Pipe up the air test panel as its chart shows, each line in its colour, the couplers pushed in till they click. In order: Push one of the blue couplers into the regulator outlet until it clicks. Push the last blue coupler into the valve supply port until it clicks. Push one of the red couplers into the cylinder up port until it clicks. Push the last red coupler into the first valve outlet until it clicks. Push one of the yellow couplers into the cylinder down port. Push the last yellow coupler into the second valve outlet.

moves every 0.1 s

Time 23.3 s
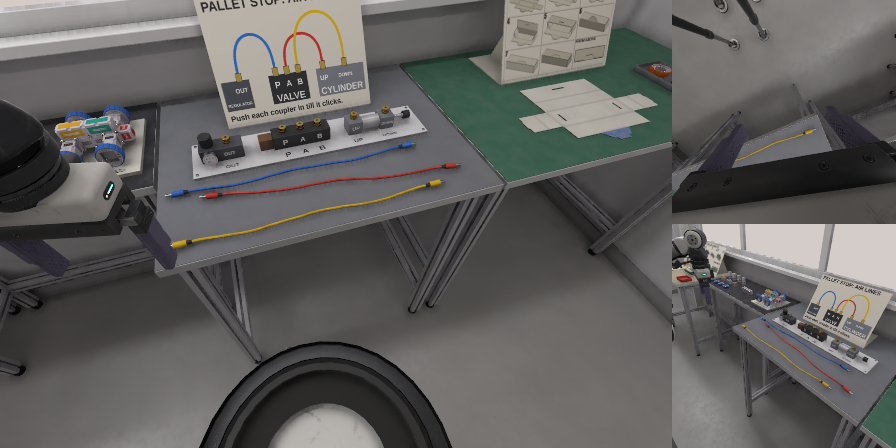C553 R438579294500600500400500492110e415562217

hold
B500497500
B499491500
B499482500
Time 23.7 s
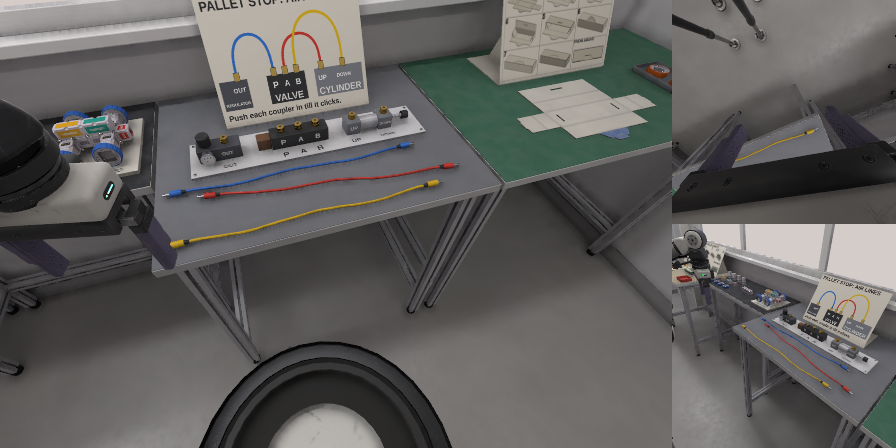C553 R438579294500600500400500492110e414562217

B498474500
B498467500
B498464500
B498463500
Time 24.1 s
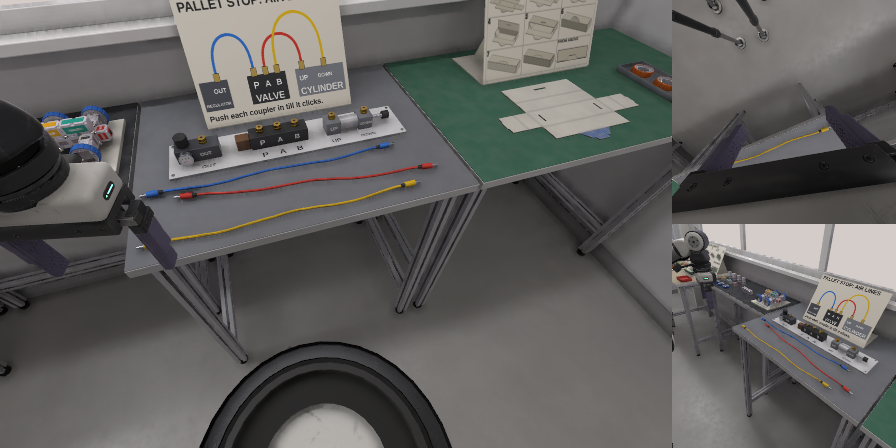C553 R438579294500600500400500492110e413562217

B497465500
B498470500
B498476500
B499484500
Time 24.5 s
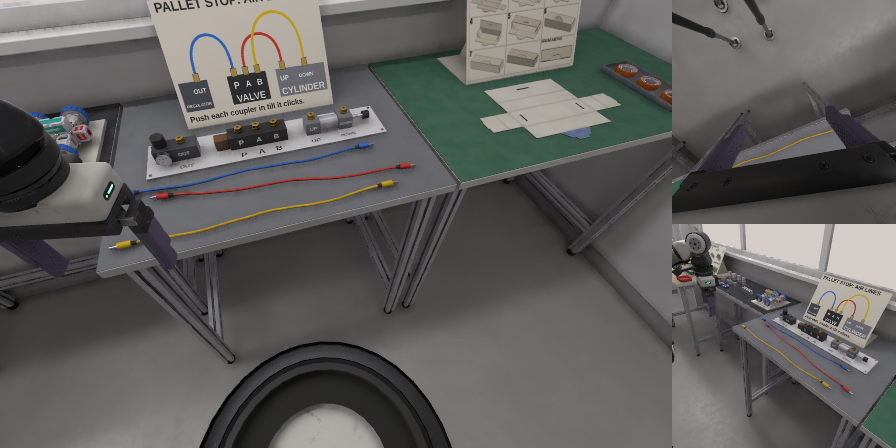C553 R438579293500600500400500492110e414562217

hold
hold
hold
hold
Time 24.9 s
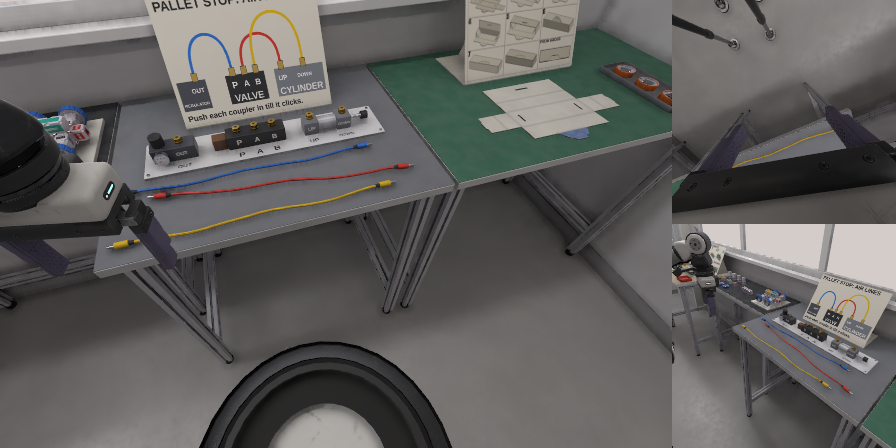C553 R438579294500600500400500492110e415562217

hold
hold
hold
R501501506500492501500e504485496
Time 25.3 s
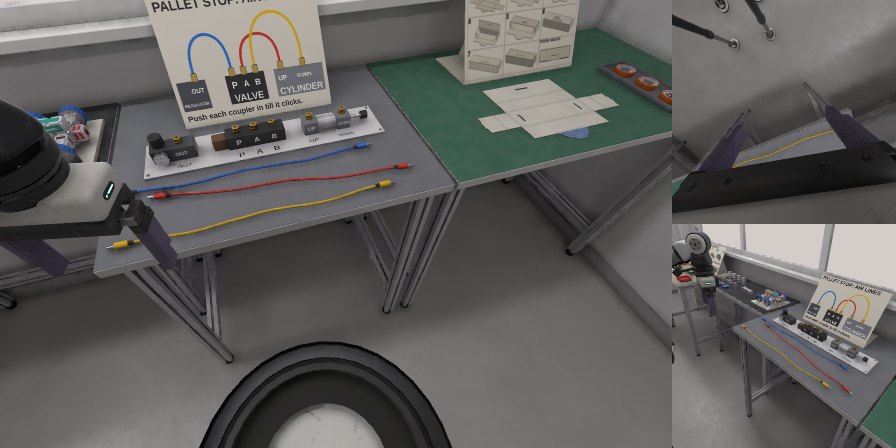C553 R438579294500600500400500492110e415562217

R503501512501484503500e510466493
R504501519501475505500e517447494
R505502523502468505500e517448503
R506503526503465505500e507467517
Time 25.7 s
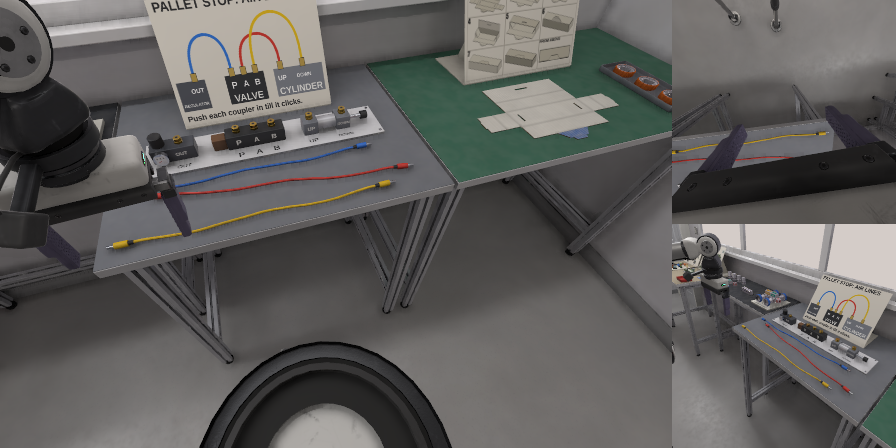C553 R440580301494600500409495458110e421544216

R507503528503464505500e495487530
R507503529503463504500e490497537
R507503529503463503500e490501539
R508503530504463503500e492502541
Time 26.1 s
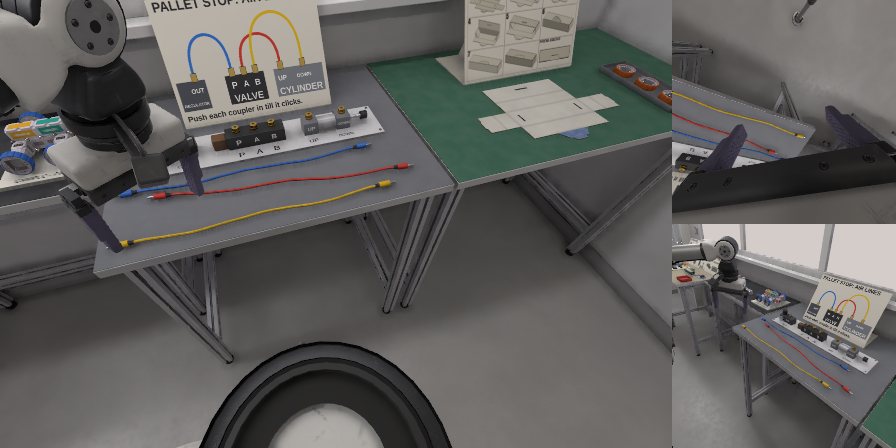C553 R443581315488599499450493414110e418540231

R509504532504463504500e494500542
R511504534504463503500e498497544
R512504537504463503500e499501546
R512505543505463503500e503499550
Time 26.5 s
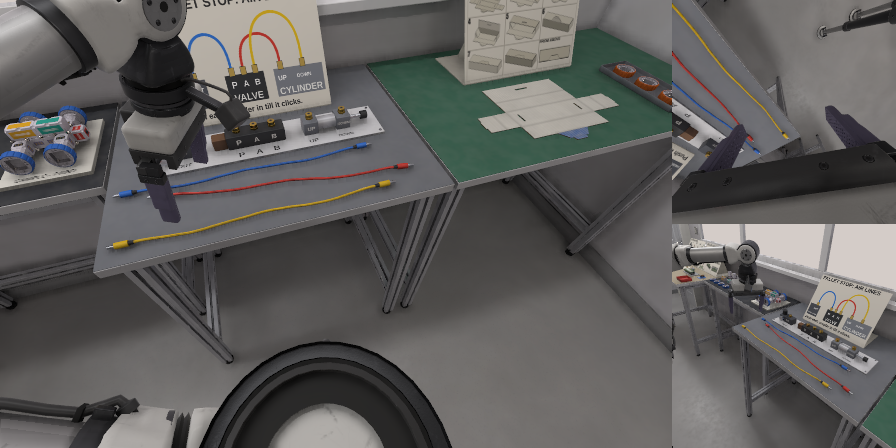C553 R448583330484599496503496400110e416540250

R511505550506463503500e508496551
R513504551509464500500e510495544
R514503548513465498500
R513502543517467496500e502507521
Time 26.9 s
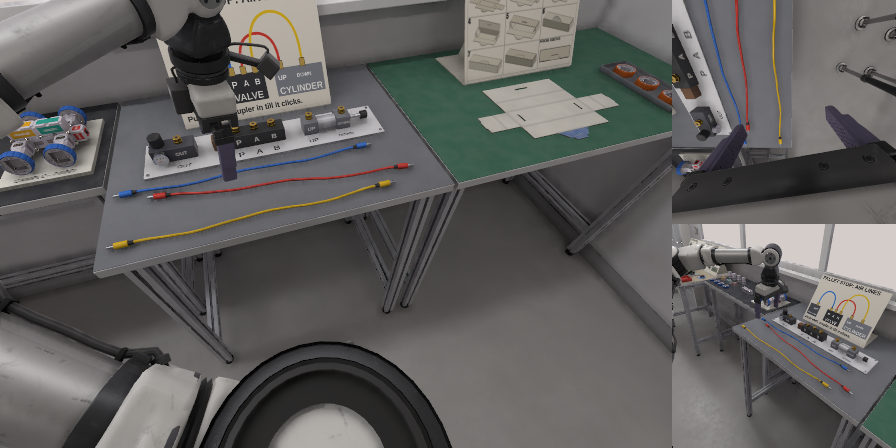C553 R452585349485599500548507413110e420538269

R511502538520469494500e496518513
R510503534522471492500e493518503
R509503532524472492500
R509502530525472492500
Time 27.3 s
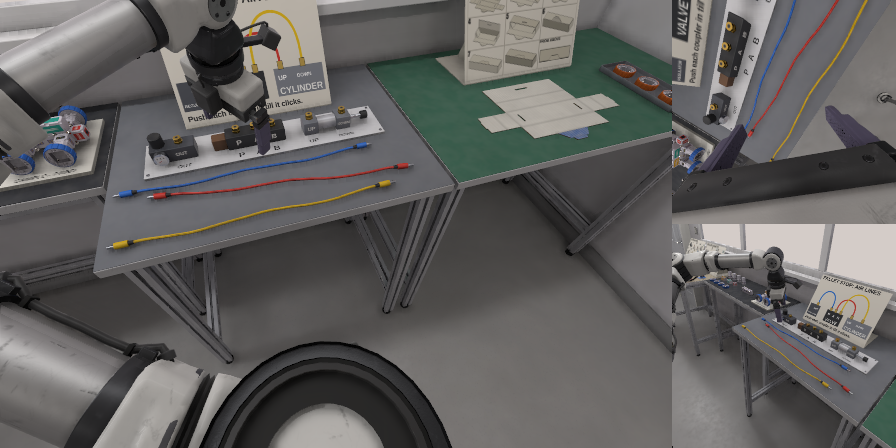C553 R457586366489595528585524453110e418544273

R508501529525473492500
R507500528526473491500
R506499526527474491500
R505499525527475492500
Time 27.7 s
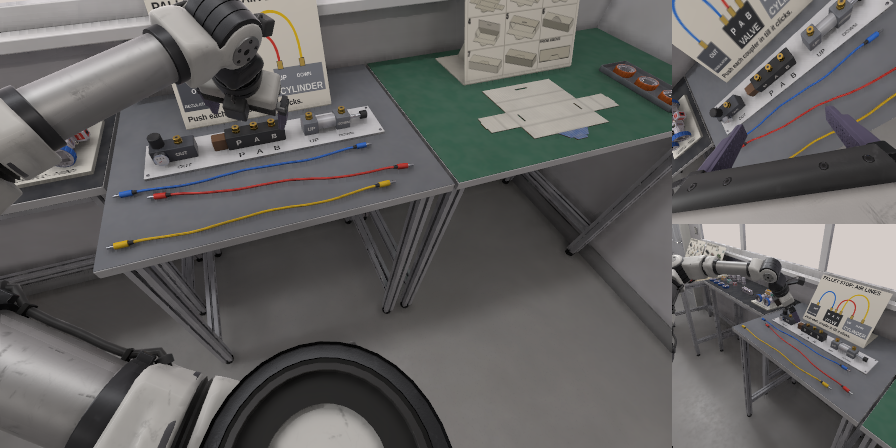C553 R460586378483581557598521499110e417546271

R504499524526475492500
R504499523525477492500
R503499520522479493500
R502500515517484495500
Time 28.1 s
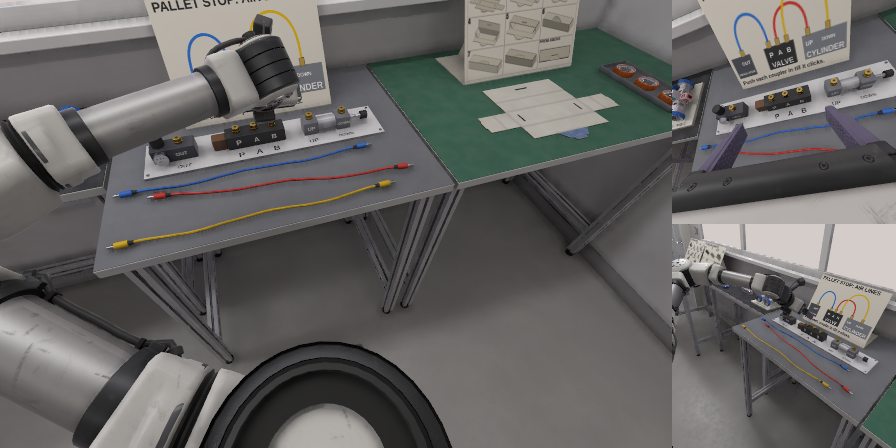C553 R461586387469561573593505535110e418549277

R501500511512489497500
hold
hold
R500500500500500500500
hold
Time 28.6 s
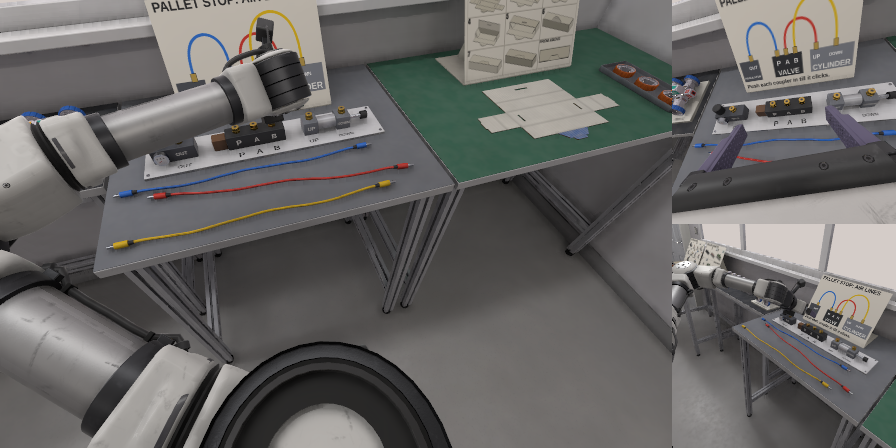C553 R461586389465556575591500542110e419551280

R499500500499501500460
R492500498495504502460
R483501497490509505460
R472504495485514507460
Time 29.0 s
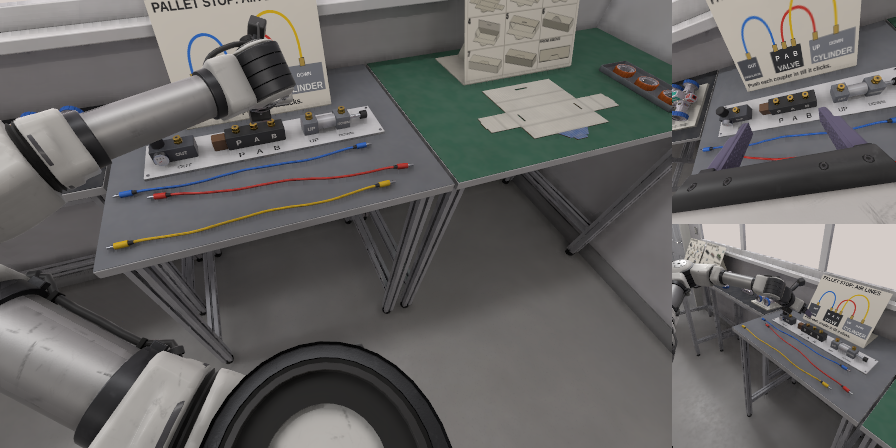C553 R458586389468560573593507536093e418550277

R464507493480518509460
R459509492478520510460
R458511491477521511468
R457513491476521511500
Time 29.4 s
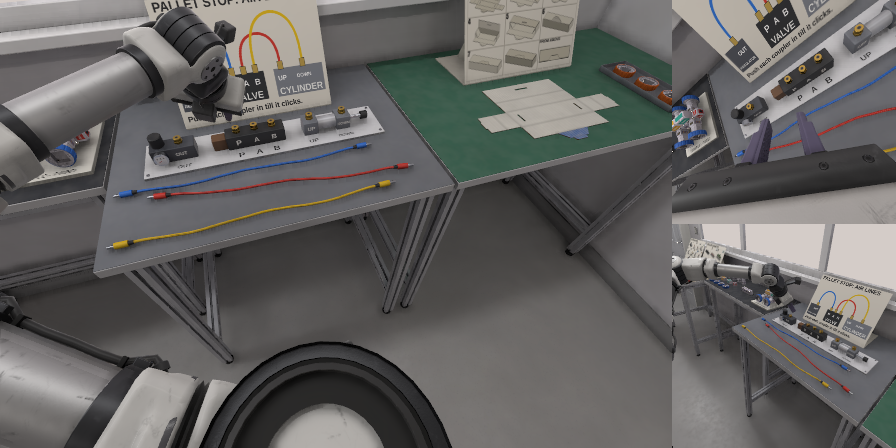C553 R439590385477579556596529498032e416547269

R457513490476521511500
R455514490476521511500
R453514490476521511500
R452516490475521510500
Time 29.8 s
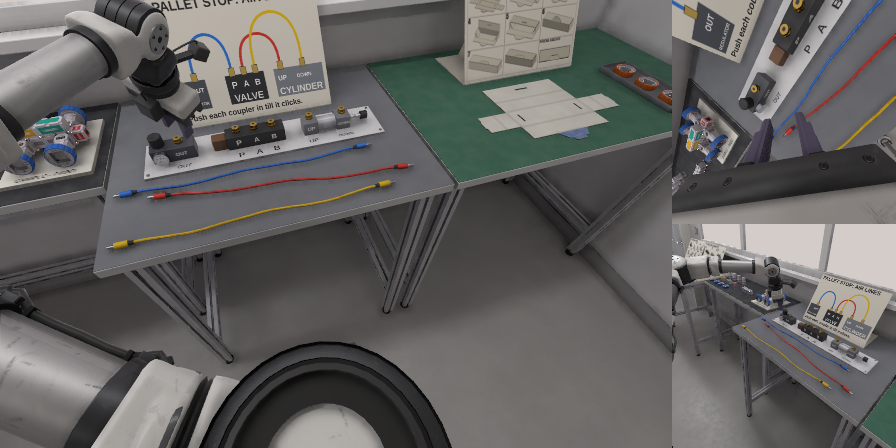C553 R420597381478592532584535458032e417546271

R451519489475521510500
R452522489476521511500
R452524489477522512500
R453526490477522512500
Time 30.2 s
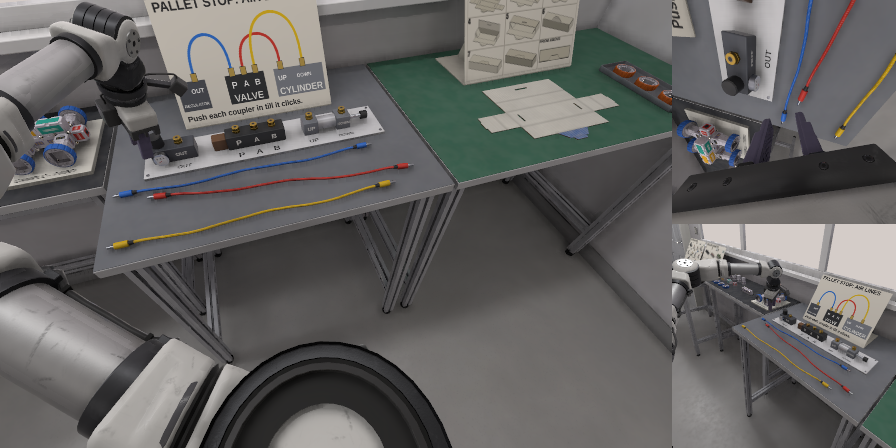C553 R399606376470595507560525424032e419549280

R454528490477521511500
R457528491478519511500
R462526493481517510500
R472519495486514508500
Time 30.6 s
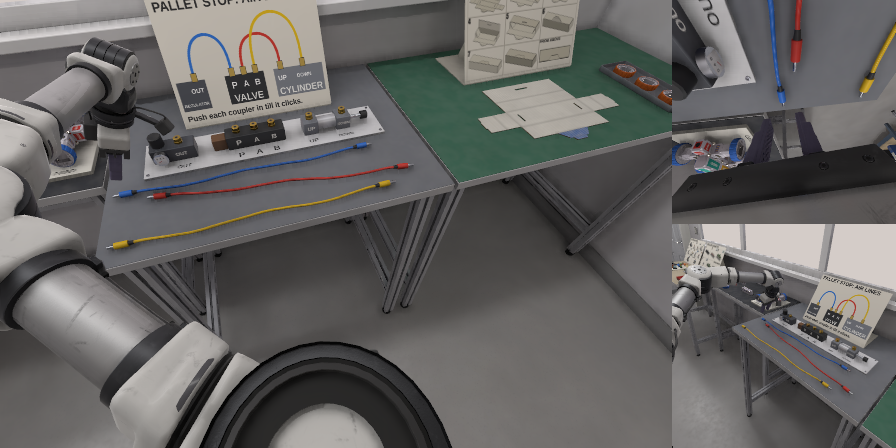C553 R382618372457589489535505407032e422554289

R481513497490510506500
R490506499
hold
hold
hold
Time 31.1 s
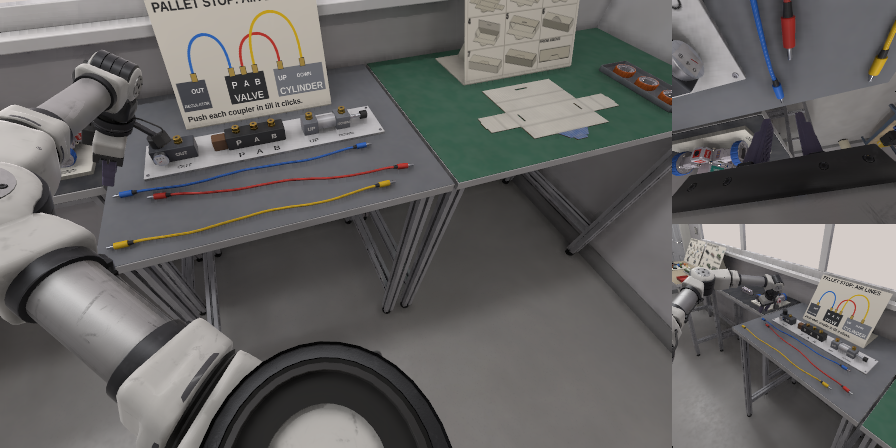C553 R378620371452587486529501404032e422556291

R501505500
R503511501499500500500
R504519502
R504523502500499500500
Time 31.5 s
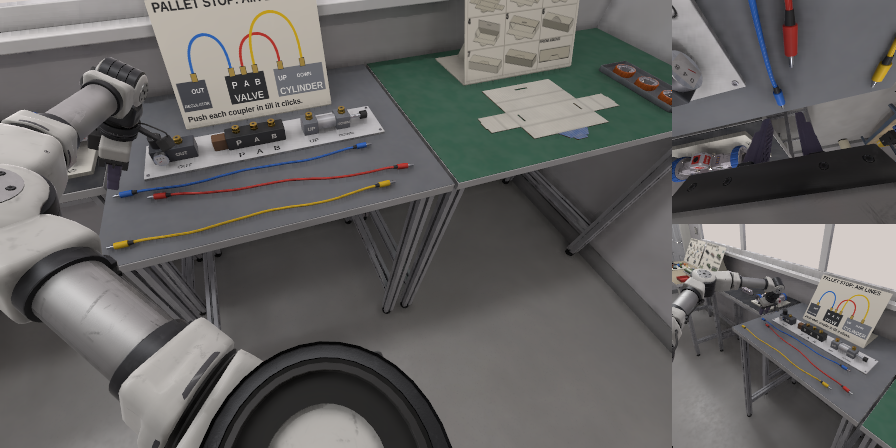C553 R379624372452587485529500404032e423558293

R502522502
R501519502
R501514501
R500508500
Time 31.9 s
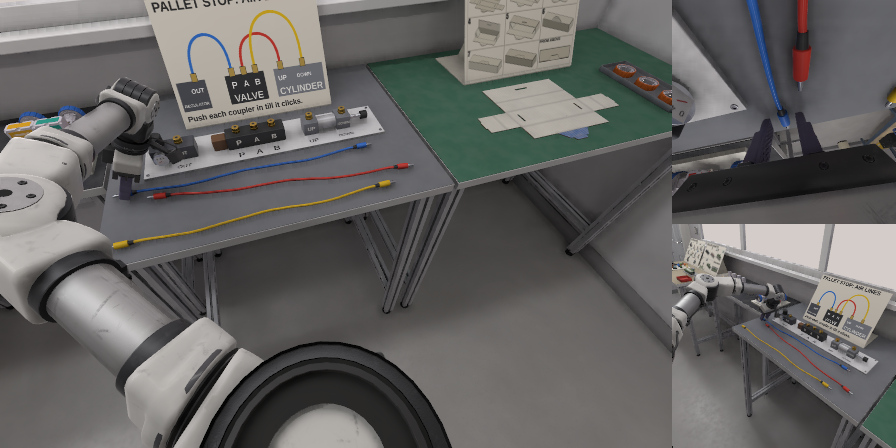C553 R380633372452587485530500405032e422563294

R500504499
hold
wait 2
R500500500500500500468
hold
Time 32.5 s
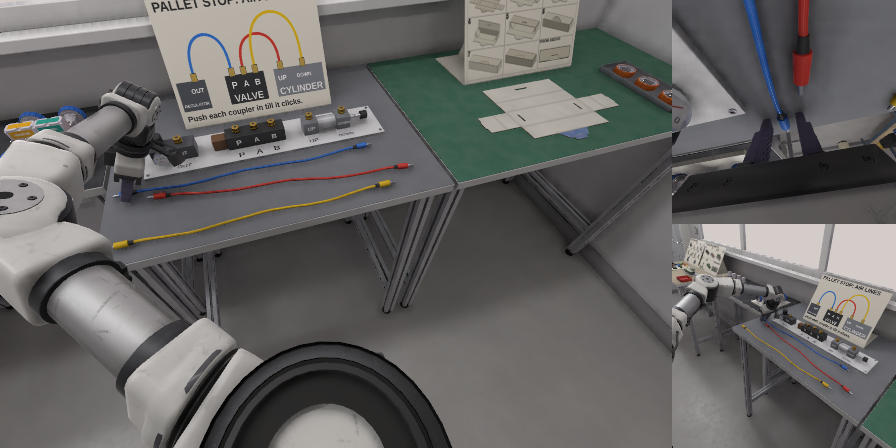C553 R380634372452587485530500405032e422563294

hold
hold
hold
hold
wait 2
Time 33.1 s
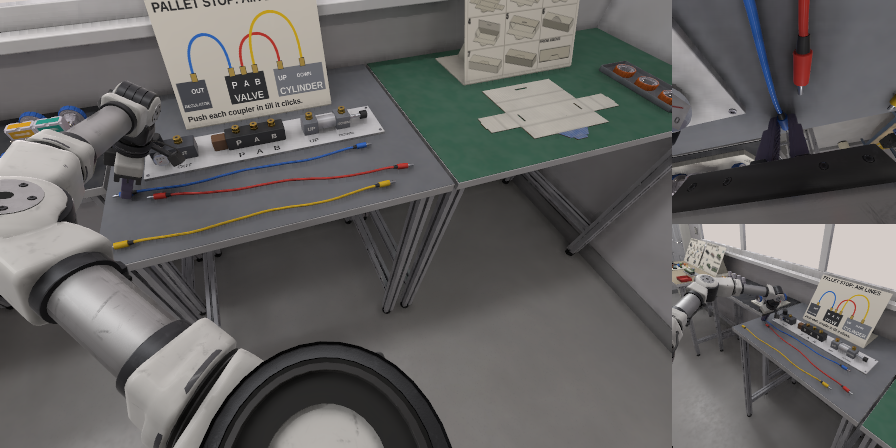C553 R380634372452587485530500405013e422563294

R501493502502499499500
R504482504505496497500
R508470508510492495500
R513462512517488491500
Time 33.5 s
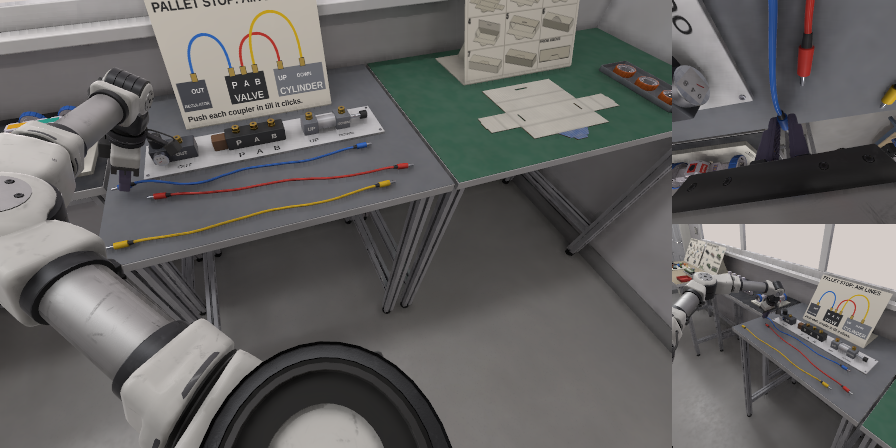C553 R382627374457589489536506407013e422560292

R517462515522484489500
R519469516524482487500
R520476517524482487500e490500479
R520481516524481487500
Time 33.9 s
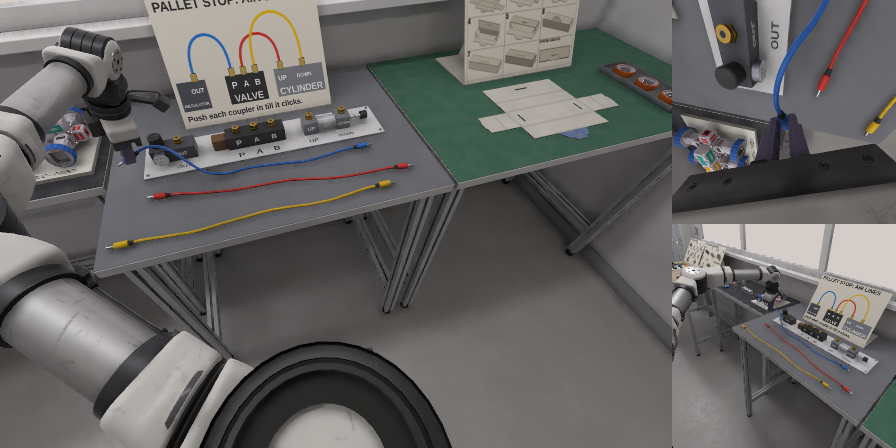C553 R389613381473595512560527425013e419556284

R519483516525481487500
R519484516525481487500
R518485515525481486500
R517486515525481486500
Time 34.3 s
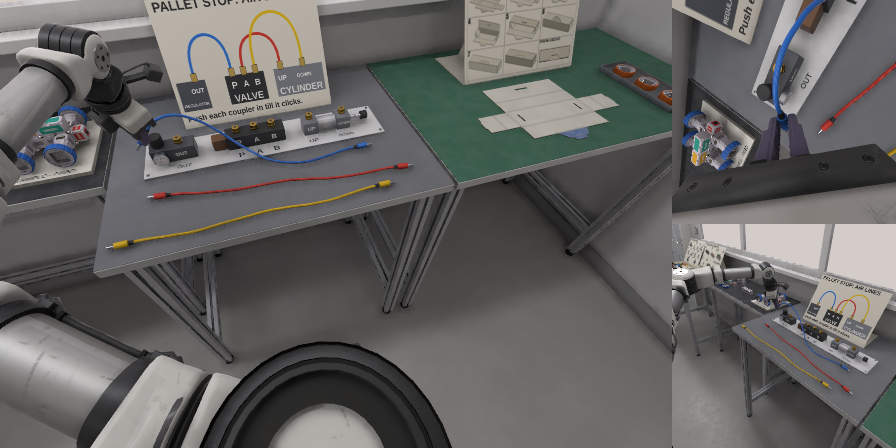C553 R398606388483590540584535458013e414559274

R515486516524481487500
R514488517524480487500
R512490518524480486500
R509492519524480486500
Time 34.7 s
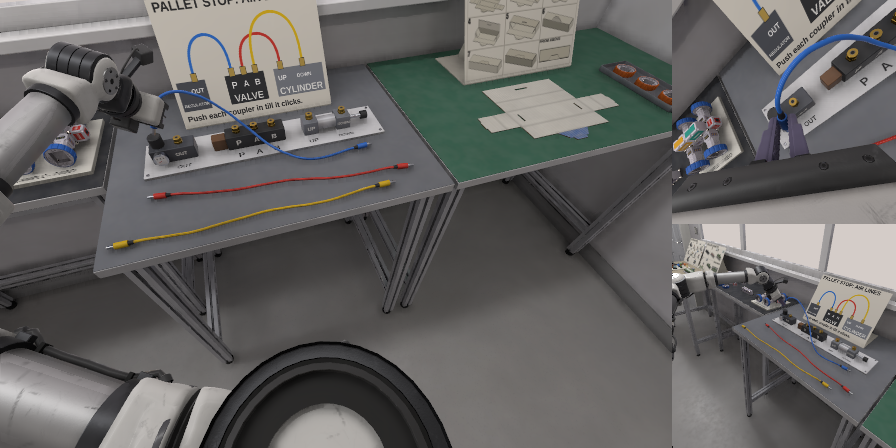C553 R403600395484574565597525496013e411563266

R505500521523481487500
R503512524521483489500
R502520522517486491500
R501519517513490493500
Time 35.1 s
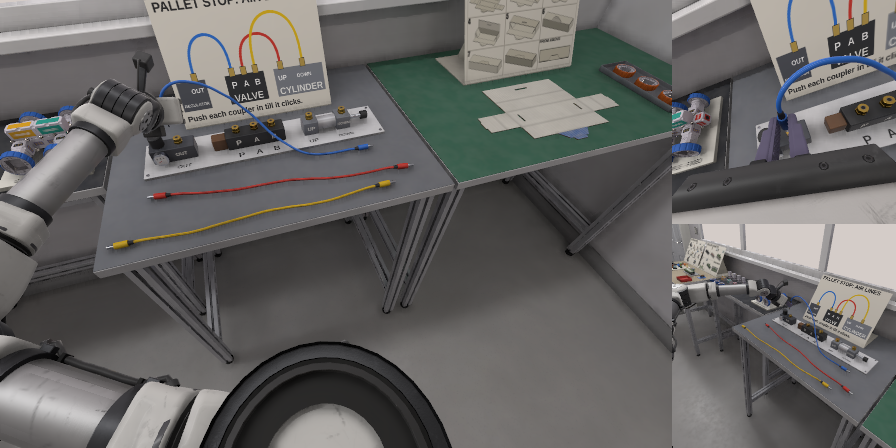C553 R405603403477557579597507523013e411575267

R500513510508494496500
hold
R500501501501499500500
hold
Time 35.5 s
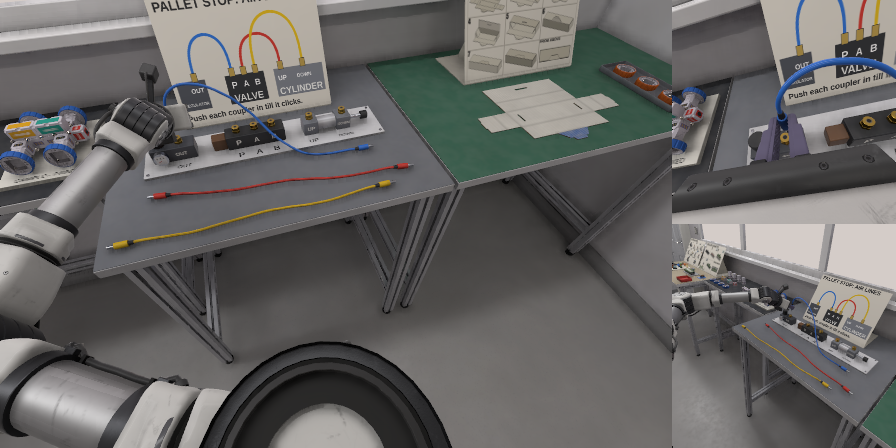C553 R405607407473550583595500531013e411582268

hold
hold
hold
hold
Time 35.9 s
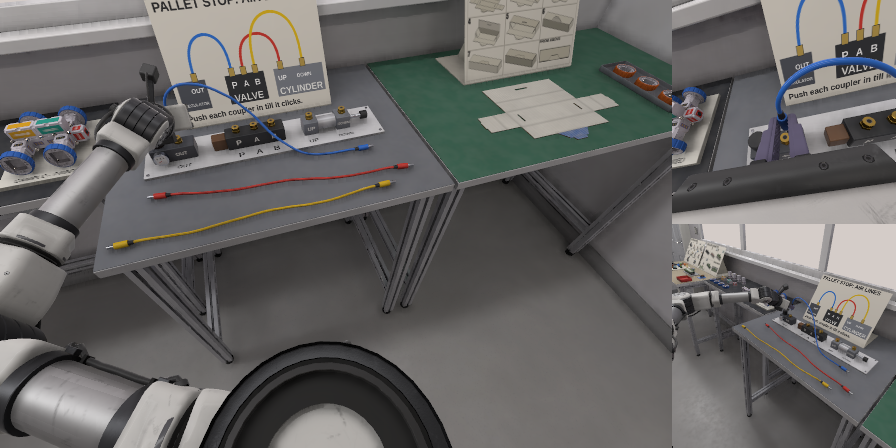C553 R405607407473550582595500531013e411582268

hold
R496506498
R492511497
R494512498
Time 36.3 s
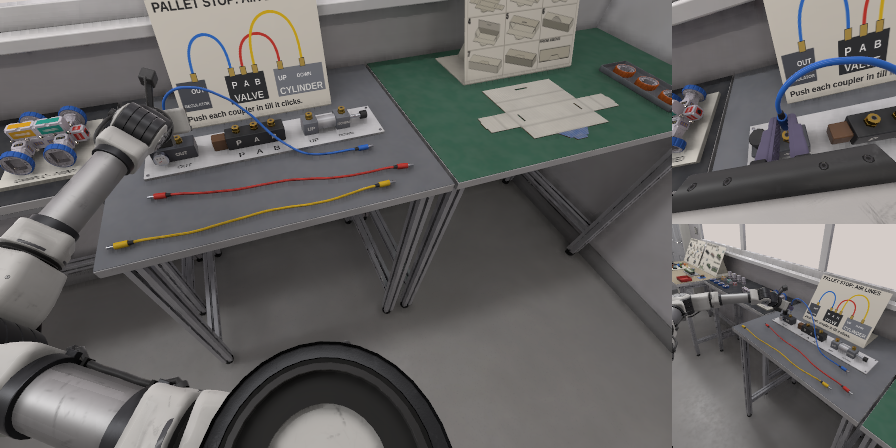C553 R403609406473550582595500531013e411583268

R498509500
R499509501
R499510500
R500512500
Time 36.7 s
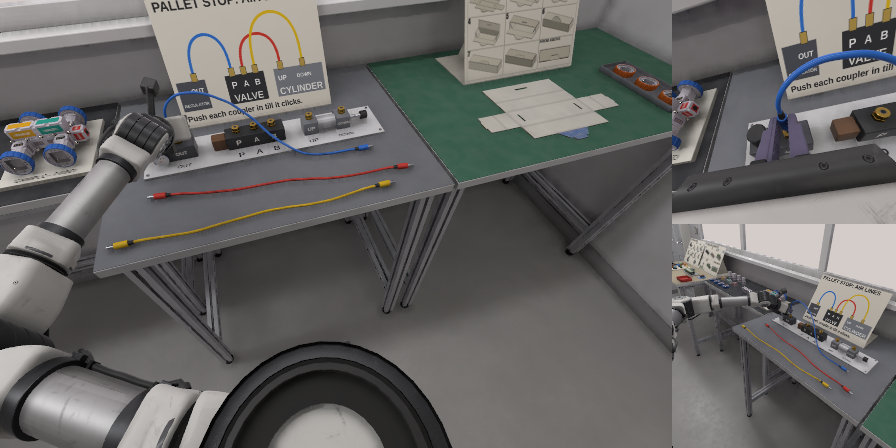C553 R403613406474550583595500531013e411586268

R500513500
R499515499
R499516499
R499515499
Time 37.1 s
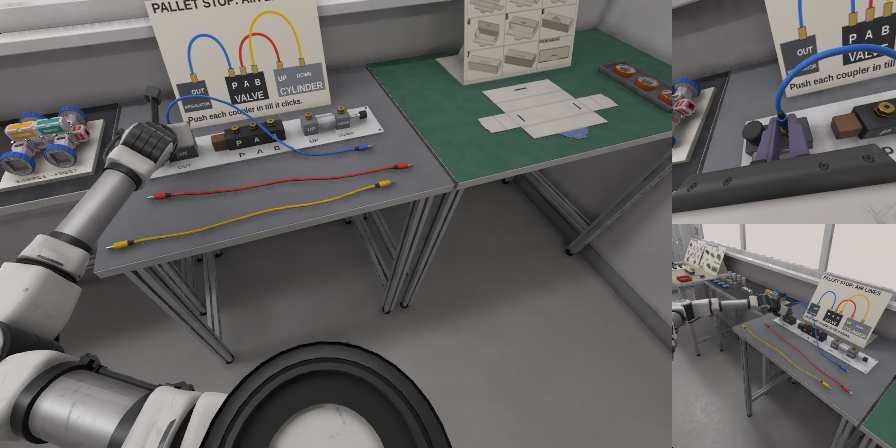C553 R403616407473548584595500530013e411590267

hold
hold
hold
hold
R499503499
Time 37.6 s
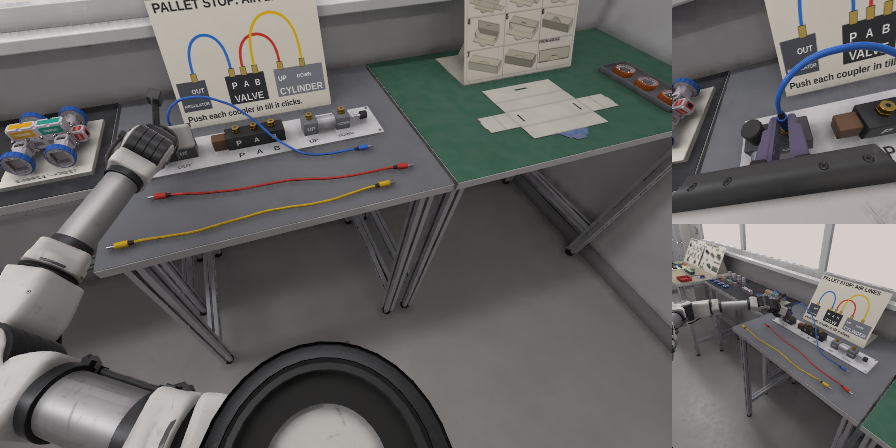C553 R403617407473548584595500530013e411590267

R499497499
R499496499
hold
hold
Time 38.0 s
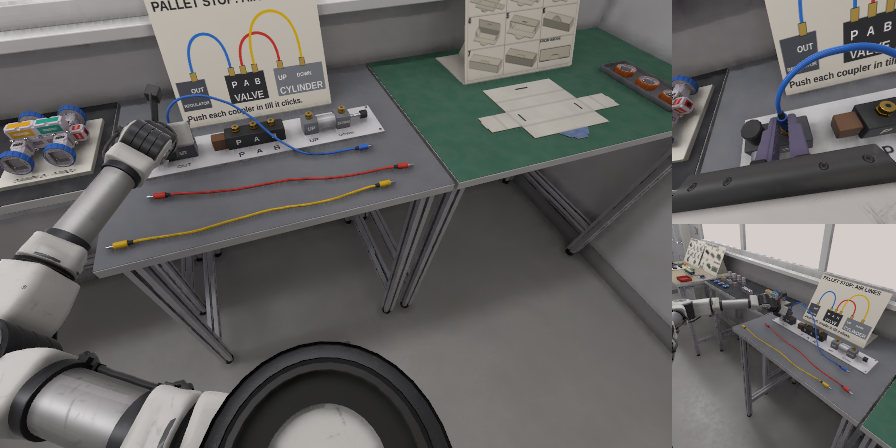C553 R403617406474550582595500531013e411588267

R500499499500500500500
hold
hold
hold
R500500500
hold
hold
hold
R500500500500500500519
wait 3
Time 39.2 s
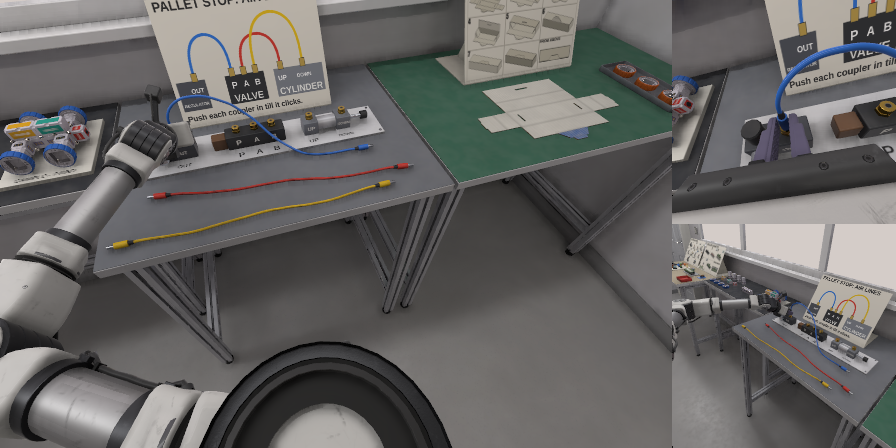C553 R403617406474550582595500530022e411589268

hold
hold
R500498497
R502493487
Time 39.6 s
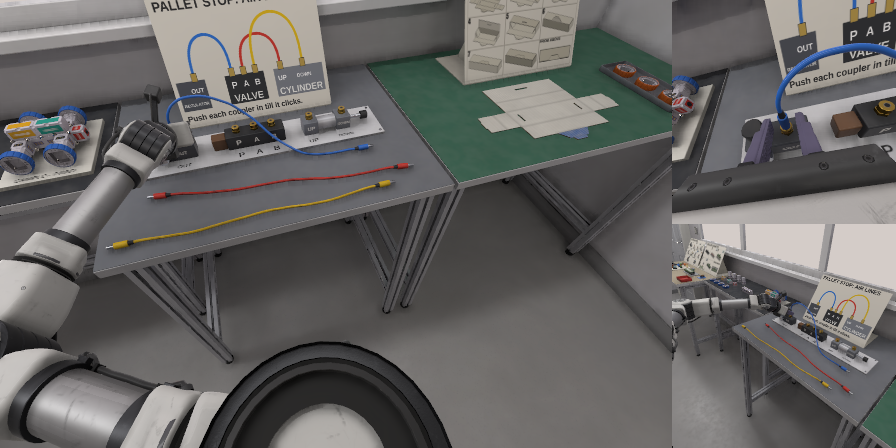C553 R403617406474550582595500530032e411588267

R505486476
R513478469500499500500
R522474471498498498500
R536474483494494492500e498475501
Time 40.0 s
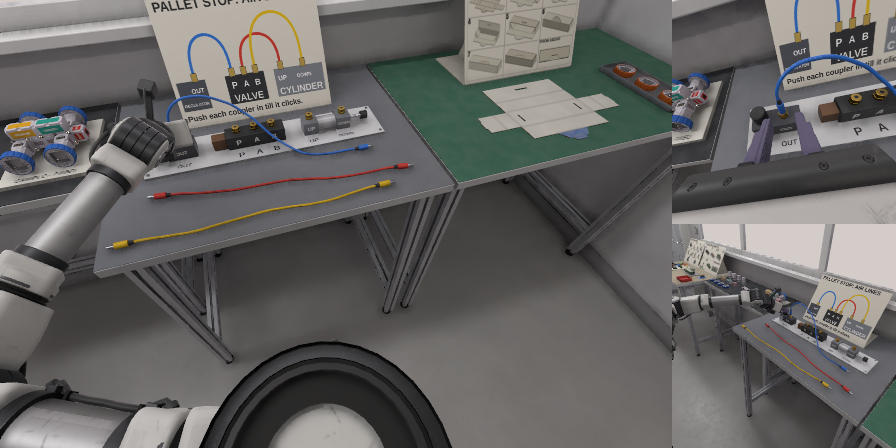C553 R410607394473552581594498533032e409586258

R547476495489490486500
R555480502486487482500
R557484503484486480500
R559486502483485479500
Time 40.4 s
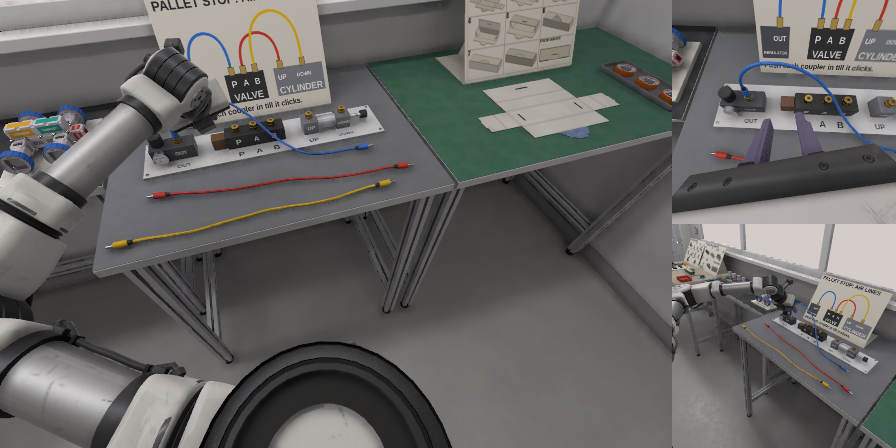C553 R433598394476574563583482552032e412573272

R560487501483485479500
R561491500483485479500
R562495499483486479500
R563498500484487480500
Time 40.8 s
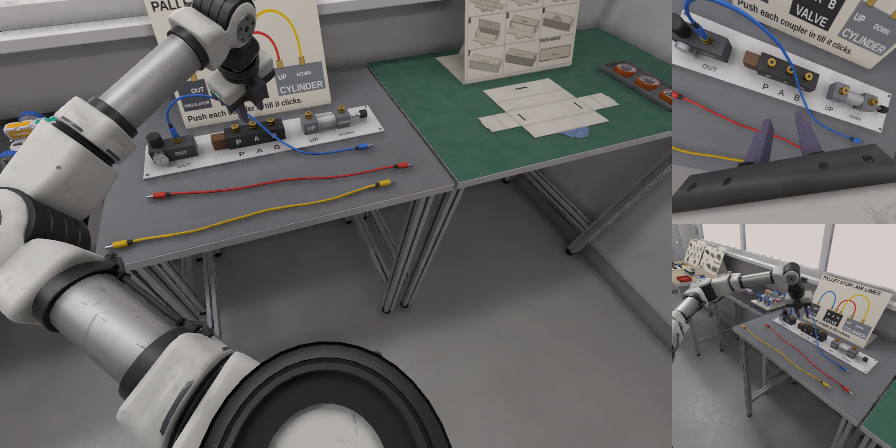C553 R459595394491592538563475574032e421566292

R563502502484487480500
R561509507484487481500
R559516512484487481500
R557521514485487481500
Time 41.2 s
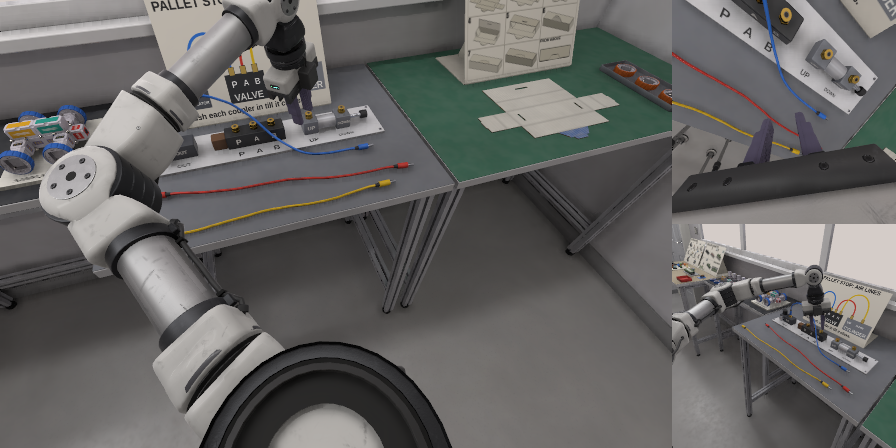C553 R485600397513598516540480590032e434568310

R555524516486487481500
R552527518487487482500
R549529519487487483500
R543529517488488484500
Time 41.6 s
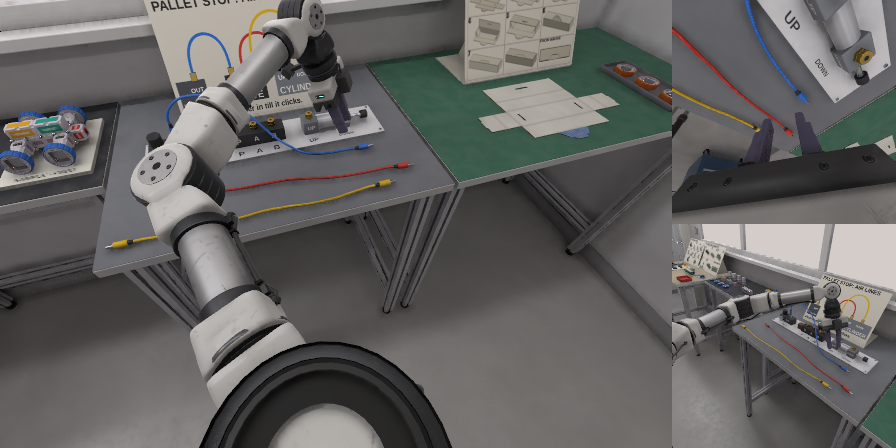C553 R505610404534594503520490598032e448577322

R537526515490490486500
R526520512493492490500
R517513509495495494500
R508506505498498497500
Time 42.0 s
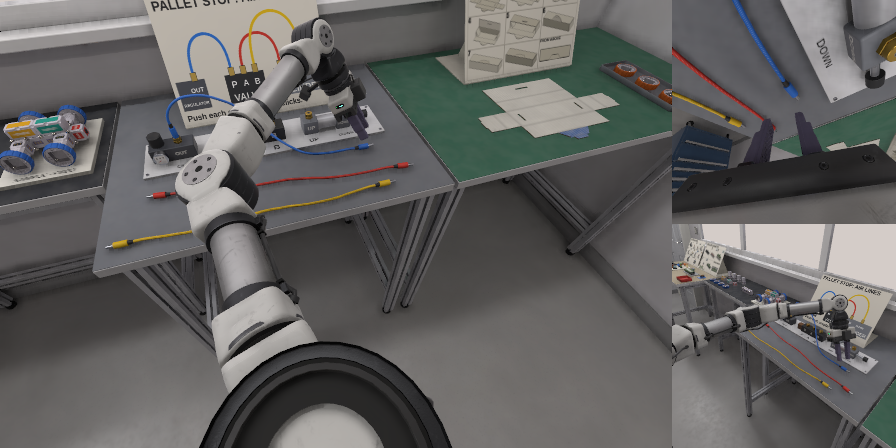C553 R518619409549587496507501600032e458583328

hold
hold
hold
R500501501500496500500
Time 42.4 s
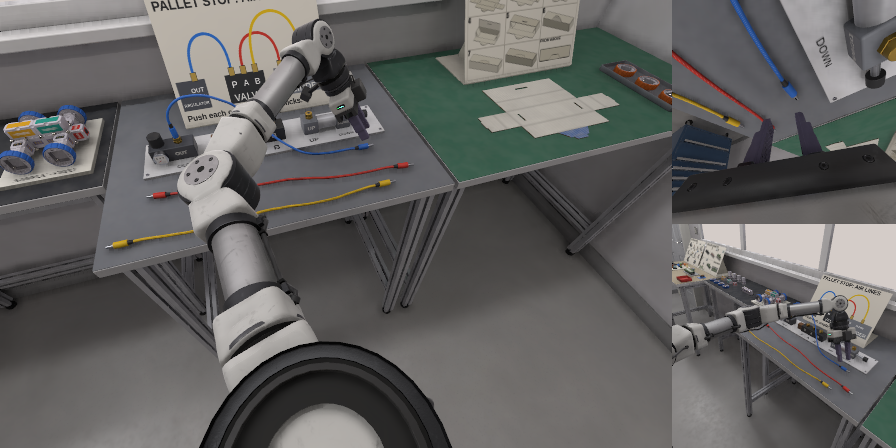C553 R518619410550587497506500600032e458584328

R499502503500491500500
R498504505500486500500
R498507506500483500500
R498514507500482500500
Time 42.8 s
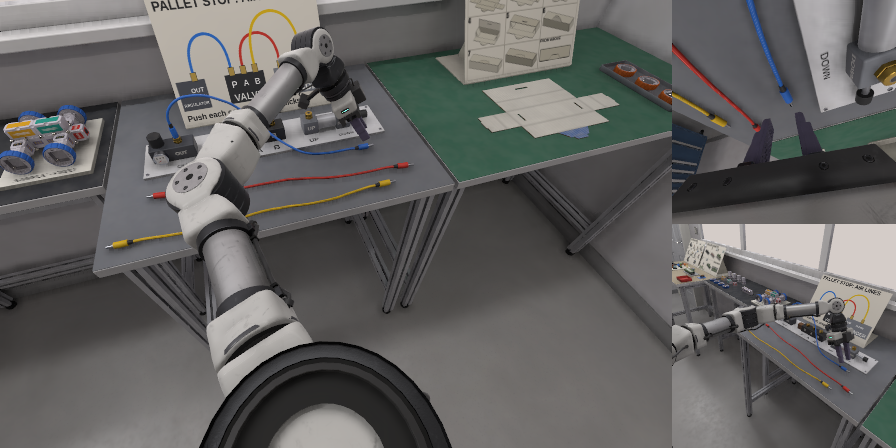C553 R517622412549587507485501599032e454585326

R498520507500483500500
R499523505500489500500
R499523503
R500518501
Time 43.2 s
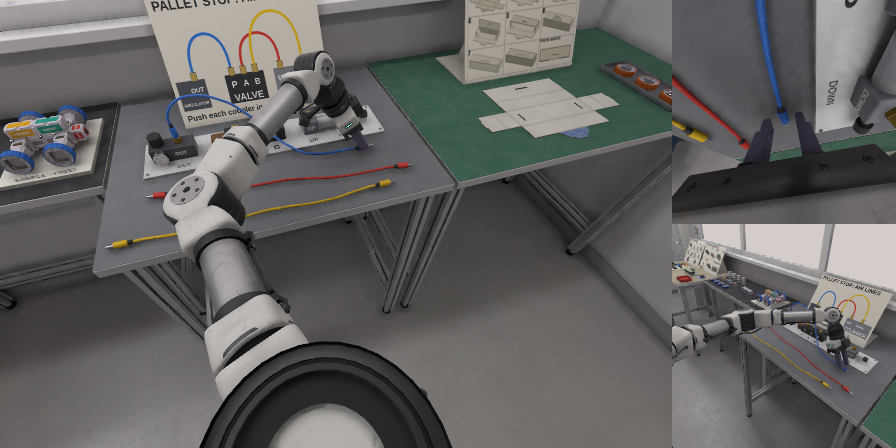C553 R517631414548587513472501596032e452590324

R500511500e501509498
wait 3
R500500500500500500468
hold
hold
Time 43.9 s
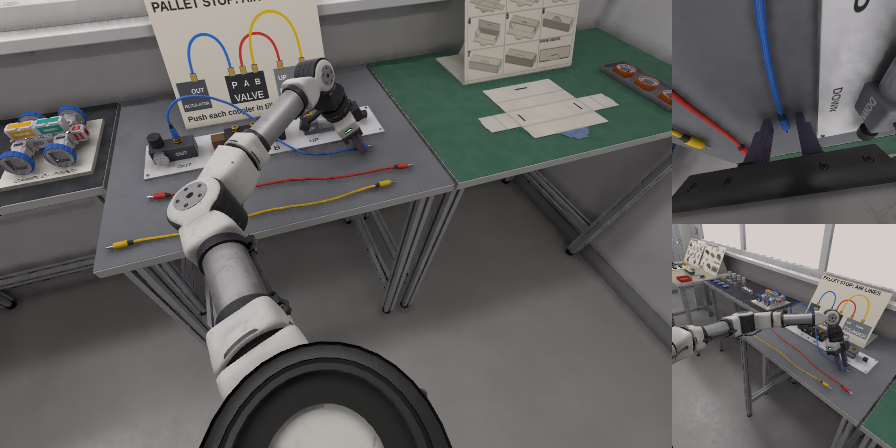C553 R517633413548587513472501596032e452593323

hold
hold
hold
hold
hold
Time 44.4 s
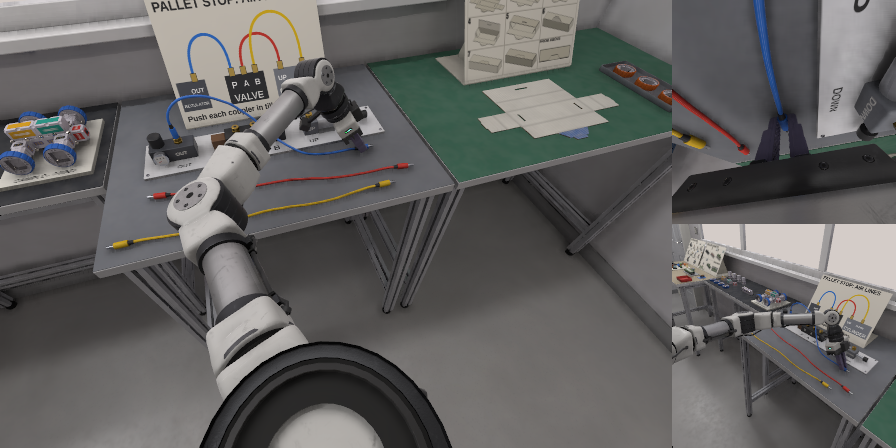C553 R517633413548587513472501596013e452593323

R498493501501500501500
R494481503503501502500
R489465505506502504500
R484452507509503507500
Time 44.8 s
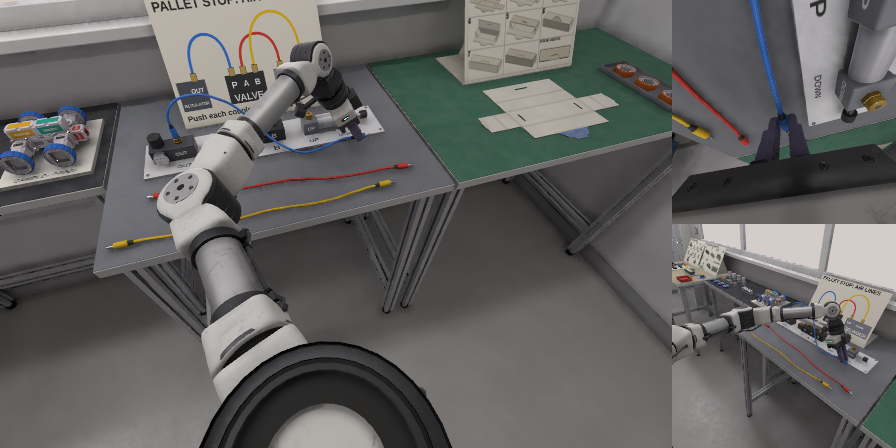C553 R514626415545588517473495596013e451588323

R481443508512504510500
R478441508514504512500
R476440506516504514500
R476440503518504515500
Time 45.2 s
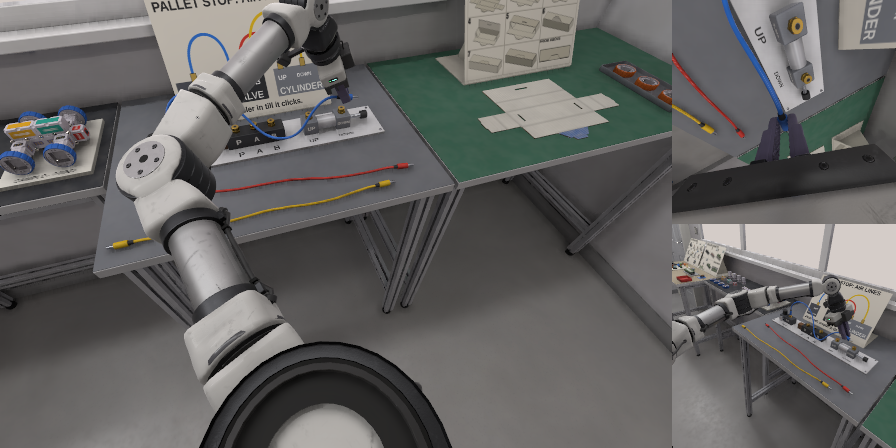C553 R504597418529589536484468593013e447572321

R475438501521504516500
R474437500523504518500e482469480
R474438500525505520500
R473441499527506522500
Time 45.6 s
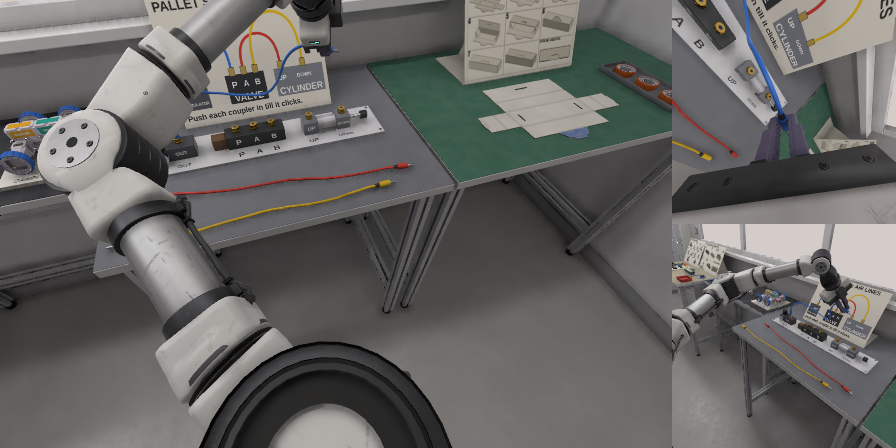C553 R493571418509576564503436576013e439558313

R469452499526509523500
R464470500523512524500
R460488502518514527500
R459499503513516530500
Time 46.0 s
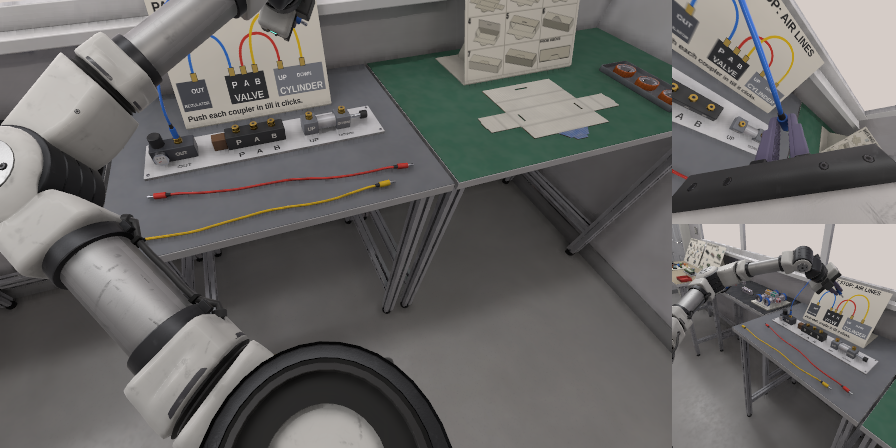C553 R479560418498556583538424553013e429554300

R459504503507516532500
R459508503504515533500
R458511502501513533500
R454516501498511534500e493489482
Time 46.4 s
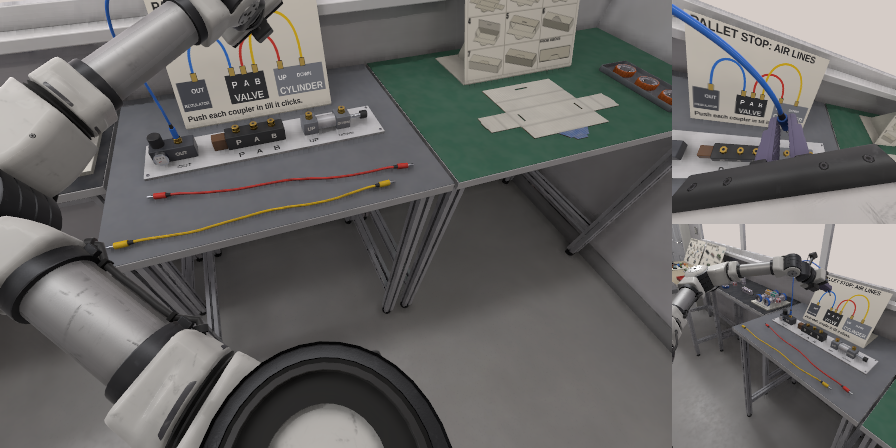C553 R461563419493548587579450534013e423554291

R454526499495508532500
R457540497494504528500
R463552497494501522500
R470558497494499517500
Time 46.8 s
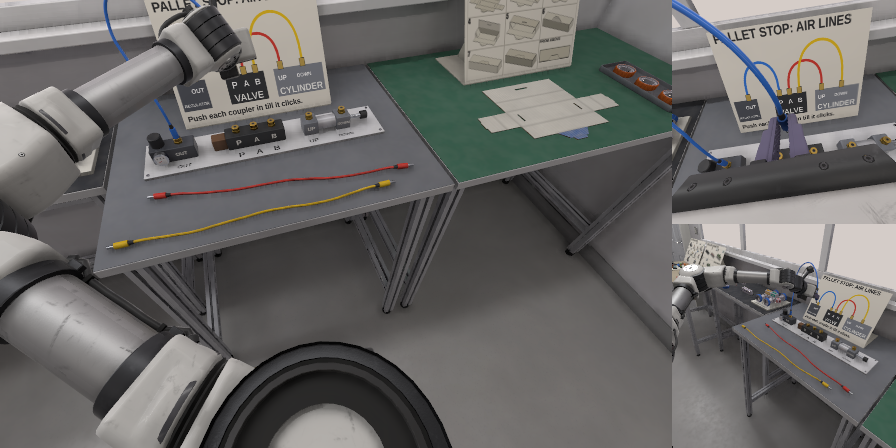C553 R441582418477549584595492530013e420554285

R480558498496499511500e496519502
R491555500e496524503
R499546500
R502534500500500500500
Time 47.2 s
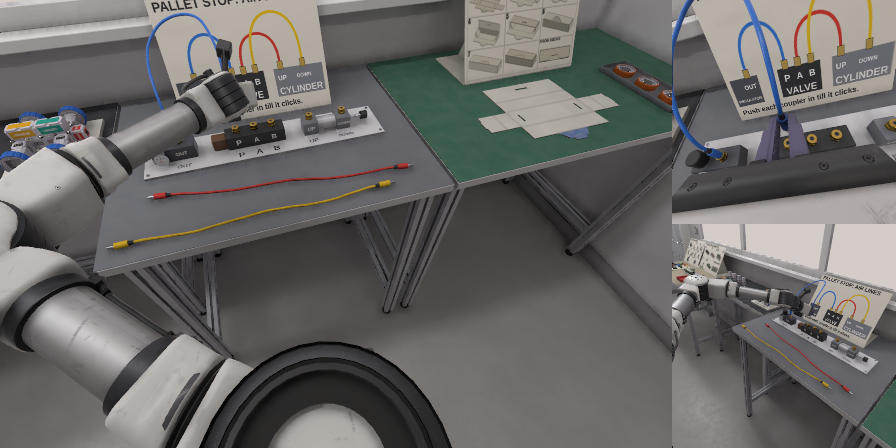C553 R438603418473550582595500531013e418564286

R502520500
hold
hold
hold
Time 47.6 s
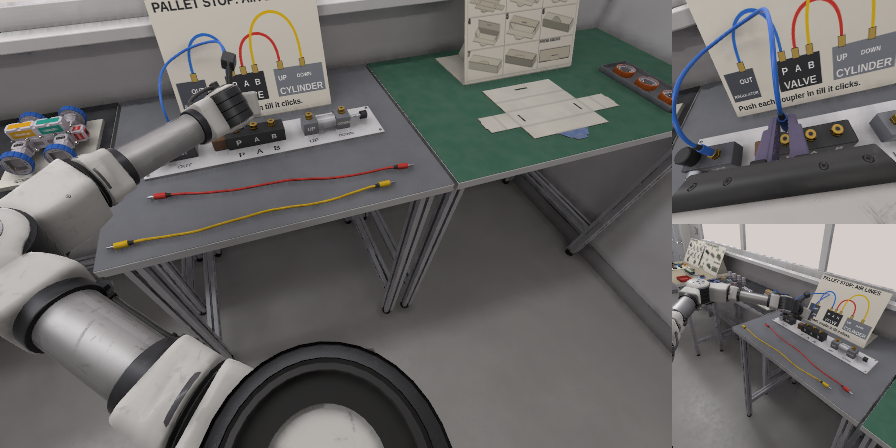C553 R438607418473550583595500531013e418567287

R500500499
hold
R500500500
hold
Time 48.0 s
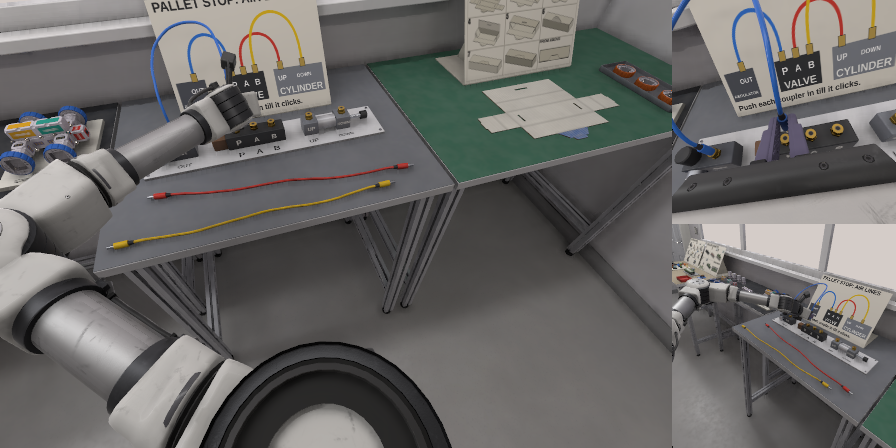C553 R438607418473550583595500531013e418567287

hold
hold
hold
hold
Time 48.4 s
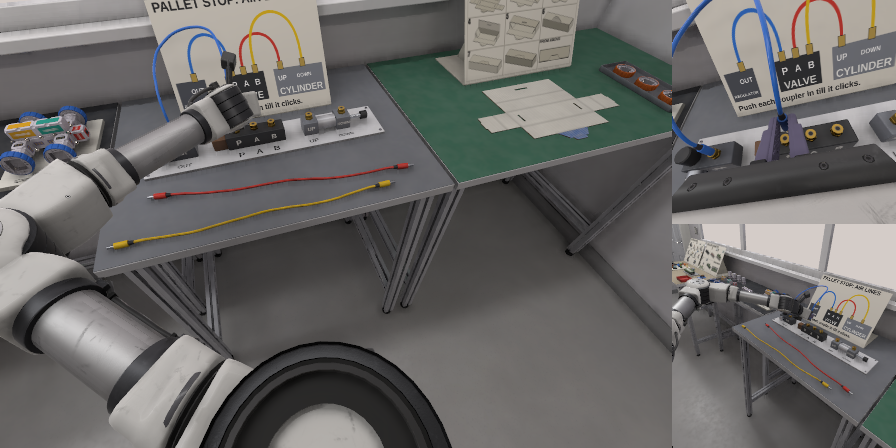C553 R438607418473550583595500531013e418567287

R496506498
R492512497
R494513498
R498510499
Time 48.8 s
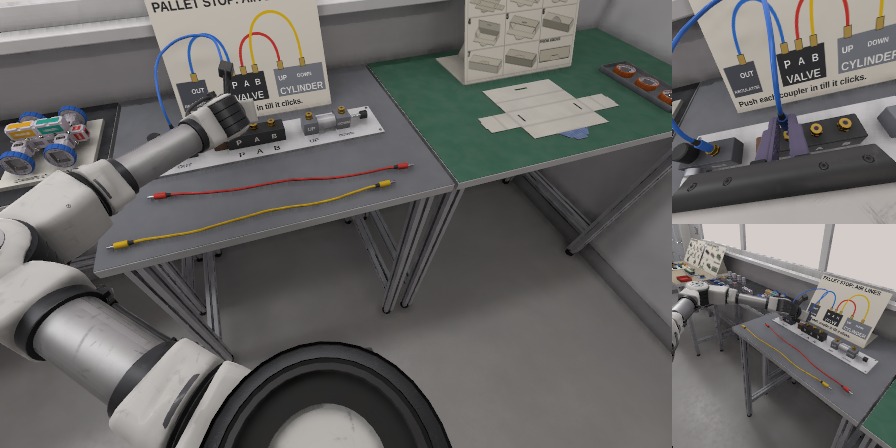C553 R436611417473550583595500531013e417570286

R500509500
R500510500e500502500
R500511500e500502500
R500512500e500508501
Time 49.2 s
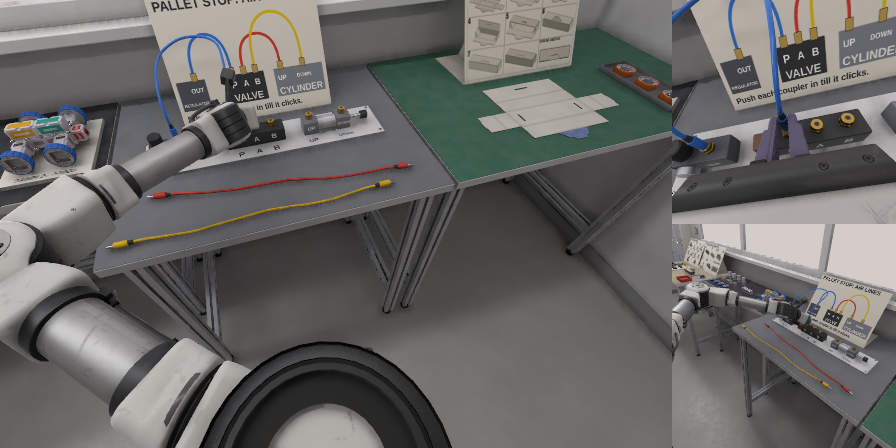C553 R436614417473549583595500531013e417571286

R500516500e500509501
R500517500e499509502
R500516501
hold
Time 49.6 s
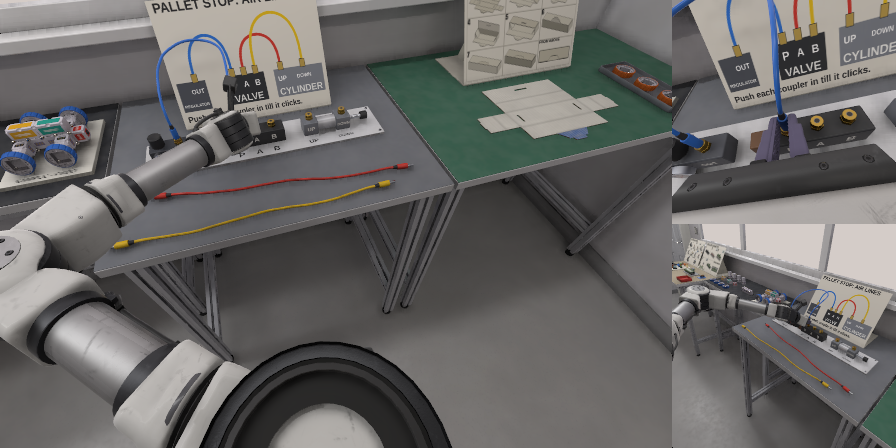C553 R436617418473547584595500531013e417575286

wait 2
R500505500
R500499500
R500498500
hold
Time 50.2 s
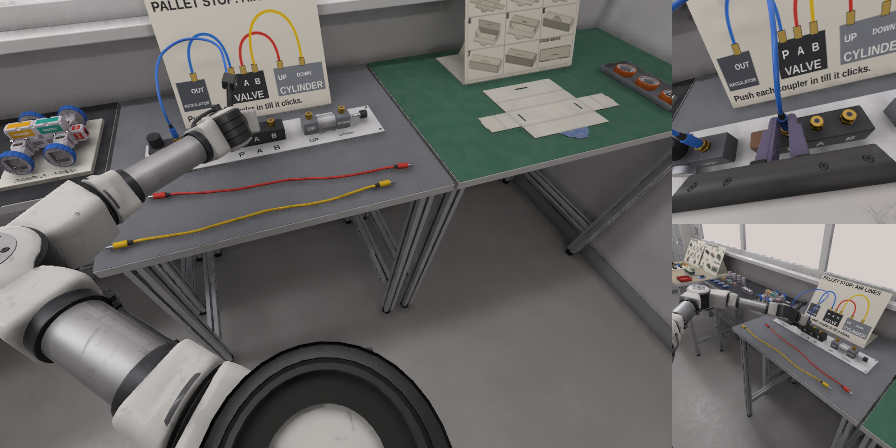C553 R436616417473550583595500531013e417573286

hold
hold
hold
R500497500
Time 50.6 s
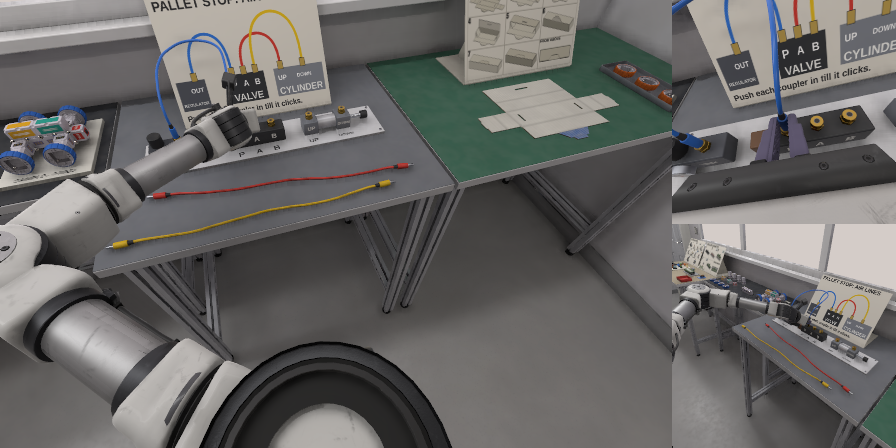C553 R436616417473550582595500531013e417573286

hold
hold
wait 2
R500499500500500500500
hold
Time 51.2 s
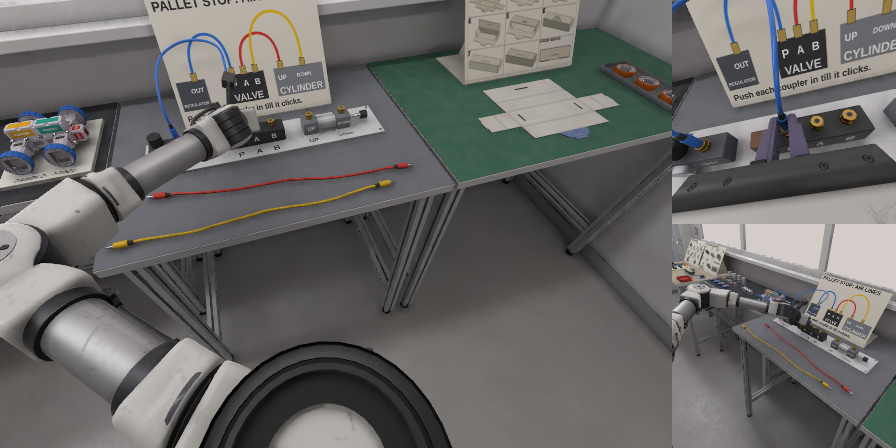C553 R436616417473551582595500531013e417573286

hold
hold
R500500500500500500500
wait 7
R500500500500500500519
hold
hold
hold
hold
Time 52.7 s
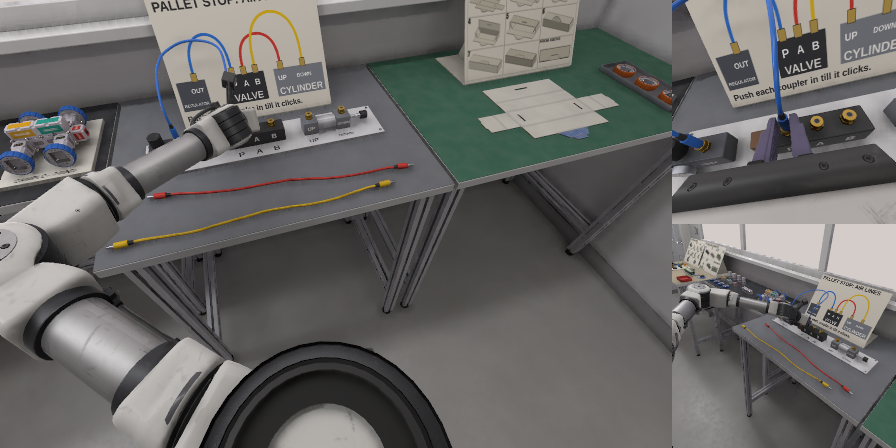C553 R436616417473551582595500531024e417573287

hold
R500499499
R501494489501500500500
R504487477
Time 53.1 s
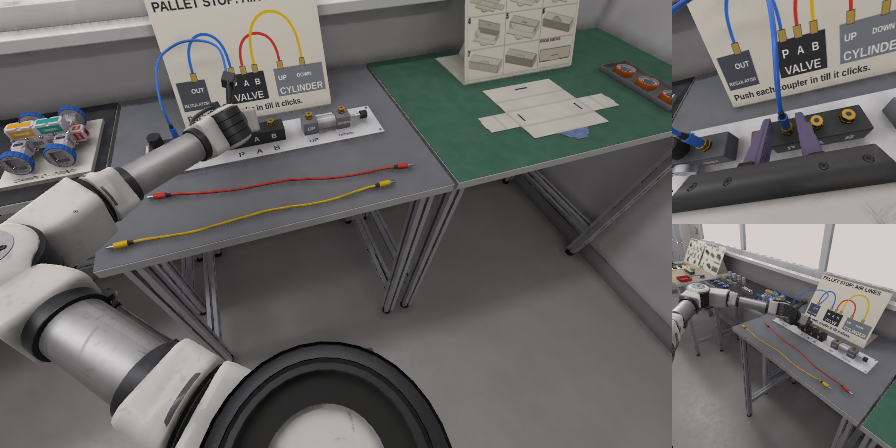C553 R436616417473551582595500531032e417572285

R512479469500499500500
R522472468499498498500e496477484
R536472479494492490500
R548476493489485481500
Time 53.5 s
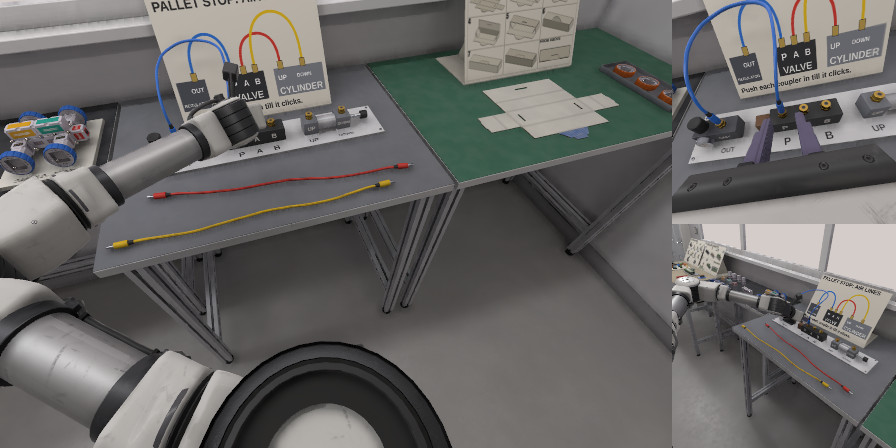C553 R445605404472554579593495536032e415564280

R555481499486482476500
R554484499485481475500
R554486498485480475500e529490543
R556488498484481475500e531492541
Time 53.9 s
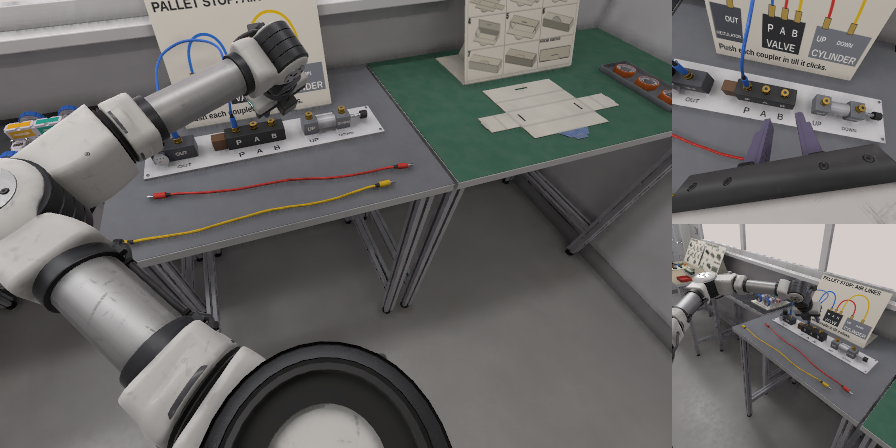C553 R468597403477578558573474563032e426559298

R559492497484482475500
R561495496483482475500
R562502494484483475500
R563509492485483476500
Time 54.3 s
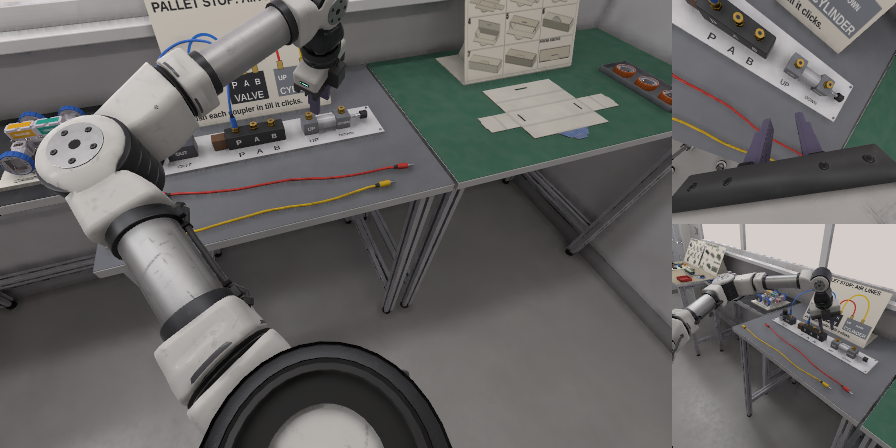C553 R494596401498594533542471586032e439560314

R563517492485483476500
R562522493486483477500
R560528492486482478500
R557531491487482478500
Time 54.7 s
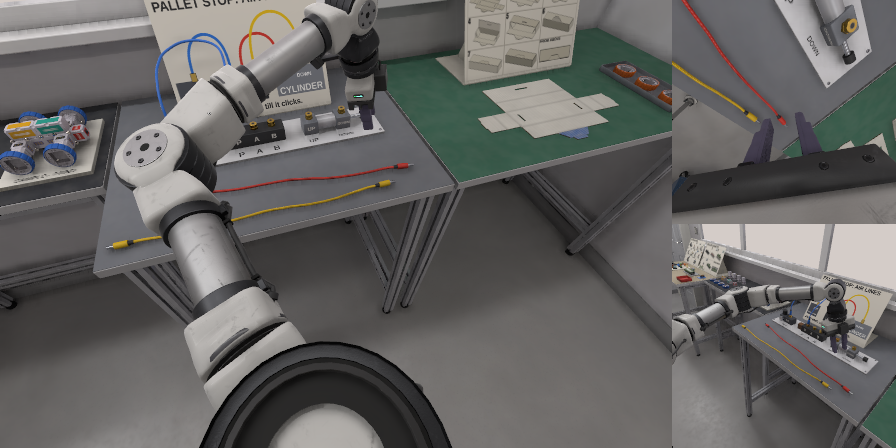C553 R521605398524596516509482598032e449570323

R550531492488484480500
R542530493490486483500
R532524494493490487500
R521517495495493490500
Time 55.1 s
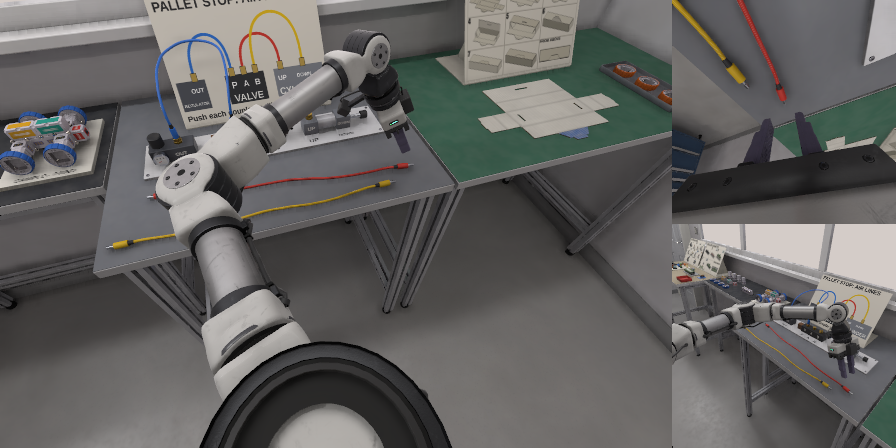C553 R538616395544590509487496599032e452584325

R511508497
hold
R500500500500500500500
hold
hold
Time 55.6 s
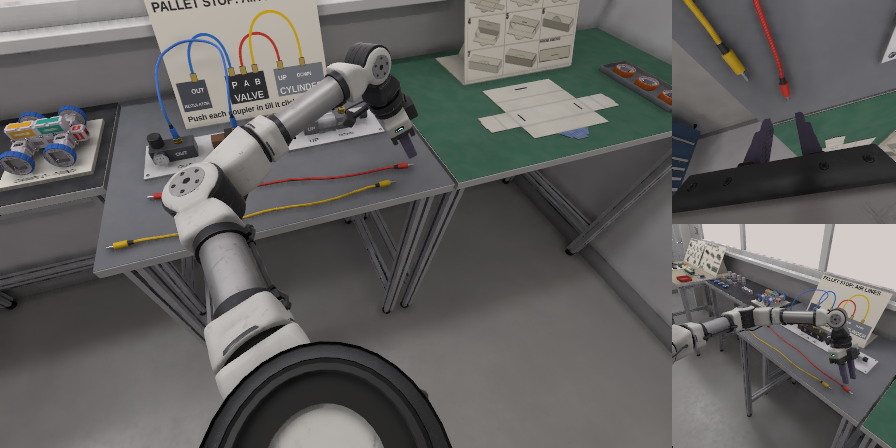C553 R542619394549587508483500599032e453586325

hold
R498506502
R496512503
R495519504
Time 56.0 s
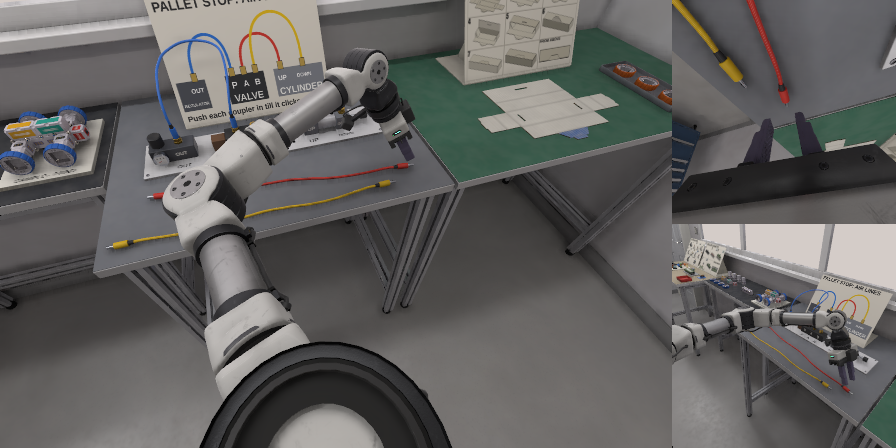C553 R541623395549587508483500599032e453588324

R496522504
R497523503500499500500
R498519502e500514497
R498513501
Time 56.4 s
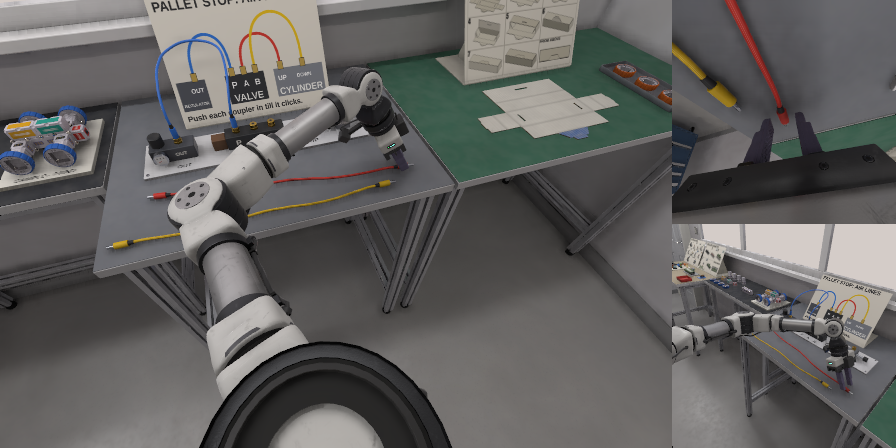C553 R540632396549587508482501598032e452593323

R499509500
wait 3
R500500500500500500468
hold
hold
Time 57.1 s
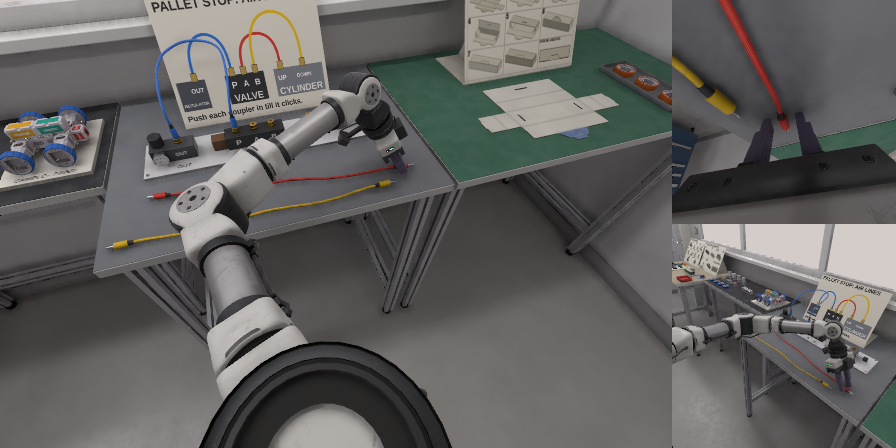C553 R540633396549587509482500598032e452594323

hold
hold
hold
hold
hold
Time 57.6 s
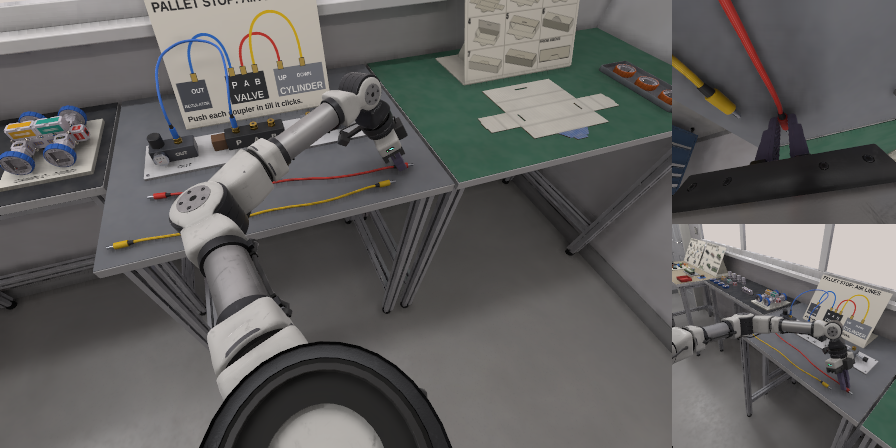C553 R540633396549587509482500598013e452594323

R498494501501502502500
R494482504503505505500
R485470508507509510500
R475462514511513517500
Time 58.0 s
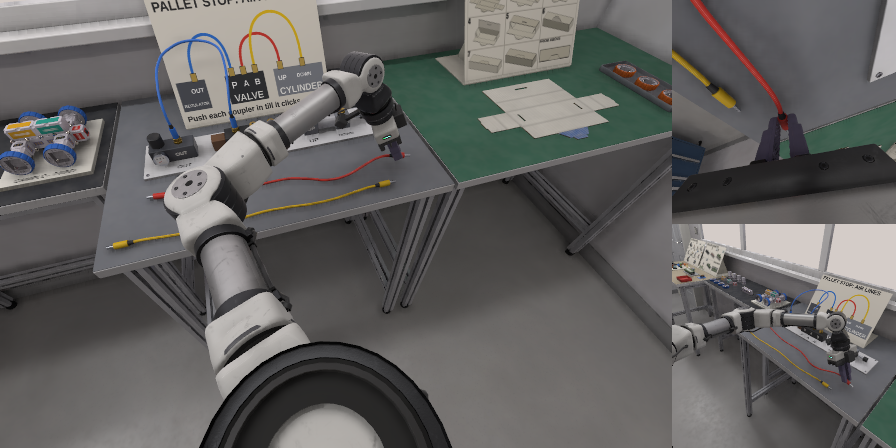C553 R535624398540591511492492599013e453588325

R467462519513517523500
R462468521515519526500
R459474522516520526500
R459478522516520526500
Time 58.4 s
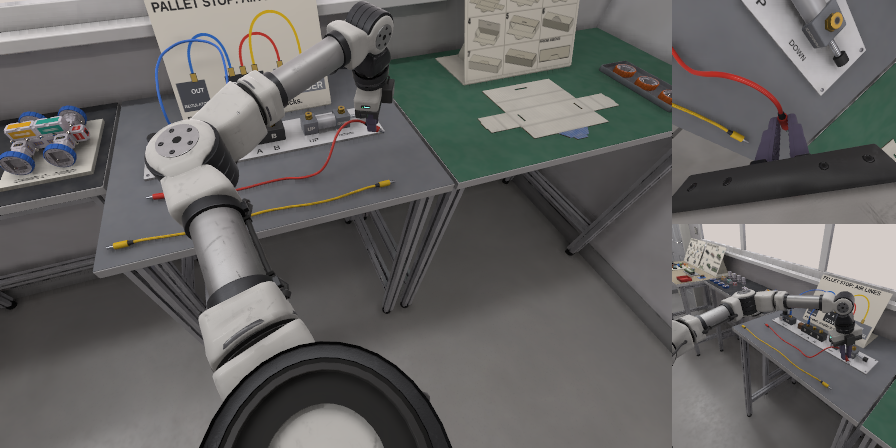C553 R519611408510596525527473593013e454570326

R460480521516520527500
R461483521517520527500
R461484521517520526500
R461486522516520526500
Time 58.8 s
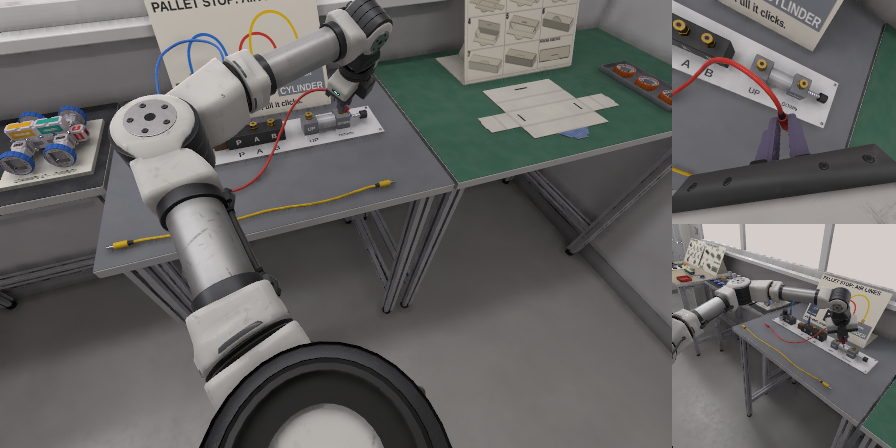C553 R502603417484586549564471572013e451560322

R463487523516520527500
R466487525516520526500
R470495524516519525500
R476508522515518523500
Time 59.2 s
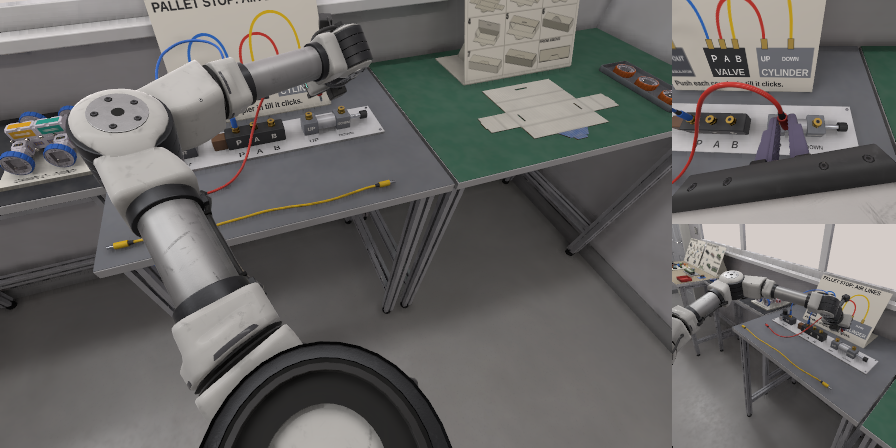C553 R489600426473566570587486548013e445555317

R483518518512515519500
R489520514508510513500
R494515508505506507500
hold
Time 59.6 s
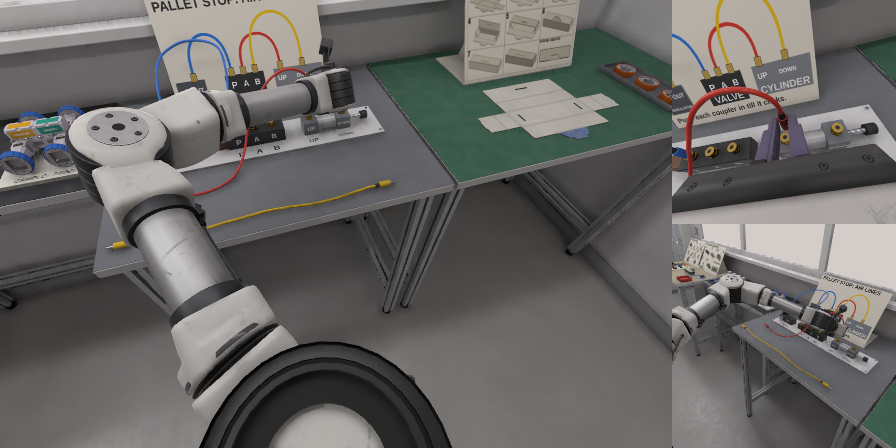C553 R483607432473550582595500531013e442559316

hold
R500500500500500500500
hold
hold
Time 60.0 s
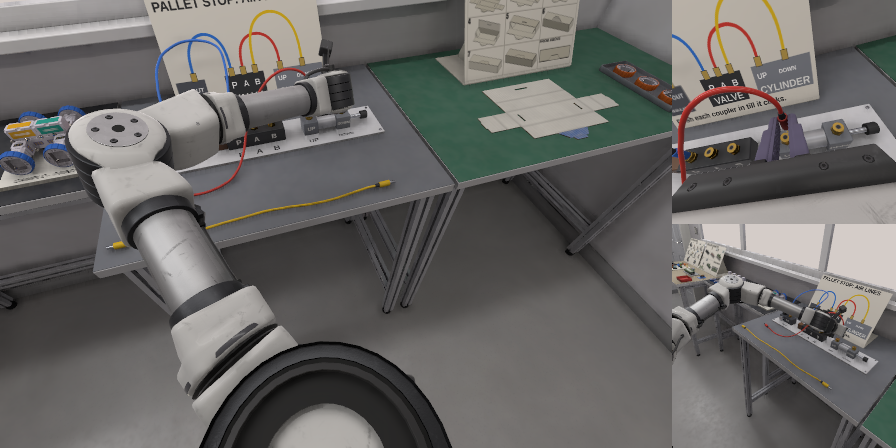C553 R483607432473550583595500531013e442560316

hold
hold
hold
hold
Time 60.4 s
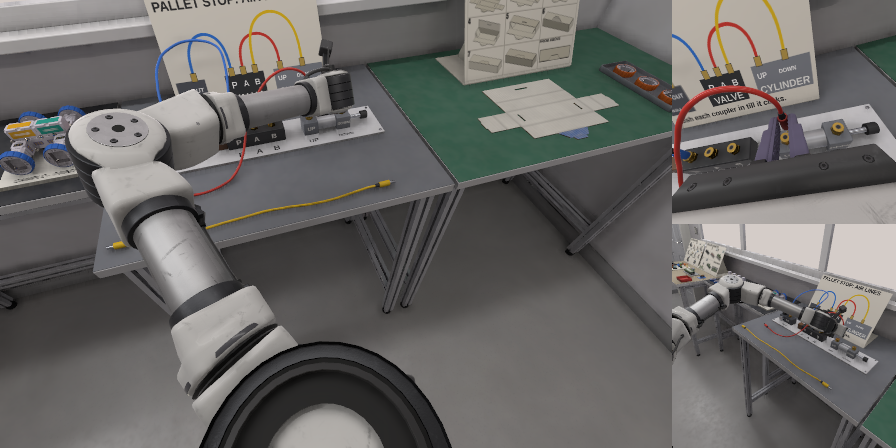C553 R483607432473550583595500531013e442560316

hold
hold
R496505499
R493510498
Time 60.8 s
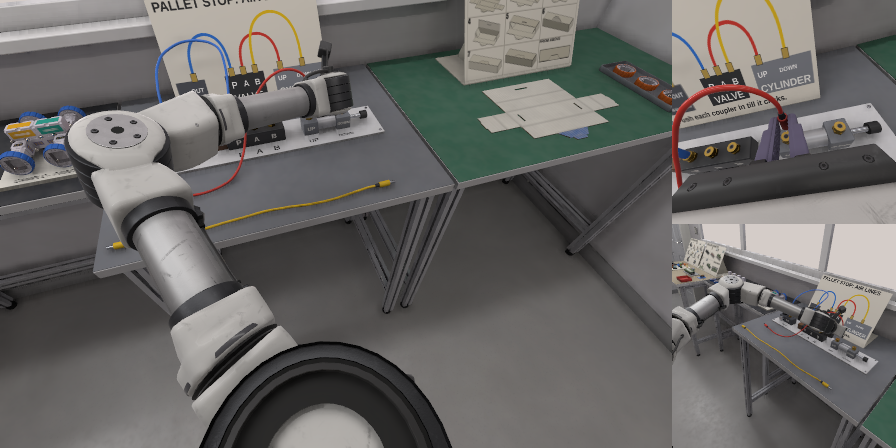C553 R482609432473550582595500531013e442560316

R494512498
R498510499
R501509500
R501510500
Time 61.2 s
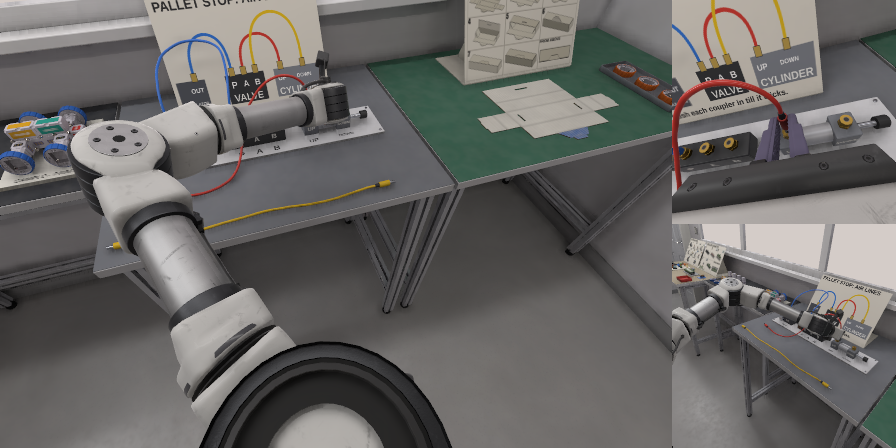C553 R481612431473550582595500531013e441563315

R500511500
R500514500
R500516501
R501518501
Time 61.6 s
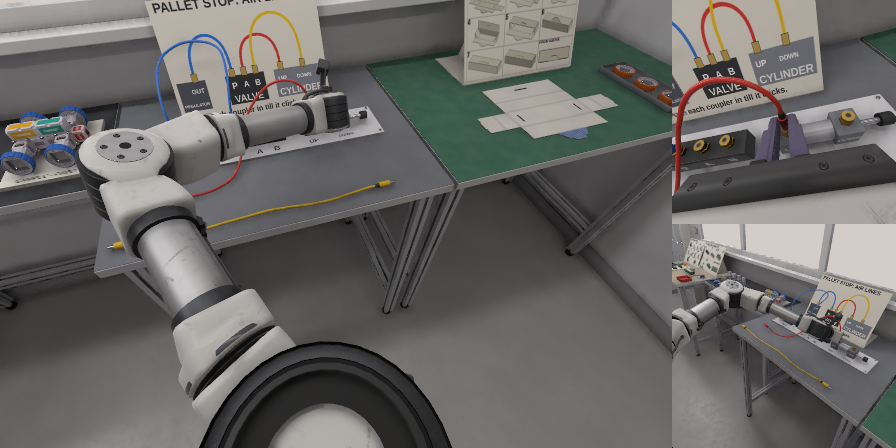C553 R481616432473548583595500531013e440566316

hold
hold
R500513501
hold
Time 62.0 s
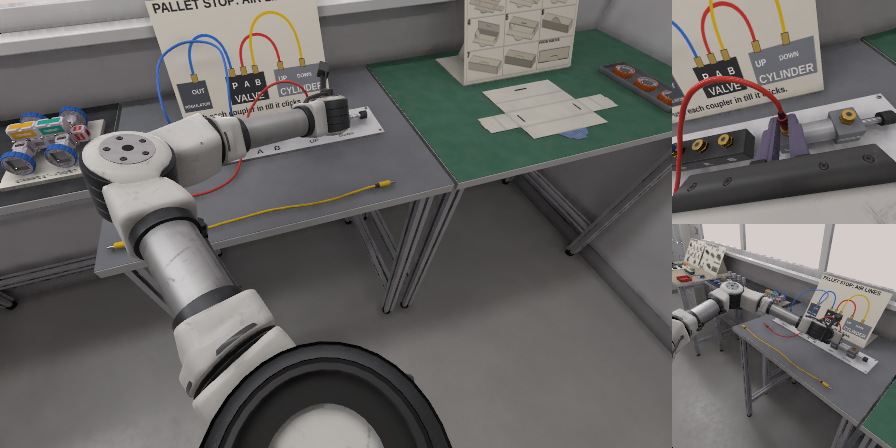C553 R482616432473547584595500531013e440567317

hold
hold
R501506501e502495501
R501499500
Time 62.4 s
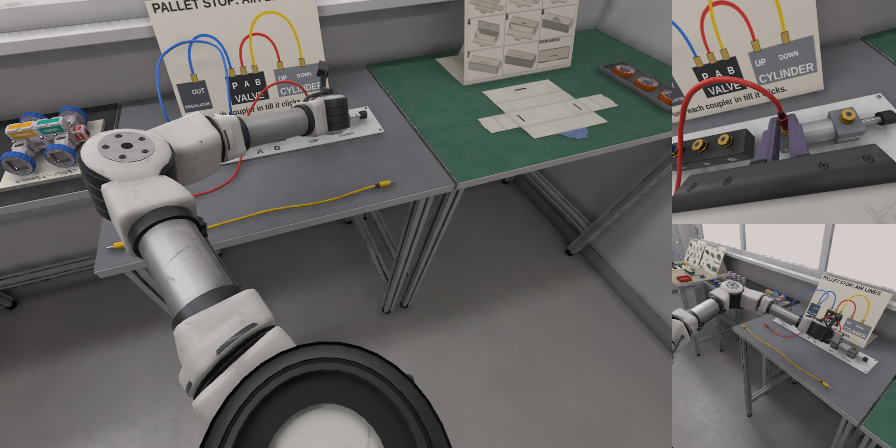C553 R482616432473548583595500531013e441566316

R501498500
hold
R501497501
hold
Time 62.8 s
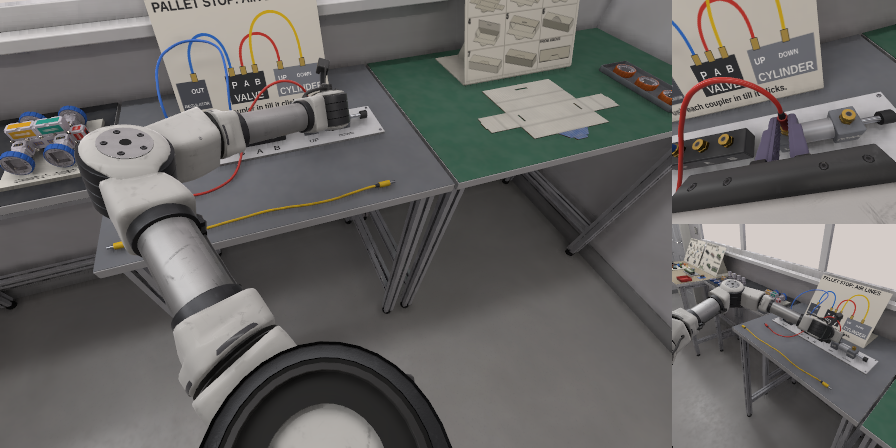C553 R482616431473550582595500531013e441565316

hold
R500500500500500500500
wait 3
R500500500500500500519
hold
hold
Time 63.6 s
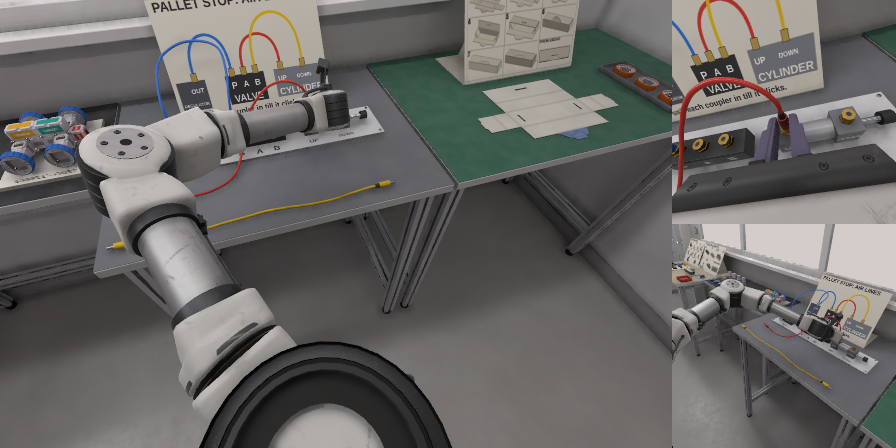C553 R481616431473550582595500531015e441565316

hold
hold
hold
R502498496
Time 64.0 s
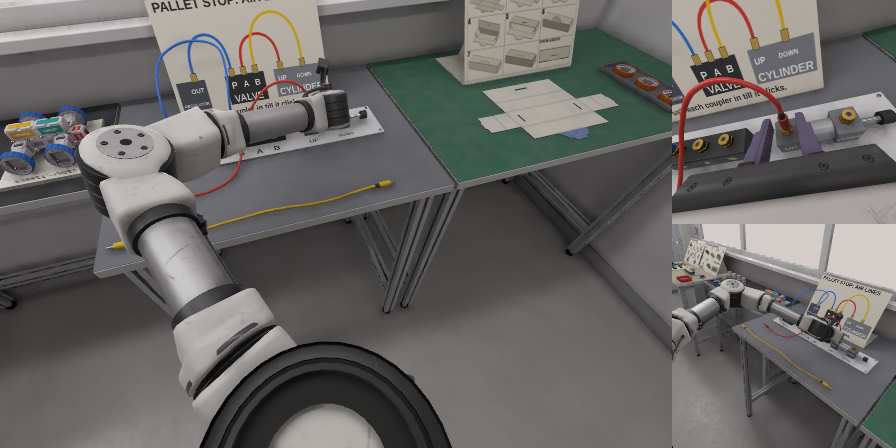C553 R482616431473550582595500531032e441565316

R506492488501500500500
R509485477
R508478463499501500500
R498474455495503501500e481468472
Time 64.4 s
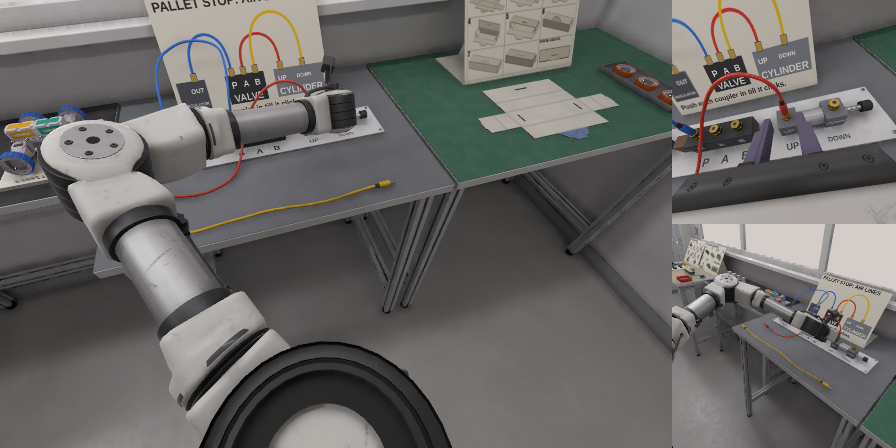C553 R485609419474551582595501530032e437560312

R481474457487507504500e478460462
R465477462479510506500e475470457
R456481467474513506500e473491459
R453485469472515506500e479496466
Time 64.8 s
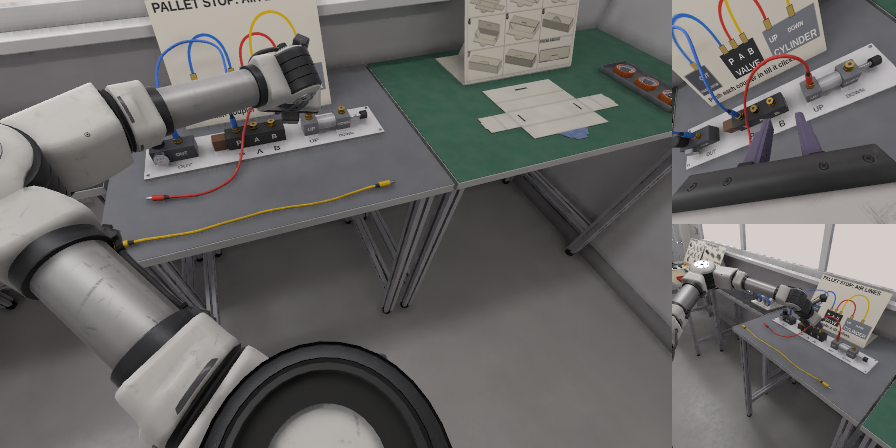C553 R470600403481572567598515512032e427549295

R451488471471516507500e488491474
R449490470471517507500e494489482
R446493470470516507500e497492488
R444497470471516507500
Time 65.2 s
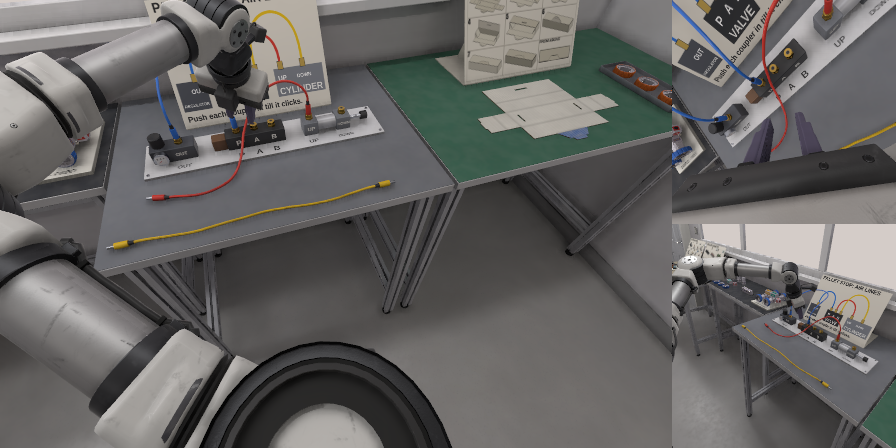C553 R448596391484592536595524480032e423546286

R444504470471516507500
R444511470471515507500
R444518471472515507500
R445524473473514507500
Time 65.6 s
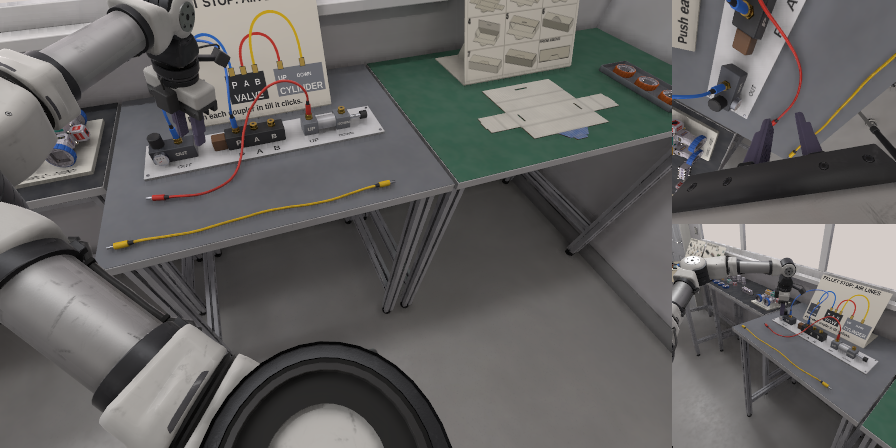C553 R424602378479598500585518451032e424546287

R448529477474514507500
R452531480476513507500
R456531482478512506500e507512518
R463527486482510505500
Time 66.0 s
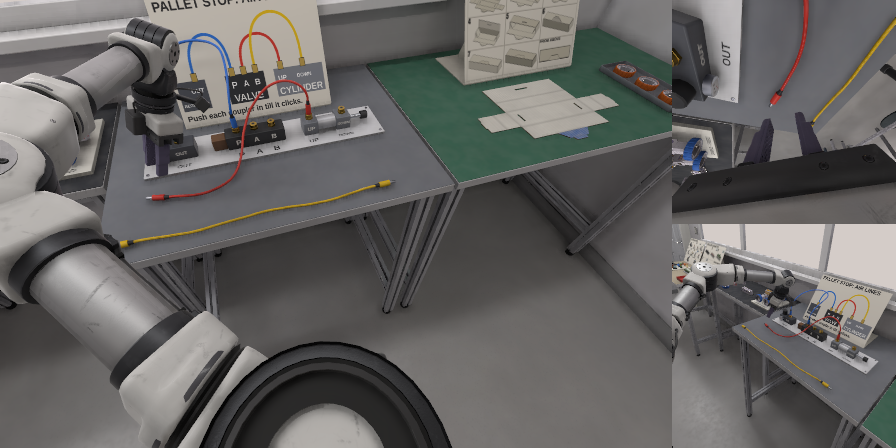C553 R405614369468591473573505432032e426551294

R472520491487507504500
R482514495492505503500
R492506498496502502500
hold
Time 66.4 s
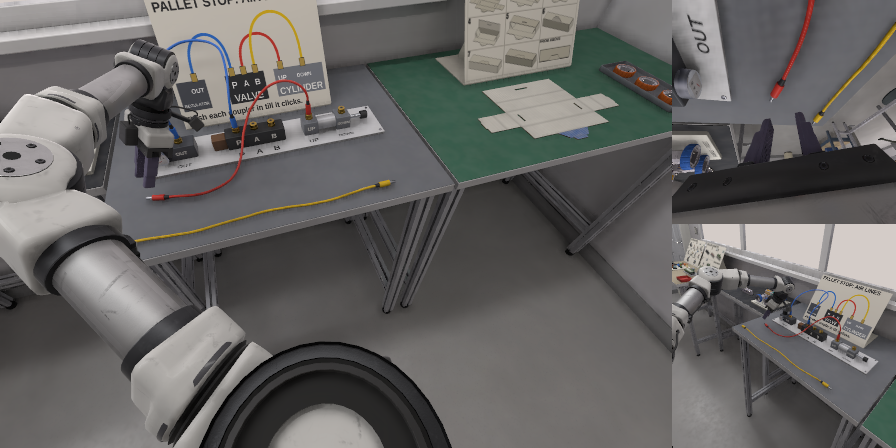C553 R399619368464587466569500428032e427555298

hold
hold
R499501500500505500500
R500501501500511500500
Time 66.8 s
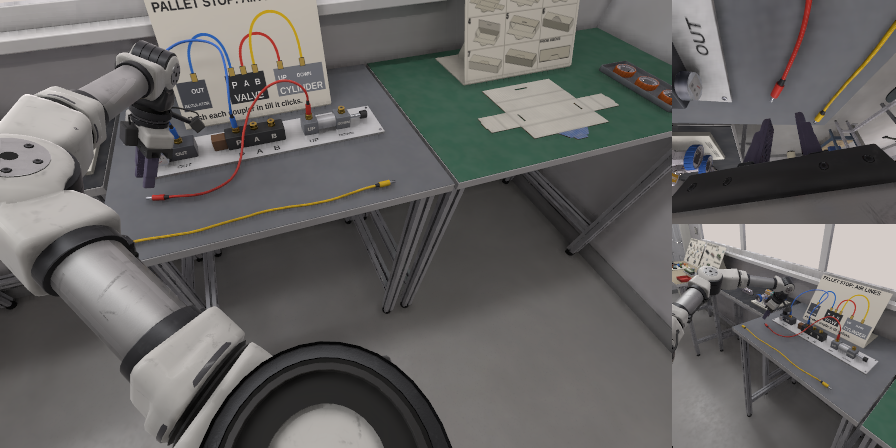C553 R399619368462587467565500424032e427554298

R500501502500517500500
R501502502500522500500
R500504503500524500500
R501506503500524500500
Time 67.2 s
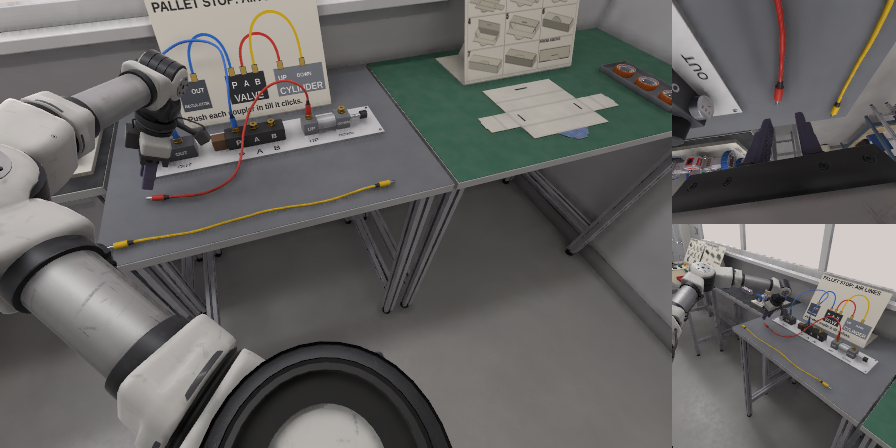C553 R399621369454587481538500407032e424551292

R502510503500524500500
R502514502500523500500
R501521502500517499500
R501525501500509499500
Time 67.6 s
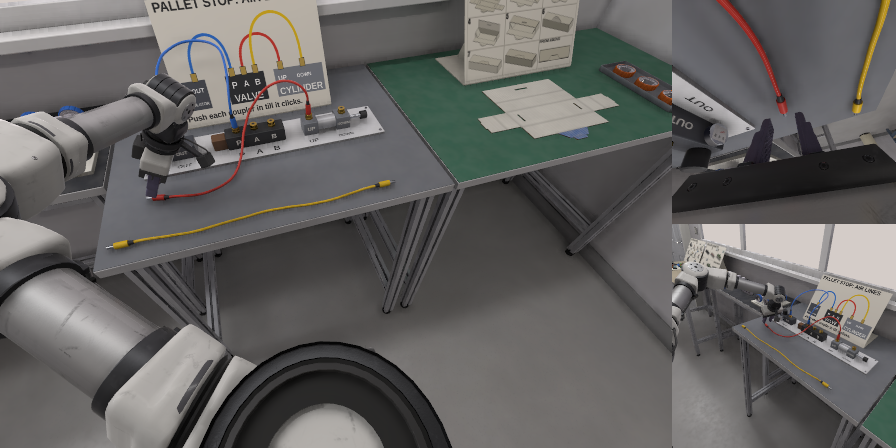C553 R400626370450587494511500401032e421552286

R501522501
R501514500
R501506500
R500502500
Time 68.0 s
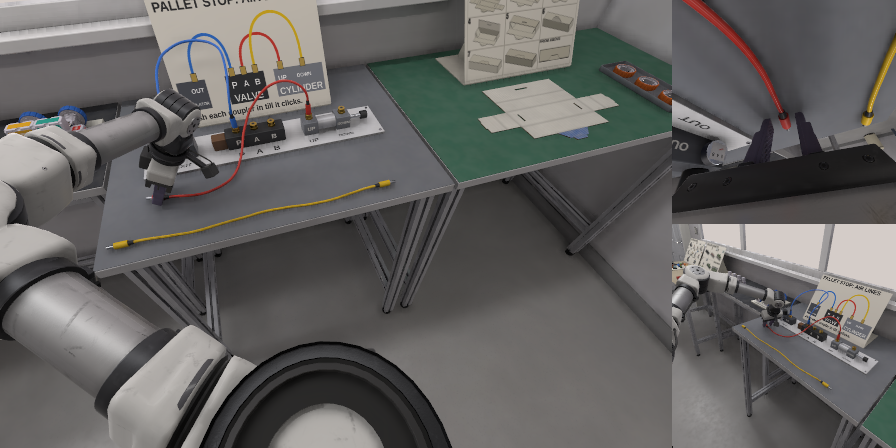C553 R400633370451587495509500400032e420555287

hold
hold
R500500500500500500468
hold
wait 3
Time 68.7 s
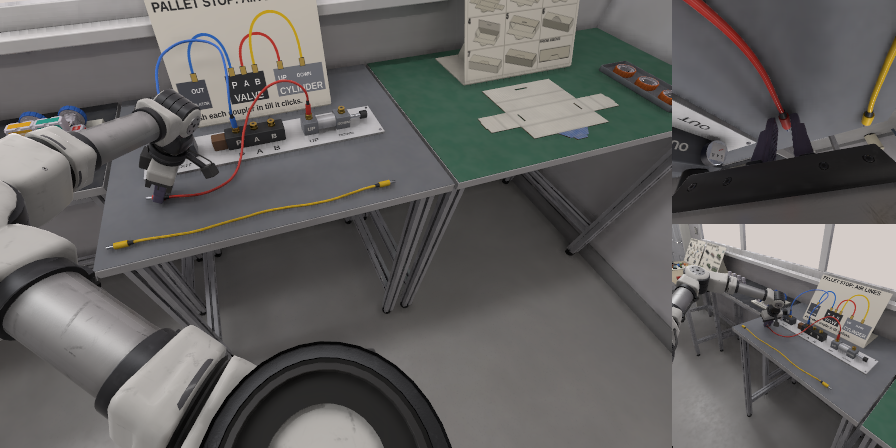C553 R400633370451587495509500400014e420555287

hold
R500498500501500500500
R500487503503499500500
R500473508506498499500
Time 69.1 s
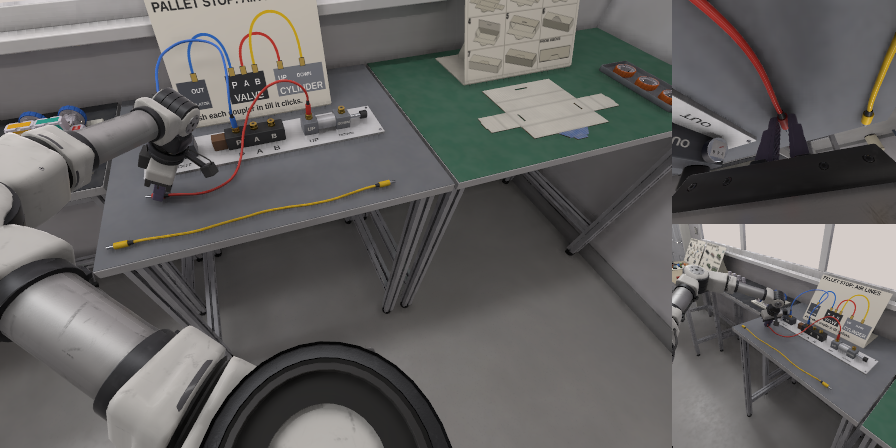C553 R400631370451587497509502400013e420554286

R501457513510497498500
R502445517514495497500e500483488
R504440518517494496500e496492485
R504440518520493496500e496492484
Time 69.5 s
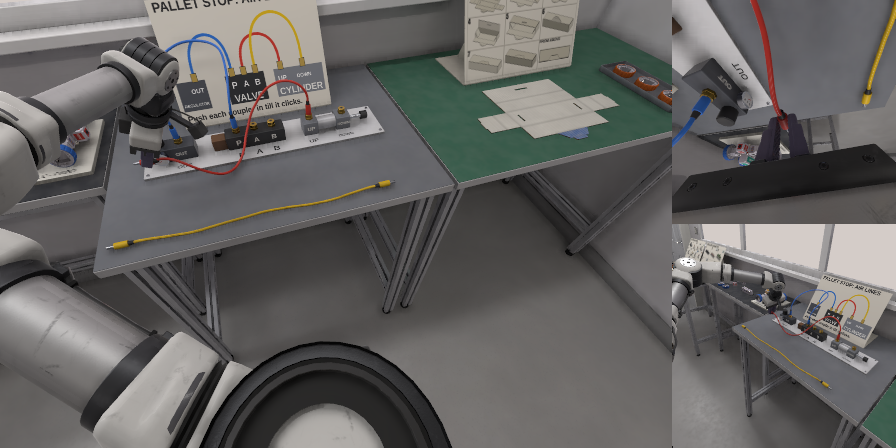C553 R401609377454588511516520403013e420548281

R504440518523491496500e494498483
R505437519526491495500e494500483
R506437518529490495500e495496482
R509437518532488495500e497492482
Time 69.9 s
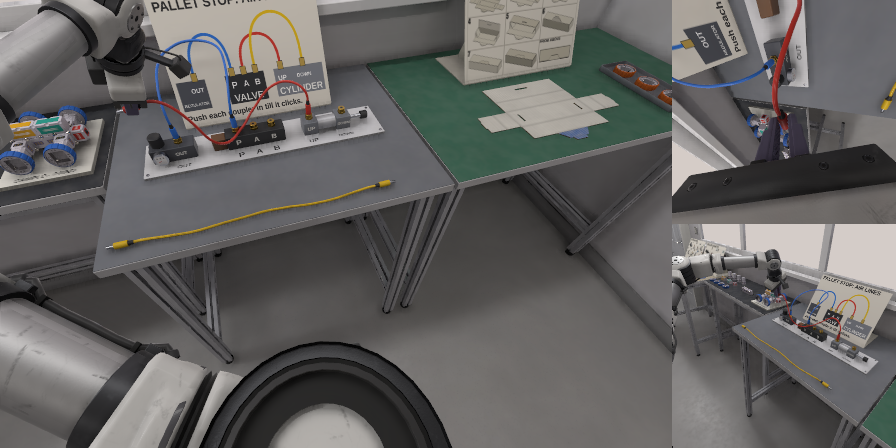C553 R403583385457582537531552421013e418546274

R512441518534487494500
R512450518533486493500
R514467521532484490500
R518482524530484486500
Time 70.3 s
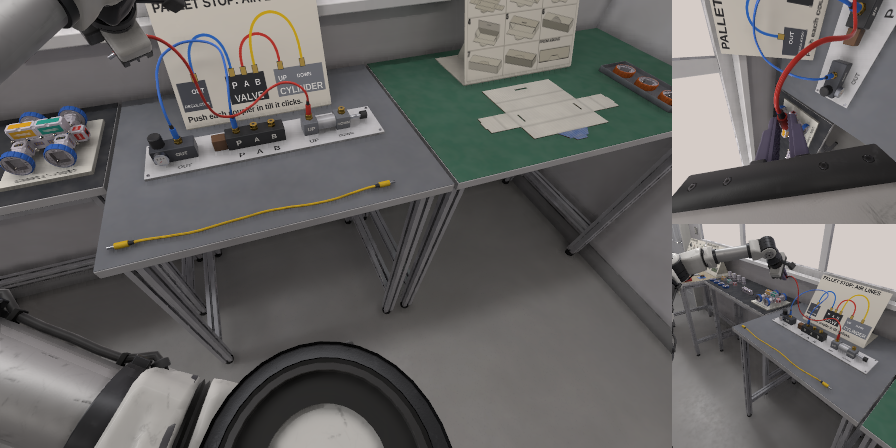C553 R408561393453562563552577462013e417545270

R524495526528484482500
R528502526526484478500
R532507527524484476500
R534510528522485474500e505520528
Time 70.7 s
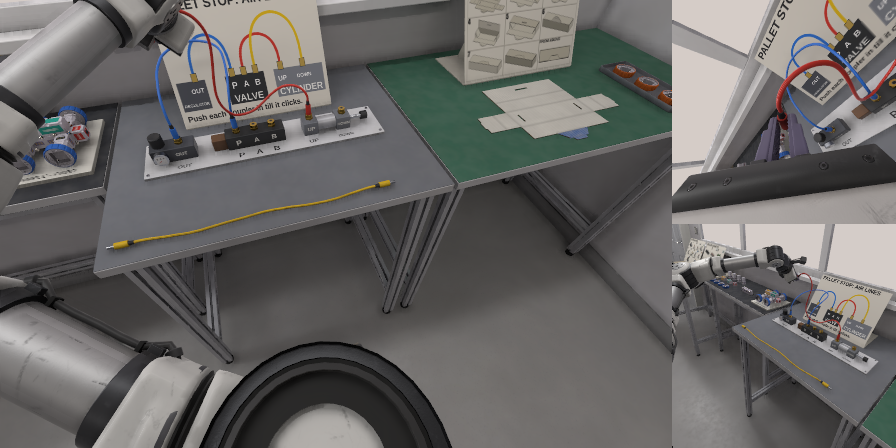C553 R420561404454550573578563506013e417553278

R540516528519487472500
R544523528517490471500
R544534526513494473500
R540544523509498477500
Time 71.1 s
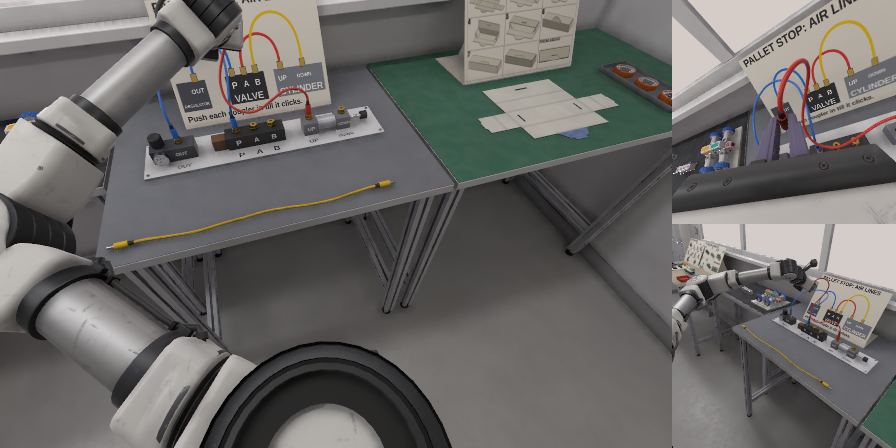C553 R435569414461548578592527529013e420566291

R534552517506500482500
R527556511504501486500
R517555506502501492500
R507551503501500497500e502529499
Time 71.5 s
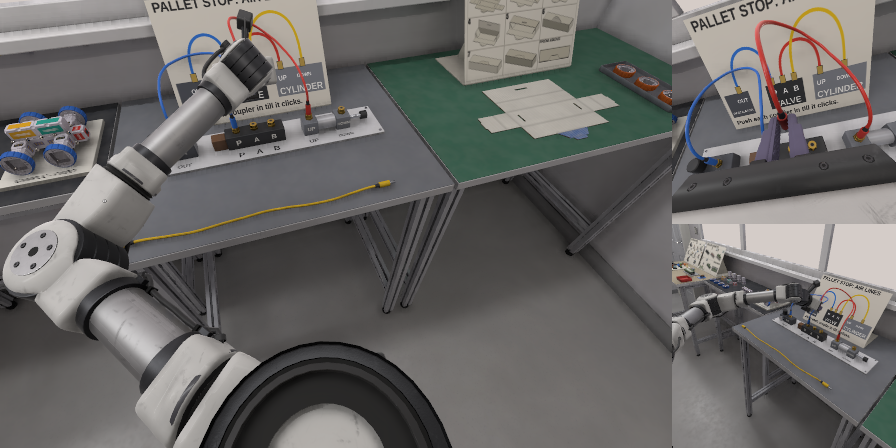C553 R449591421473550582595501531013e422584295

R502539501
R500527500
R500514499
hold
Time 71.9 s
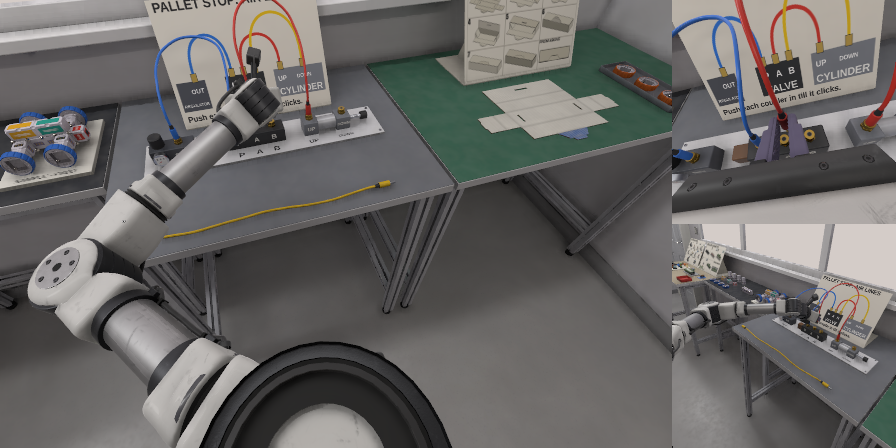C553 R449606421473550582595500531013e423591294

hold
hold
hold
hold
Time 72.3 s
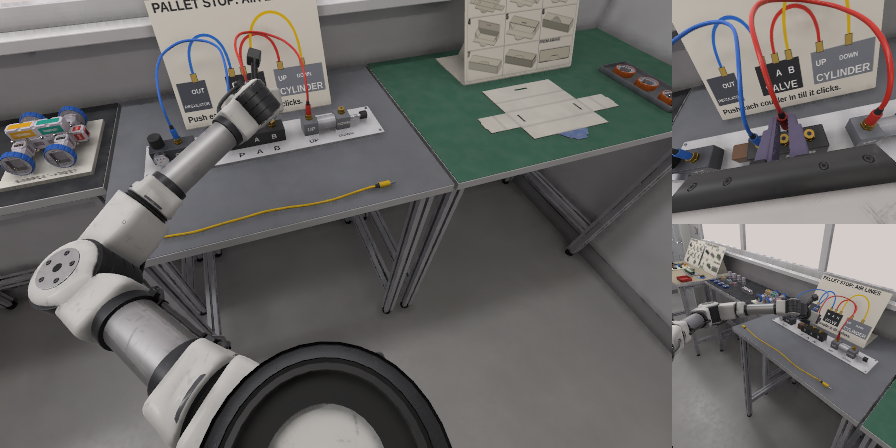C553 R450607421473550582595500531013e423591294

hold
hold
hold
hold
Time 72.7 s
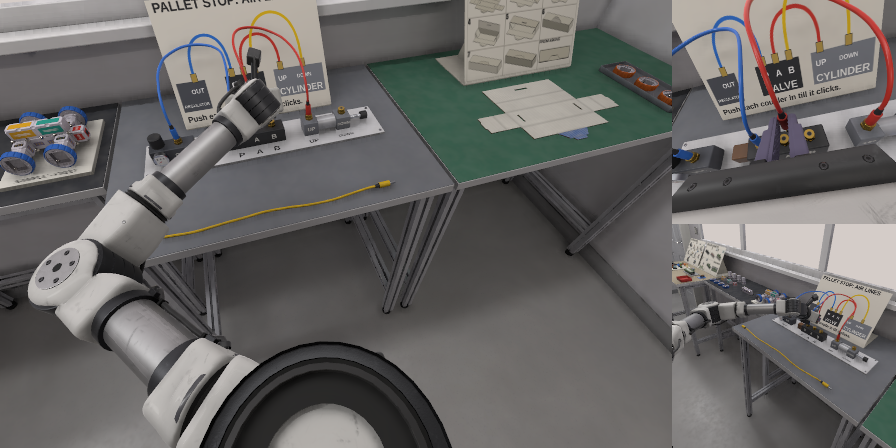C553 R450607421473550582595500531013e423591294

hold
hold
R494508498
R490514495
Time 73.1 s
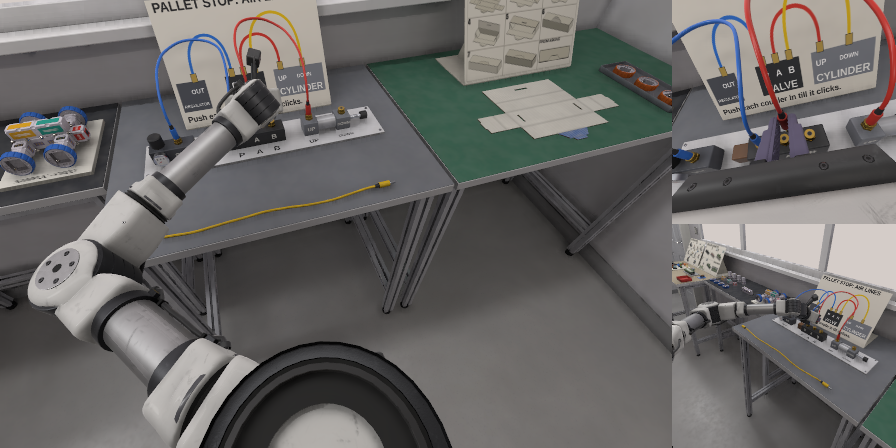C553 R449608421473550582595500531013e422591294

R492514496
R497511499
R499510501
R500510500
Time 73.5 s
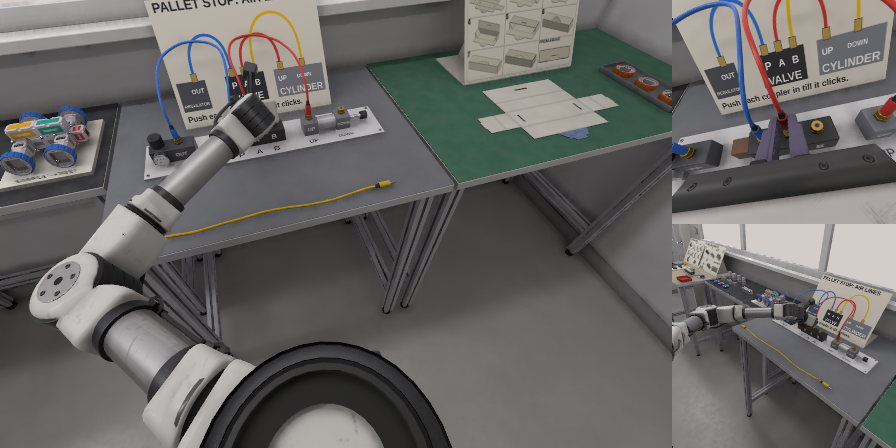C553 R447613420473550583595500531013e422595291

R500511499
R499515499
R498517499
R498518499
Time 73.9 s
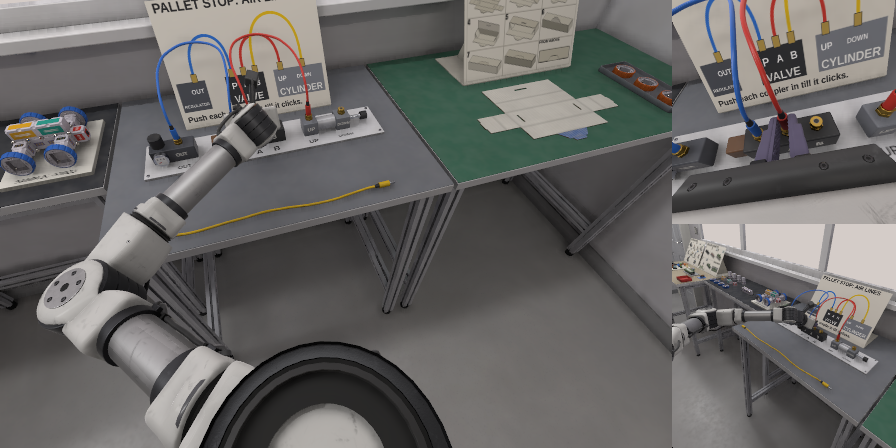C553 R447616420474548584595500530013e422598291

R498517500
Re500499501
hold
hold
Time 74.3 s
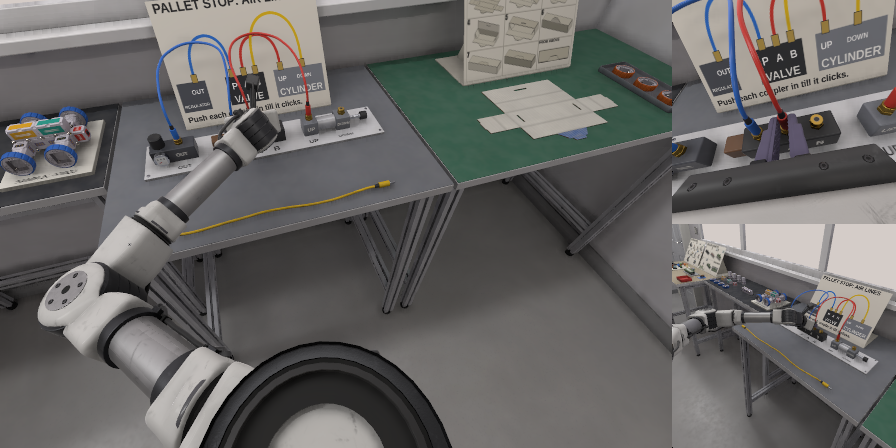C553 R447617420474547584595500530013e422598291

hold
hold
hold
R498505500
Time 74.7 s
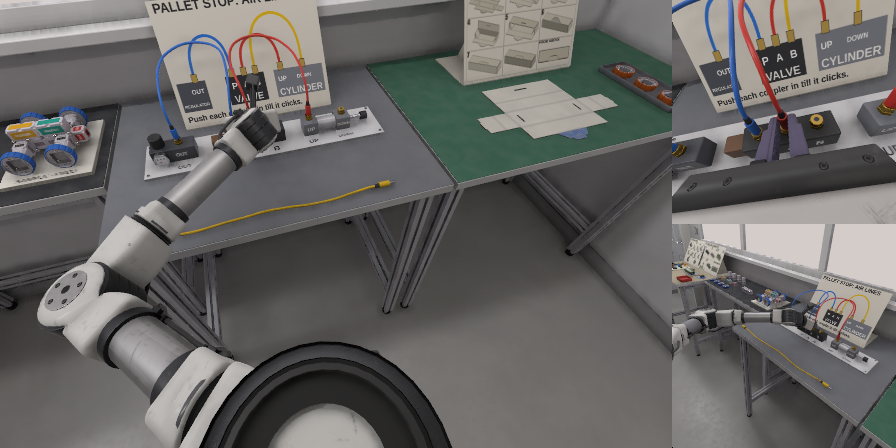C553 R447617420474547584595500530013e422598291

R498499501
R498497501
R498497500
hold
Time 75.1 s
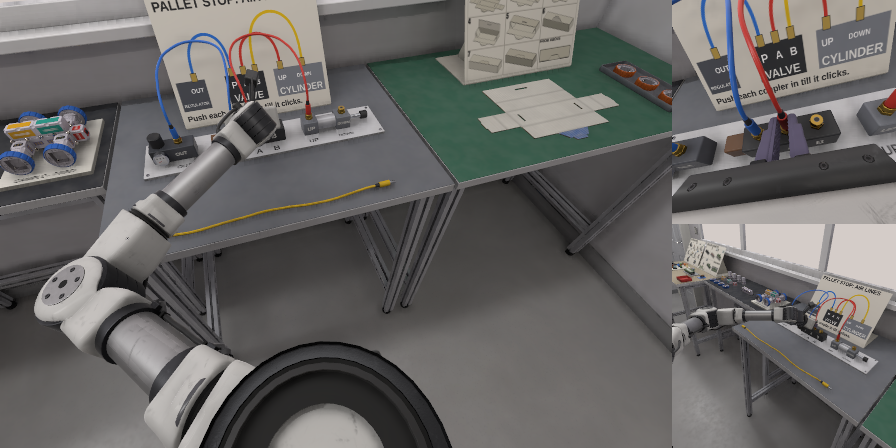C553 R447617420474550582595500530013e422596291

hold
hold
R500500500500500500500
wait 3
R500500500500500500519
hold
hold
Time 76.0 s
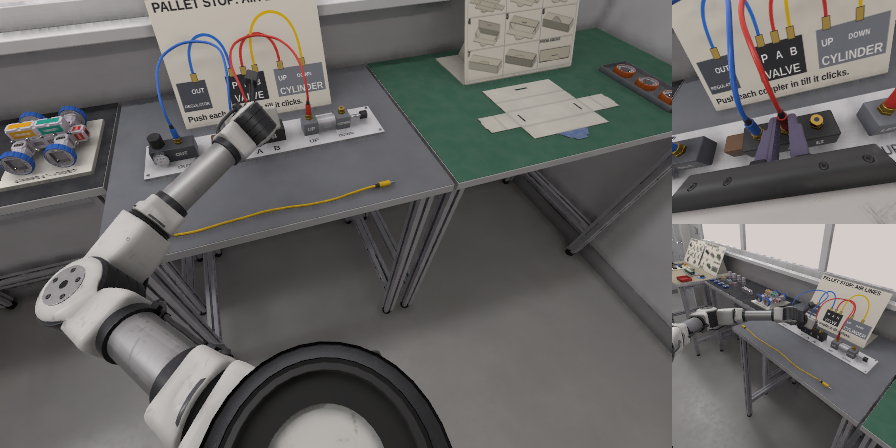C553 R447617420474550582595500530020e422597291

hold
hold
hold
R500497495
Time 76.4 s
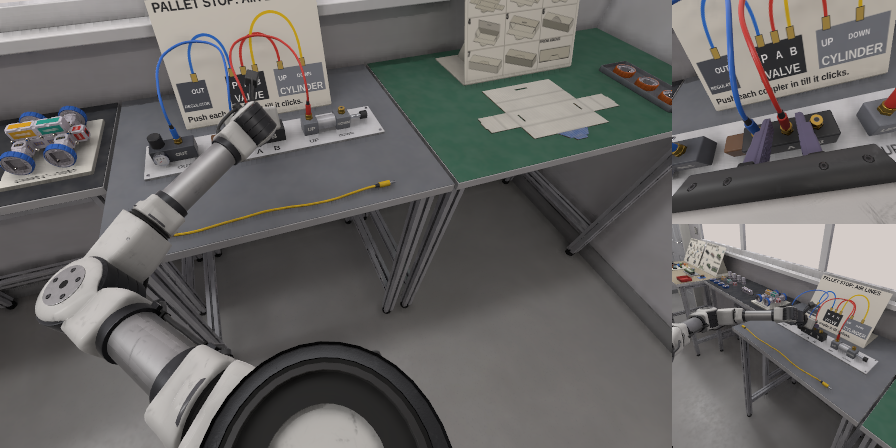C553 R447617420474550582595500530032e422597291

R502492485
R506485475500499500500
R514477467500498499500
R523473467498495495500
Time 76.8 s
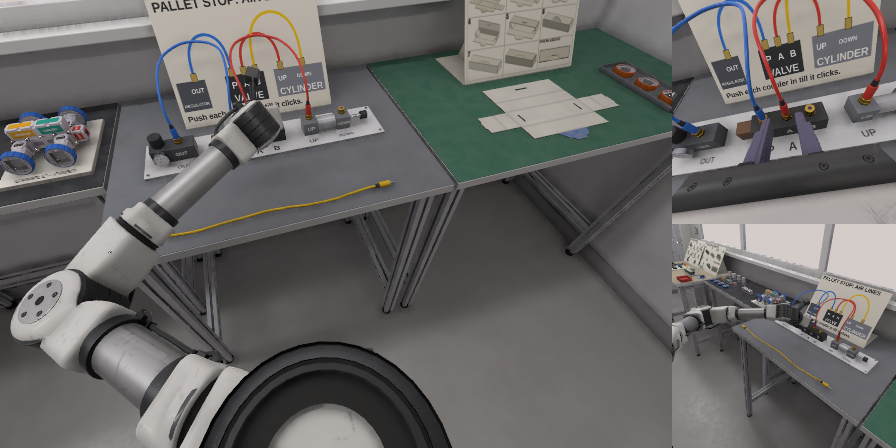C553 R451609408473551582595498532032e419595286

R532474476493489486500e506484518
R538477486489483478500e516481536
R539482492487480475500e524484544
R538485494487479475500e528490543
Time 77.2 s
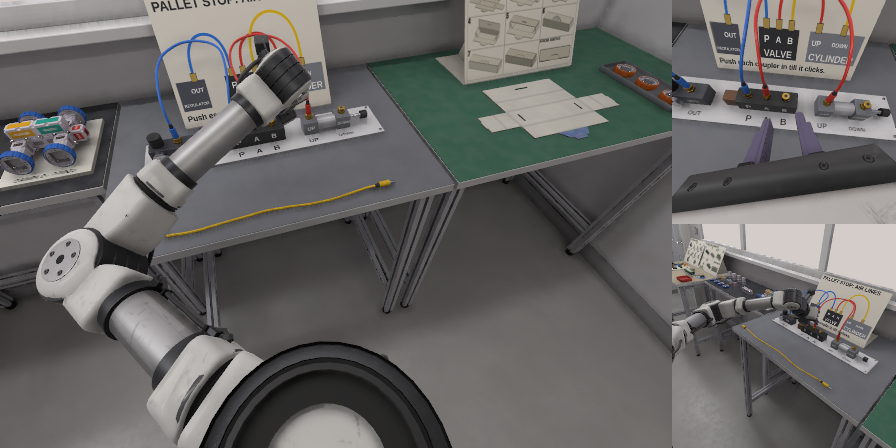C553 R466599402474570566580477556032e424589297

R538487493486480475500
R539490492486480475500e527489533
R541494492486481475500e521479525
R544498490486481475500e515474517
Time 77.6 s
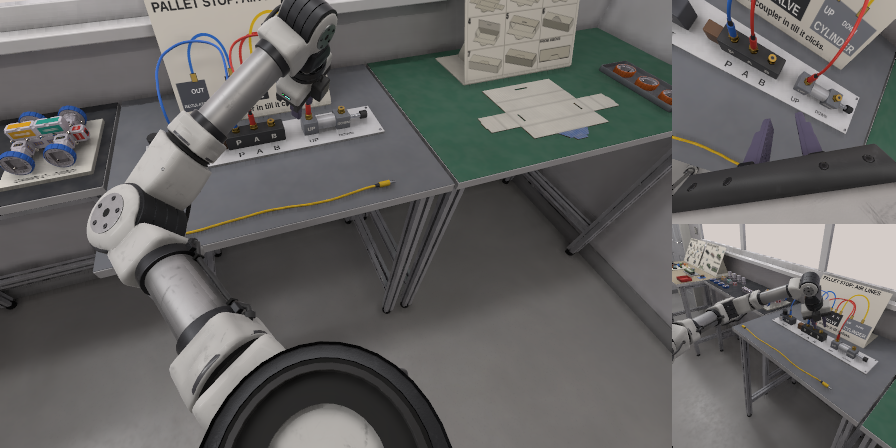C553 R481596400485587546553467578032e435583311

R548504487486482474500e511475512
R549511483486482474500e509488509
R548517480486481475500e508509507
R548522477487480475500
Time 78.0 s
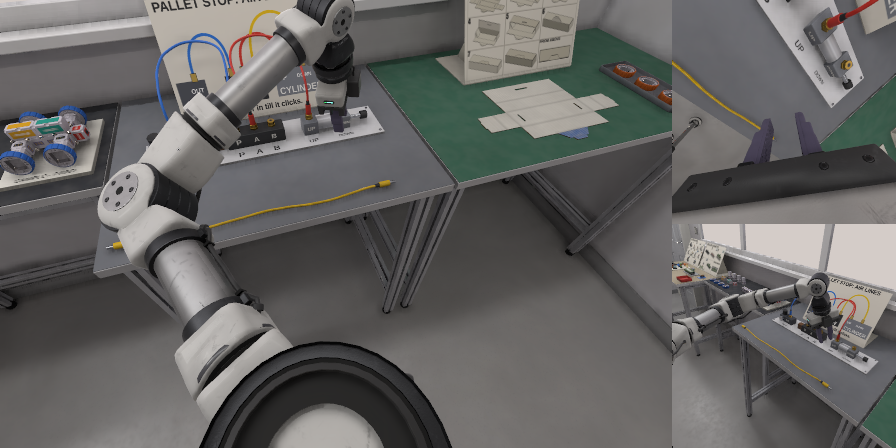C553 R505601391513596525512474596032e440579316

R549529475487479475500
R546531476487480476500
R540532479489483478500
R533528483491486482500
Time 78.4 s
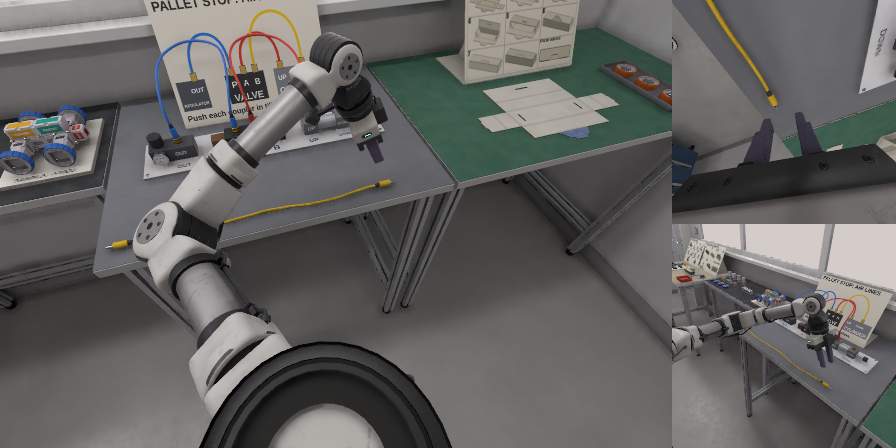C553 R521613383537591516481490598032e442596315

R524521487493489487500
R515513491496493492500
R507506496498497496500
R502501499
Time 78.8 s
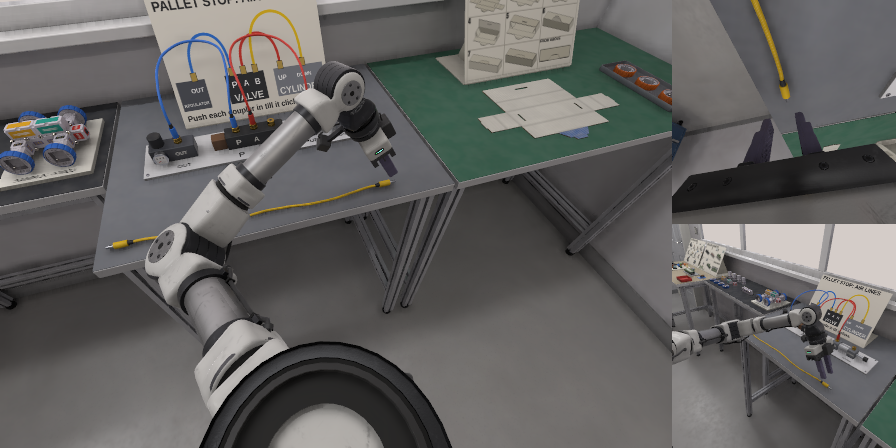C553 R529619379547587515469500595032e442605312

hold
hold
R499506502
R498513503
R497520504
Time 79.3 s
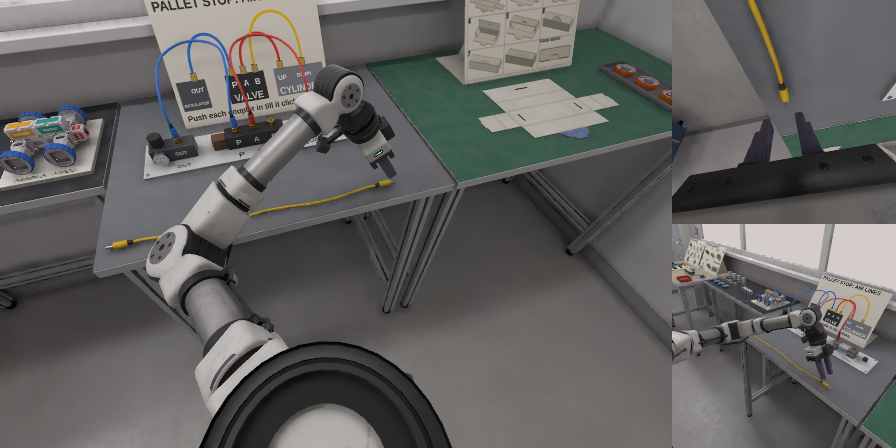C553 R529621379548587515470501595032e442607312

R497523503
R498522502
R498519501
R499514500
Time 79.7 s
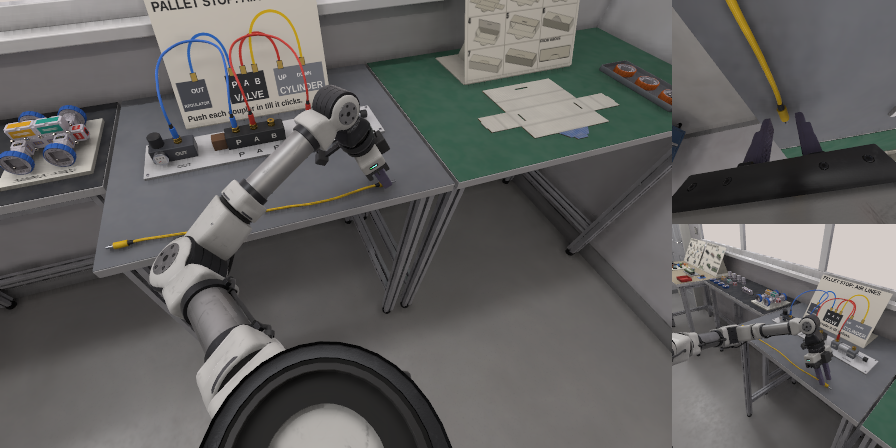C553 R528631380548587514470501595032e442611309

R499509501
R500504501
hold
hold
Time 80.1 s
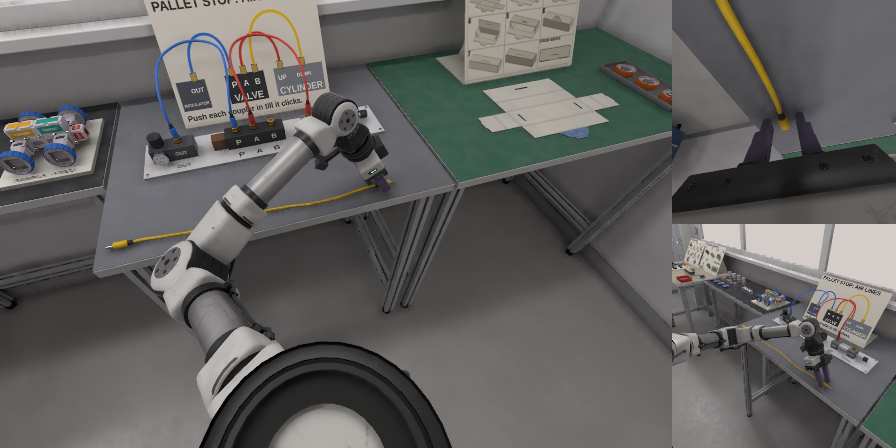C553 R527633380548587515470501595032e443612309

hold
R500500500500500500468
hold
hold
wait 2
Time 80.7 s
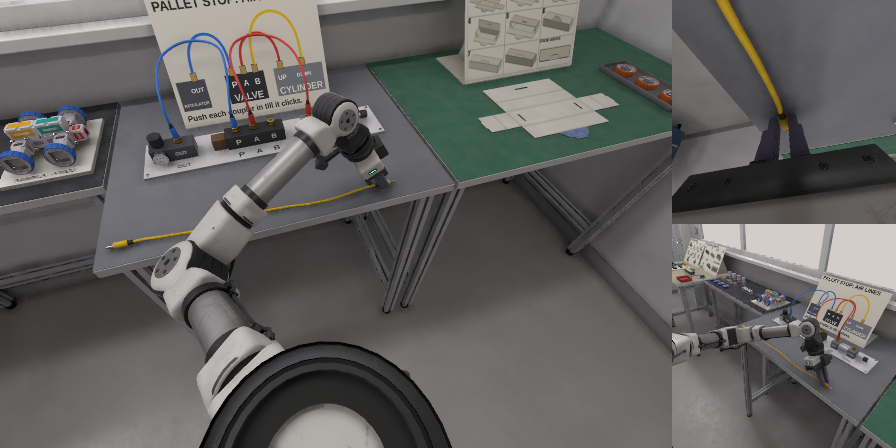C553 R527633380548587515470501595013e443612309

hold
R499494502501502502500
R498484505503505505500
R495472512506508510500
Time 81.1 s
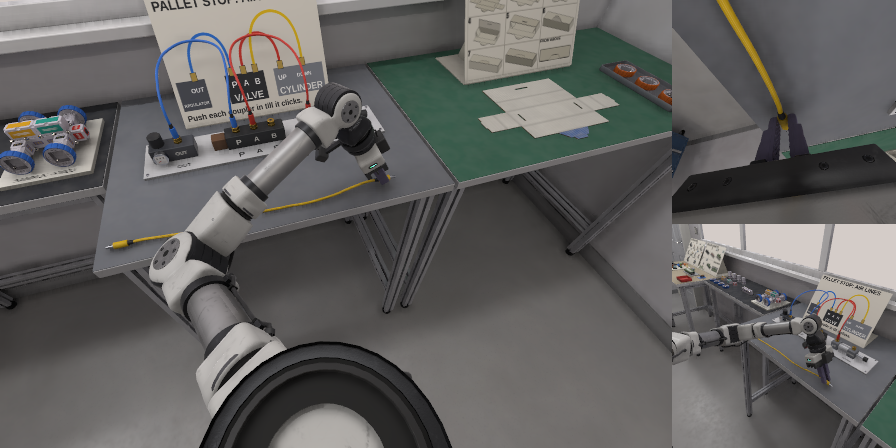C553 R527629382544589515475496597013e443609311

R491464520508513516500e509458524
R488464527510516520500
R486470532512518523500
R485477534514519524500
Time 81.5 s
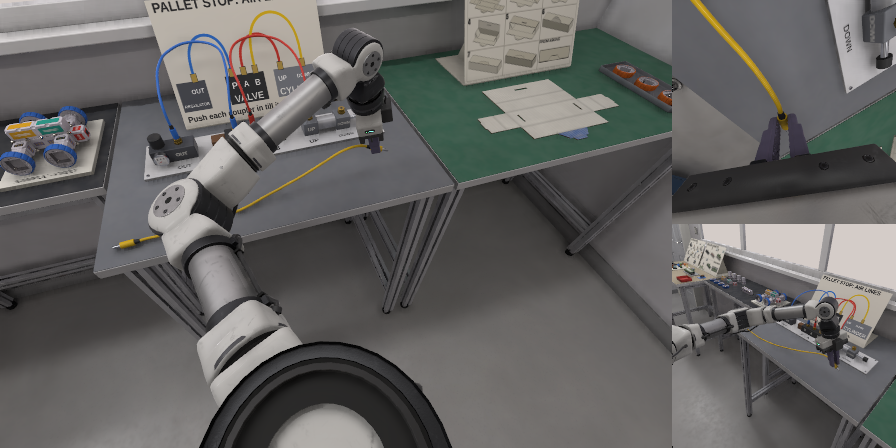C553 R521615394520596522503477597013e448591321

R485479534514519525500
R485482534513519525500
R486483534513519524500
R486484534514519524500
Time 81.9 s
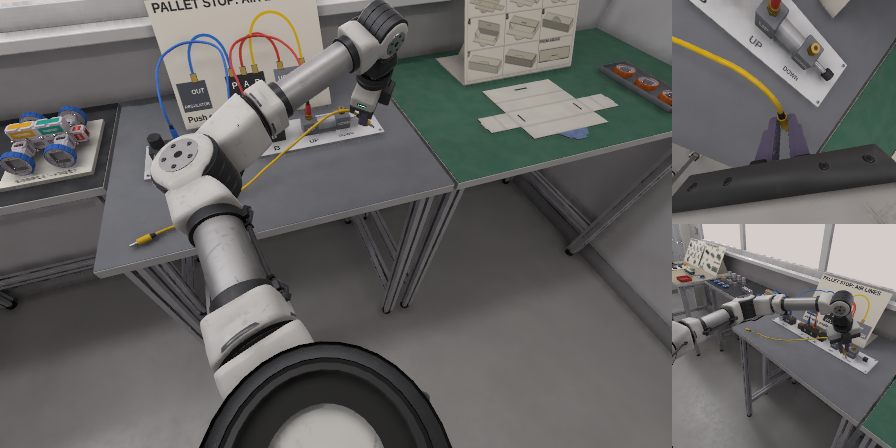C553 R515607409494592538540467586013e454575326

R487484533514520525500
R488485532513520525500
R489487533513519524500
R488489534514519524500
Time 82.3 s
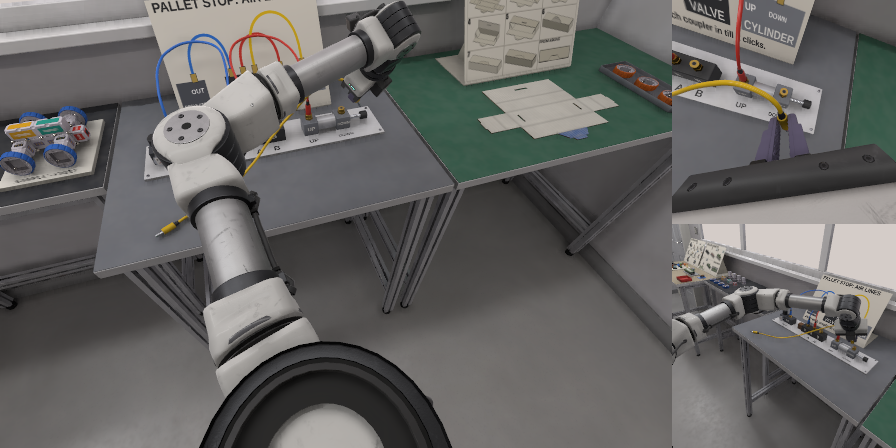C553 R510601423476577559573474564013e458566327

R489492534514520524500
R490500531513519523500
R491513527511517521500
R493521521509515518500
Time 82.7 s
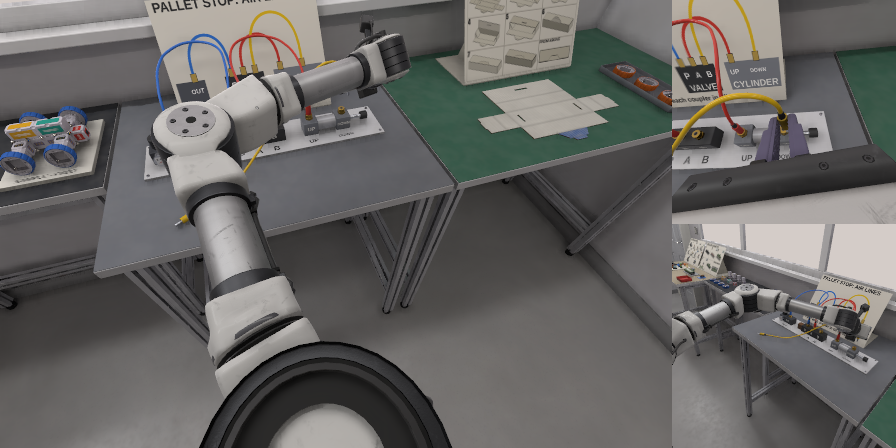C553 R506602436472557577592493539013e458564327

R495521515507511513500
R497515508505507507500
R499508503
hold
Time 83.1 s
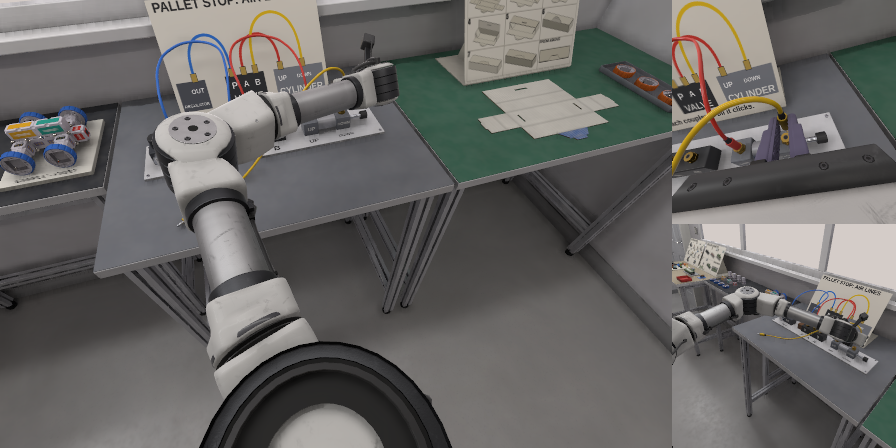C553 R505607439474550583595500530013e456568327

hold
hold
hold
hold
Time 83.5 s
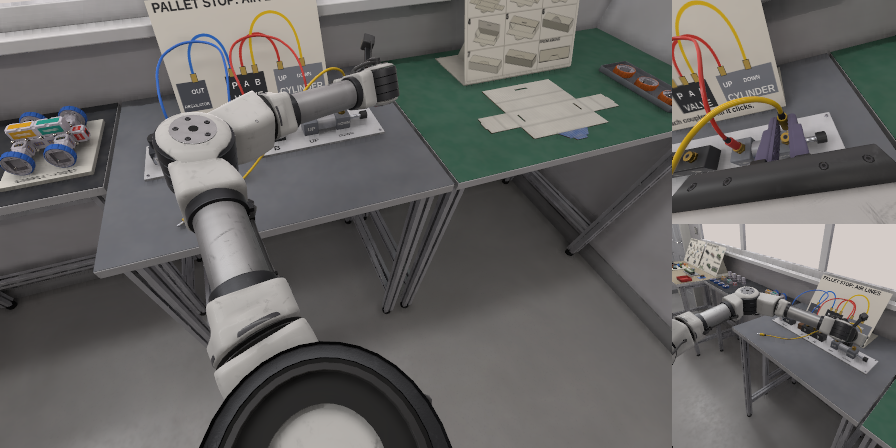C553 R505607439474550583595500530013e456568327

hold
hold
hold
hold
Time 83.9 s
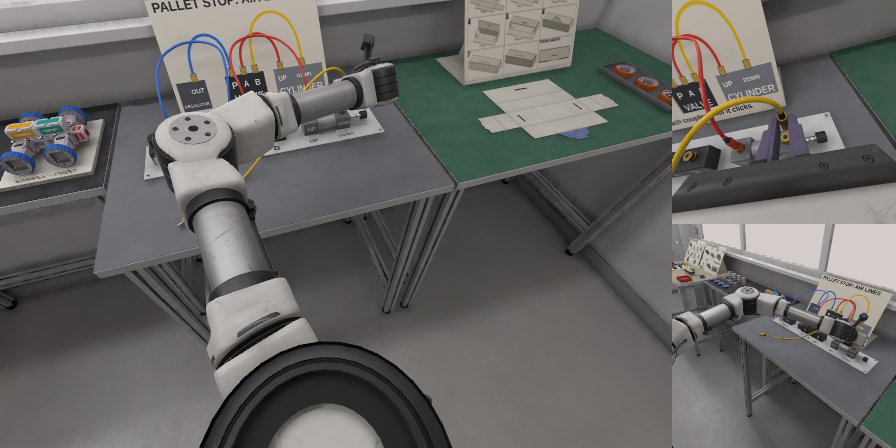C553 R505607439474550583595500530013e456568327

R496506500
R492511499
R494512499
R498510500
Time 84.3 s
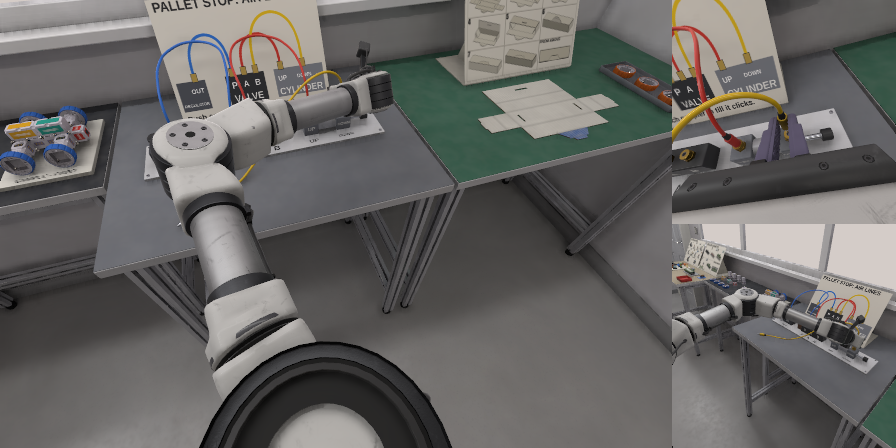C553 R503611438474550583595500530013e455570326

R500510500
R500510500
R500510500
R500515500
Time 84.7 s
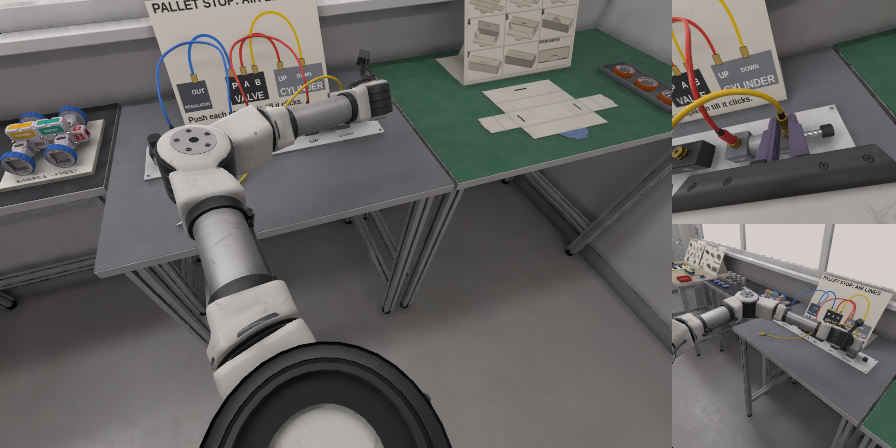C553 R503615439474549583595500530013e455572327

R500517501
R500517501
R500516501498500500500
hold
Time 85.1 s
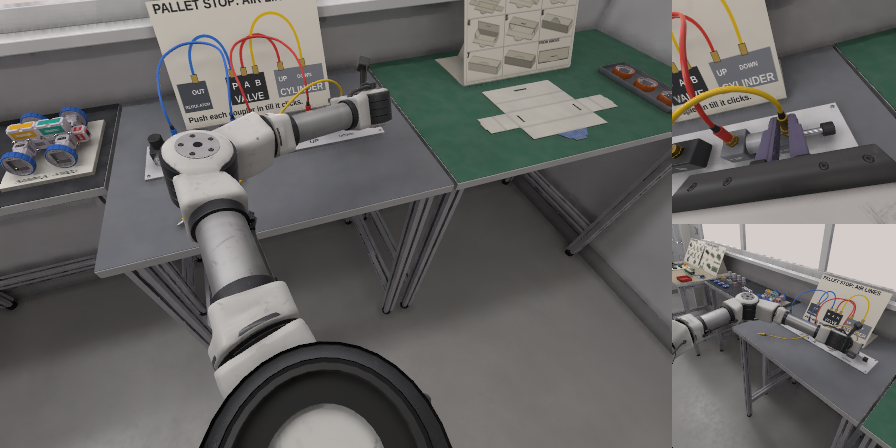C553 R503617439473547584595500530013e455574327

hold
hold
R500505501
R500498501
R500497501
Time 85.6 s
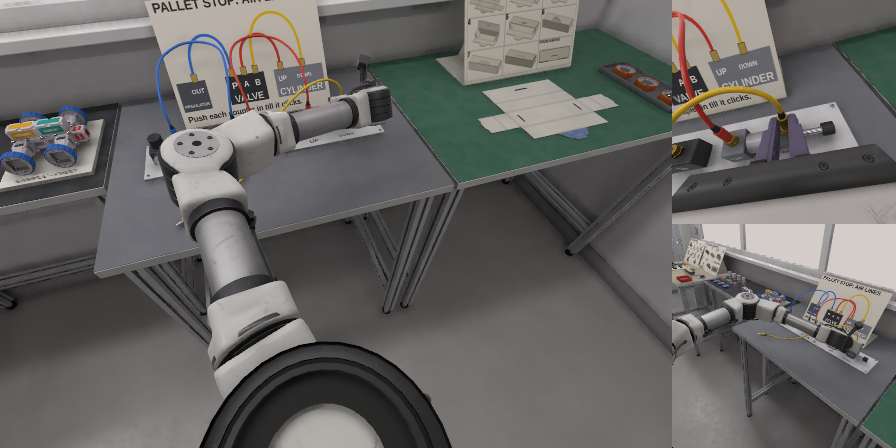C553 R503617438474549583595500530013e455573327

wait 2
R500499500
hold
R500499500500500500500
hold
R500500500
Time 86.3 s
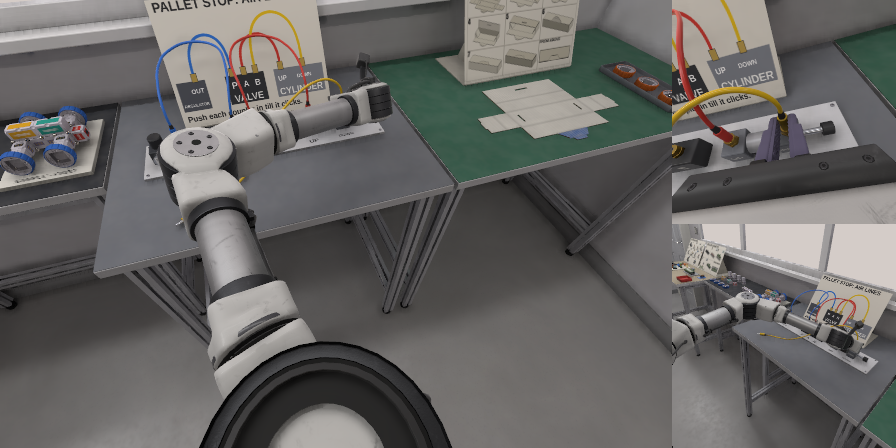C553 R503617438474550582595500530013e455573327

hold
hold
hold
R500500500500500500519
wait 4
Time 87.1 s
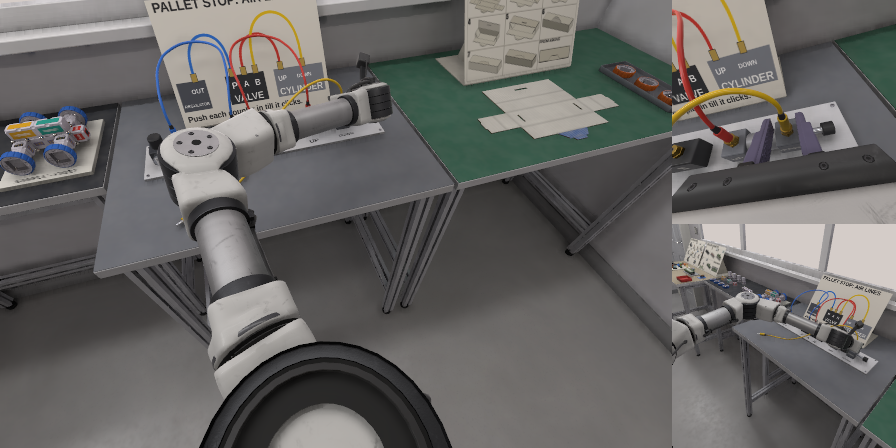C553 R503616438474550582595500530032e455573327

hold
R501499497
R505493489
R509486479
R509480465
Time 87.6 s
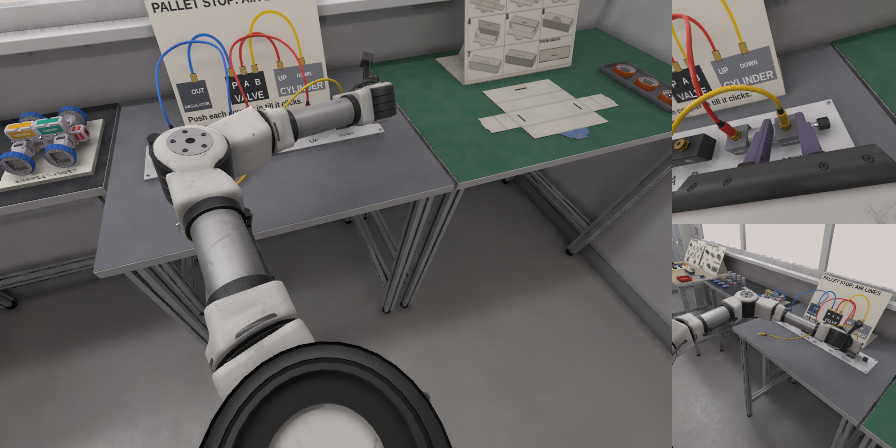C553 R505614434474550582595500530032e454571326

R502476456497501501500
R485475457490505503500
R469477462482509504500
R456482467477511504500
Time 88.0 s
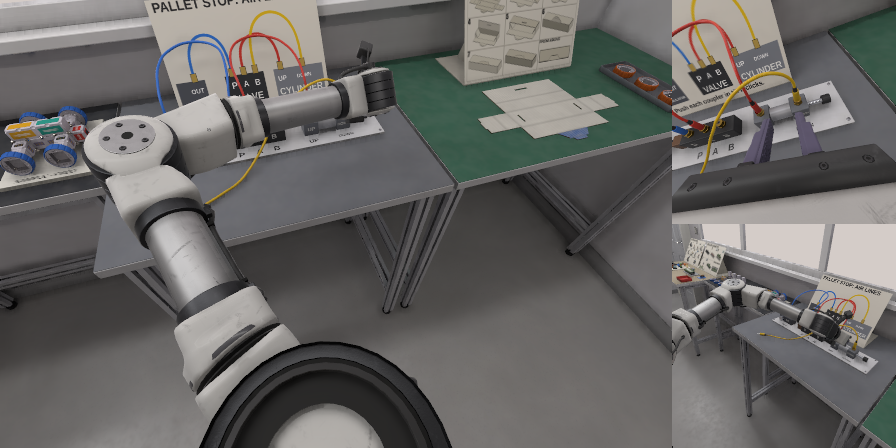C553 R500604416477560577597507523032e442561316

R449485470475512505500
R447487472474513505500
R448488473473513505500
R448490472473513505500
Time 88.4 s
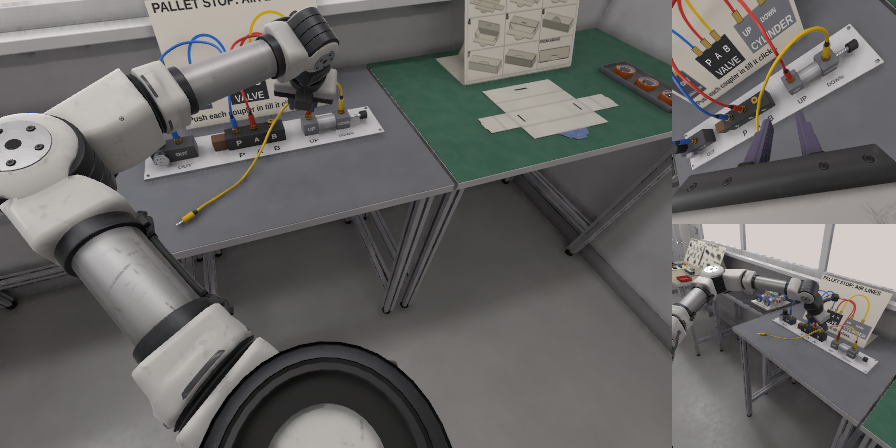C553 R478598404484583553598519500032e431552302

R448493471474513505500
R448497467474513505500
R448501463474512505500
R448507462475512505500
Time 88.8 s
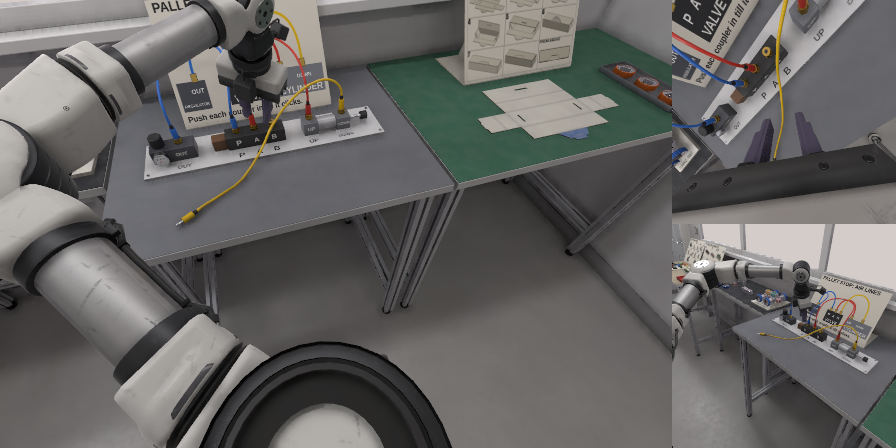C553 R456596390484596522594521474032e427549295

R449513463476512505500
R450519463476512505500
R451523463477511505500
R455527463477511505500
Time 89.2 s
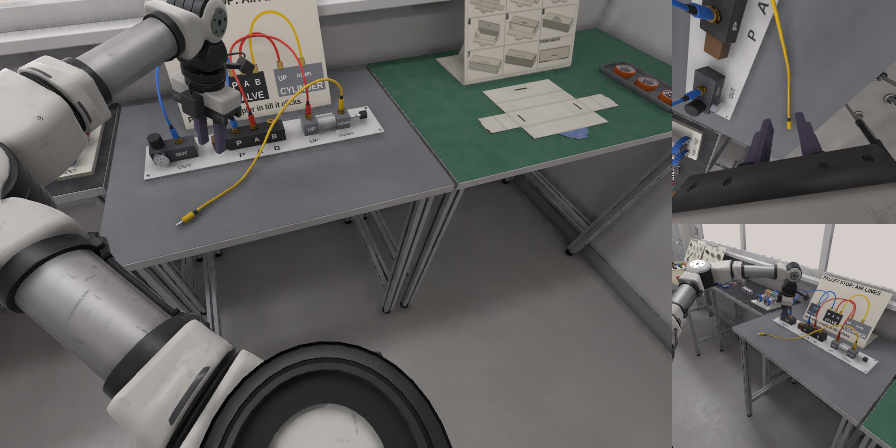C553 R435604374479597492586515452032e424550291

R458529464478510505500
R462529468480509505500
R468527474483508504500e499504500
R476521481488506503500e502496501
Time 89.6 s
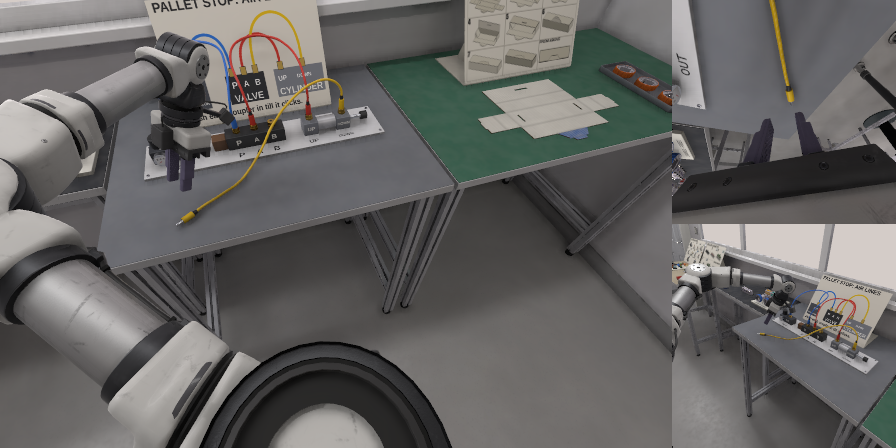C553 R421615361471591470579505439032e423553290

R484513487492504502500
R493505493
R498502498
hold
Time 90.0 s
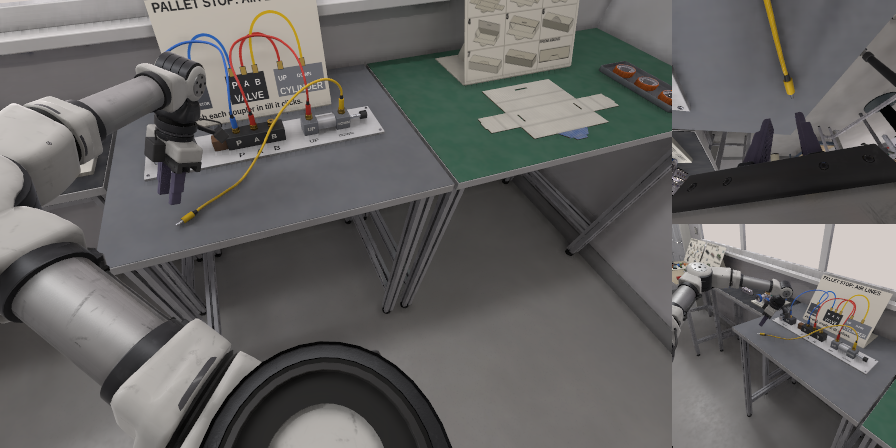C553 R415620356467587463576500435032e423552290

hold
R504505500
R508511499500499500500
R511518498500498500500
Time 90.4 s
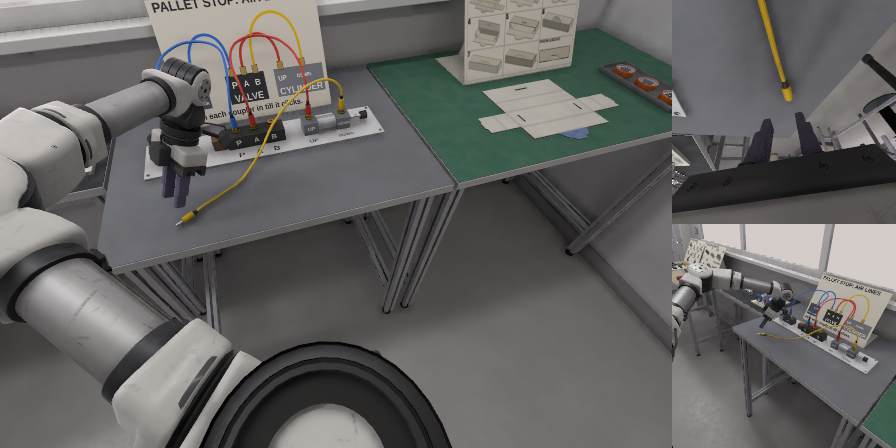C553 R417623356467587462576501435032e423553290

R511522498500497500500
R508523499
R503521500
R500515500
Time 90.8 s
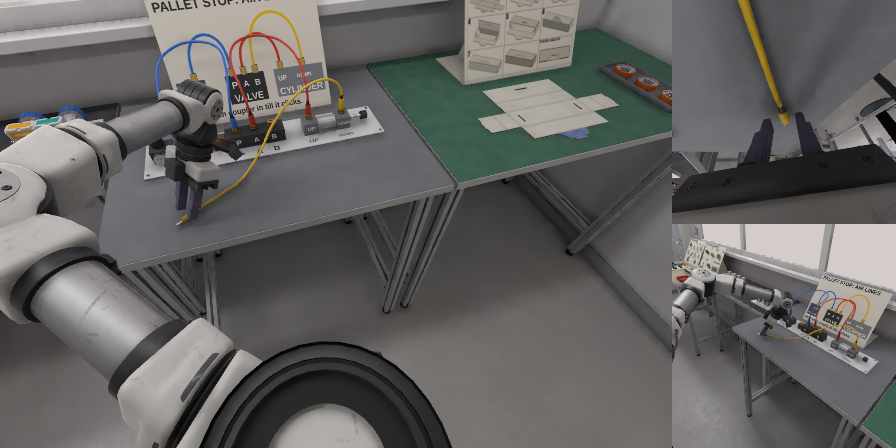C553 R420632356468587461578500437032e423557292

R500510500
hold
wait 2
R500500500500500500468
hold
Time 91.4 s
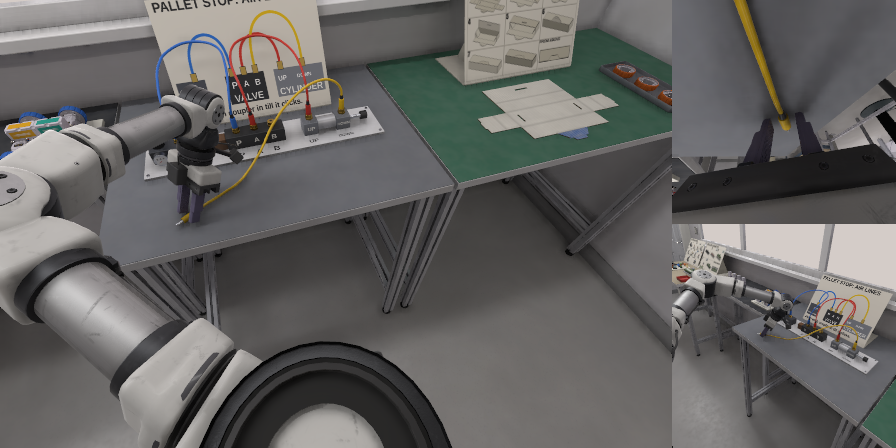C553 R420634356468587462578500437032e422559292

hold
hold
hold
hold
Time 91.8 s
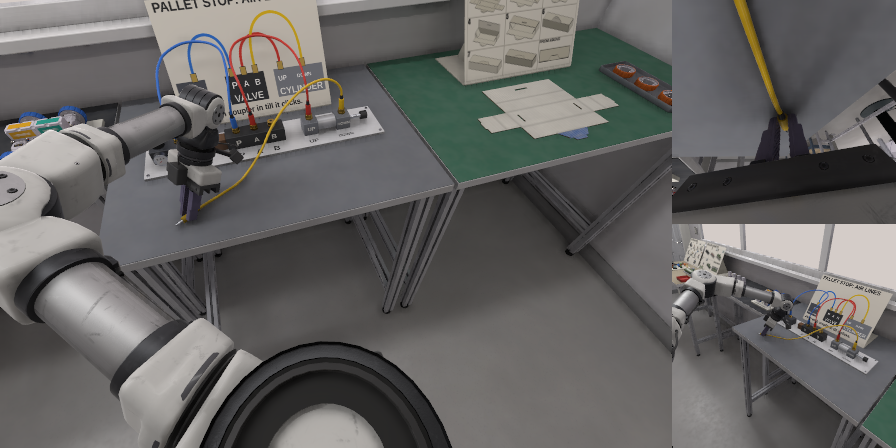C553 R420634356468587462578500437013e422559292

R500493502501501500500
R501481506503501501500
R503466512507502502500
R505453518511503502500
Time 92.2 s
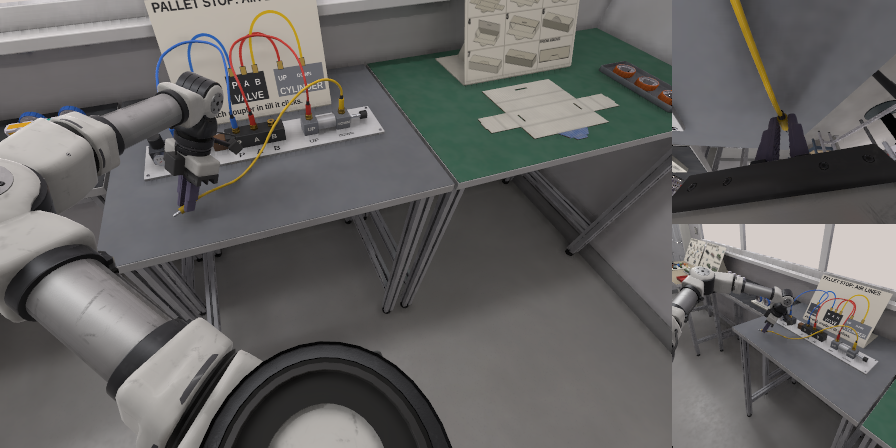C553 R420626358466588467576505436013e423554291

R506446524514504503500
R507444528517504503500
R507443532520505504500
R507442534522505505500e500488490
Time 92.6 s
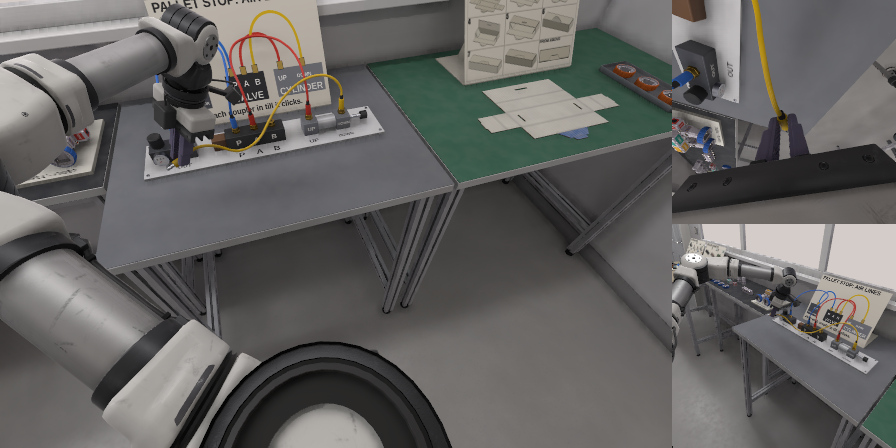C553 R423605368462591487573521435013e425542287

R507441536525506506500e496497491
R506441537527507507500e494503491
R507441538530507508500e492510493
R508442540533508508500e492510492
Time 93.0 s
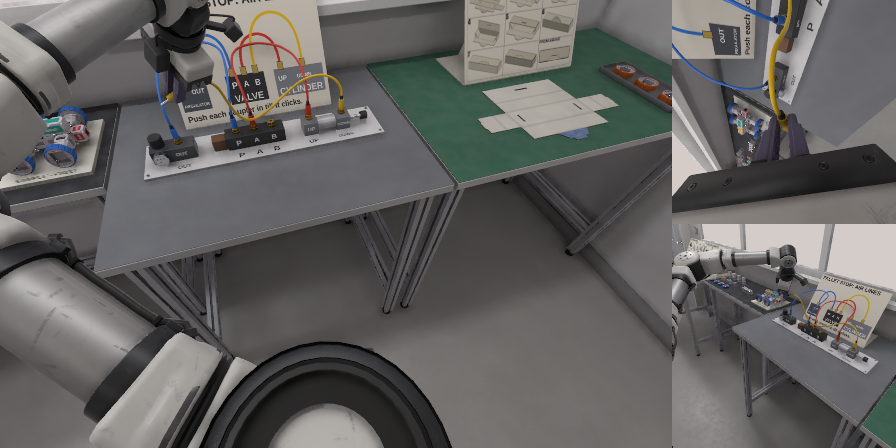C553 R426576386453583530562555444013e423543284

R511451543535507506500e494508494
R515464544536504500500
R519481541534499492500
R522496535529492484500
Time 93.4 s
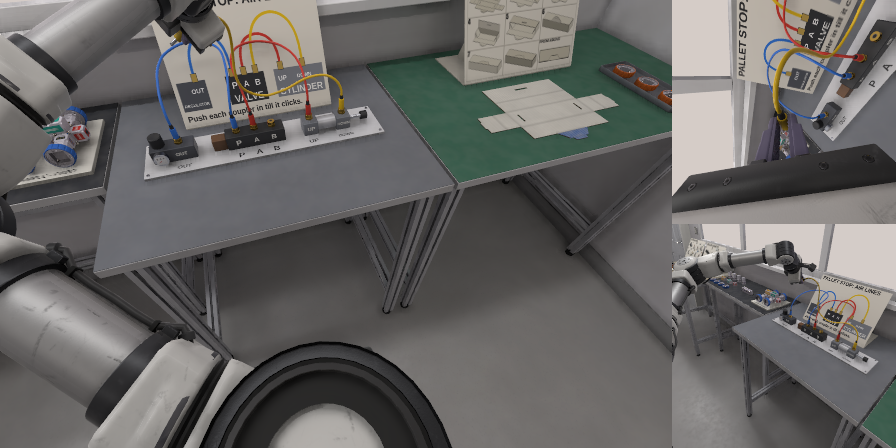C553 R432560404454557568560576476013e421548284

R523505528525487478500
R523508522522484475500e505521521
R523512518520484473500e506520520
R526516518518485471500e509527525
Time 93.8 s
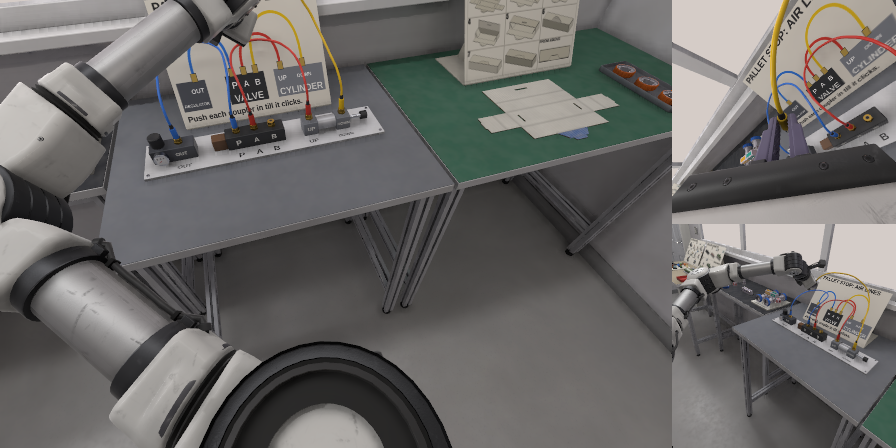C553 R441562413457549576582557511013e423557293

R529527520515488471500e508536523
R532543521512493473500
R529555518509498477500
R524560514506501482500
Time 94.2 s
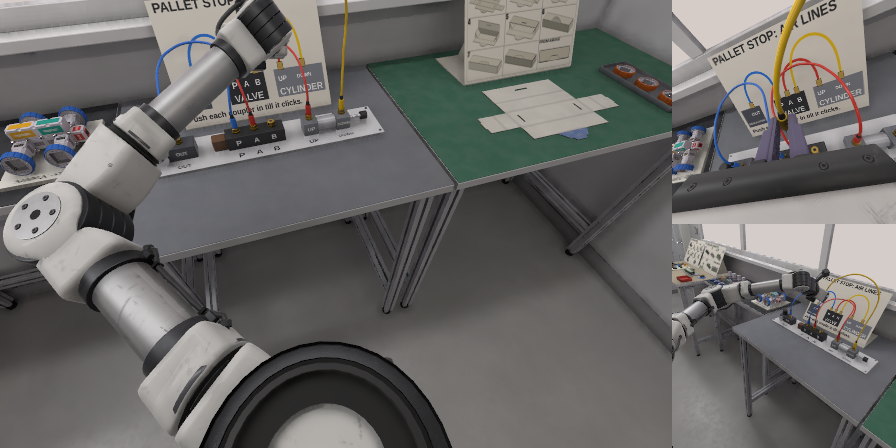C553 R454580422467549581594511531013e426575302

R516559509503501488500
R508554504
R502544501
R500531500
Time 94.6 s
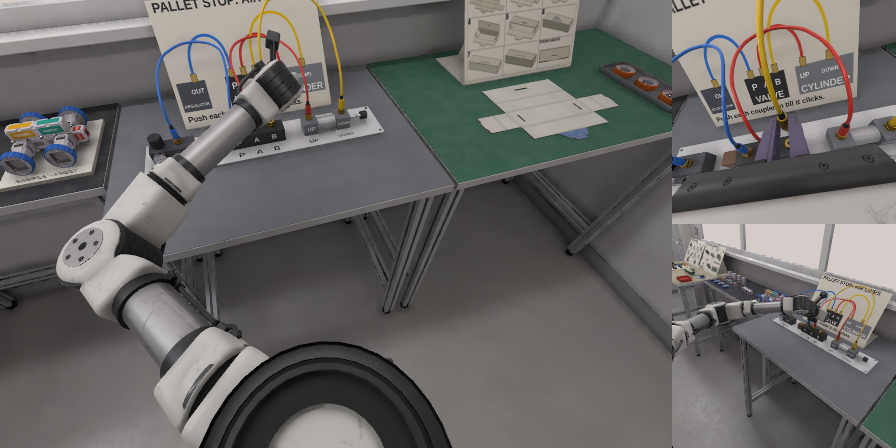C553 R459602424473550582595500531013e427591301

R501518500
R501508500500500500500
R500502500
hold
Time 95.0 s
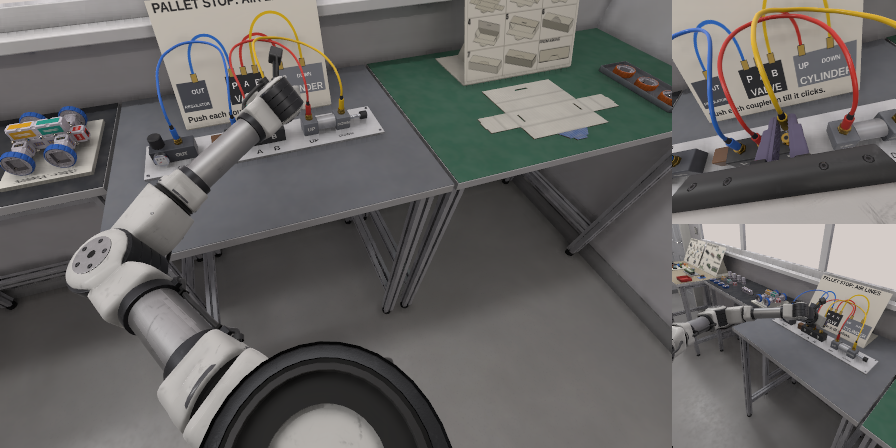C553 R459607425473550582595500531013e428594301

hold
hold
hold
hold
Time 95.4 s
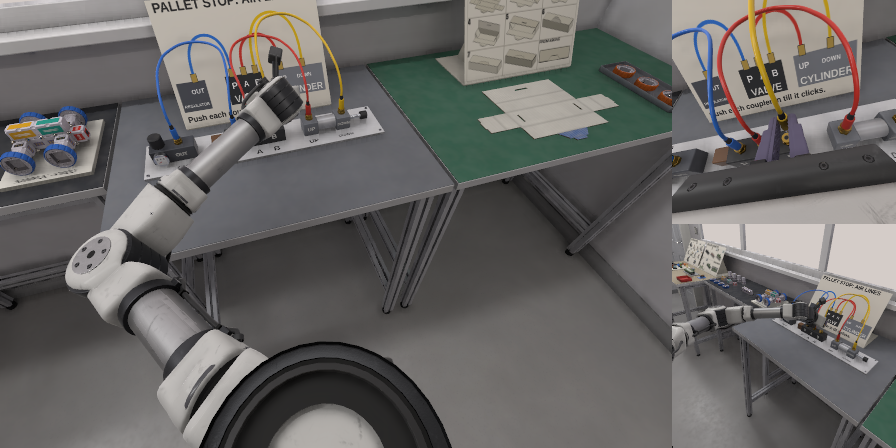C553 R459607425473550582595500531013e428594301

hold
hold
hold
R497505499
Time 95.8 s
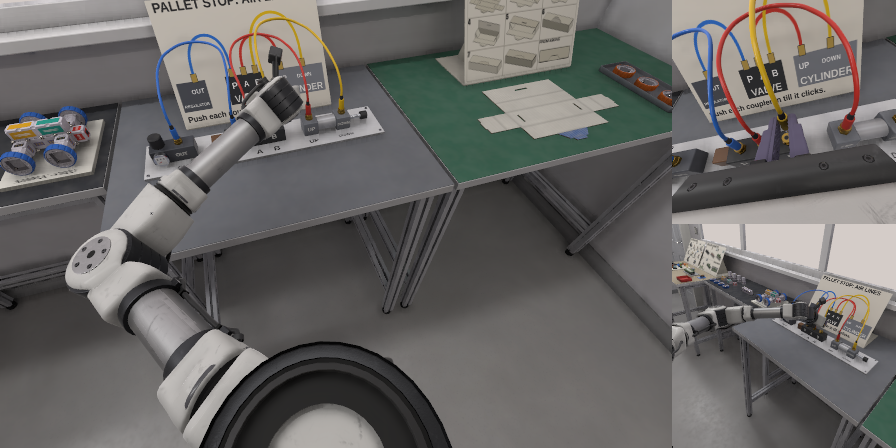C553 R459607425473550582595500531013e428594301

R495511498
R496512498
R499511499e499502498
R500509500
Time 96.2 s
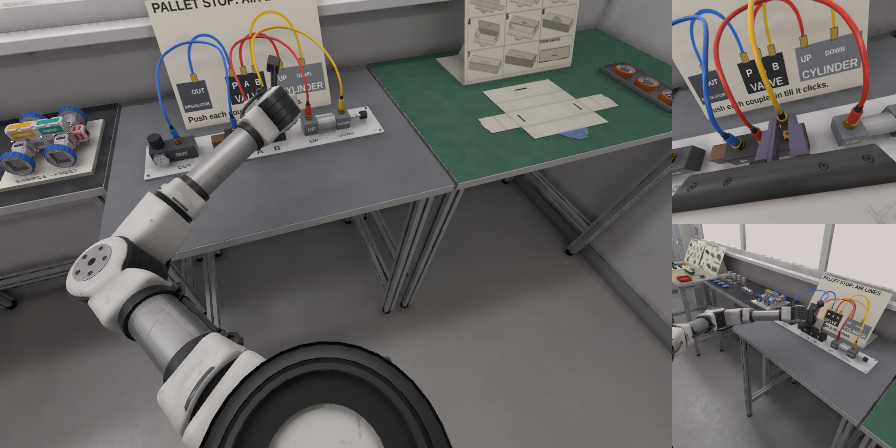C553 R458612424473550582595500531013e427596299

R500509500
R501510500
R501512500
R501515501
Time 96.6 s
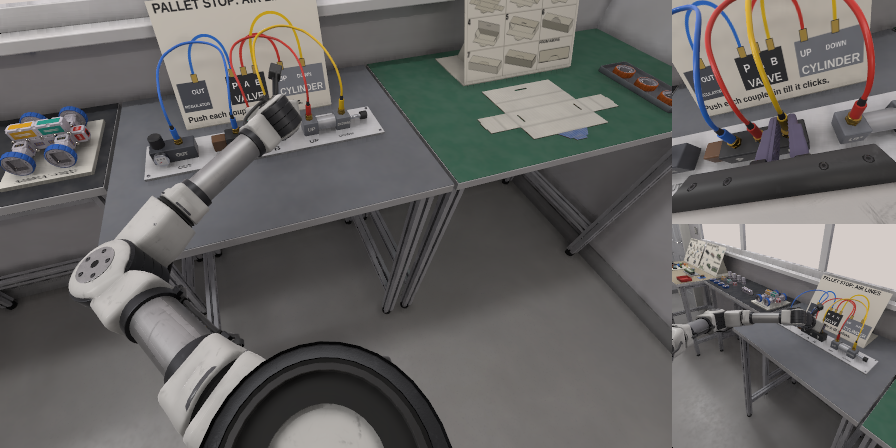C553 R458615424473549583595501531013e427598299

R500516501
R500516501
hold
hold
hold
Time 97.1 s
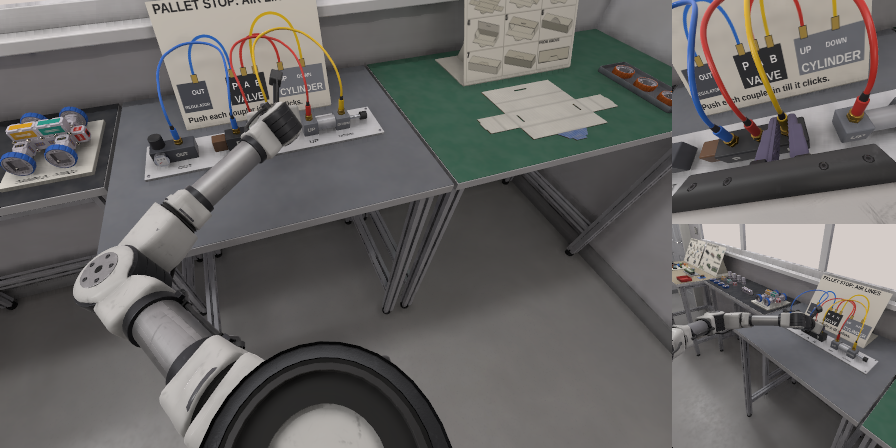C553 R458617424473548584595500531013e427600299

R500504501
R500499501
R500497501
hold
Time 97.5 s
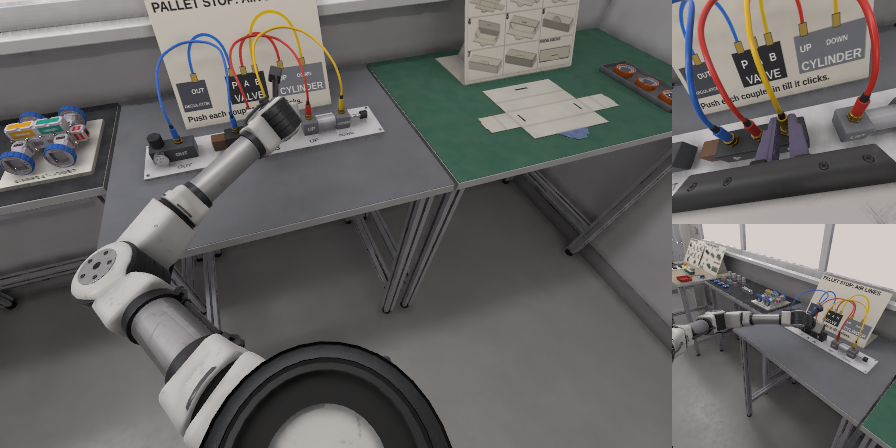C553 R458617424473551582595500531013e427599298

hold
hold
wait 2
R500499500500500500500
hold
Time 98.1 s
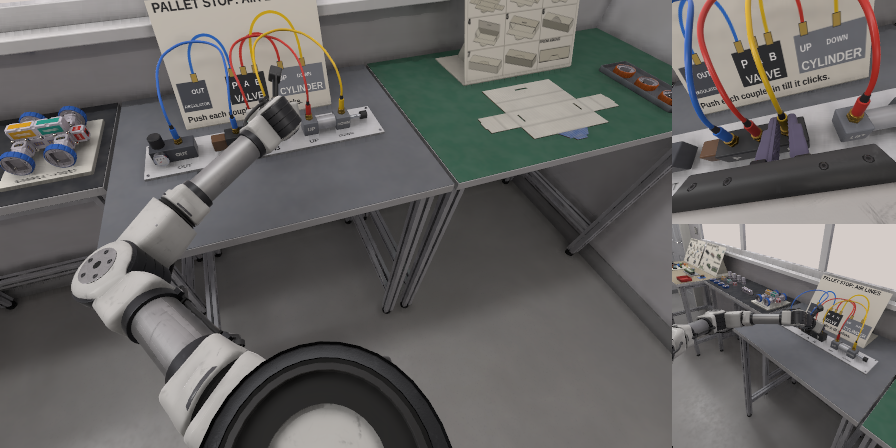C553 R458617424473551582595501531013e428598299

hold
hold
R500500500
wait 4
R500500500500500500519
hold
hold
hold
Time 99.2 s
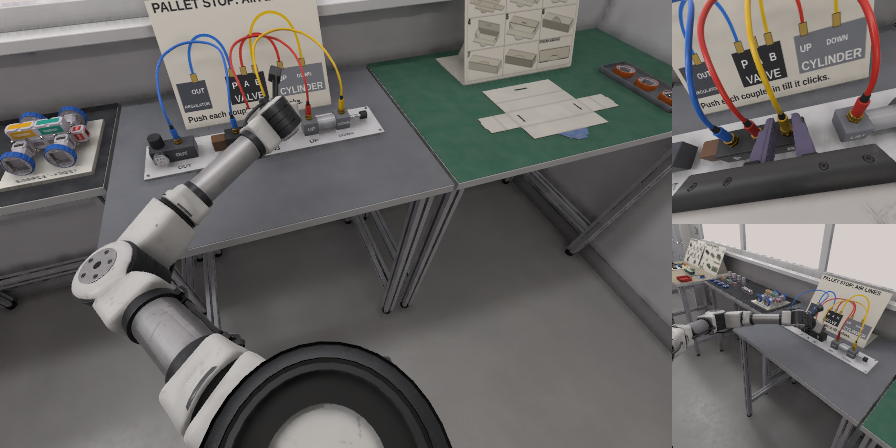C553 R458617424473551582595500531030e428599299

hold
hold
R502497495501500500500
R505491484
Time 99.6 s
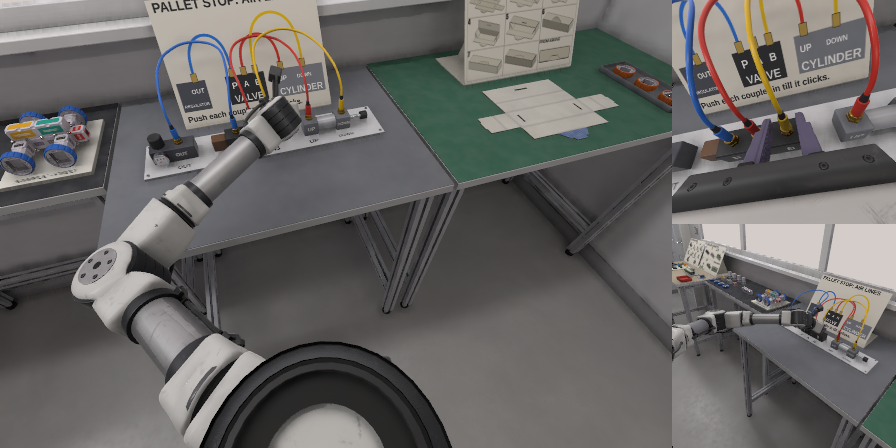C553 R458616423473550582595500531032e427599298

R509484472
R512477461
R514471455
R515468454e487485484
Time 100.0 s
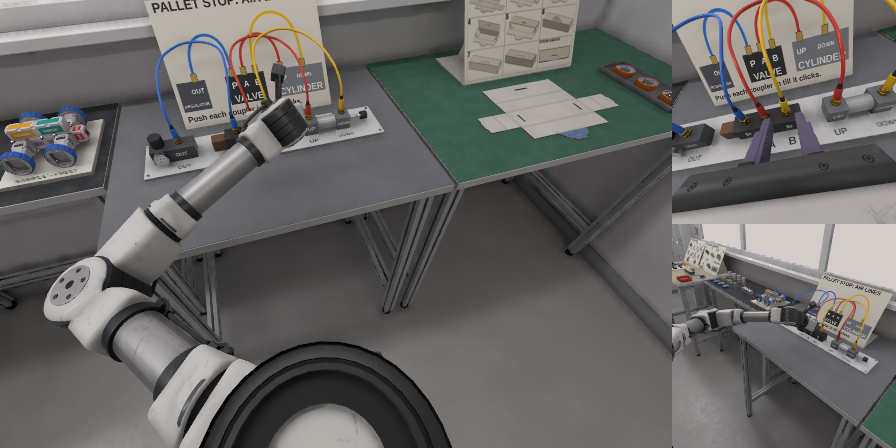C553 R462609410473550582595500531032e422597291

R514467457
R512467463
R510472470
R507478478
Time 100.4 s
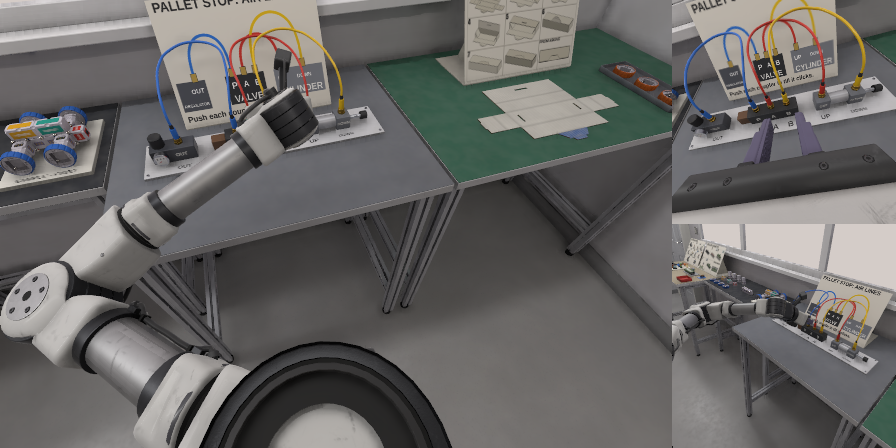C553 R468594392473550583595500531032e419591287

R505486487500500500500
R502493495
hold
hold
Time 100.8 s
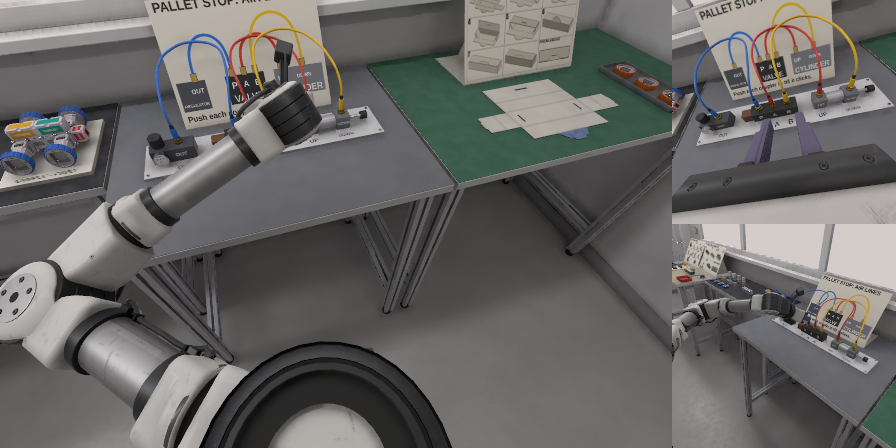C553 R469590388473550583595500531032e418589286

hold
hold
hold
hold
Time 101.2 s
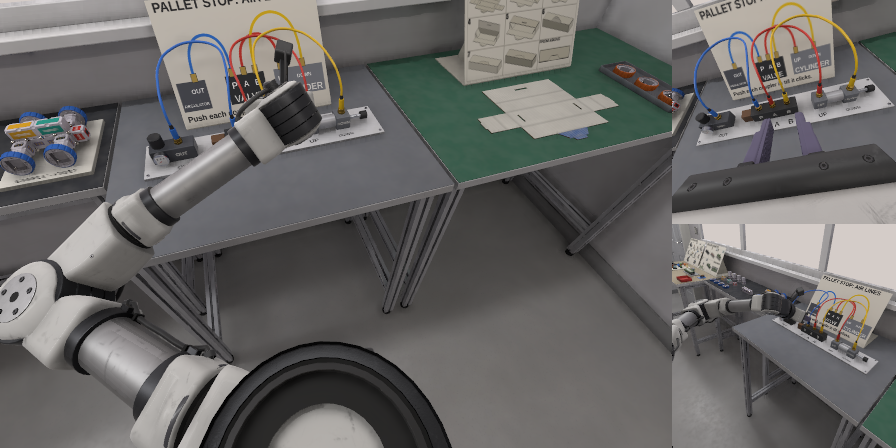C553 R469590388473550583595500531032e418589286

hold
hold
hold
hold
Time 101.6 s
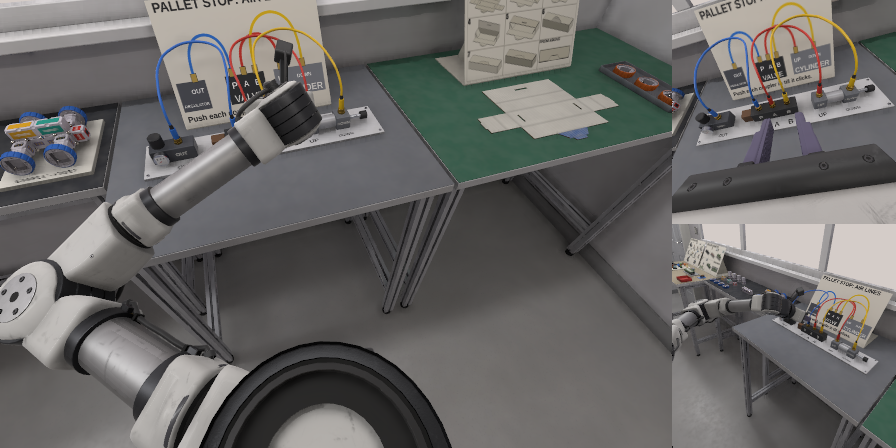C553 R469590388473550583595500531032e418589286

done
